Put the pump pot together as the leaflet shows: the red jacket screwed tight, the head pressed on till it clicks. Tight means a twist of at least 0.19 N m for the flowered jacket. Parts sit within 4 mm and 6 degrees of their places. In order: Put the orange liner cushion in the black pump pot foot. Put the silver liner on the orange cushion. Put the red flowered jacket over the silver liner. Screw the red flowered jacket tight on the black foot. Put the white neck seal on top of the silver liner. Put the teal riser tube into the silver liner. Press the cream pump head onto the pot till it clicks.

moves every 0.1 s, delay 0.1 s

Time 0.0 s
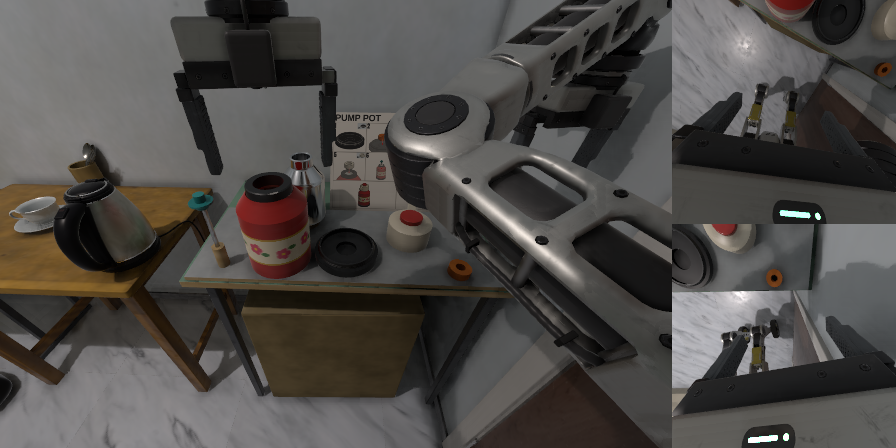C538 R583550344500600500598500518110e527526310 L486534320500600500598500518110e426503287 E490538

hold
B500500502
B500500508
B500500517
B500500526
R499500500 L499500500 B500500534
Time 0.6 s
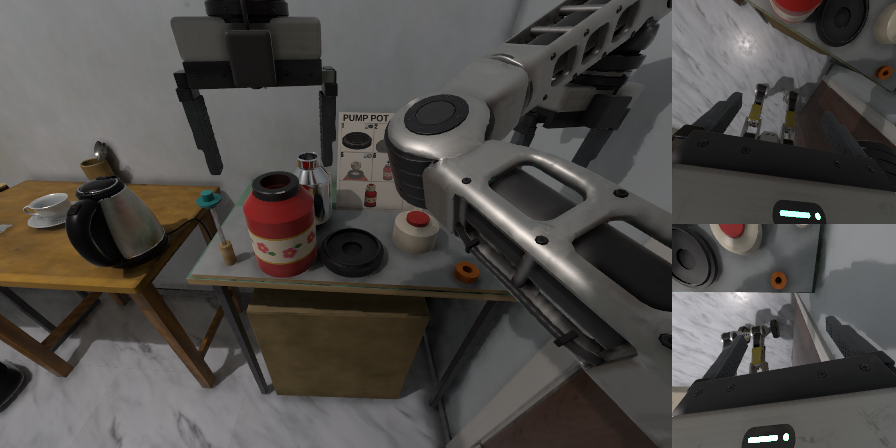C538 R583550344500600500598500518110e528526310 L486534320500600500598500518110e427503288 E490538

B500500541
R499500501 B500500549
B500500555
L499500500 B500500561
B500500567
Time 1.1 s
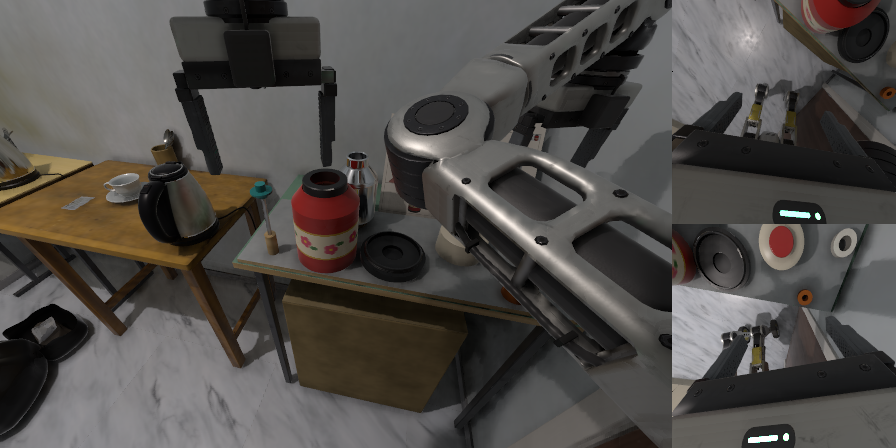C538 R582550344500600500598500518110e529526310 L486534320500600500598500518110e427503289 E490538

R499500500 B500500572
B500500575
B500500578
B500500581
B500500582
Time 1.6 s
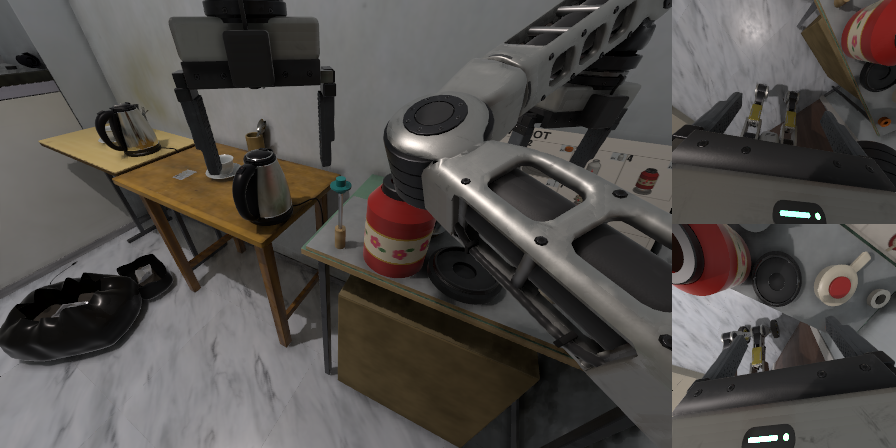C538 R582550344500600500598500518110e529526309 L485534320500600500598500518110e428503289 E490538

B500500582
B500500582
B500500580
B500500578
B500500575
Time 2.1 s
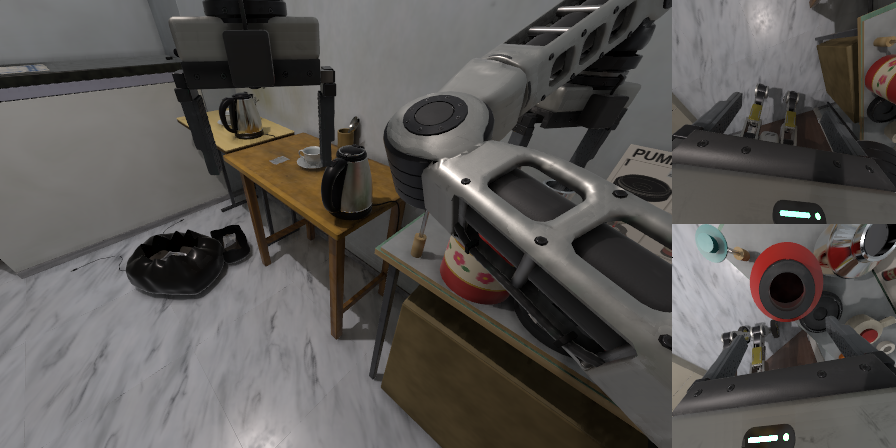C538 R582550344500600500598500518110e529526309 L485534320500600500598500518110e428503289 E490538

B500500571
B500500566
B500500561
B500500555
B500500548
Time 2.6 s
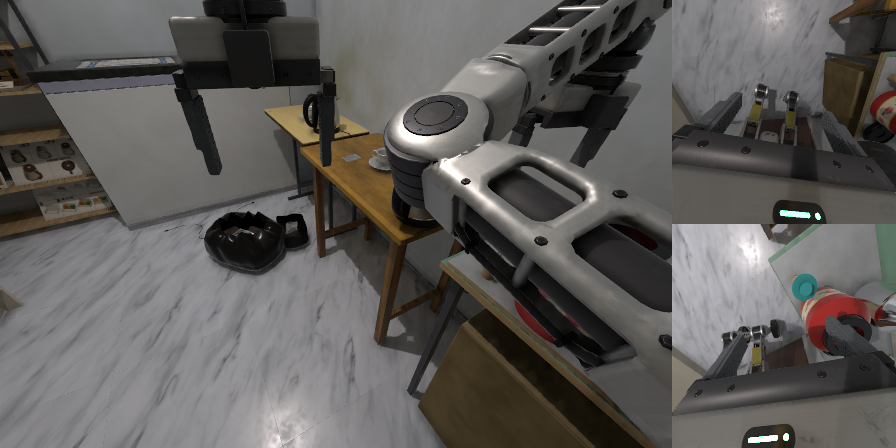C538 R582550344500600500598500518110e528526310 L485534320500600500598500518110e427503289 E490538

R501500499 B500500540
B500500532
L501500500 B500500525
B500500517
R501500500 L501500500 B500500508
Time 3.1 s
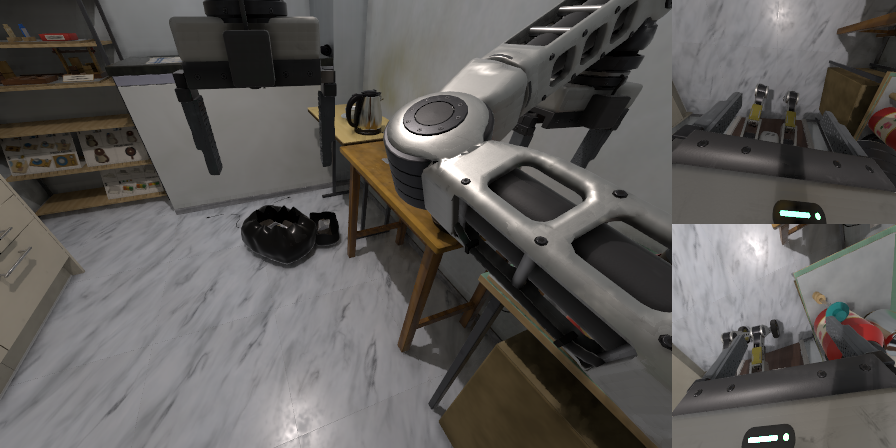C538 R582550344500600500598500518110e527526310 L486534320500600500598500518110e426503287 E490538

hold
hold
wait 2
E497500
E480498
E452495
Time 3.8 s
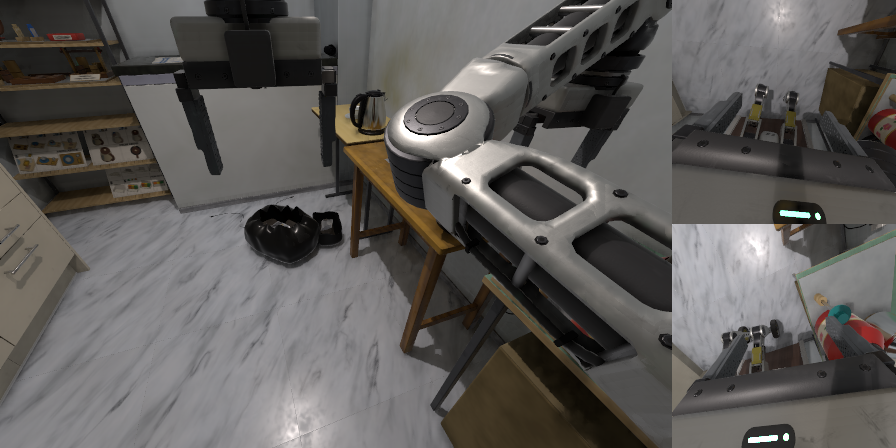C538 R582550344500600500598500518110e527526310 L486534320500600500598500518110e426503287 E490538

E419491
E388488
E366486
E353484
E353484
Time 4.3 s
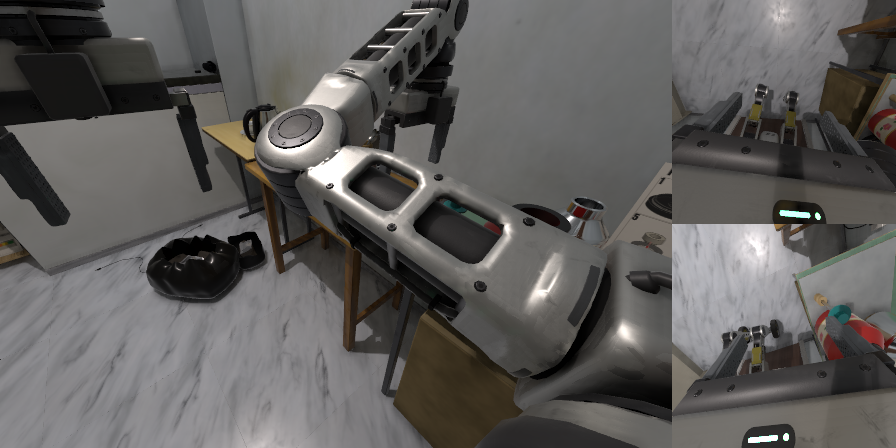C536 R527551366500600500581500558110e491527312 L449535303500600500581500558110e410504248 E465535

E363485
E385488
E416491
E451495
hold
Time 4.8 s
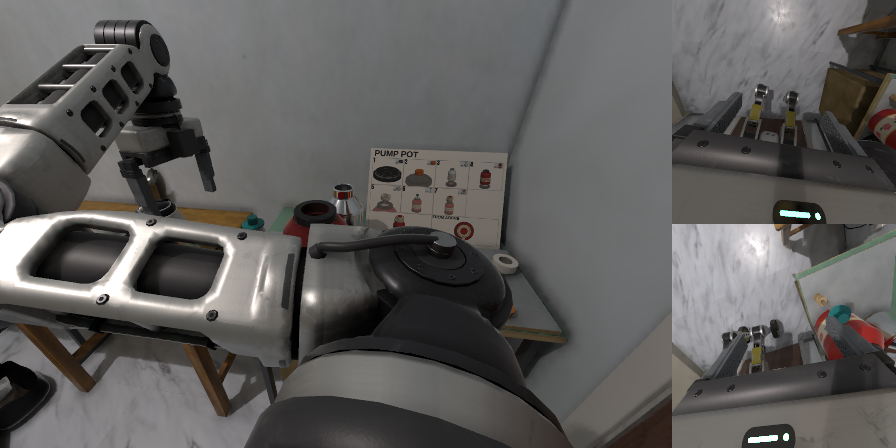C531 R434552349500600500525500597110e441528284 L415537251500600500525500597110e420505183 E425531

hold
hold
hold
hold
hold
R513500502500502501500e501493497
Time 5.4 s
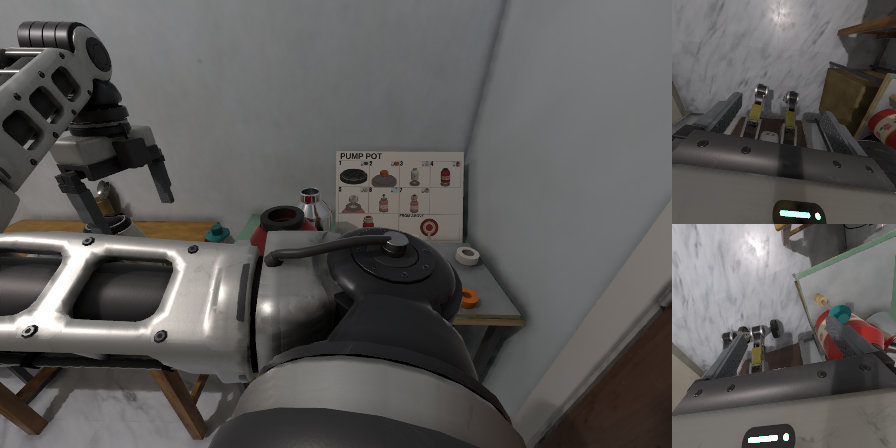C531 R425552343500600500517500598110e437528279 L414537244500600500517500599110e424506176 E420531

R527500504500504502495e503484493
R540500505501505502500e505477491
R548502506501506502497e504482496
R552503506501507502500e502490504
R553505507501507503497e501493511
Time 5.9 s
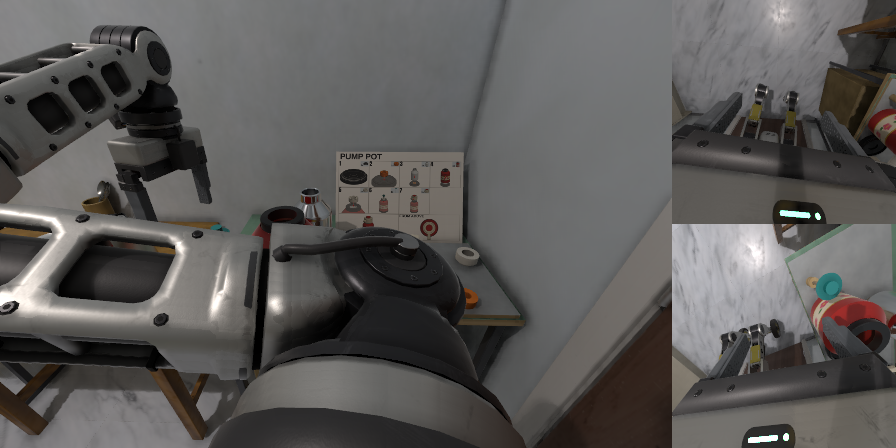C531 R443553345496600501526500597102e439521276 L414537244500600500517500599110e424506177 E420531

R552506507501507503500
R552507507501507502497
R552509507501507502500
R552511508501508502497
R551513507501508502500
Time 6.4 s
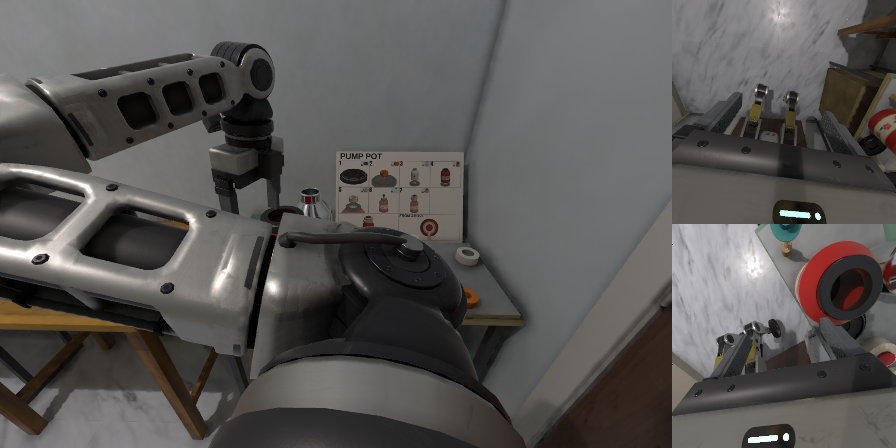C531 R472557349490599504538500592093e439517286 L414537244500600500517500599110e424506176 E420531

R550514507502507502497
R550515507502507502500e512488540
R550517507501507502497
R549519507501507502500
R548521507502507502497
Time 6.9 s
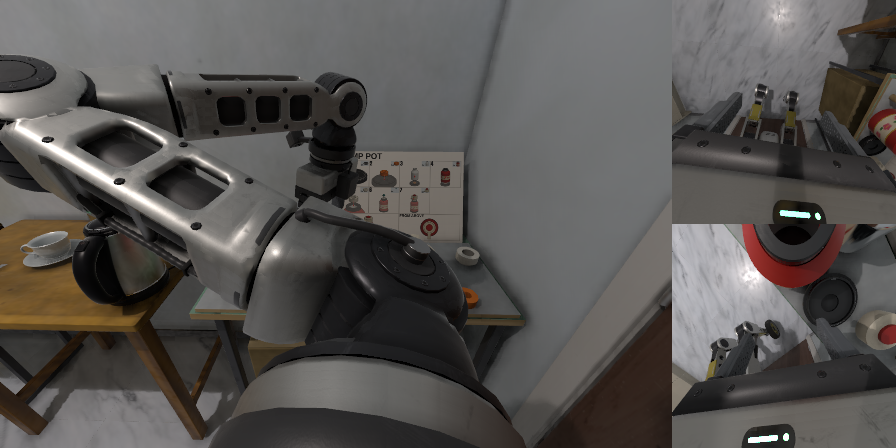C531 R499565353486599507550501586087e445511307 L414537244500600500517500599110e424506176 E420531

R547522507502507502500
R547523507502507502497
R547524507502507502500
R546525507502507502497
R545526507502507502500
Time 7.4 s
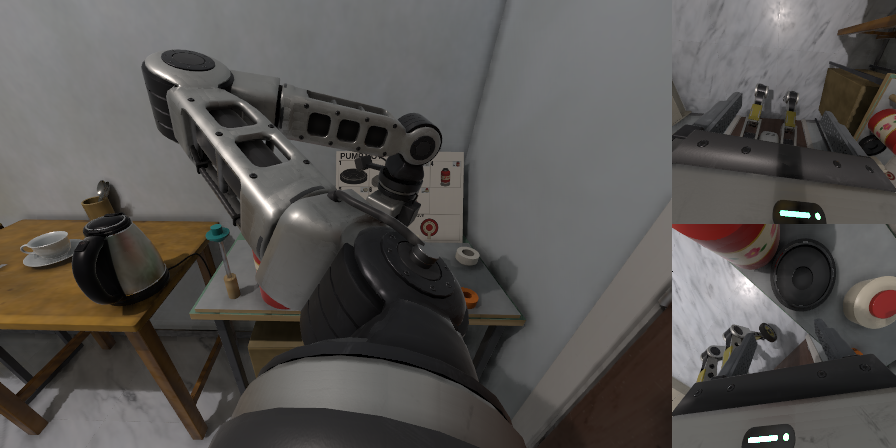C531 R525578357482598513561501579078e463509334 L414537244500600500517500599110e424506176 E420531

R545526507503508501497
R546525507503508501500
R546525507502507502500
R546526506502507502500
R546526507503507502500
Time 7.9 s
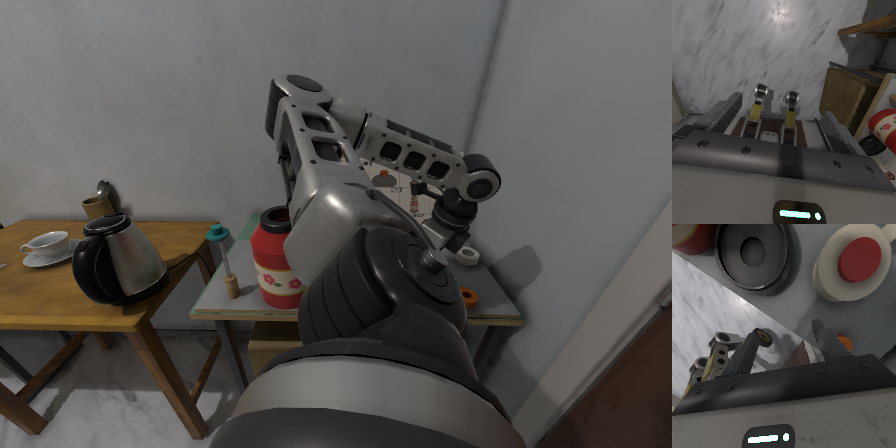C531 R550592361480596519571501570075e490515353 L414537244500600500517500599110e424506176 E420531

R546525507503507501500
R545525507503507501500
R543524507503507501500
R540521507503507501500
R531515505502505501500
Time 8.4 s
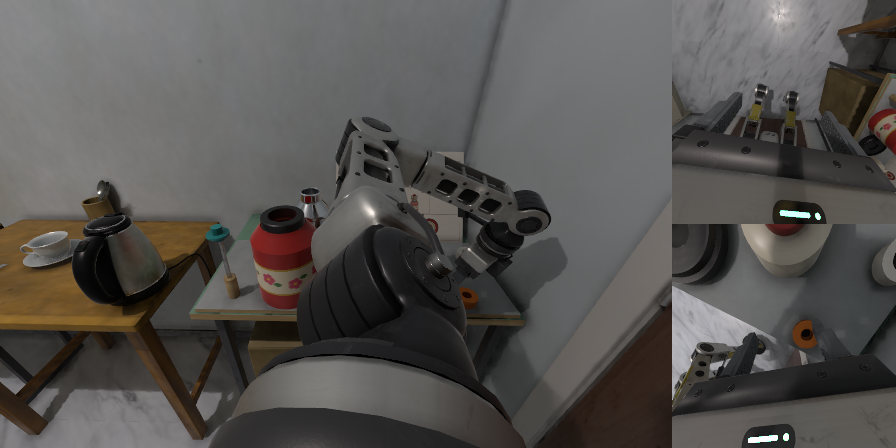C531 R574606364480595526579500561075e515529359 L414537244500600500517500599110e424506176 E420531

R520510504501503501500
R509504503501502500500
hold
hold
hold
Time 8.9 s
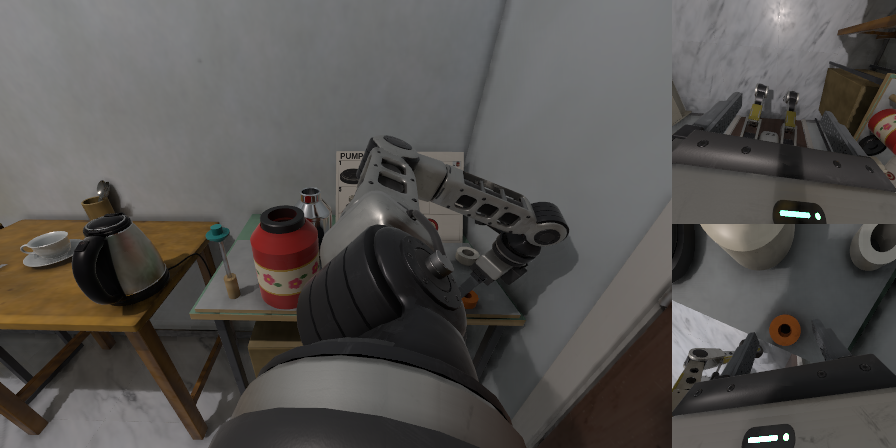C531 R581610365480594528582500557075e524536359 L414537244500600500517500599110e424506176 E420531

hold
R500509499
R500517498
R500519499
R500515500
R500509500
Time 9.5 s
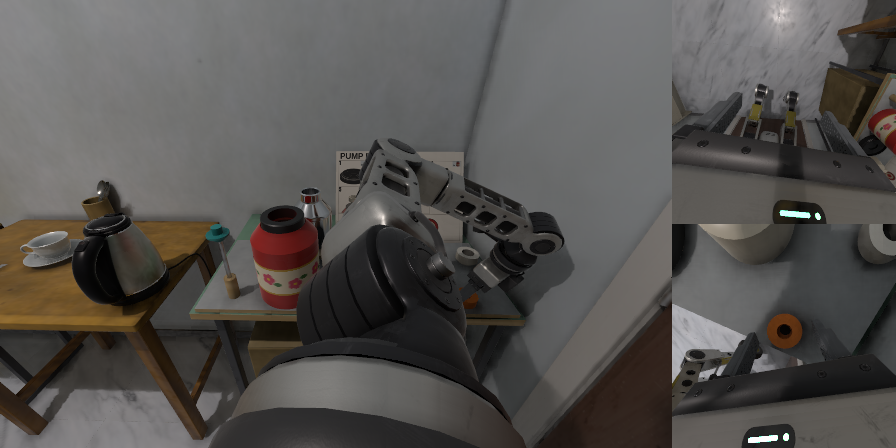C531 R581616365480594528582500557075e526537358 L414537244500600500517500599110e424506176 E420531

hold
hold
R500500500500500500461
hold
hold
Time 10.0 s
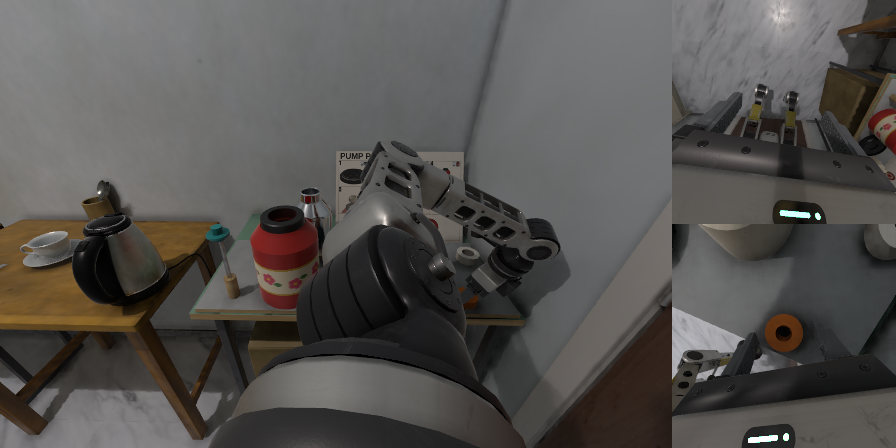C531 R581618365480594528582500557073e526538358 L414537244500600500517500599110e424506177 E420531

hold
hold
hold
R498489500
R493479501
R478476505
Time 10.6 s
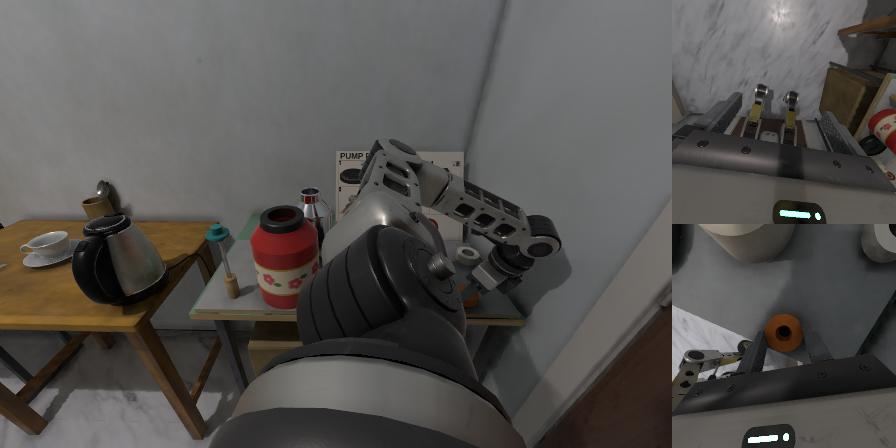C531 R580615365480594528582500557048e526537358 L414537244500600500517500599110e424506176 E420531

R463478508
R454482510
R451487511
R451490511
R451492511
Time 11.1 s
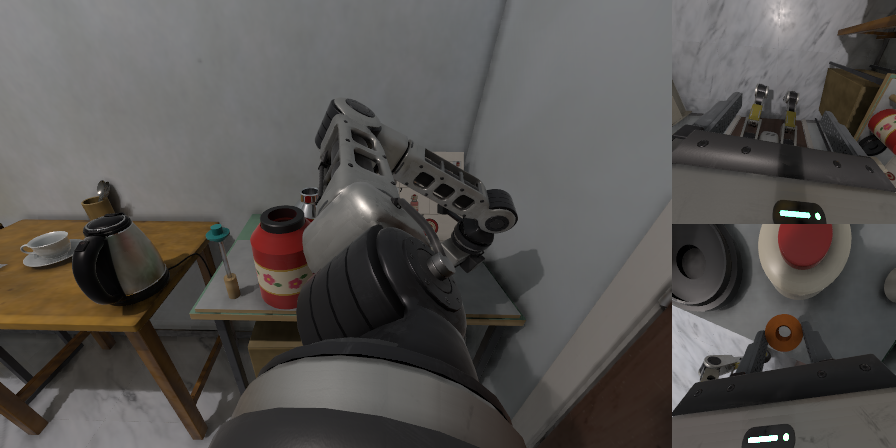C531 R559605370481594528582500557048e508522358 L414537244500600500517500599110e424506176 E420531

R450493511
R450494511
R450497511
R451502511
R454508510
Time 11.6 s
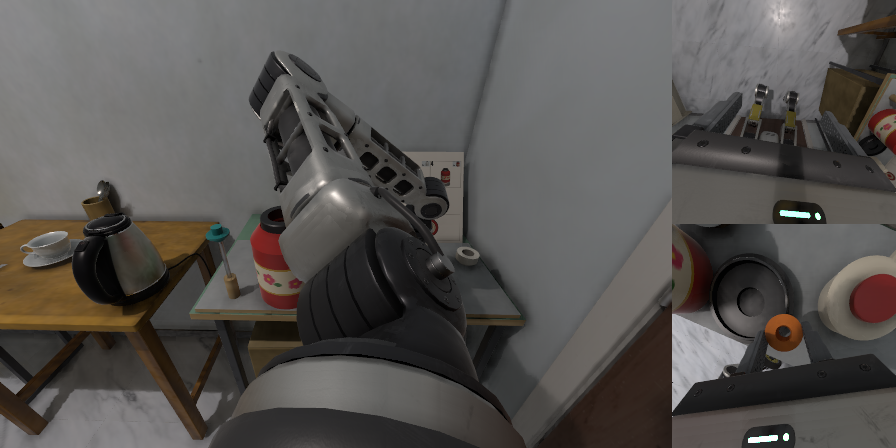C531 R531603376480594528582500557048e487509350 L414537244500600500517500599110e424506177 E420531

R460513509
R471513507
R481509505
R491504502
R497501500
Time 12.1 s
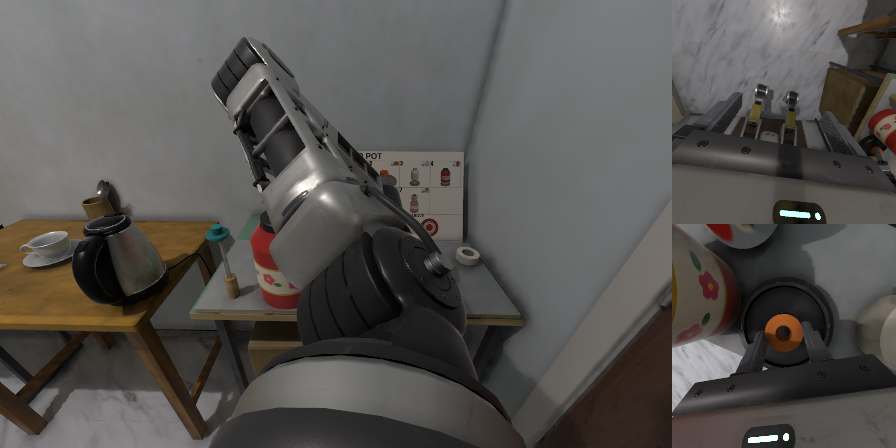C531 R515608379480594528582500557048e478506344 L414537244500600500517500599110e424506176 E420531

hold
hold
hold
R500505500
R500511500
R501512500
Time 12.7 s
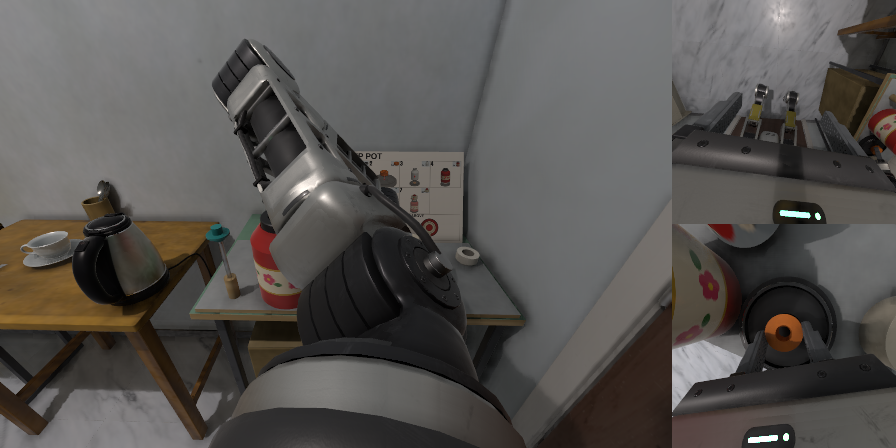C531 R515610379480594528582500557048e478506345 L414537244500600500517500599110e424506177 E420531

R501511500
R500510500
R499508500
R500505500
hold
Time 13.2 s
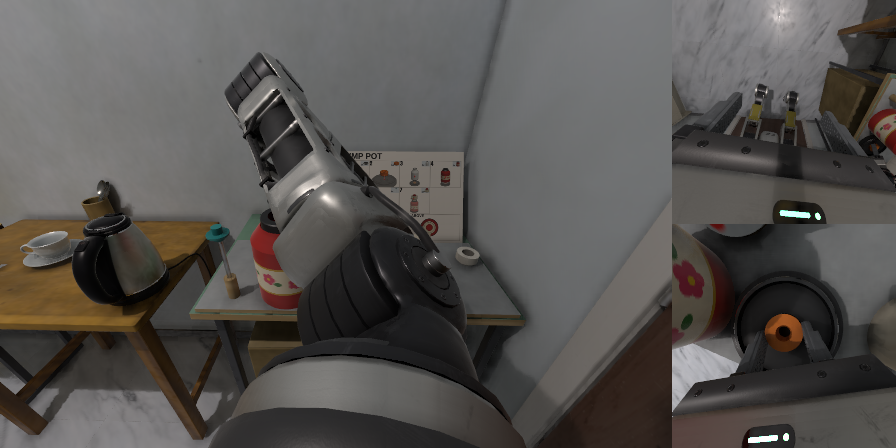C531 R515615379480594528582500557048e481510347 L414537244500600500517500599110e424506177 E420531

hold
hold
R500502500500500500518
hold
hold
hold
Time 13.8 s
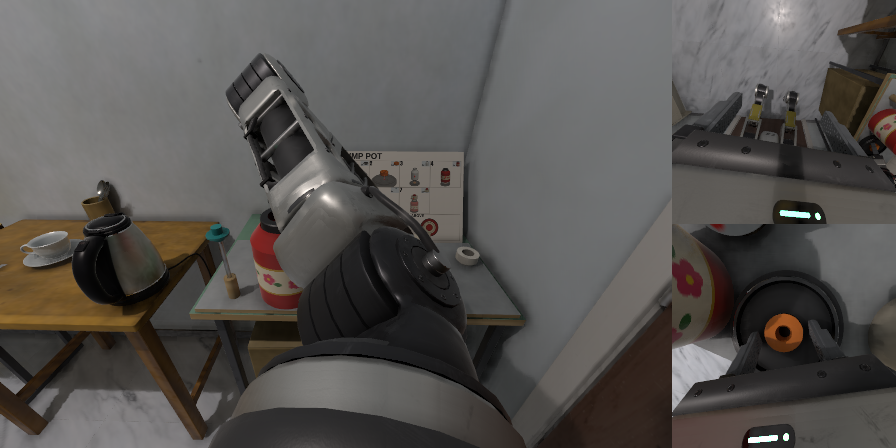C531 R515616379480594528582500557066e481510348 L414537244500600500517500599110e424506176 E420531

R500493501500499499500
R500480501499498499500
R497466502498494499504
R493455505496489497500
R490450509495485496503
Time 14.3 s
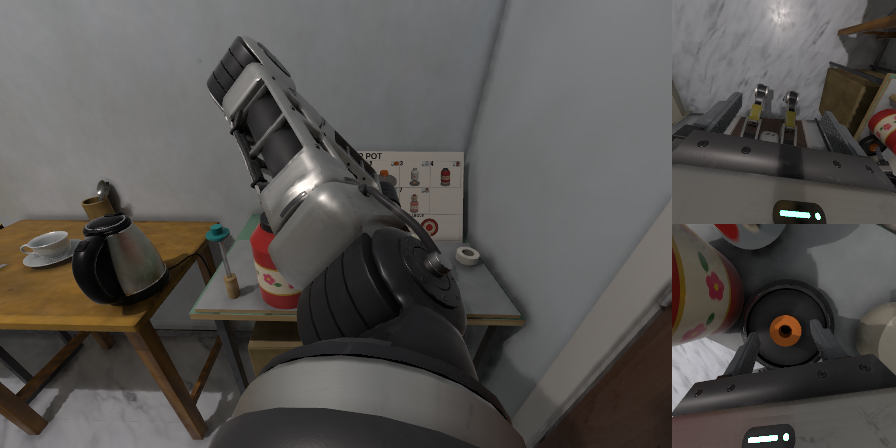C531 R514605380480595525578500562070e477506344 L414537244500600500517500599110e424506177 E420531

R489450512494484495500
R488451514495484495504
R486452516495484494500
R483454519496484494503
R480458524496484494500
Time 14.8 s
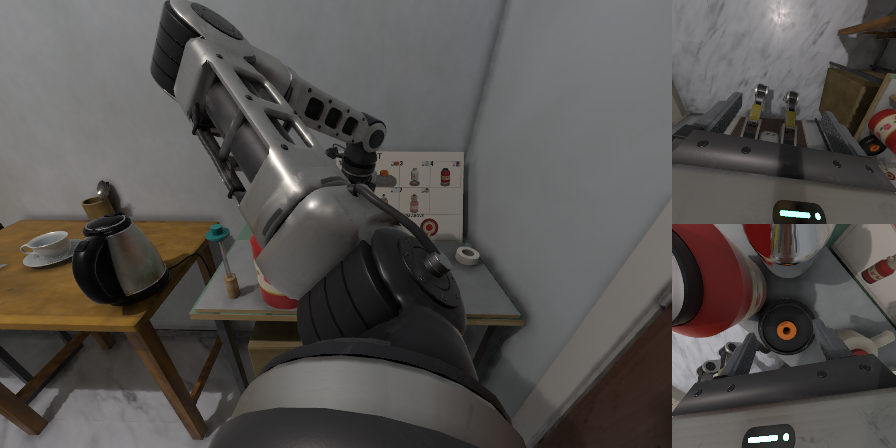C531 R506575388486599510554500584080e468499332 L414537244500600500517500599110e424506177 E420531

R476468529496484494504
R471481535497484494500
R468492538498484494500
R469498538498485494500
R474500532499487495500
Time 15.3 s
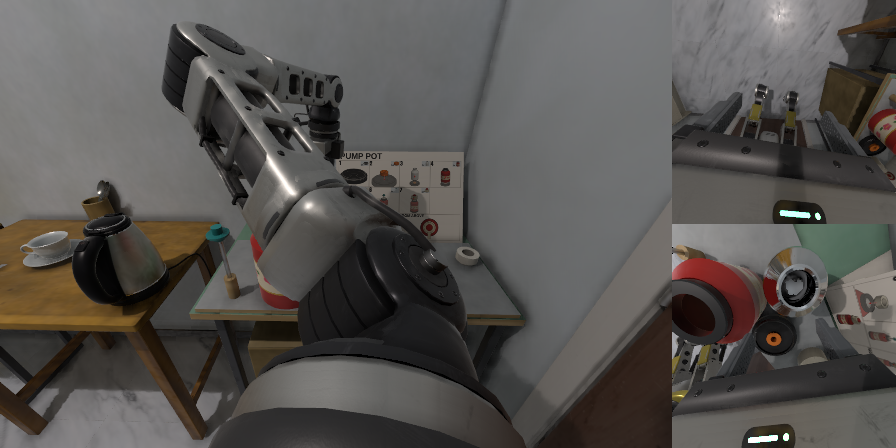C531 R492565405496600501529500596084e468503336 L414537244500600500517500599110e424506176 E420531

R482501523500491497500
R489501513500495499500
R495500506
R499500502
hold
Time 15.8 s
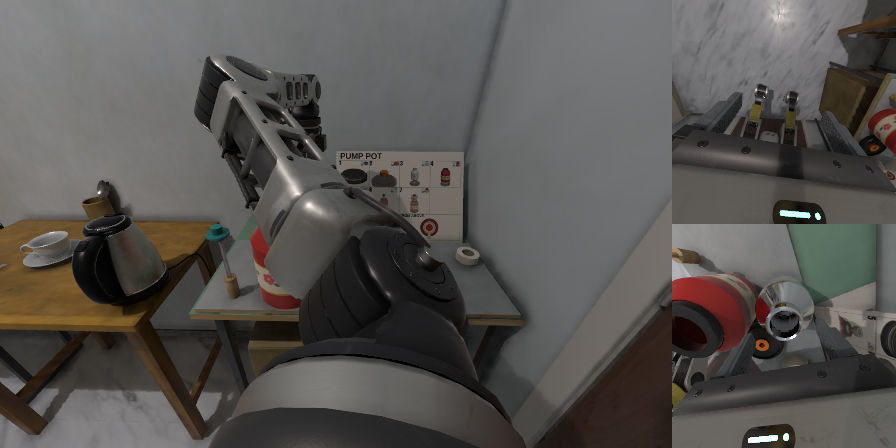C531 R485565413500600500518500598084e472510342 L414537244500600500517500599110e424506176 E420531

hold
hold
R500506500
R500513500
R500517500
R501517500
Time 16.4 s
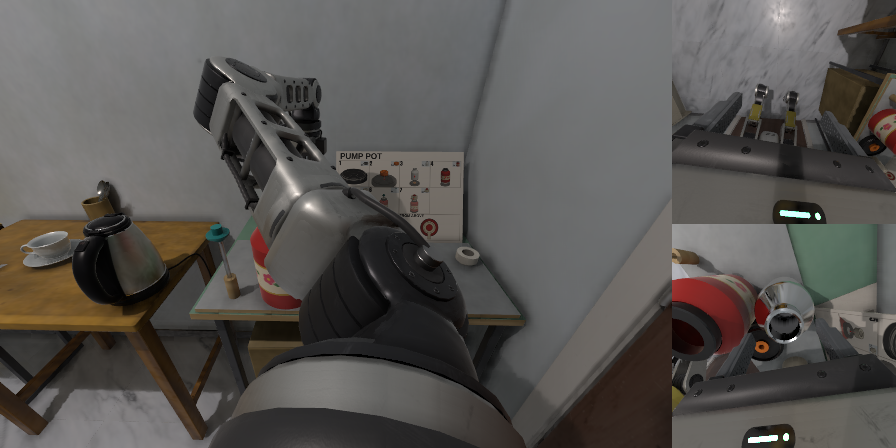C531 R485569413500600500518500598084e471511343 L414537244500600500517500599110e424506177 E420531

R500515500
R500512500
hold
hold
R500500500
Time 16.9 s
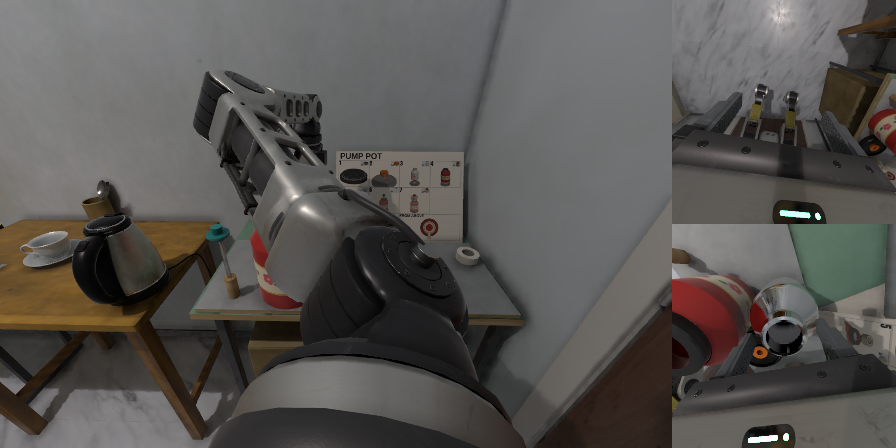C531 R485575413500600500518500598084e470513343 L414537244500600500517500599110e424506176 E420531

R500500500500500500462
hold
hold
hold
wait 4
R500487500
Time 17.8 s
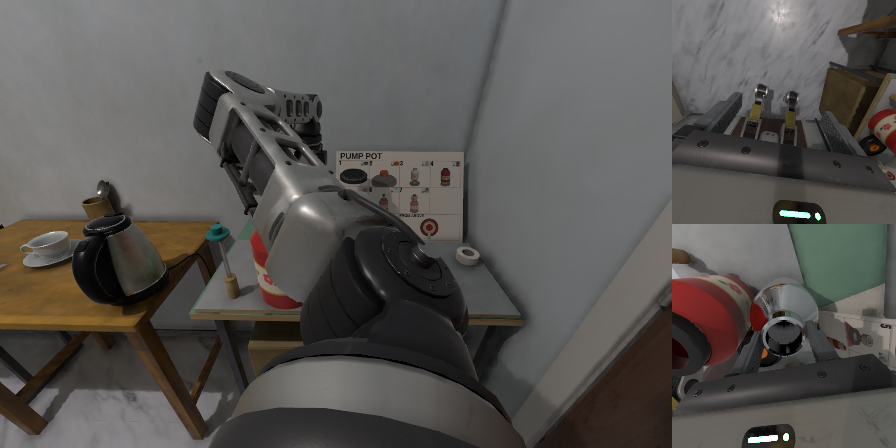C531 R485575413500600500518500598058e470513343 L414537244500600500517500599110e424506176 E420531

R502474500
R513468498
R526470496
R539479494
R547489491
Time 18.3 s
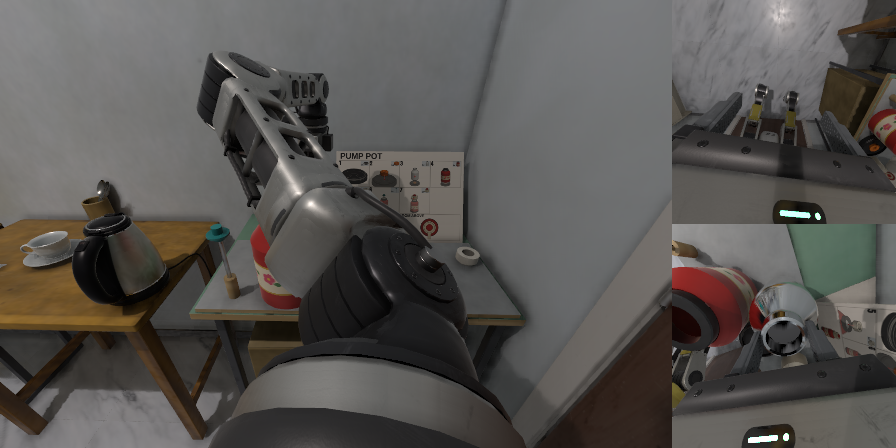C531 R491563413500600500518500598058e474508343 L414537244500600500517500599110e424506176 E420531

R547496483
R541498473e502485492
R528499461e490483483
R515502453e481484477
R505504451e478486474
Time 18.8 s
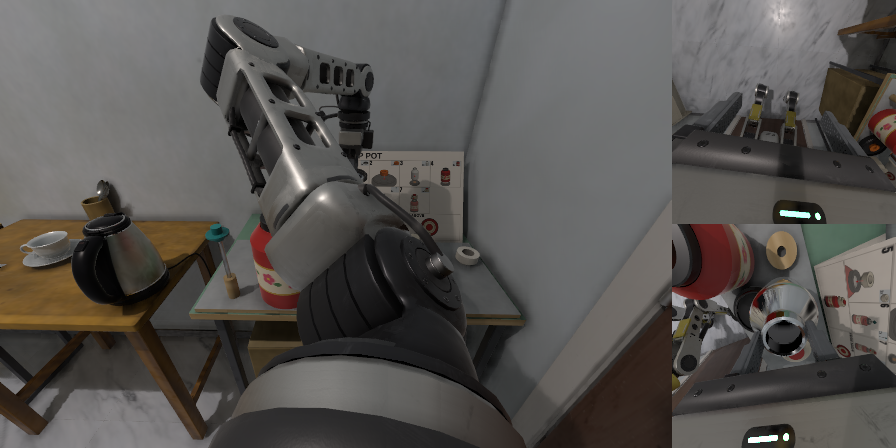C531 R513561401499600500518500598058e475500339 L414537244500600500517500599110e424506176 E420531

R501504454
R499503464
R499502476
R499500489
hold
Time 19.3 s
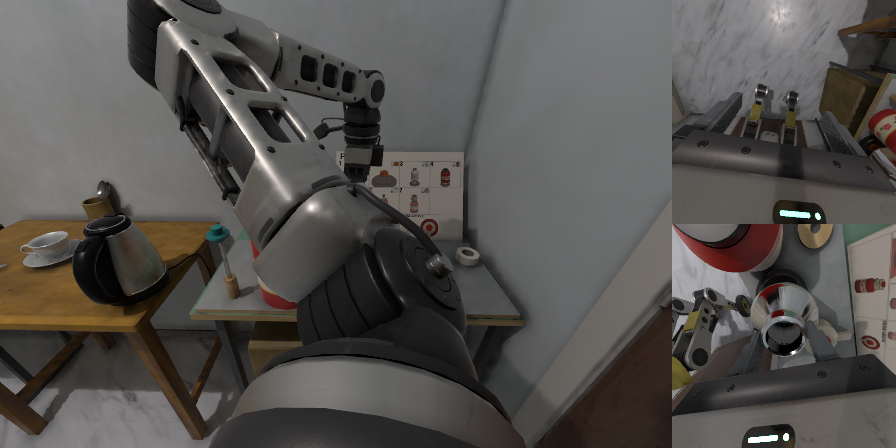C531 R515564380500600500518500598057e466496328 L414537244500600500517500599110e424506176 E420531

hold
R500499500
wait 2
R500504500
R500508500500500501500
R500510499
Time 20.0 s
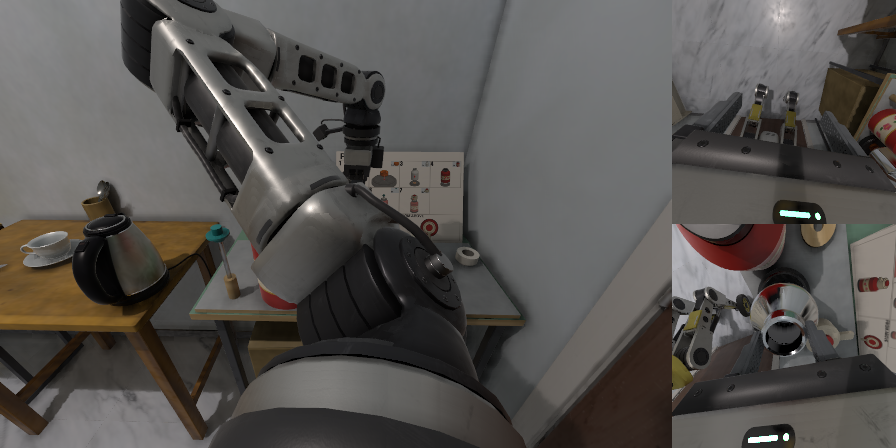C531 R515565379500600500518500598057e466496328 L414537244500600500517500599110e424506176 E420531

R500510499500500501500
R501509500
R500507500
R500504500
hold
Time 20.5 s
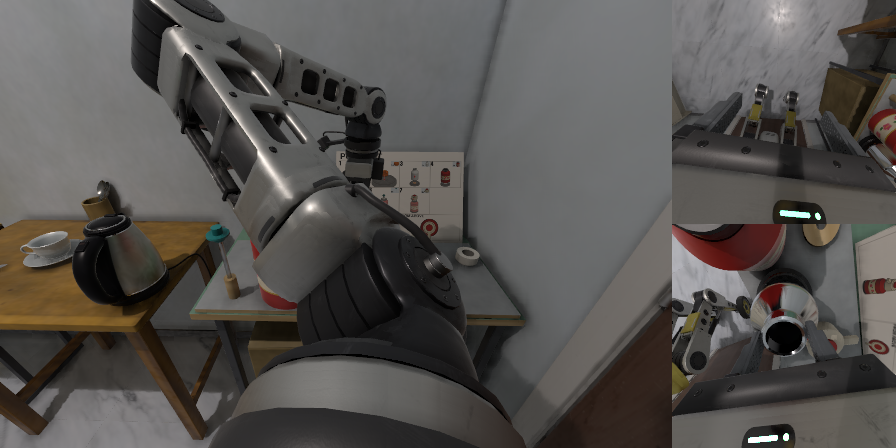C531 R515570379498600500518500598057e466497329 L414537244500600500517500599110e424506176 E420531

hold
hold
R500502500500500500518
hold
R500501500
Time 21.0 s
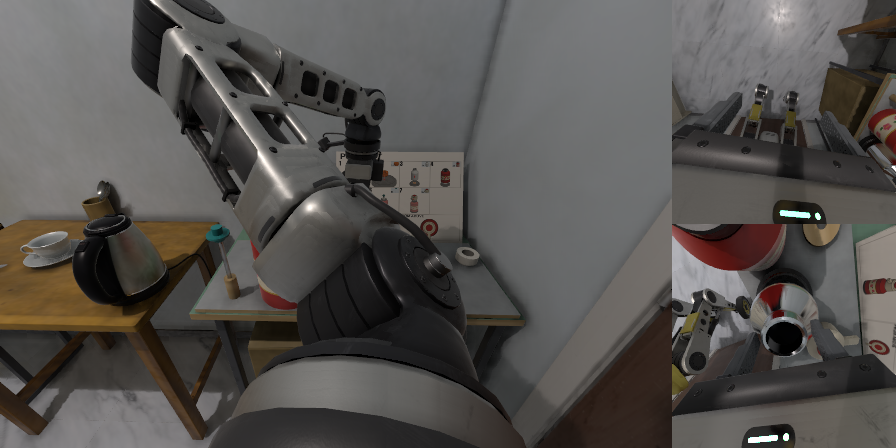C531 R515571379498600500518500598075e466497330 L414537244500600500517500599110e424506176 E420531

hold
R500493500
R500481500
R494476500500490500512
R484478499500474500500
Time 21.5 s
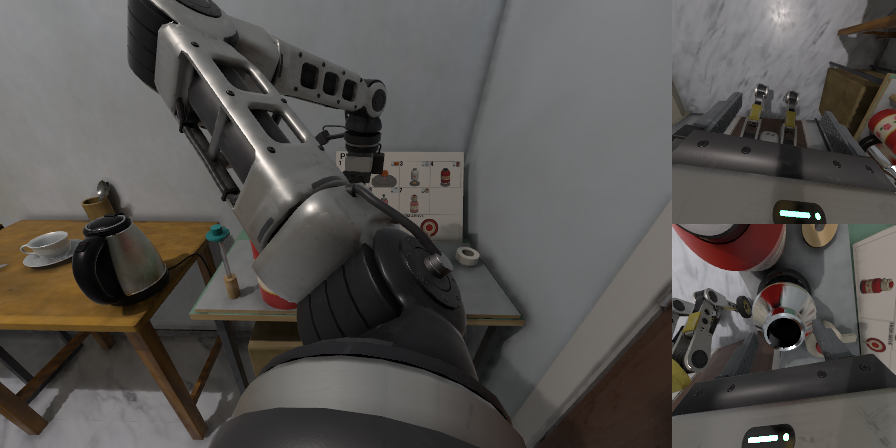C531 R515565379498600500516500599077e466496329 L414537244500600500517500599110e424506176 E420531

R474485499500462500512e499484480
R468493498500456499500e497485478
R464498498500454499510e496488479
R463501498500454500500
R463504499500454500500
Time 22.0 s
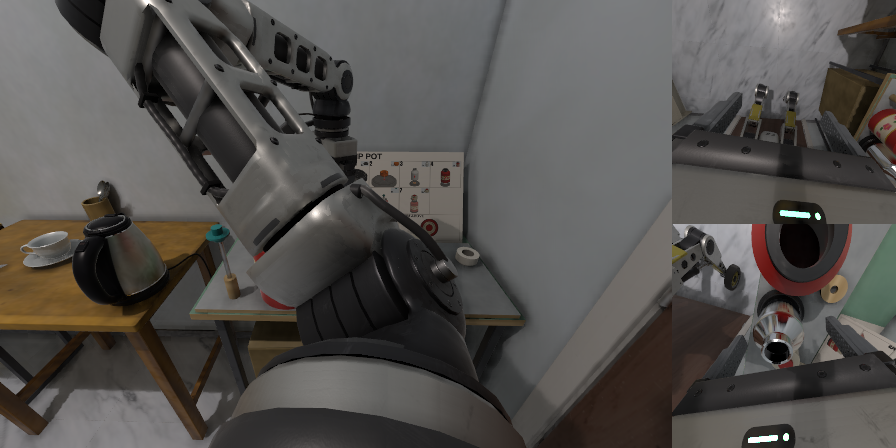C531 R499560378500600499444500583110e465489318 L414537244500600500517500599110e424506176 E420531

R464505499500454500500
R464505499500454500500
R464504498501454501500
R468504498501459501500e504492492
R475503499500469500500e505494496
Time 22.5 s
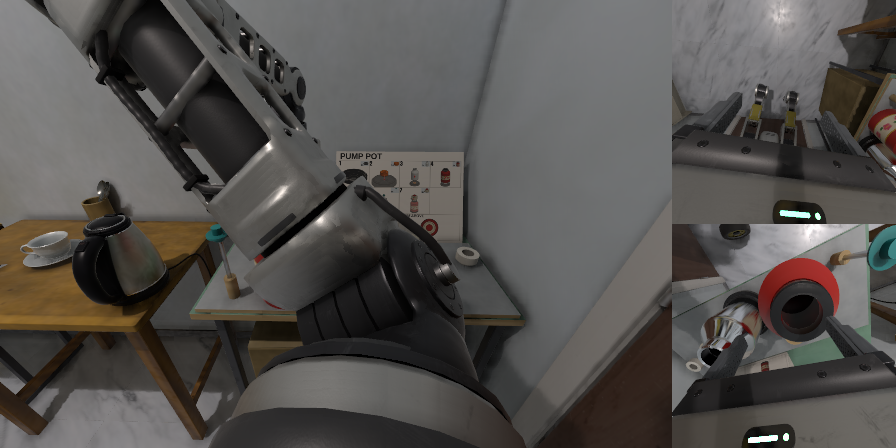C531 R479563377500600500401500511110e464486311 L414537244500600500517500599110e424506176 E420531

R484502500500481500500e503497498
R493501500500492501500e501499499
hold
R501500500500500500500
hold
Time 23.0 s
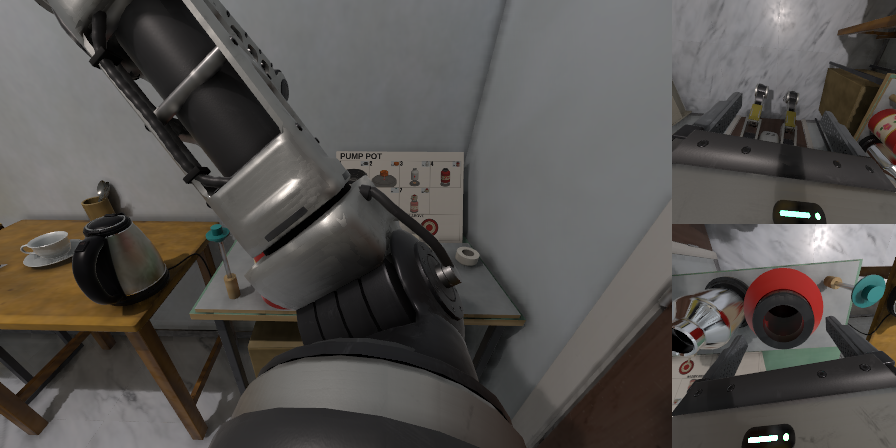C531 R473563377500600500401500486110e465484310 L414537244500600500517500599110e424506176 E420531

hold
R500506500
R500513500
R500516500
R500516500
R500515500
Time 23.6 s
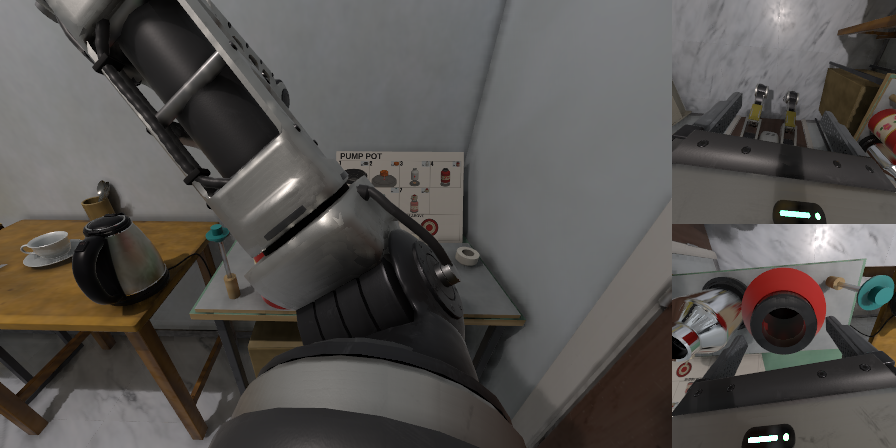C531 R473568377500600500401500486110e464485311 L414537244500600500517500599110e424506176 E420531

R500511500
R500506500
hold
hold
R500500500500500500472
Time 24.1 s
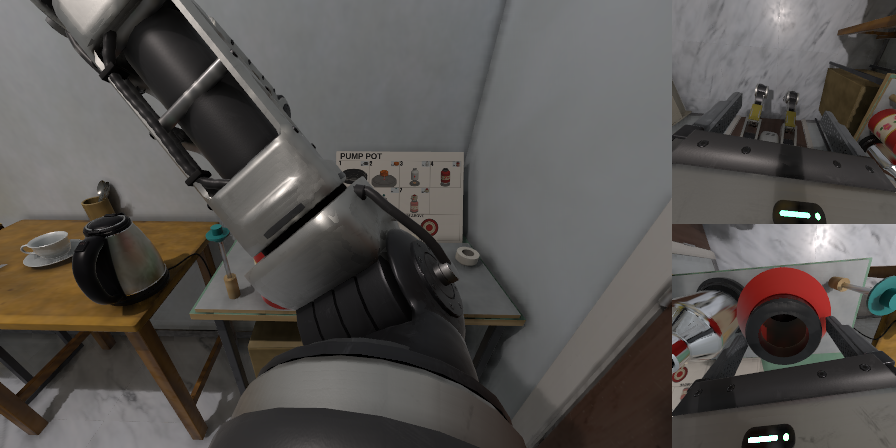C531 R473573377500600500401500486110e464487313 L414537244500600500517500599110e424506176 E420531

hold
hold
hold
hold
hold
R500487500500497500500
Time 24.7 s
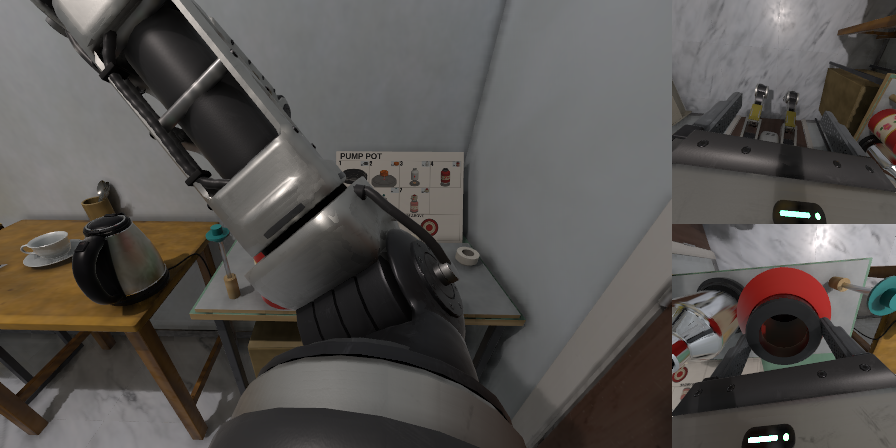C531 R473573377500600500401500486094e464487313 L414537244500600500517500599110e424506176 E420531

R501472500500492500500
R503458500500484500500
R504450500500478500500
R505446501501475500500
R505447500501475501500e525480490
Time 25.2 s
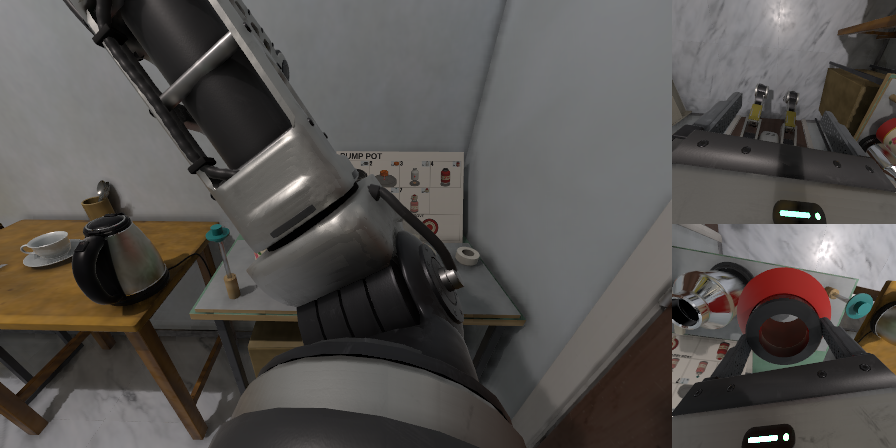C531 R475554377500600500408500460094e469481308 L414537244500600500517500599110e424506176 E420531

R506447500500475501500e527482493
R507447500500474500500e525485496
R508448501500475500500e518490498
R508449501500475500500e514494501
R510453501500476500500e511496503
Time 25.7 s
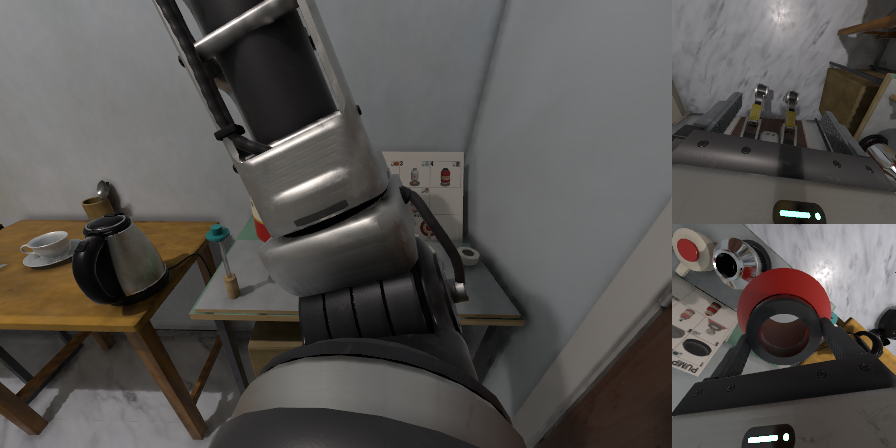C531 R479525377500600500437500422094e481472305 L414537244500600500517500599110e424506176 E420531

R514459501500478500500e511497504
R522474501500481500500e512497504
R531490501500482500500e510498502
R541500502500480500500e507498502
R548503503500477500500e507499505
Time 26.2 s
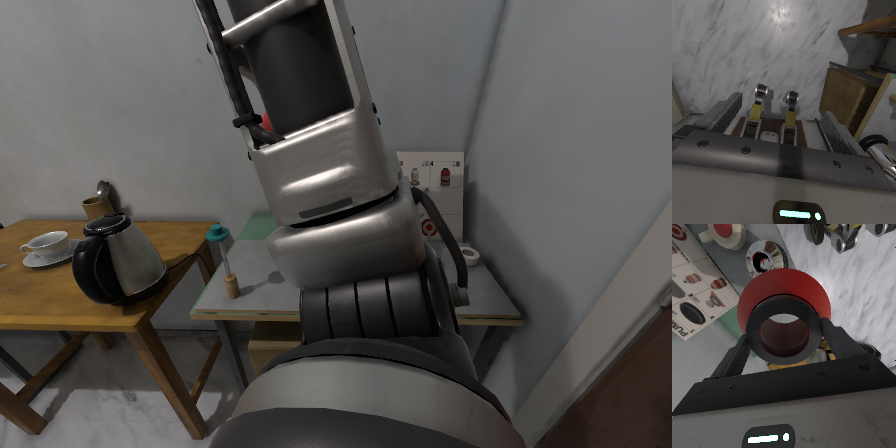C531 R491511378500600500473500404094e487470307 L414537244500600500517500599110e424506176 E420531

R549504502500476500500e507501508
R545504502500477500500e506502509
R534503501500483500500e503503509
R522502501500489500500e501503507
R510501500500495499500
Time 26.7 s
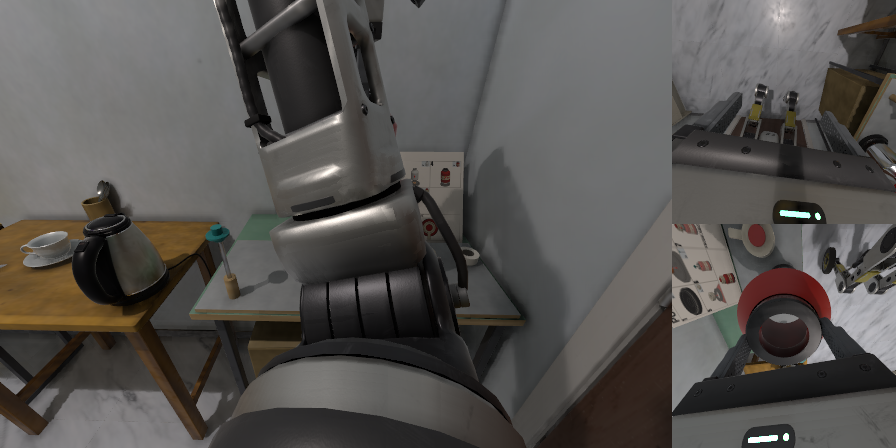C531 R513513379499600500510500401094e491471311 L414537244500600500517500599110e424506176 E420531

hold
hold
hold
hold
R500510500500499499500e490504501
R500523499e482507503
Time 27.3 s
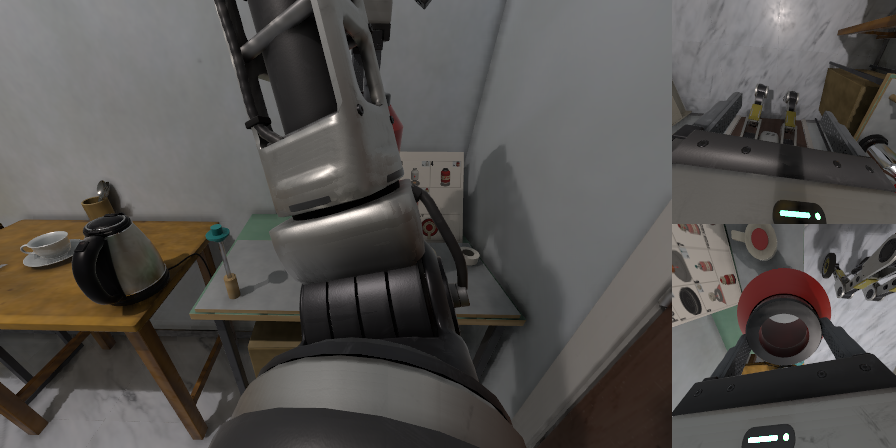C531 R515513379500600500513500401094e491471312 L414537244500600500517500599110e424506176 E420531

R500532500500500499500e483507502
R500536500
R500539499
R500539500
R500539500
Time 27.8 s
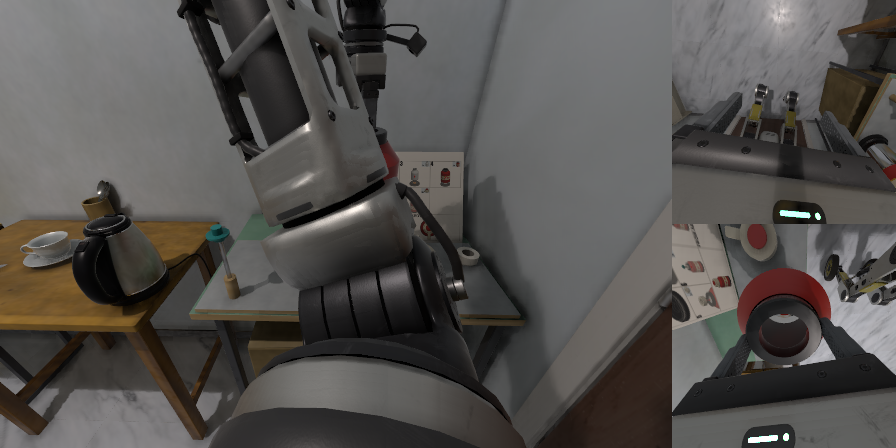C531 R515533379502600500514500401094e482475314 L414537244500600500517500599110e424506176 E420531

R500539499
R500539499
R500539500500499500500
R500535500
R500529499
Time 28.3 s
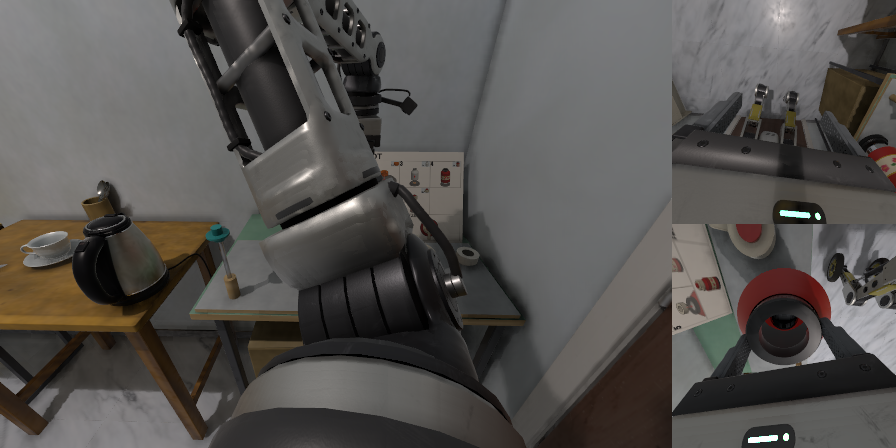C531 R515555379502600500514500401094e481479319 L414537244500600500517500599110e424506176 E420531

R500521499
R500514500
R500510500
R500508499
R500505500
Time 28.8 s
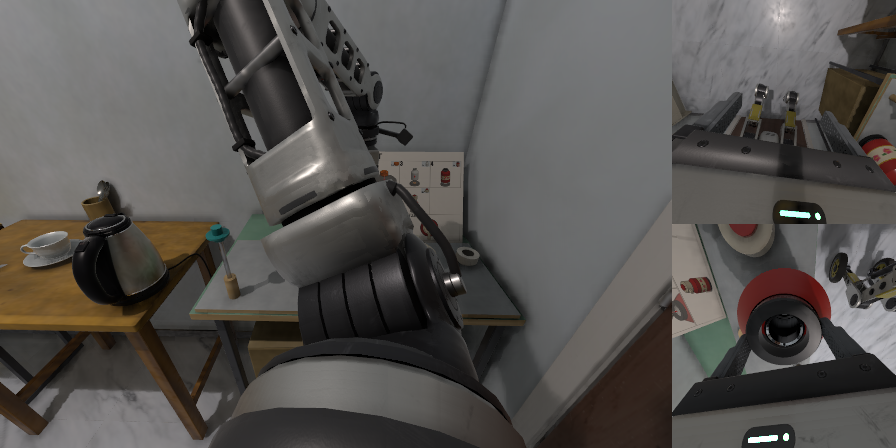C531 R515565379502600500515500401094e481480322 L414537244500600500517500599110e424506176 E420531

hold
hold
R500503500500524500500
R500503500500548500500
R500503500500557500500
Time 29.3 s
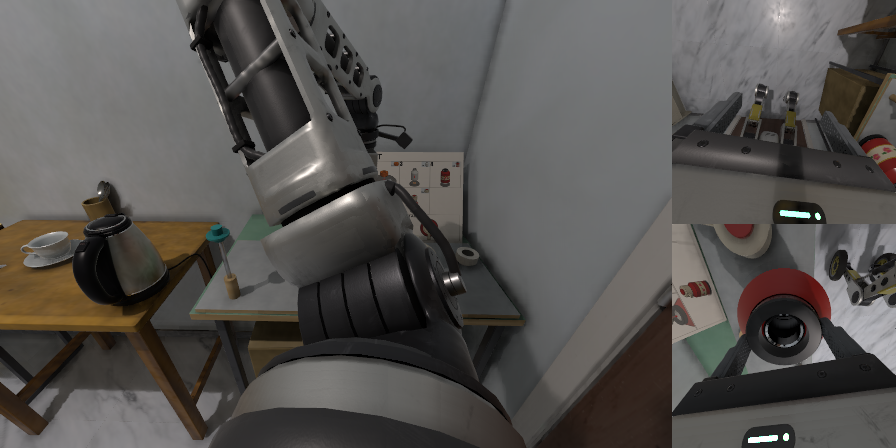C531 R515565379502600500501500400094e479482323 L414537244500600500517500599110e424506177 E420531

R500503500500557500500
R500503500500557500500
R500503500500557500500
R500503500500557500500
R500503500500557500500
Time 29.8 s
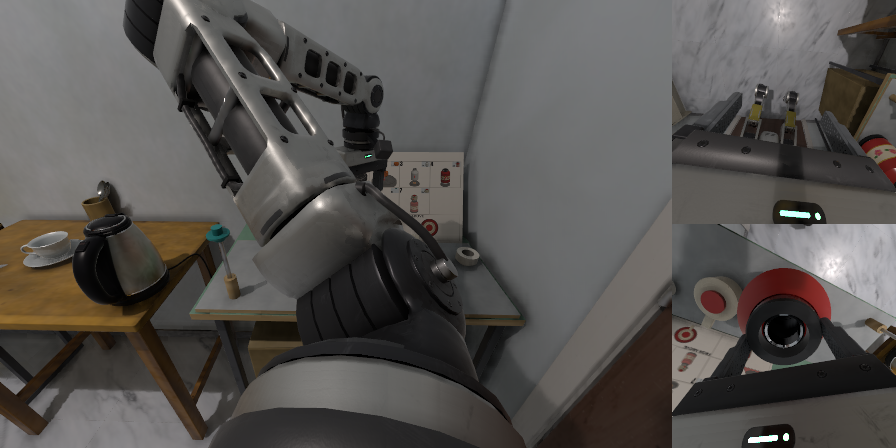C531 R515566379501600499413500451094e469493327 L414537244500600500517500599110e424506177 E420531

R500503500499557500500
R500503500499558500500
R500503500500558500500
R500503500500557500500
R500503500500557500500
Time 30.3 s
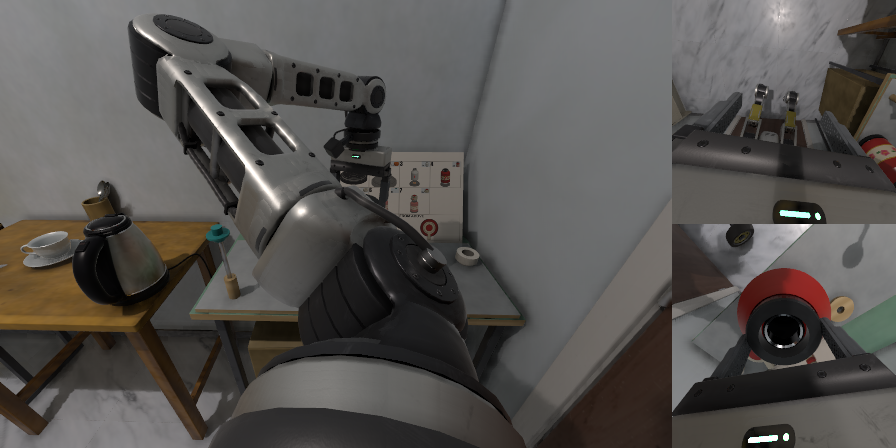C531 R515566379499600499415500553094e463503331 L414537244500600500517500599110e424506177 E420531

R500503500500557500500
R500503500500557500500
R500503500500557500500
R500503500500558500500
R500503500500558500500
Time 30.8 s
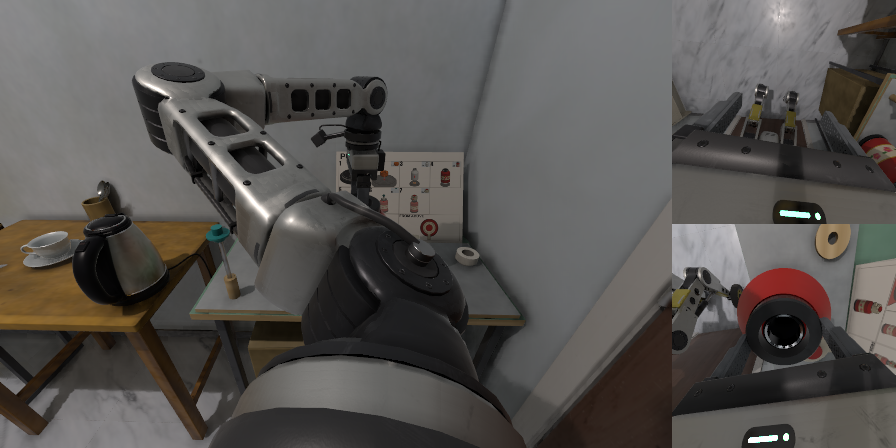C531 R515566379498600500505500600094e460512334 L414537244500600500517500599110e424506177 E420531

R500503500500557500500
R500503500500557500500
R500503500500557500500
R500503500500557500500
R500502500500558500500
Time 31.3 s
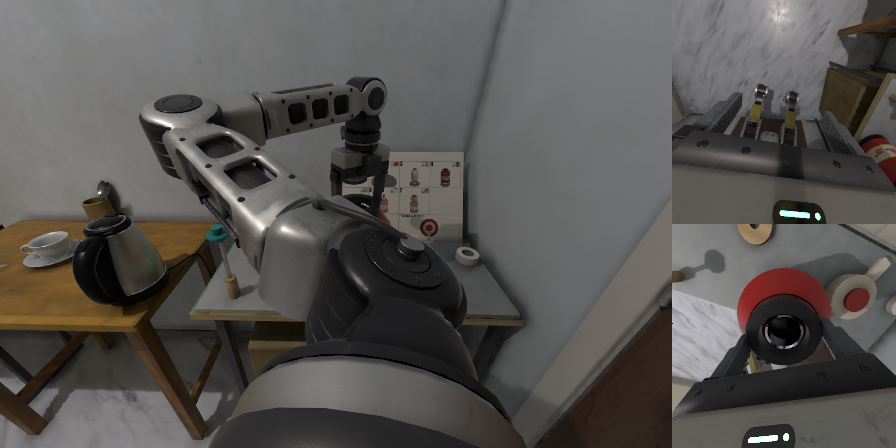C531 R515566379499600502590500544094e458520335 L414537244500600500517500599110e424506177 E420531

R500502500500554500516
R500501500500533500500
R500500500500508500500
R500499500500479500500
R500499500500457500500
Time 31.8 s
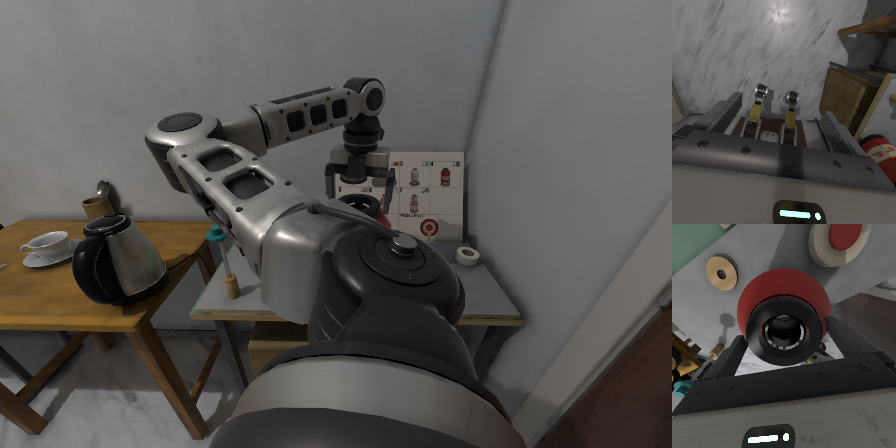C531 R515566379500600502597500475110e458524336 L414537244500600500517500599110e424506176 E420531

R499500500500447500500
R499500500500445500500
R500500500500445500500
R500500500500445500500
R500500500500446500500
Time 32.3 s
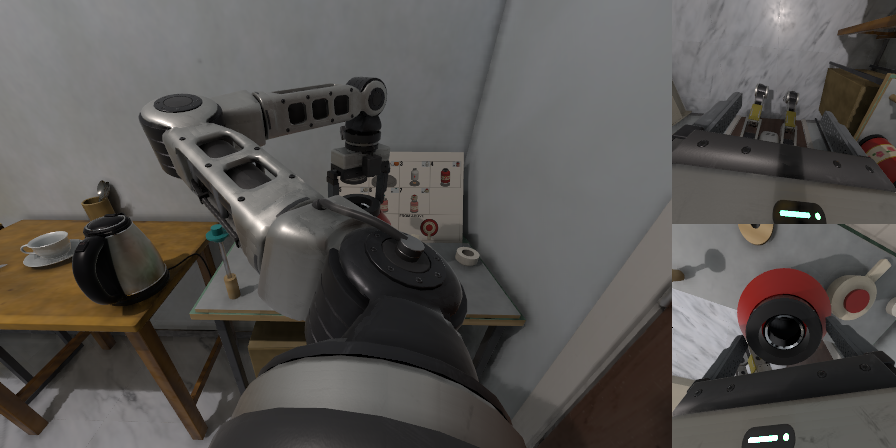C531 R515566379499600501578500562110e459518335 L414537244500600500517500599110e424506176 E420531

R500500500500446500500
R500500499500445500500
R500500500500445500500
R500500500500446500500e505483495
R500500500500446500500
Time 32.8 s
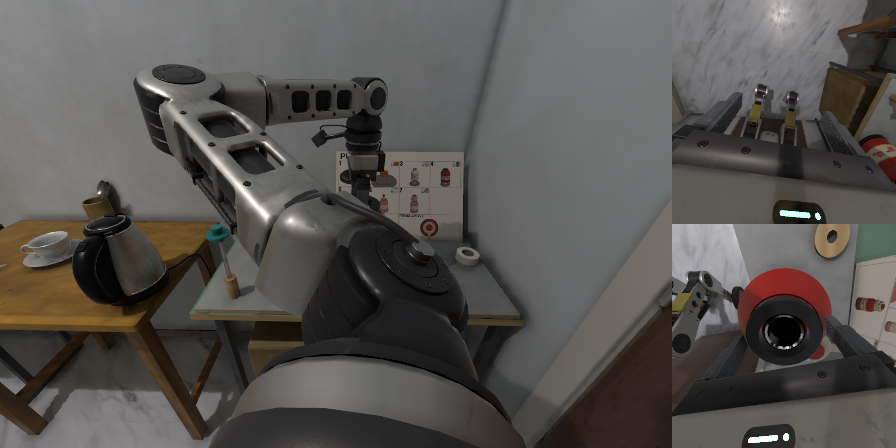C531 R515566379498600499487500599110e460511333 L414537244500600500517500599110e424506176 E420531

R500499500500446500500
R500499500500445500500
R500500500501445500500
R500500499501446500500
R500500499500446500500
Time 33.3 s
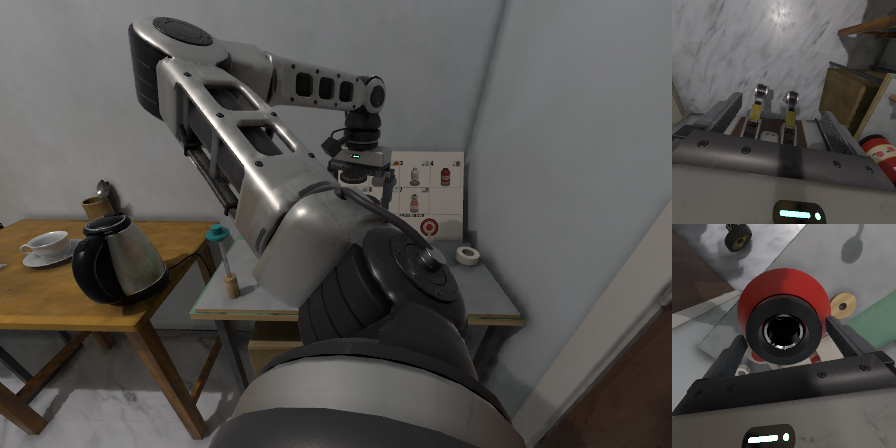C531 R515566379499600498408500540110e464502330 L414537244500600500517500599110e424506176 E420531

R500500500500448500500
R500500501500462500500
R500500500500477500472
R500500500500490500500
R500500500500497500500
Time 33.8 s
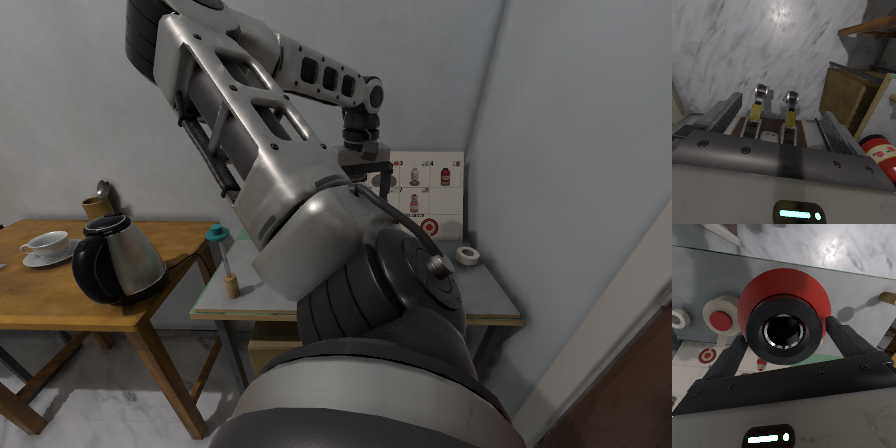C531 R515566379501600498407500464096e467494328 L414537244500600500517500599110e424506177 E420531

hold
R500501500500504500500
R500502500500524500500
R500504500500545500500
R500504500500555500500
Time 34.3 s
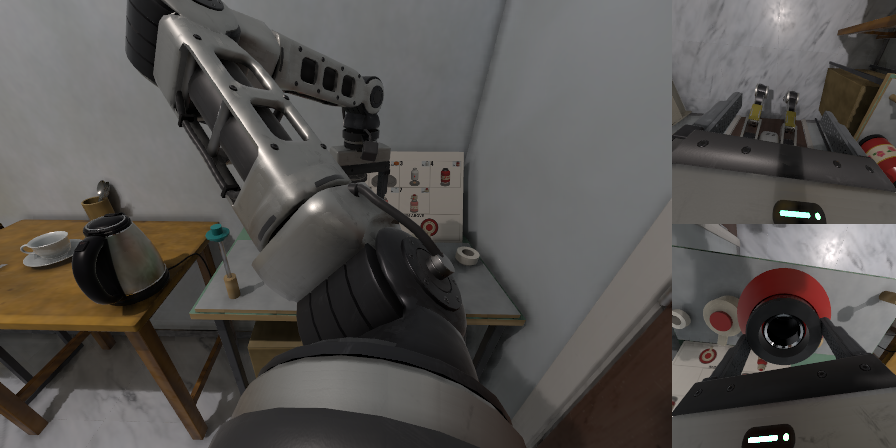C531 R515566379500600498403500475095e467496328 L414537244500600500517500599110e424506177 E420531

R500505500500557500500
R500505500500557500500
R500505500499557500500
R500505500499557500500
R500505500500557500500
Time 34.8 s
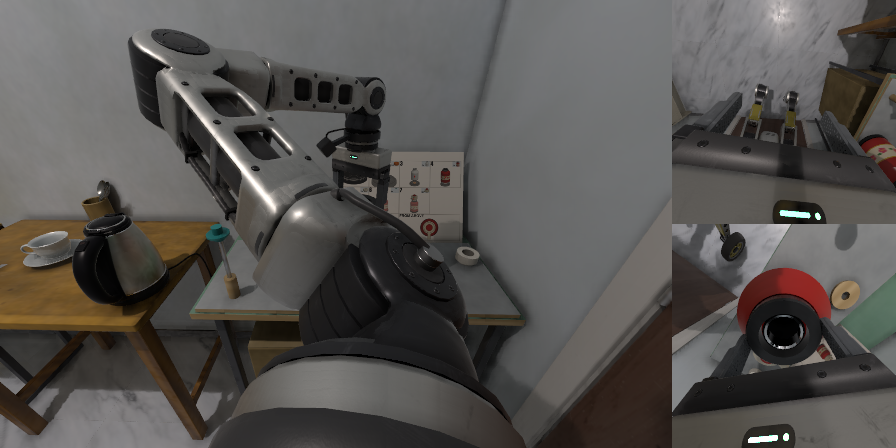C531 R515566379499600499429500571095e462506332 L414537244500600500517500599110e424506177 E420531

R500505500500557500500
R500505500500557500500
R500505500500557500500
R500505500500557500500
R500505500500557501500
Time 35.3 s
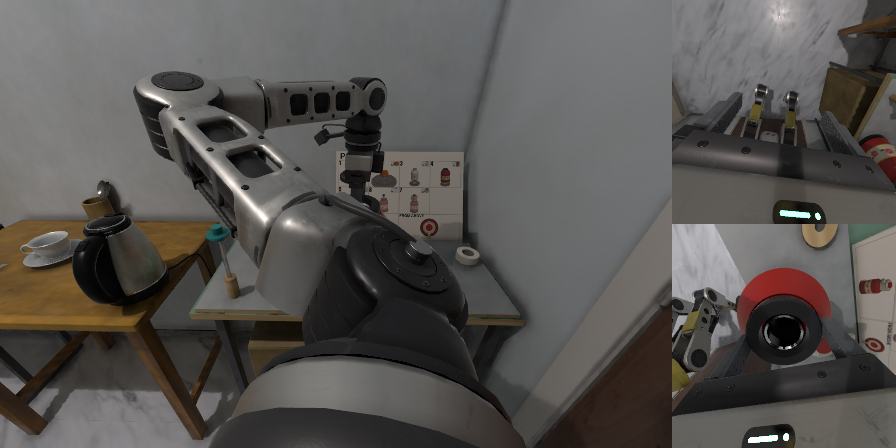C531 R515566379499600501527500596095e459514334 L414537244500600500517500599110e424506177 E420531

R500505500500557500500
R500505500500557500500
R500504500500557500500
R500503500500557500500
R500502500500553500500
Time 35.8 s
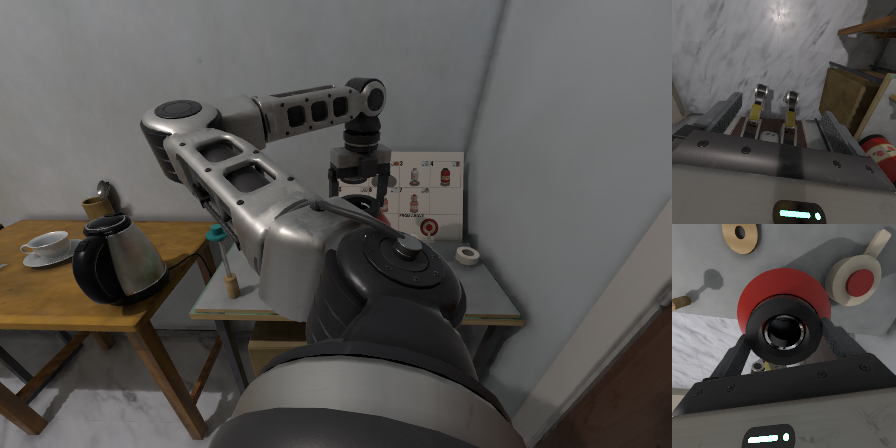C531 R515566379500600502599500513095e458523336 L414537244500600500517500599110e424506177 E420531

R500502500500533500500
R500502500500512500500
hold
R500502500500501500500
hold
R500502500500500500515
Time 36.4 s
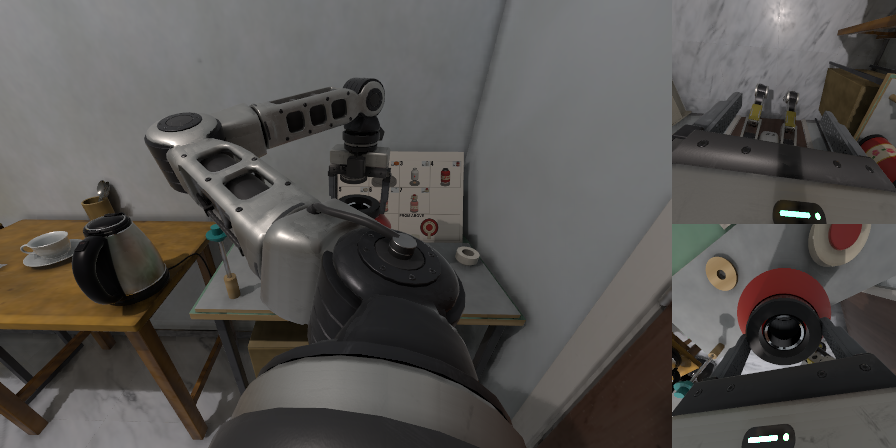C531 R515567379501600502596500473095e458524336 L414537244500600500517500599110e424506177 E420531

R500501500
R500500500500497500500
R500499500500479500500
R500500500500458500500
R500500501500448500500
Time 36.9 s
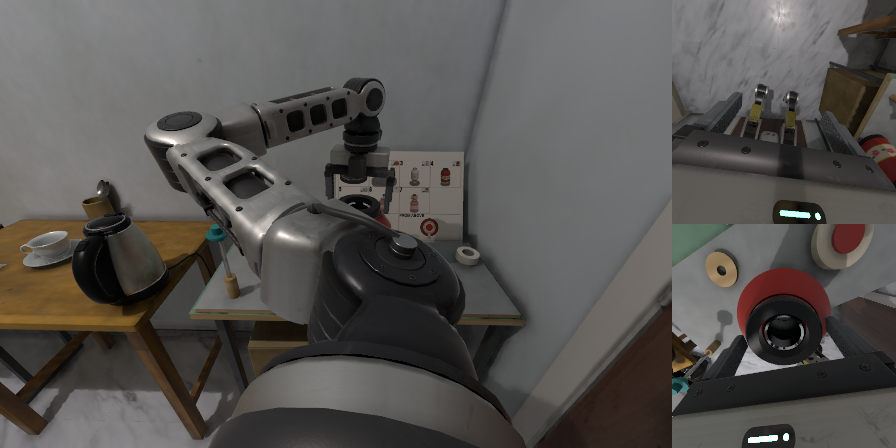C531 R515567379500600502600500495110e458522335 L414537244500600500517500599110e424506177 E420531

R499500500500447500500
R499500500500447500500
R500500500500447500500
R500500500500447500500
R500500500500447500500
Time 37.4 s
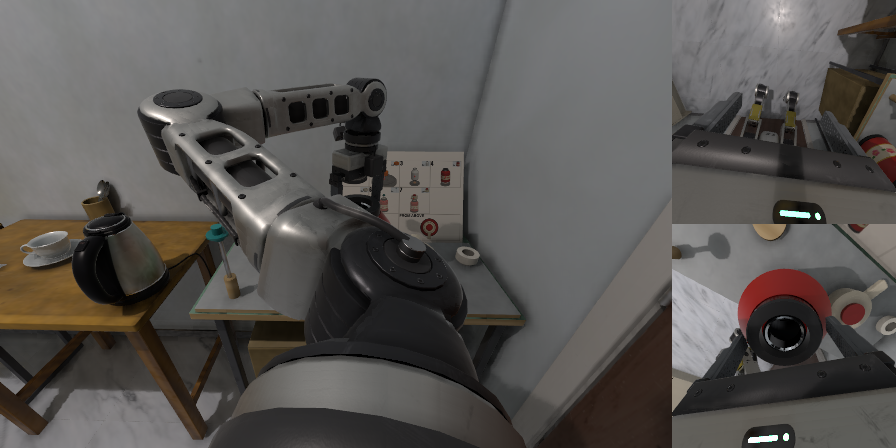C531 R515567379499600501566500575110e459517334 L414537244500600500517500599110e424506177 E420531

R500500499500447500500
R500500499500447500500e504483496
R500500500500447500500
R500500500500447500500
R500500500500447500500
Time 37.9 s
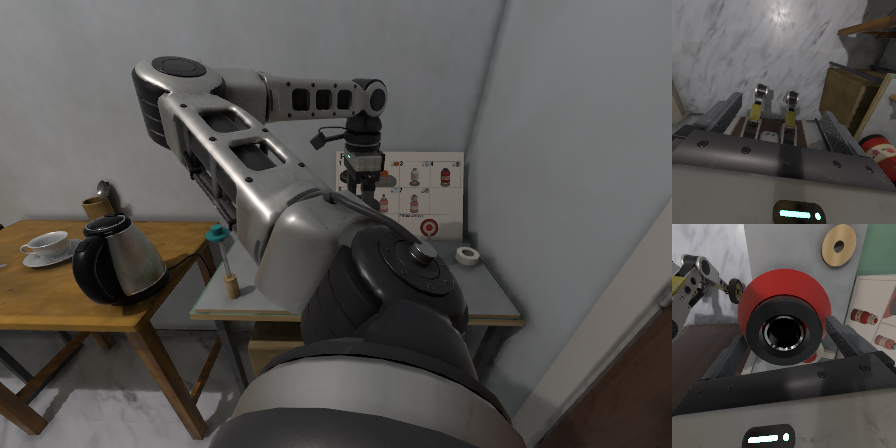C531 R515567379498600499473500596110e461509333 L414537244500600500517500599110e424506176 E420531

R500500500500447500500
R501500500500447500500
R500500500500448500500
R500500500500448500500
R500500500501450500500
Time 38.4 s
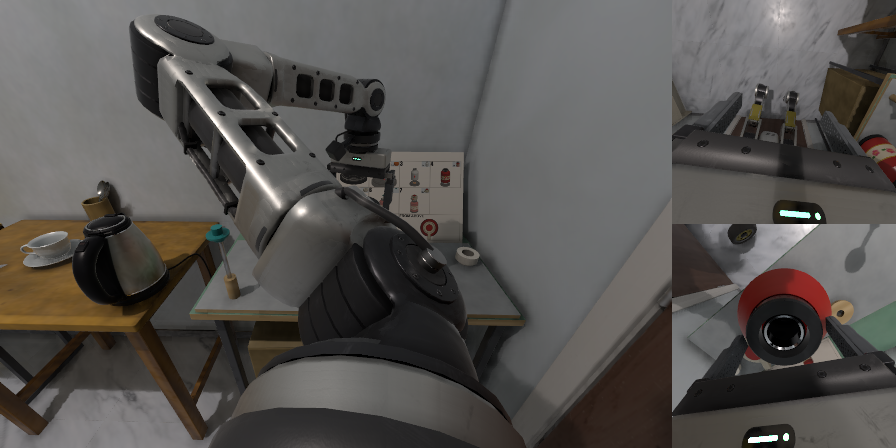C531 R515567379499600498404500530110e464501330 L414537244500600500517500599110e424506176 E420531

R500500500500462500500
R500500500500477500472
R500500500500490500500
hold
R500500500500500500500
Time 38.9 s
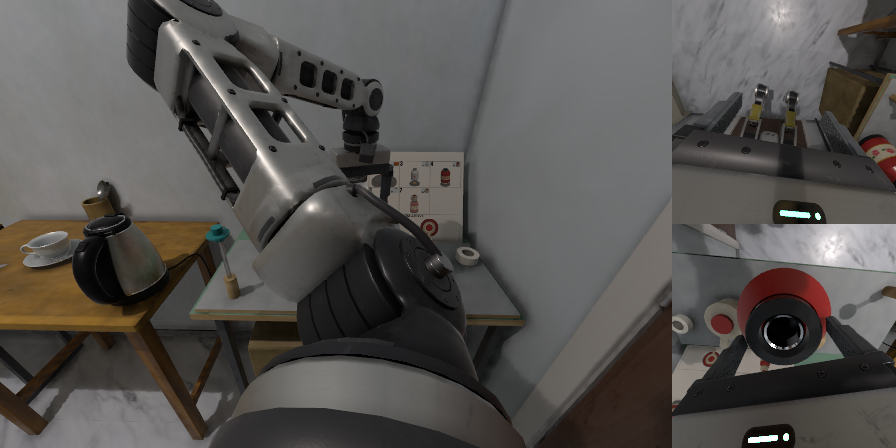C531 R515567379501600498404500471110e467496328 L414537244500600500517500599110e424506176 E420531

hold
hold
hold
hold
R500500500500504500500
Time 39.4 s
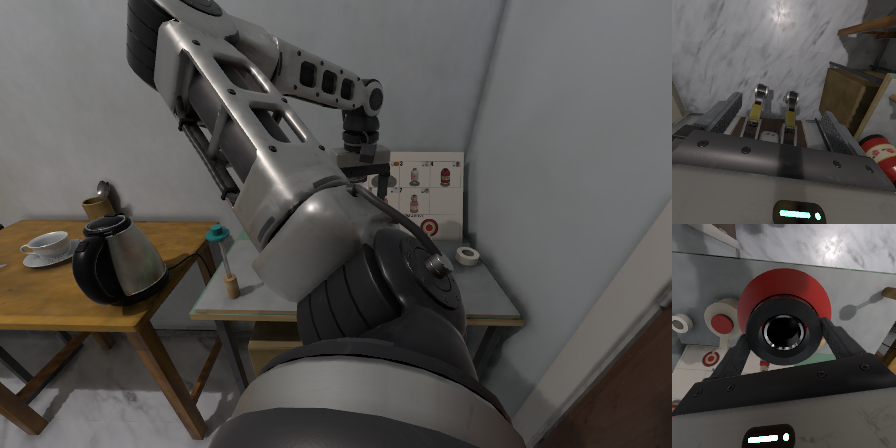C531 R515567379501600498404500471095e467496328 L414537244500600500517500599110e424506176 E420531

R500502500500523500500
R500504500500543500500
R500504500500553500500
R500504500500554500500
R500504500500554500500
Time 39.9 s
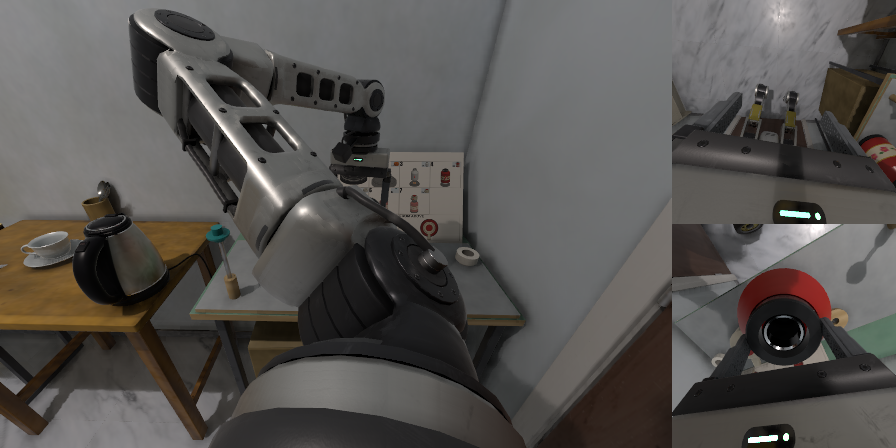C531 R515567379499600498410500543095e463503331 L414537244500600500517500599110e424506177 E420531

R500504500500555500500
R500504500500555500500
R500504500500555500500
R500504500500555500500
R500504500500555500500
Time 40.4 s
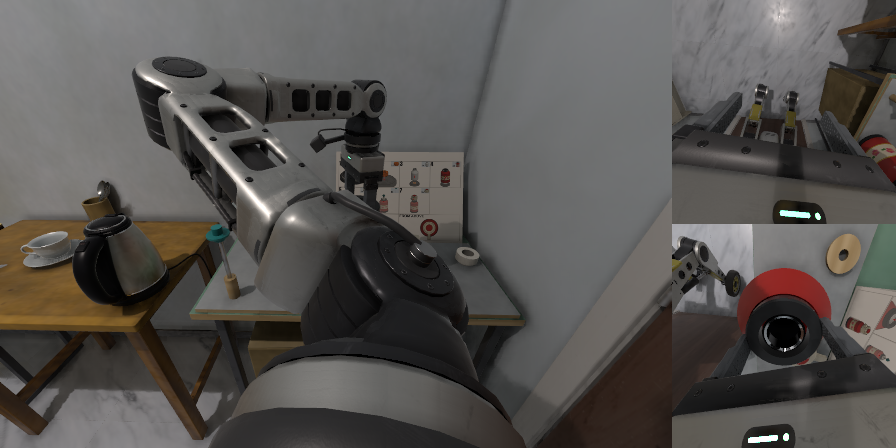C531 R515567379498600500490500599095e460512333 L414537244500600500517500599110e424506177 E420531

R500504500500554500500
R500504500500554500500
R500504500500555500500
R500504500500555500500
R500504500500555500500
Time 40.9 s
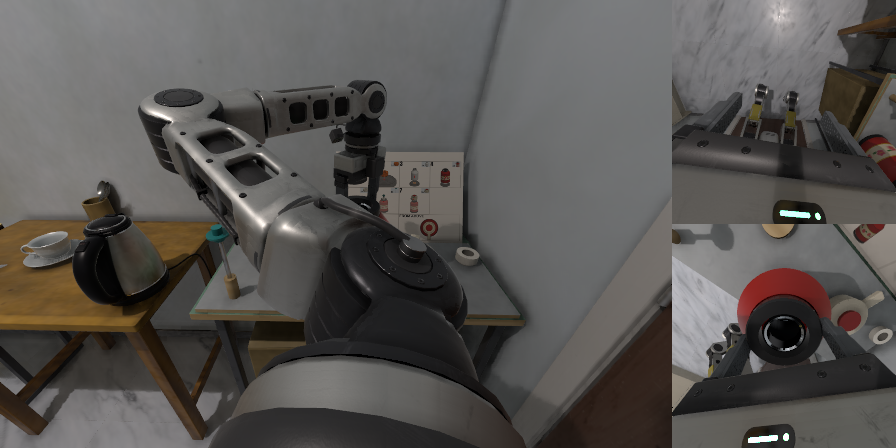C531 R515567379499600501573500568095e459518335 L414537244500600500517500599110e424506177 E420531

R500504500500555500500
R500504500500554500500
R500504500500552500500
R500504500500541500500
R500504500500528500500
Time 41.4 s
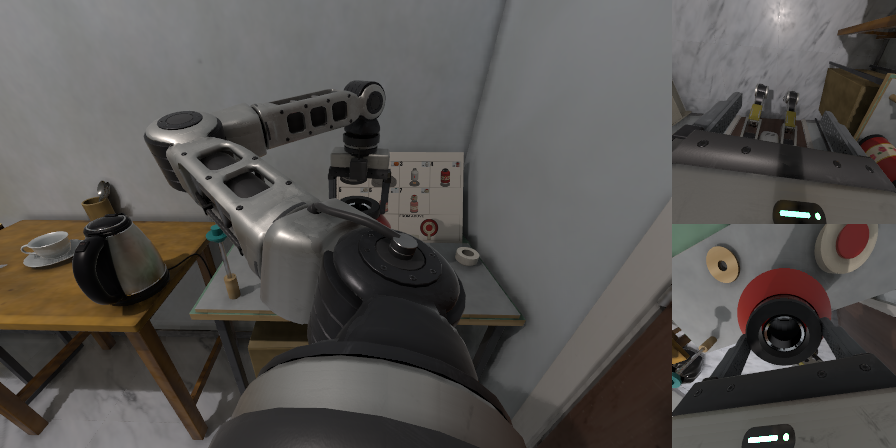C531 R515568379500600502598500478095e458524336 L414537244500600500517500599110e424506177 E420531

R500504500500515500500
hold
hold
R500504500500503500515
hold
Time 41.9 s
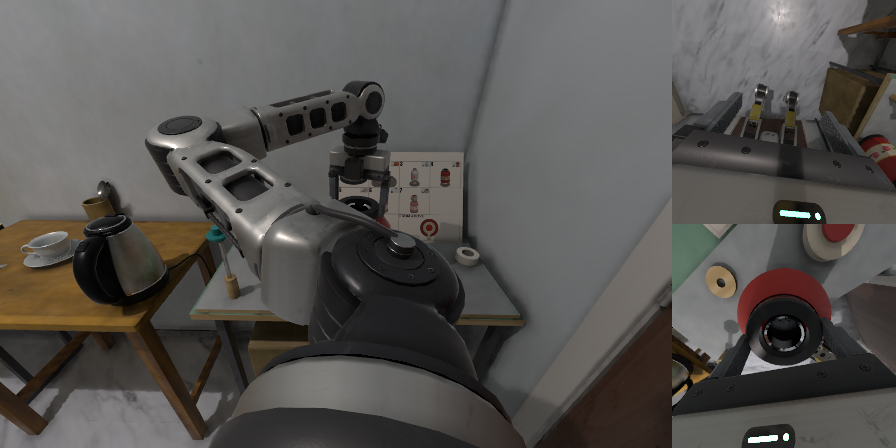C531 R515568379501600502593500463097e457525336 L414537244500600500517500599110e424506177 E420531

hold
hold
R500497500
R500486500
R502475501499498500497e505482500
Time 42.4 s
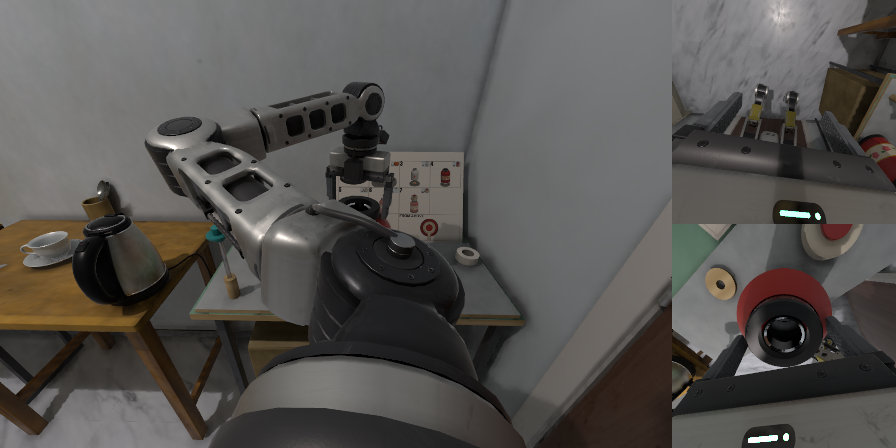C531 R515567379501600502592500460110e457525336 L414537244500600500517500599110e424506176 E420531

R511471502497490501500e515469505
R523473505495482502497e527463511
R537484510493477502500e538471519
R547496513492474501496
R549506513493473500500
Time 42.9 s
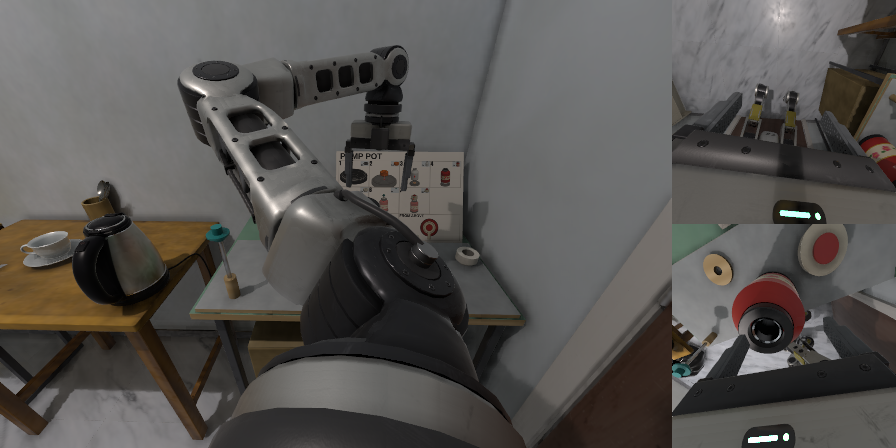C531 R530555383499600492600500493100e474510344 L414537244500600500517500599110e424506177 E420531

R547513512493474499497
R544522511493474499500
R543529512493473498496
R543534512493472497500
R542535511493472496496
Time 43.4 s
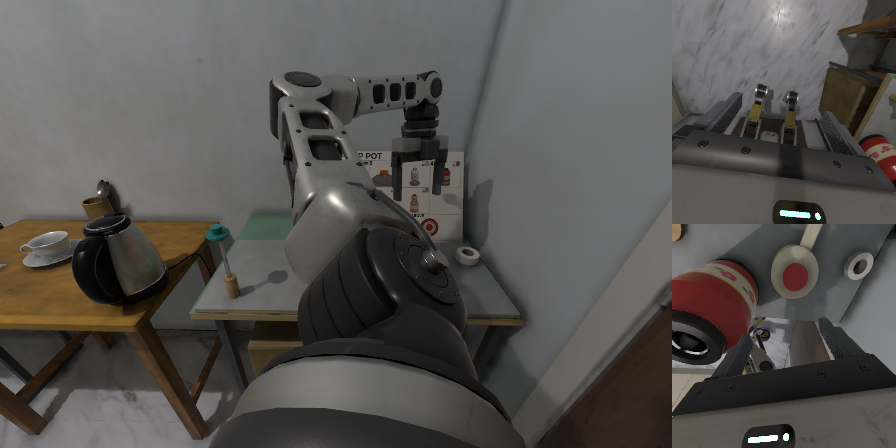C531 R552566389508598480593500538093e490514353 L414536244500600500517500599110e424506176 E420531

R541536511494473495500
R541537512495473495497
R541537512495472494500
R541537513496472493500
R540537514497472493500
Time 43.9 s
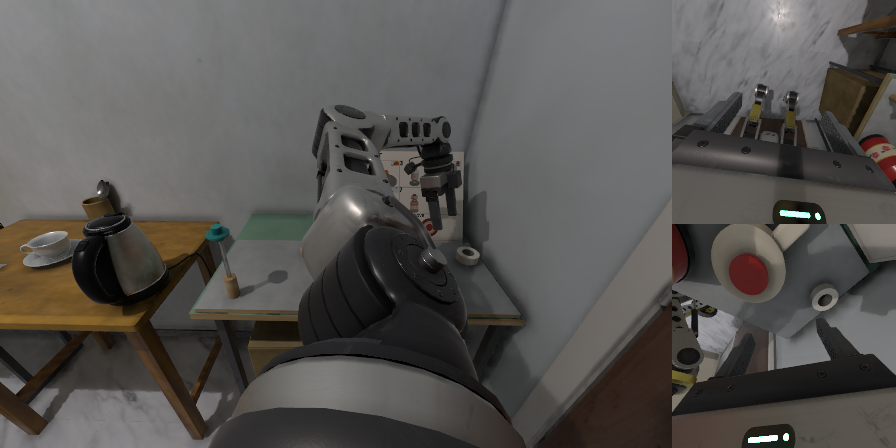C531 R574586395527594478561501579086e505524358 L414536244500600500517500599110e424506176 E420531

R540537514497473493500
R539536513498474492500
R536533513499475492497
R526524510500481494500
R517516507500488496497
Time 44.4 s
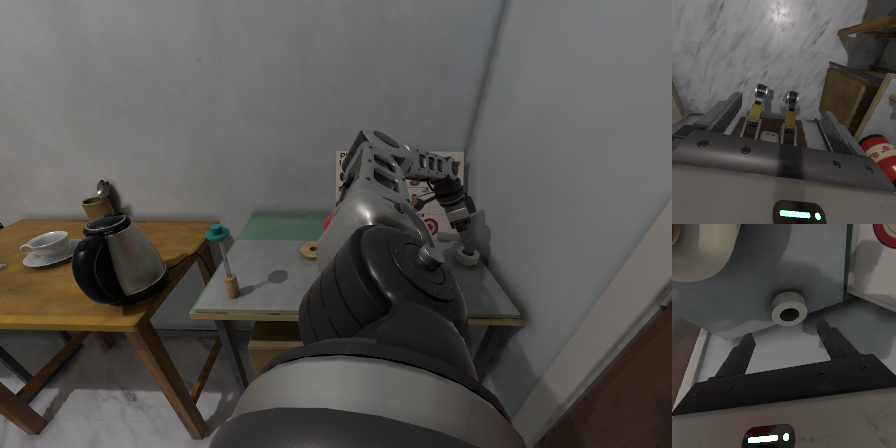C531 R595605402547588491517501598082e518534359 L414536244500600500517500599110e424506176 E420531

R508507504501494498500
hold
hold
R500500500500500500500
hold
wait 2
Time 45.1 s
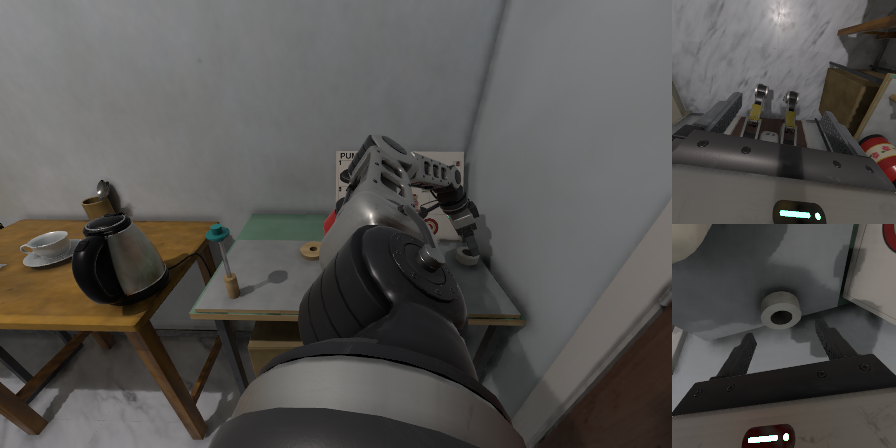C531 R598607404549587495509500600083e521536359 L414537244500600500517500599110e424506177 E420531

R501508500
R501517500
R500519500
R500515500
R500509500
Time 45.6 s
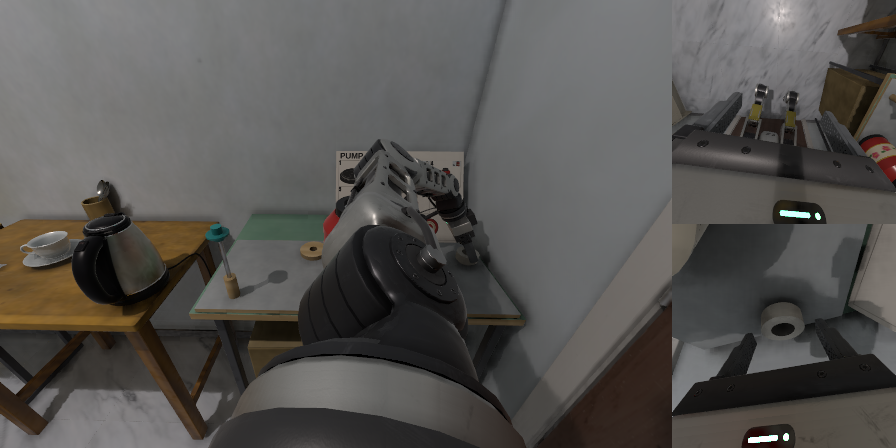C531 R598614404549587495509500600083e524538359 L414536244500600500517500599110e424506176 E420531

hold
hold
R500500499500500500463
hold
hold
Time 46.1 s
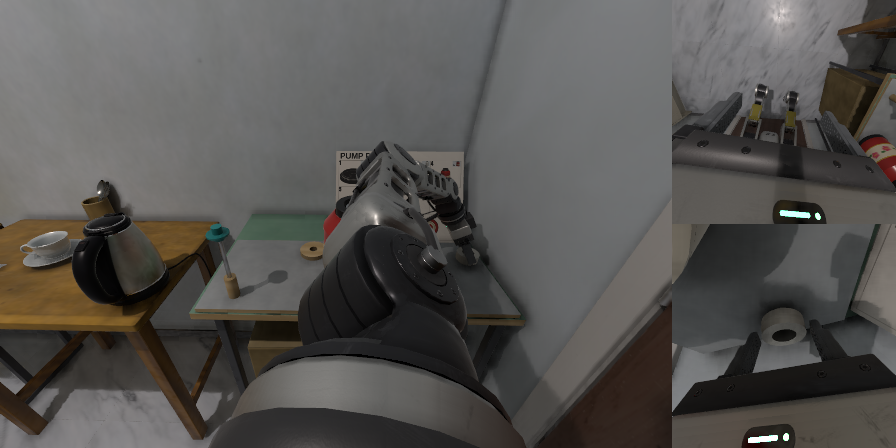C531 R598615403549587495509500600059e525539359 L414537244500600500517500599110e424506177 E420531

hold
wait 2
R497487500
R493473498
R483462496
R474458492
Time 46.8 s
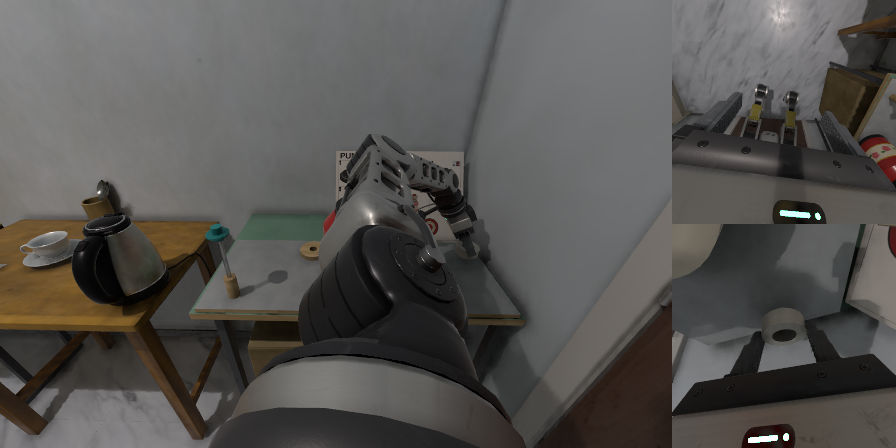C531 R596608403549587496509500600058e521536359 L414537244500600500517500599110e424506177 E420531

R468457491e459470498
R466459490e461470494
R466460490e462472490
R465460490
R464461489
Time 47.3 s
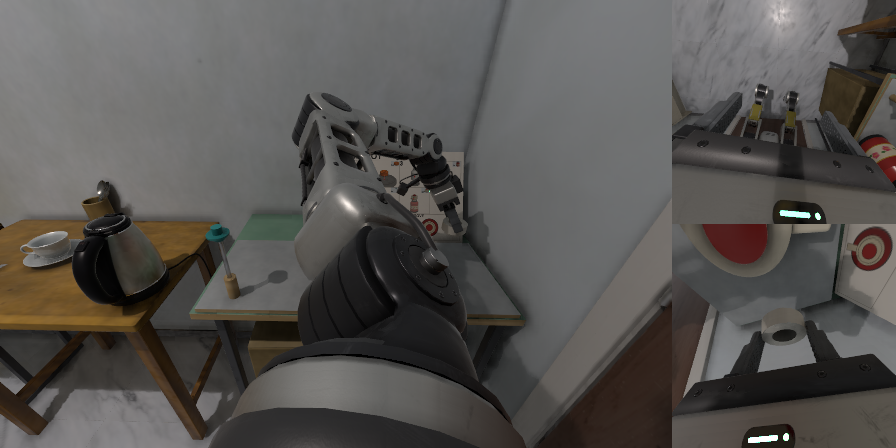C531 R578585398549587496509499600058e499520357 L414537244500600500517500599110e424506177 E420531

R464461489
R463462489
R462463489
R461464489
R460466488
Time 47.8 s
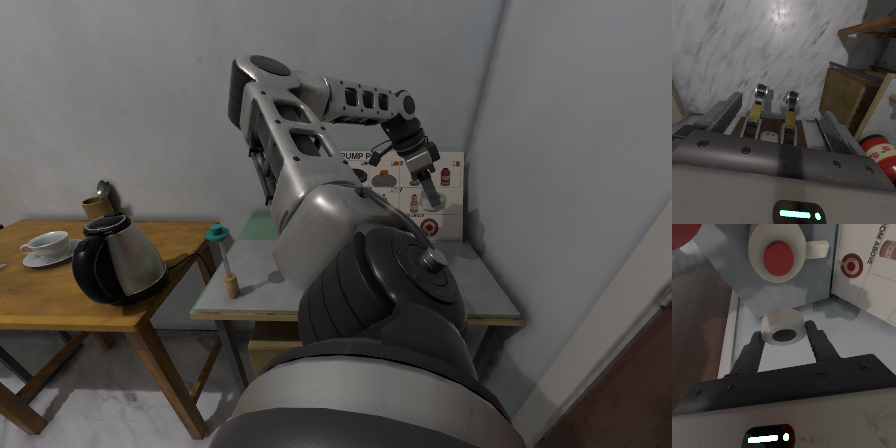C531 R558564392549587496509499600058e480509347 L414537244500600500517500599110e424506177 E420531

R457470488
R454476487e471492473
R451487486
R449497485
R451503486
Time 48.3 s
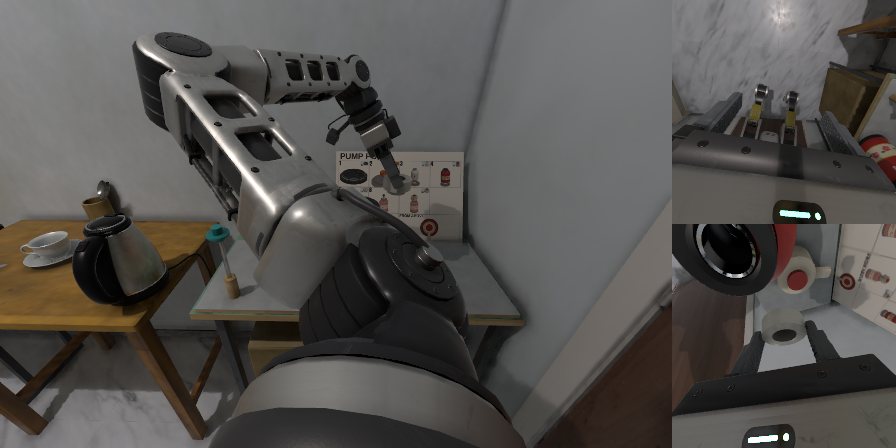C531 R533552385549587496509499600058e463505332 L414537244500600500517500599110e424506177 E420531

R455506487
R466506490
R477505494
R489503497
hold
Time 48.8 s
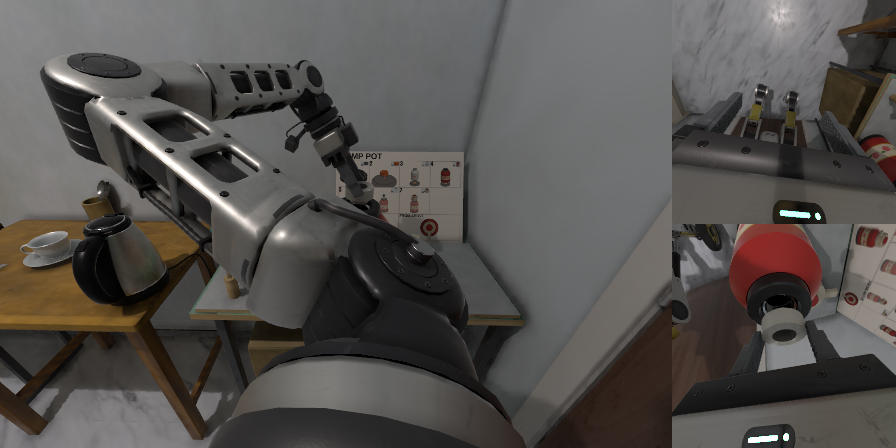C531 R515555379549587496509500600058e451510320 L414537244500600500517500599110e424506177 E420531

hold
hold
hold
R500505501
R500511500
R500513500
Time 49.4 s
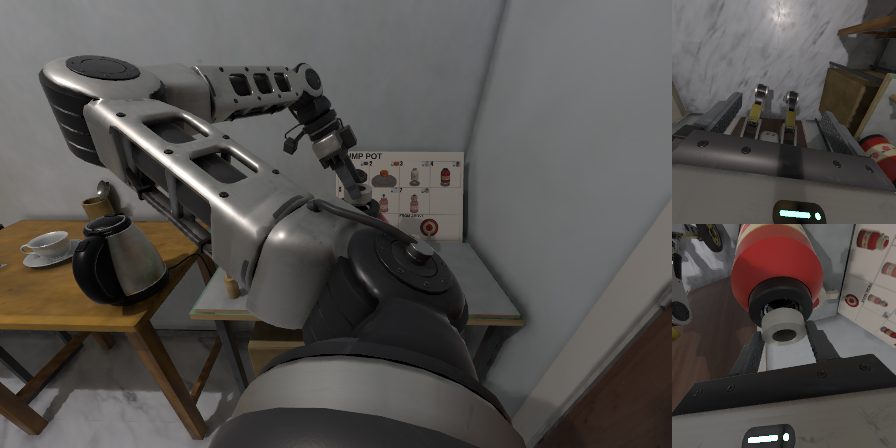C531 R514556379549587495509500600058e451511320 L414537244500600500517500599110e424506177 E420531

R500511500e499502500
R500511500e500500500
R500509500e500502501
R500506500
hold
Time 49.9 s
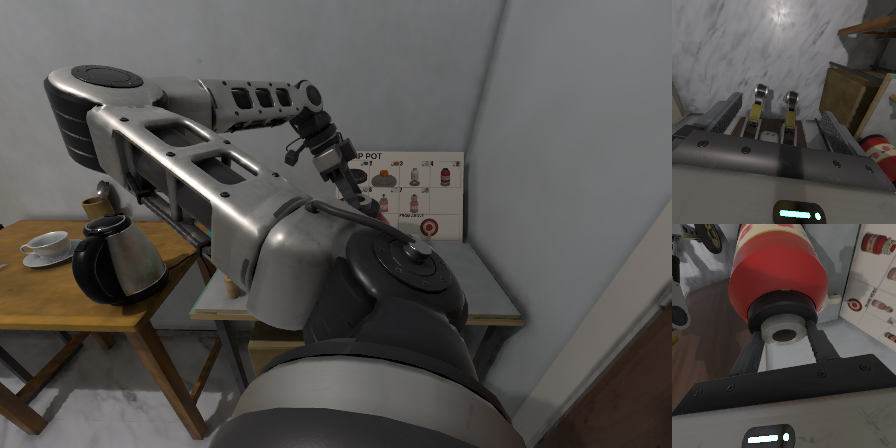C531 R515562379549587495509500600058e450512320 L414537244500600500517500599110e424506176 E420531

hold
hold
R500501500500500500518
hold
hold
hold
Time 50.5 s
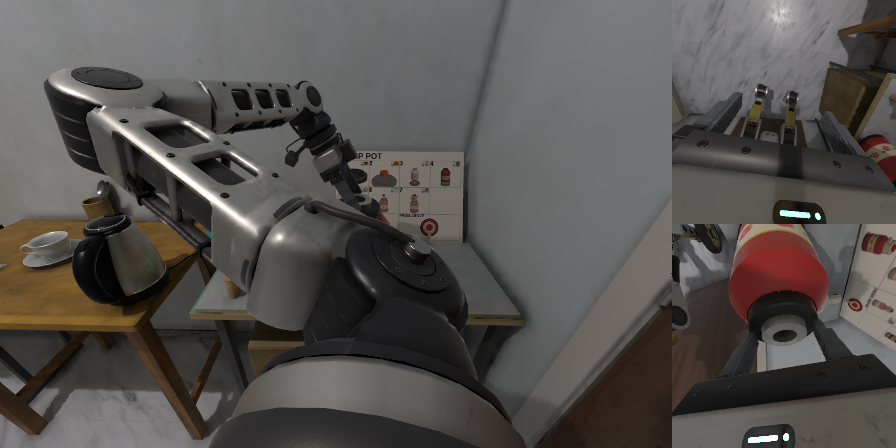C531 R515562379550587495509500600076e450513320 L414537244500600500517500599110e424506177 E420531

R500495501
R499484501500500501500
R489479499500498503494
R472484496501496506500
R457493495501495509489
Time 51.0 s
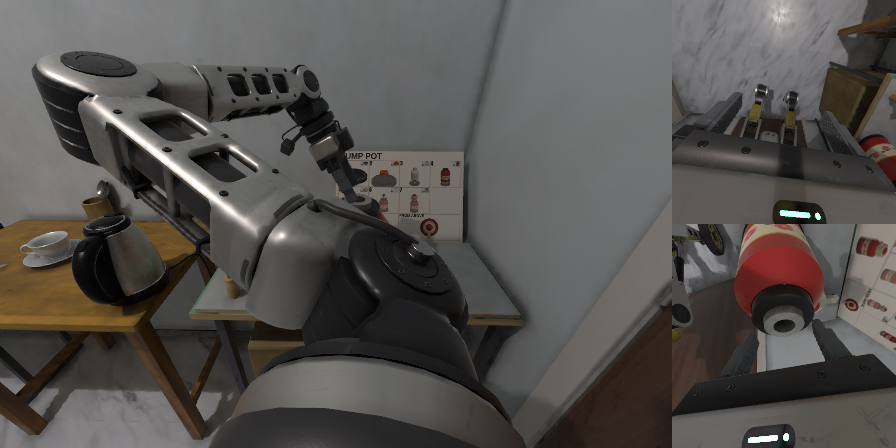C531 R511556379547588497507500600070e450510319 L414537244500600500517500599110e424506176 E420531

R447501494500494510500e494490477
R444507494500493511494
R443510493500493511500
R444512492499494511494
R444512493499494512500
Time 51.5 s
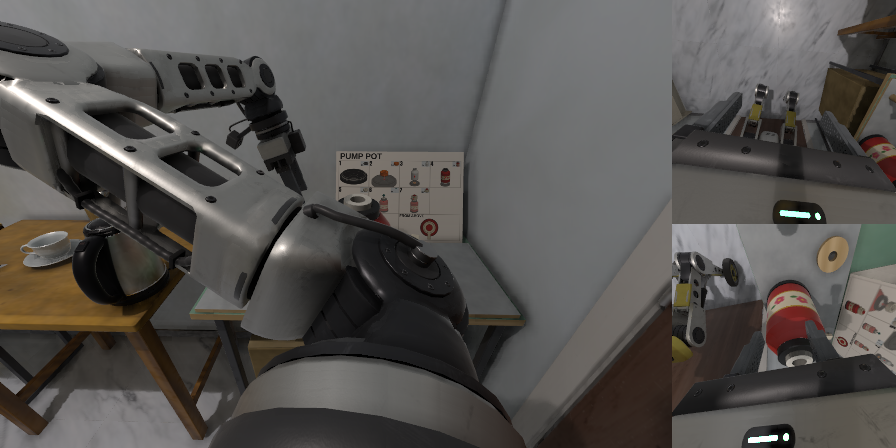C531 R482558375529596501495500600052e447506306 L414537244500600500517500599110e424506177 E420531

R443511493499493512494
R443511493499493512500e498497487
R445511493499493511500e499497491
R447510493498494511500
R456508494498495509500
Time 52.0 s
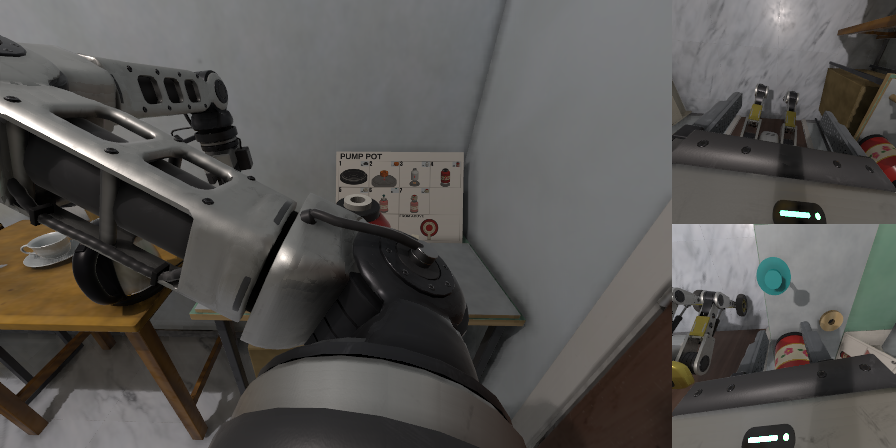C531 R449565371506600501482500598046e444506298 L414537244500600500517500599110e424506176 E420531

R469506495499496506500
R482504497499498504500
hold
R499500501500500501500
hold
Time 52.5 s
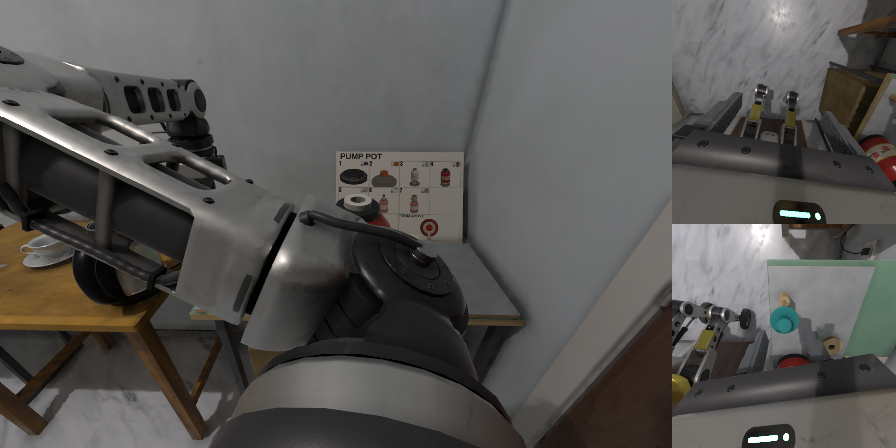C531 R440567369500600500478500598046e444507297 L414537244500600500517500599110e424506176 E420531

hold
hold
R500509500
R500518500
R500521500
R500518500
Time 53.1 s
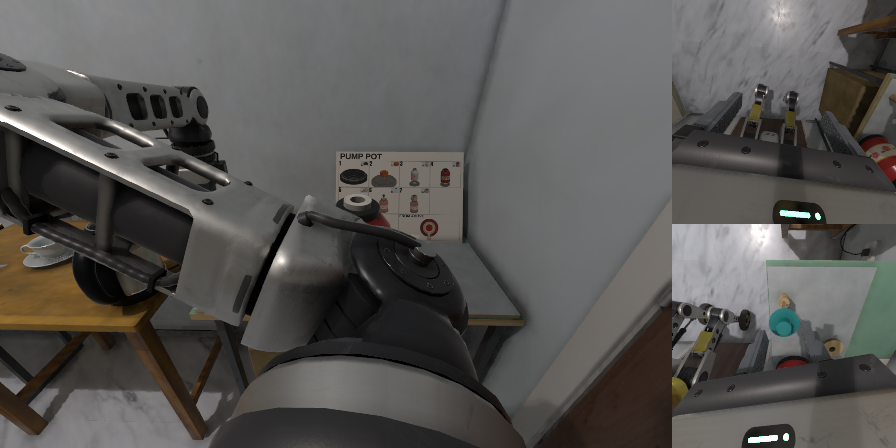C531 R440570369500600500478500598046e443509298 L414537244500600500517500599110e424506176 E420531

R500511500
hold
hold
R500500500500500500463
hold
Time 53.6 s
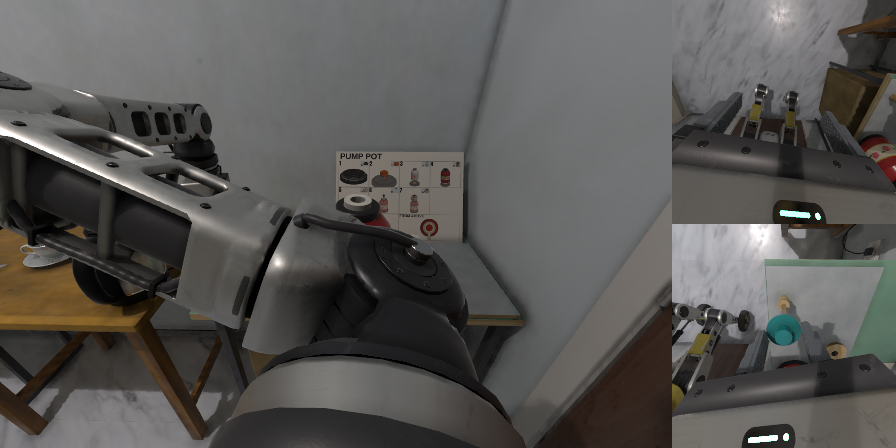C531 R440576369500600500478500598046e442511298 L414537244500600500517500599110e424506176 E420531

hold
hold
hold
hold
R500486500
R500470500
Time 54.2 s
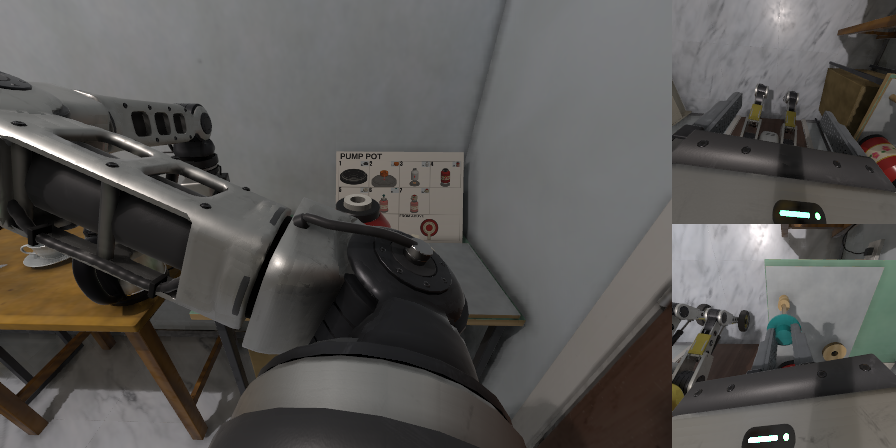C531 R440575369500600500478500598020e442511298 L414537244500600500517500599110e424506176 E420531

R500457500
R501450500e511477499
R506451501e513476501
R512455501
R522458503
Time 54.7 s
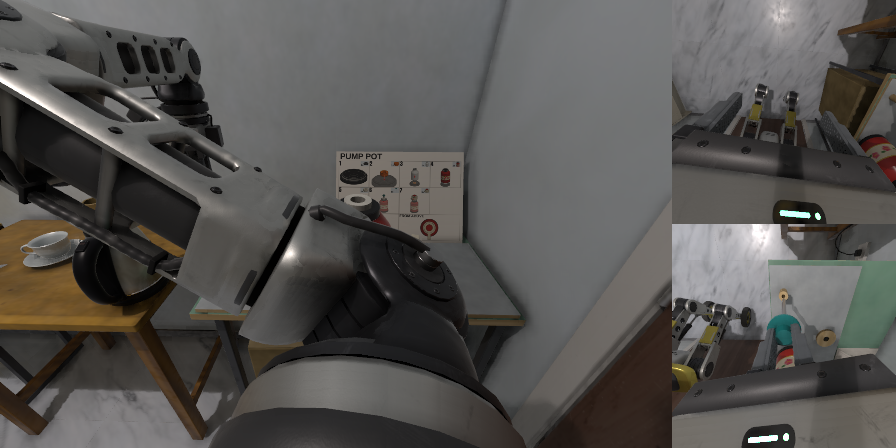C531 R441551370500600500478500598020e447501298 L414537244500600500517500599110e424506176 E420531

R532459504
R538461505
R540463505
R540464505
R541465505e523479509
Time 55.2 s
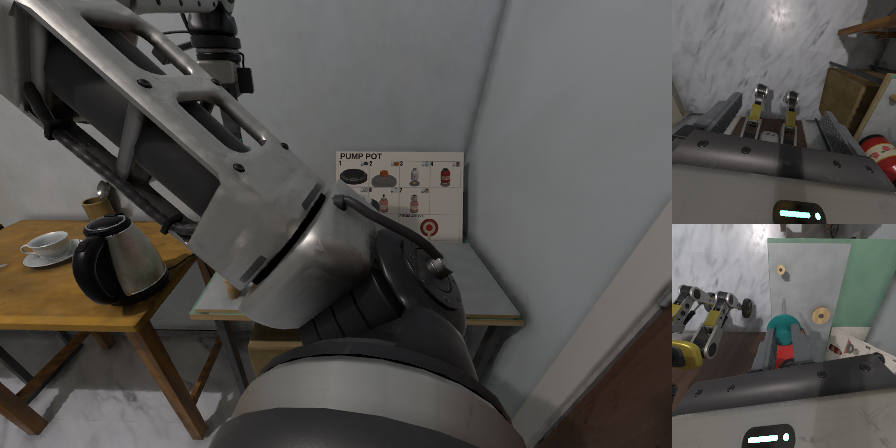C531 R460529372499600500478500598020e455490301 L414537244500600500517500599110e424506176 E420531

R543466505e525479510
R544468506e526482511
R545471506
R547474506
R550482506
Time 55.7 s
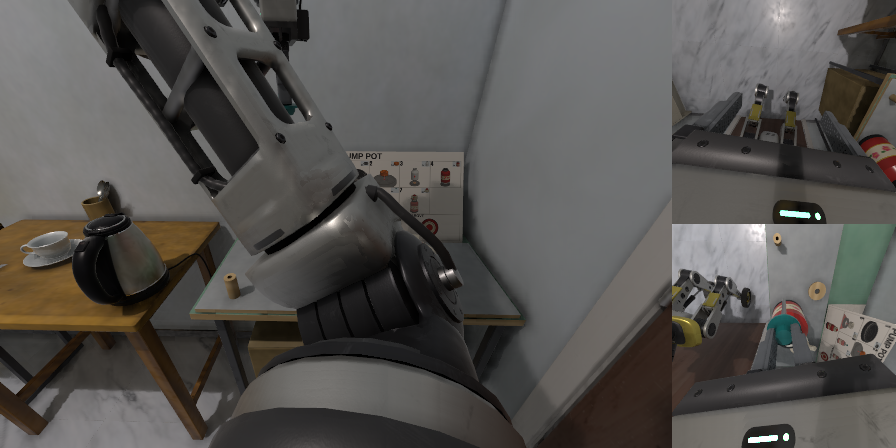C531 R484512375500600500478500598020e469480307 L414537244500600500517500599110e424506176 E420531

R552492507
R551501507e525491511
R547506506e523493509
R536507504e517496507
R523505503
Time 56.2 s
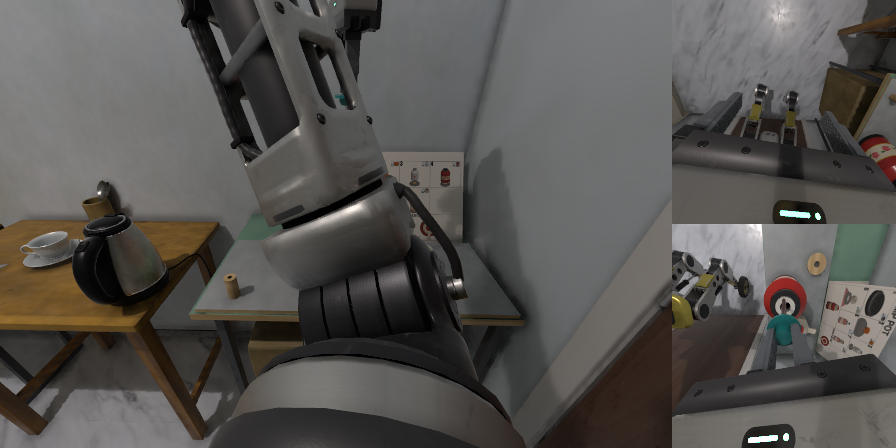C531 R512510379499600500478500598020e484474315 L414537244500600500517500599110e424506176 E420531

R510502502
hold
R500500500
hold
hold
R500513499
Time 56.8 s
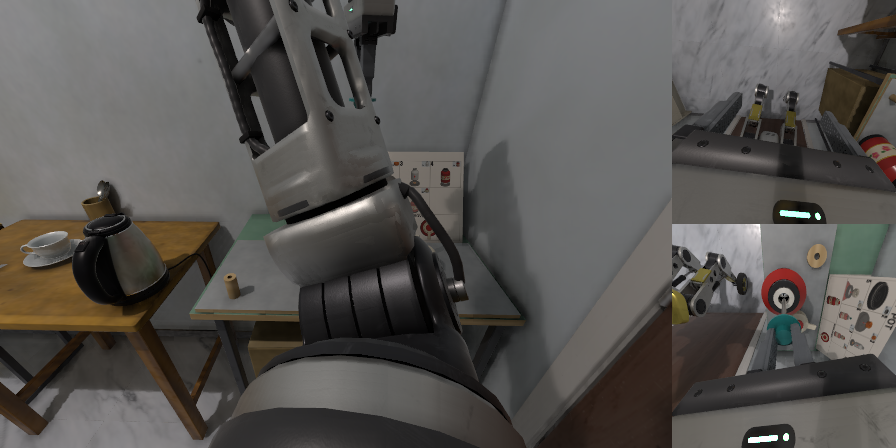C531 R515511379500600500478500598020e486474316 L414537244500600500517500599110e424506176 E420531

R500527499
R499536500
R499541500
R500544500e490505501
R500544500e493505503
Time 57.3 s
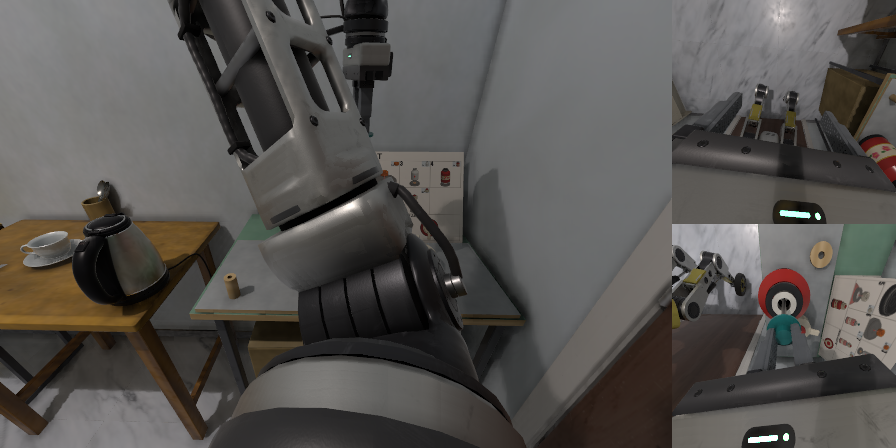C531 R514528379500600500478500598020e481477316 L414537244500600500517500599110e424506176 E420531

R500544500e493507505
R500543500e493508507
R500538500e495507507
R500532500e497506507
R500524500
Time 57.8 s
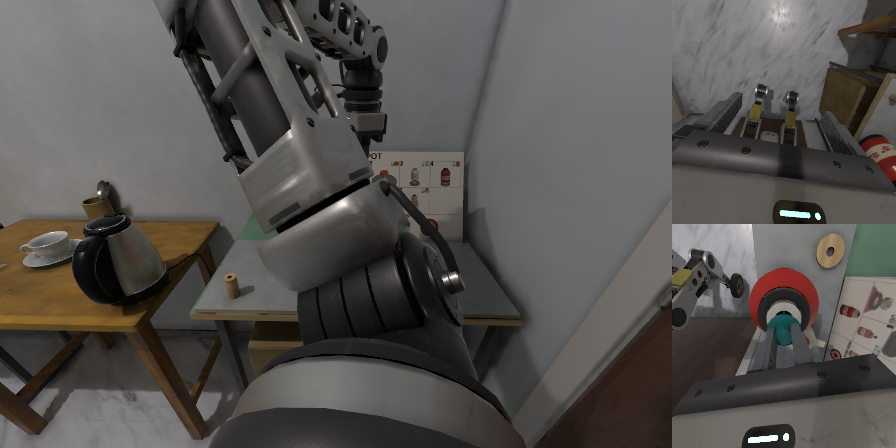C531 R514551379500600500478500598020e477480319 L414537244500600500517500599110e424506176 E420531

R500516500
R500512499
R500511499
R500506500
hold
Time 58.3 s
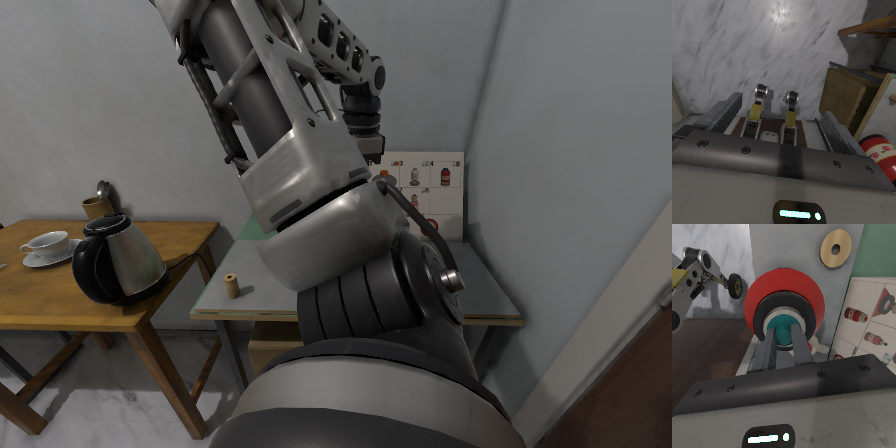C531 R514559379500600500478500598020e477482321 L414537244500600500517500599110e424506177 E420531

hold
R500501500500500500517
hold
hold
hold
R500493500
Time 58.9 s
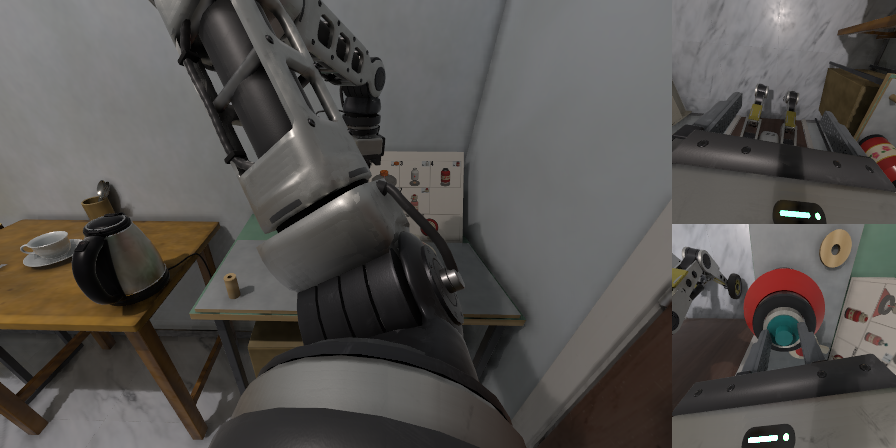C531 R514559379500600500478500598037e477482322 L414537244500600500517500599110e424506176 E420531

R500481501
R503475502500502500506
R508477503500506500500
R517487506500509500506
R527499510500511500500
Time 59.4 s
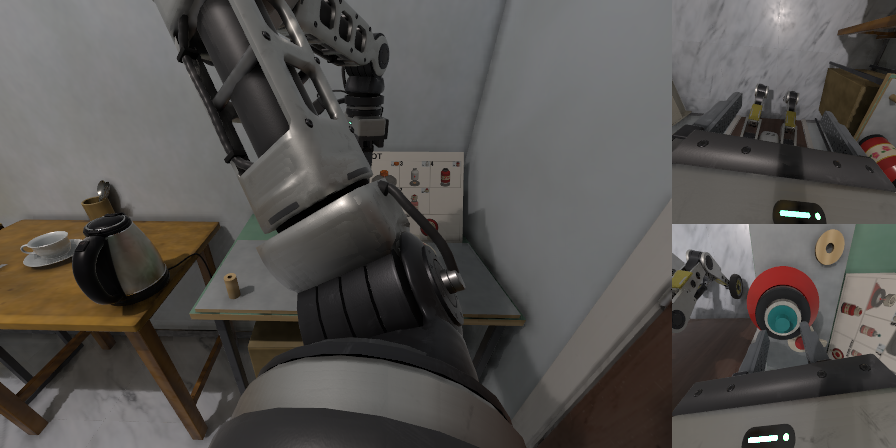C531 R516550380500600500482500598043e477481320 L414537244500600500517500599110e424506177 E420531

R532511513500512500507e520505522
R532521513500513500500
R530530512500514500509
R529538511500515500500
R529542511500516500508
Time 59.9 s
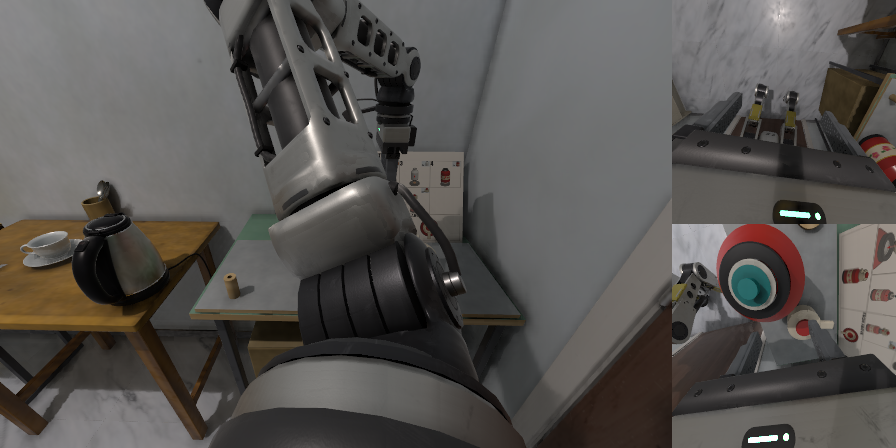C531 R532557386500600500506500600065e487485333 L414537244500600500517500599110e424506177 E420531

R528543511501516499500
R527543511501516499508
R527543511500516500500
R526543510500516500500e526526522
R525541510501515500500
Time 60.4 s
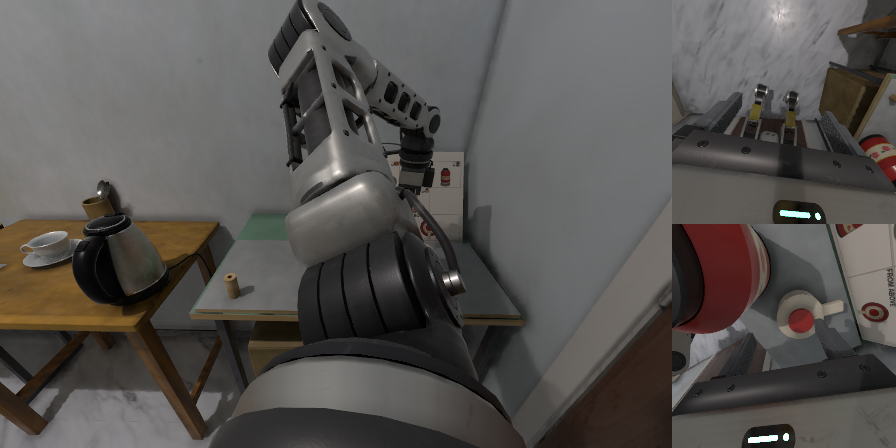C531 R549583393500600499538501592081e501501350 L414537244500600500517500599110e424506176 E420531

R520534508501512500500
R514524505500509500500
R507513503500505500500
R503505501
hold
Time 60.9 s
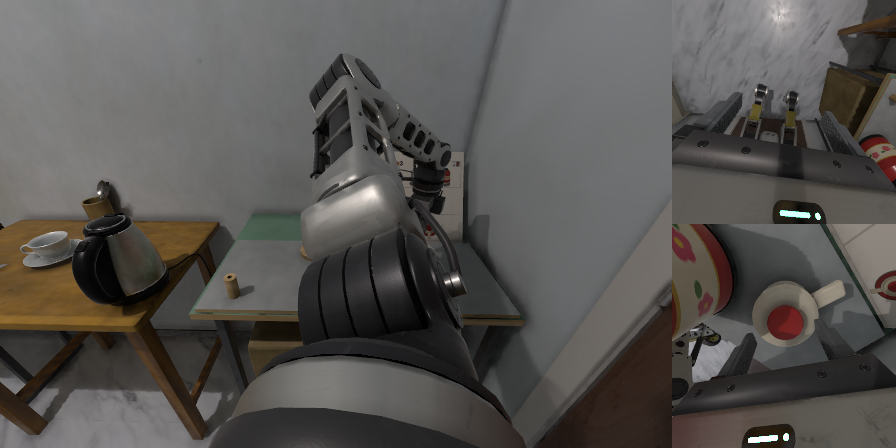C531 R556597396499600499554501584081e507510354 L414537244500600500517500599110e424506176 E420531

hold
hold
hold
R500508500
R500516500
R500519500
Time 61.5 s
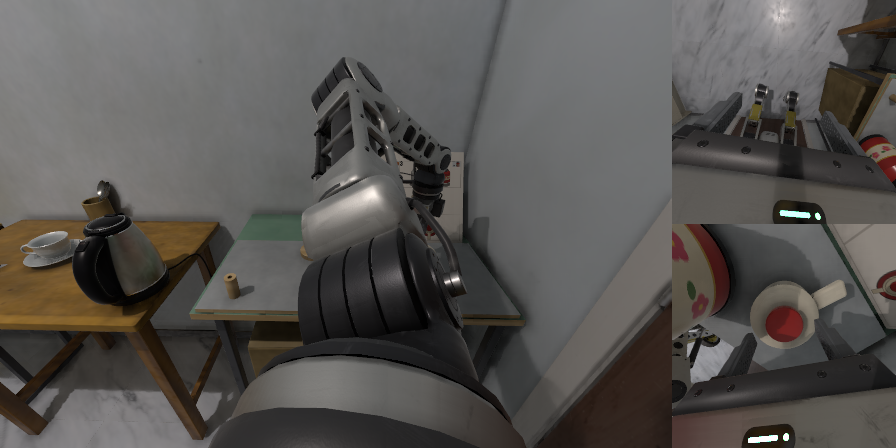C531 R557600396499600500553500585081e508510355 L414537244500600500517500599110e424506177 E420531

R500517500
R500509500
R500503500
hold
R500500500500500500463
hold
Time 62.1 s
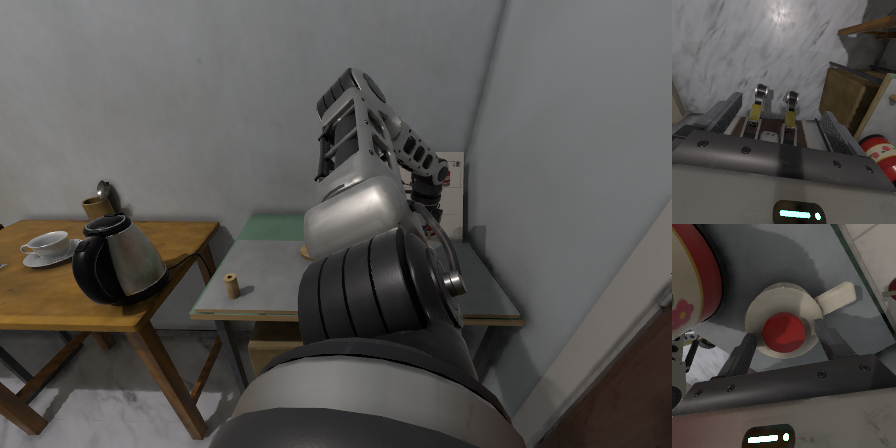C531 R557605396500600500553500585081e509514356 L414537244500600500517500599110e424506176 E420531

hold
hold
hold
hold
R499487500500492500500
R498472499500482500500
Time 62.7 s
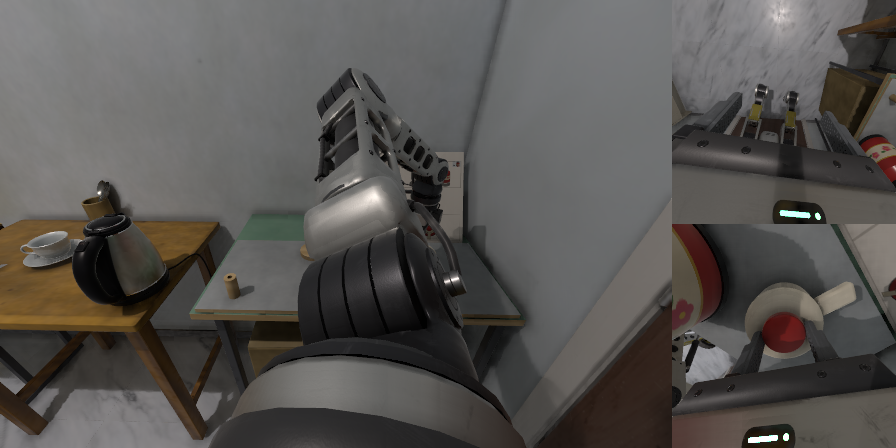C531 R556603396499600500549501587057e509512355 L414537244500600500517500599110e424506176 E420531

R496460498501470500500
R493454497500460500500
R492452496500455499500e487474486
R491452496500454500500
R490453496500454500500e488479485
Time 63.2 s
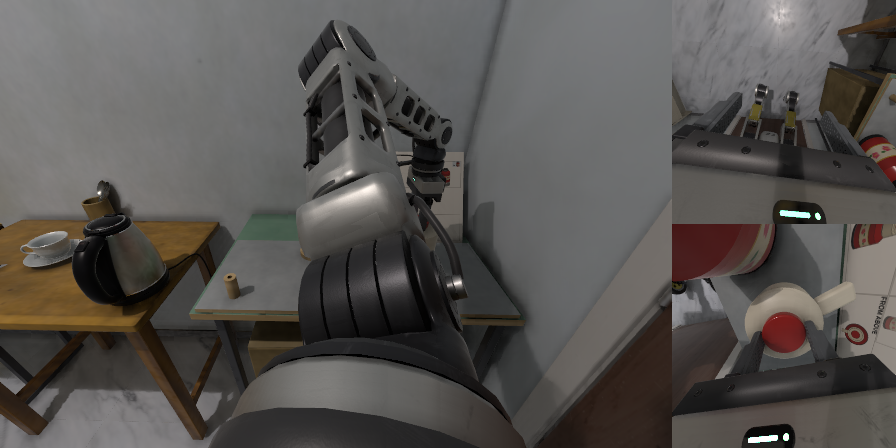C531 R553582394500600500488500599057e504501350 L414537244500600500517500599110e424506176 E420531

R490453496500454500500e489480485
R490453496500454500500e489482486
R490452496500453500500e493482485
R489453496500453500500e492484485
R487454495500454500500e495484484
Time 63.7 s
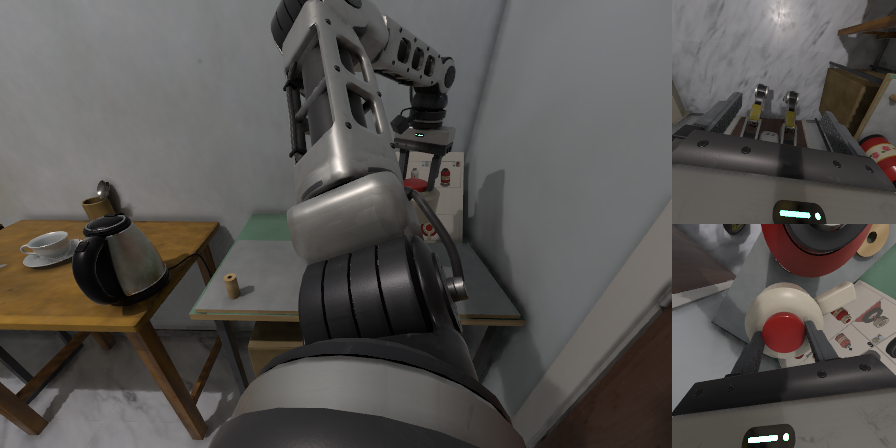C531 R547553392500600500411500546057e498489340 L414537244500600500517500599110e424506176 E420531

R486454495500454500500e494486484
R484455494500454500500e495486484
R480460492500456500500e495483480
R475469490500458500500e490485480
R468485487500458500500e480490480
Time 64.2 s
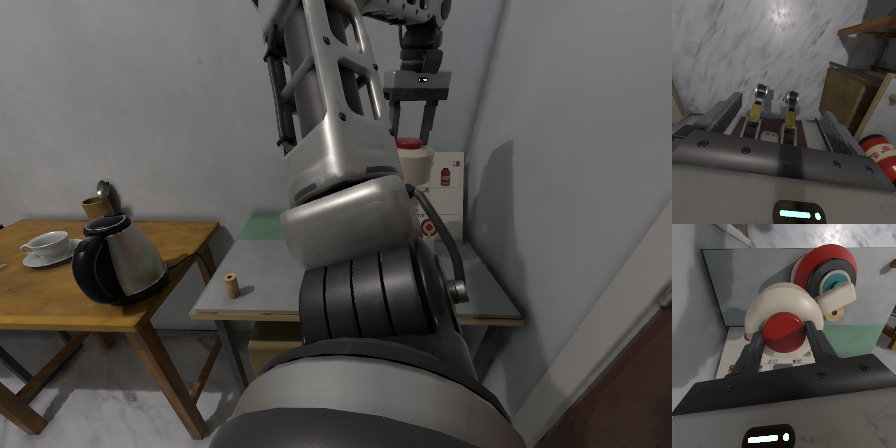C531 R537531388500600500406500465057e494480330 L414537244500600500517500599110e424506177 E420531

R462500485499458500500
R459509485499457500500
R462512485500458500500
R470511488500467500500
R479508492500478500500
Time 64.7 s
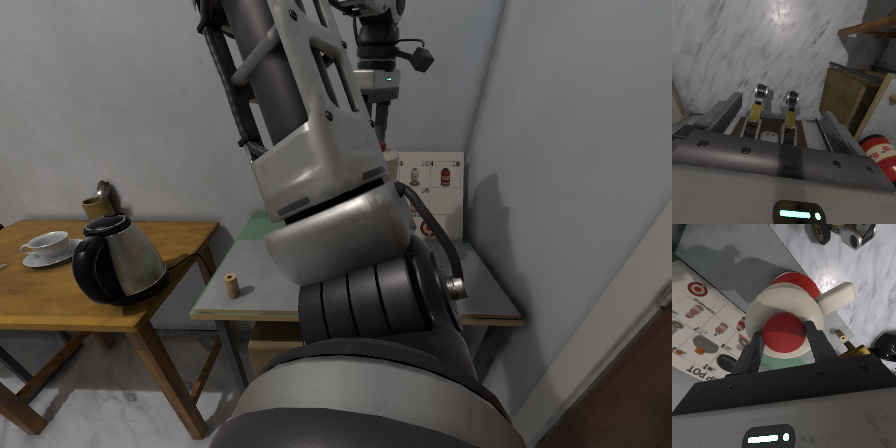C531 R519535380500600500452500412057e484476318 L414537244500600500517500599110e424506177 E420531

R490504496500489501500
hold
hold
hold
hold
R500509500500500499500
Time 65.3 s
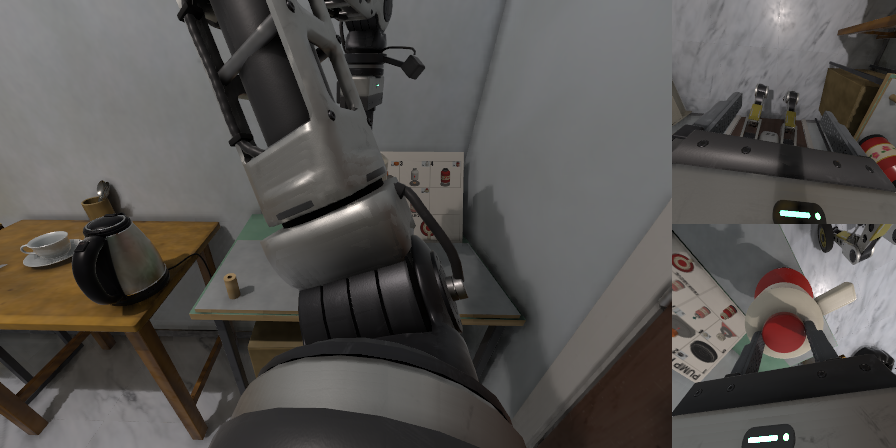C531 R515536379500600500465500406057e483475314 L414537244500600500517500599110e424506176 E420531

R500519500
R500521500499499500500
R500517500
R500514500500500500500
R500512500
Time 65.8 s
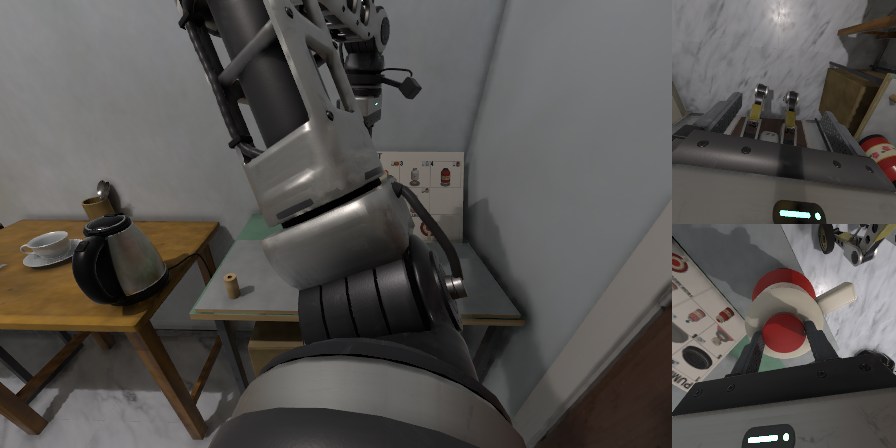C531 R515544379500600499466500406057e482476316 L414537244500600500517500599110e424506176 E420531

R500511500
R500511500501500500500
R500513499
R500514499501500500500
R500511500
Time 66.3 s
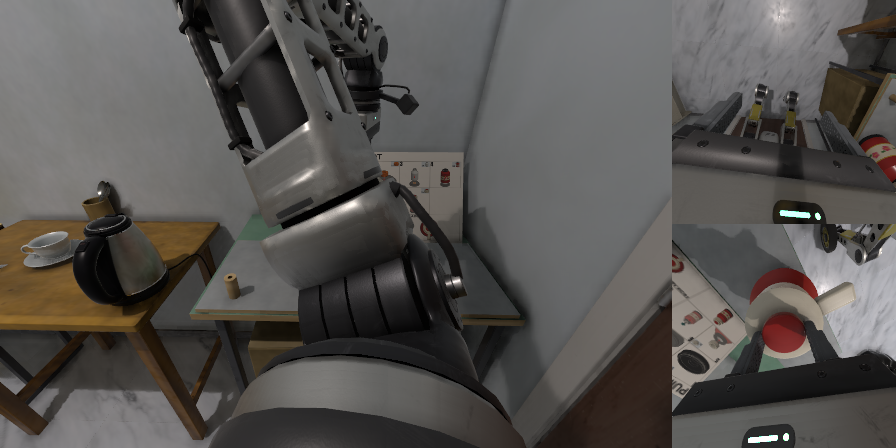C531 R515550379501600501465501406057e481477317 L414537244500600500517500599110e424506177 E420531

R500509500
R500503500
R500498500498500500500
R500497500
R500497500
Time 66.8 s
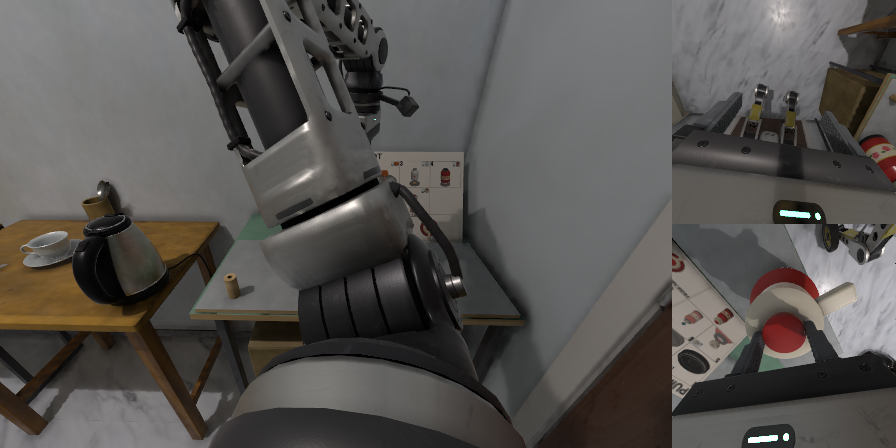C531 R515550379501600501466502406057e481477317 L414537244500600500517500599110e424506176 E420531

hold
hold
R500497499499500501517
hold
hold
hold
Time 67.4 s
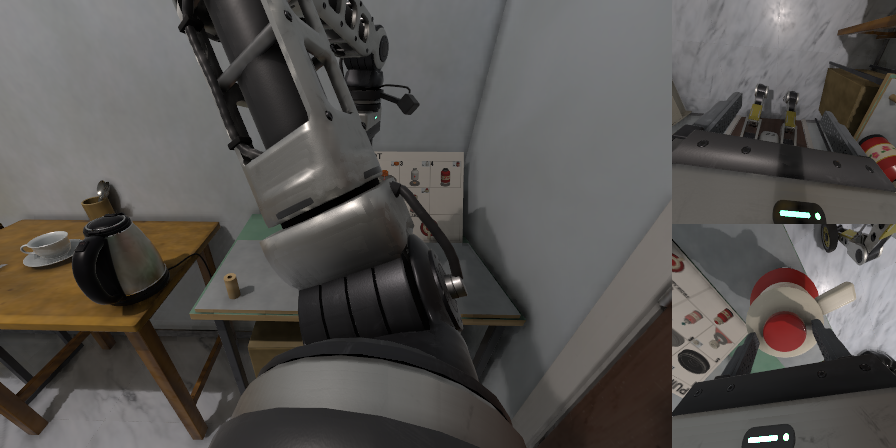C531 R515549379500600501465501406074e481477317 L414537244500600500517500599110e424506177 E420531

R500499500
R501490500
R504480498
R518477491
R532478484e511493495
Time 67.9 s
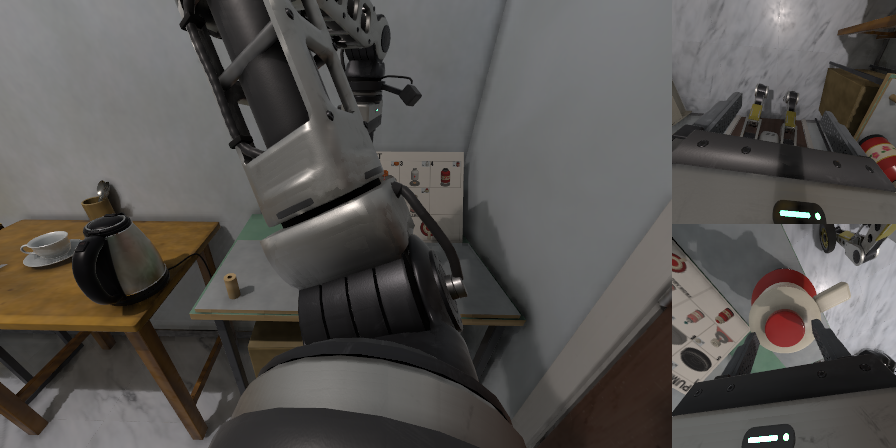C531 R517543378500600500466500406074e484475315 L414537244500600500517500599110e424506176 E420531

R541484481e511495499
R541490481e509498503
R532496485e505501506
R521498490e503501505
R510499495e502500502
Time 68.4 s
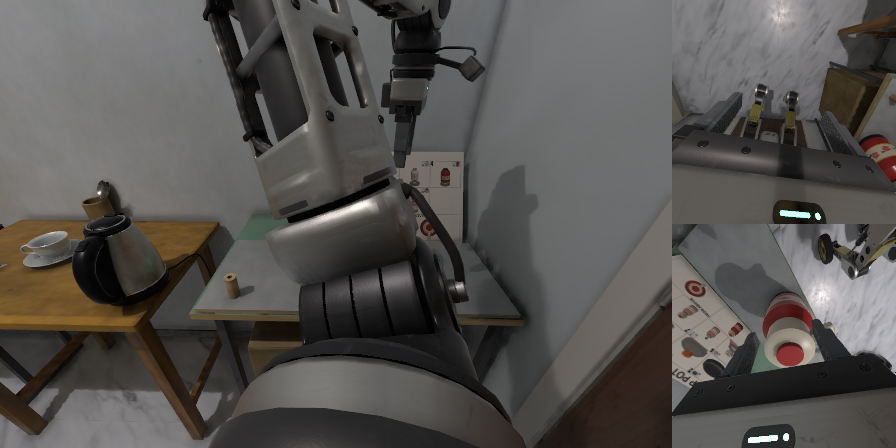C531 R534537370500600500466500406074e487474316 L414537244500600500517500599110e424506176 E420531

Re501500500
R500500500
hold
hold
hold
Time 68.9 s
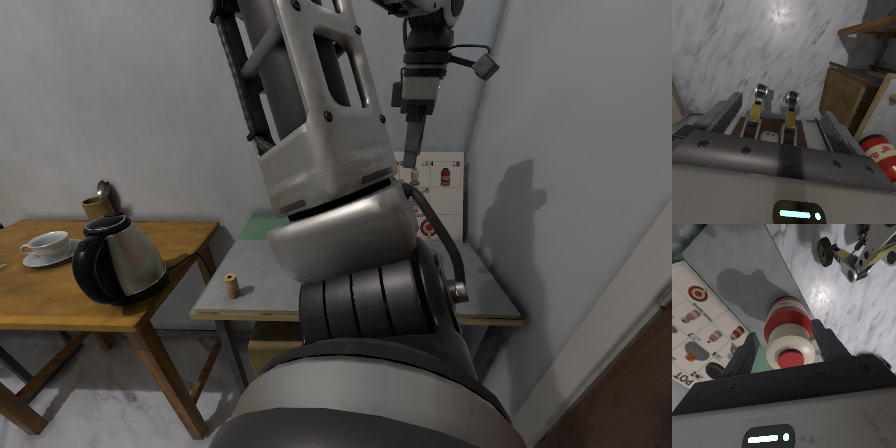C531 R537536369500600500465500406074e488474316 L414537244500600500517500599110e424506176 E420531

hold
hold
hold
hold
hold
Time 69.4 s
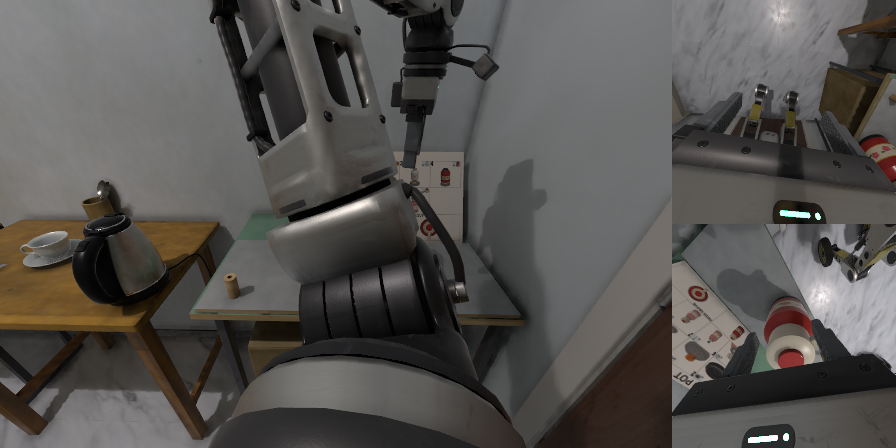C531 R537536369500600500465500406074e488474316 L414537244500600500517500599110e424506176 E420531

done
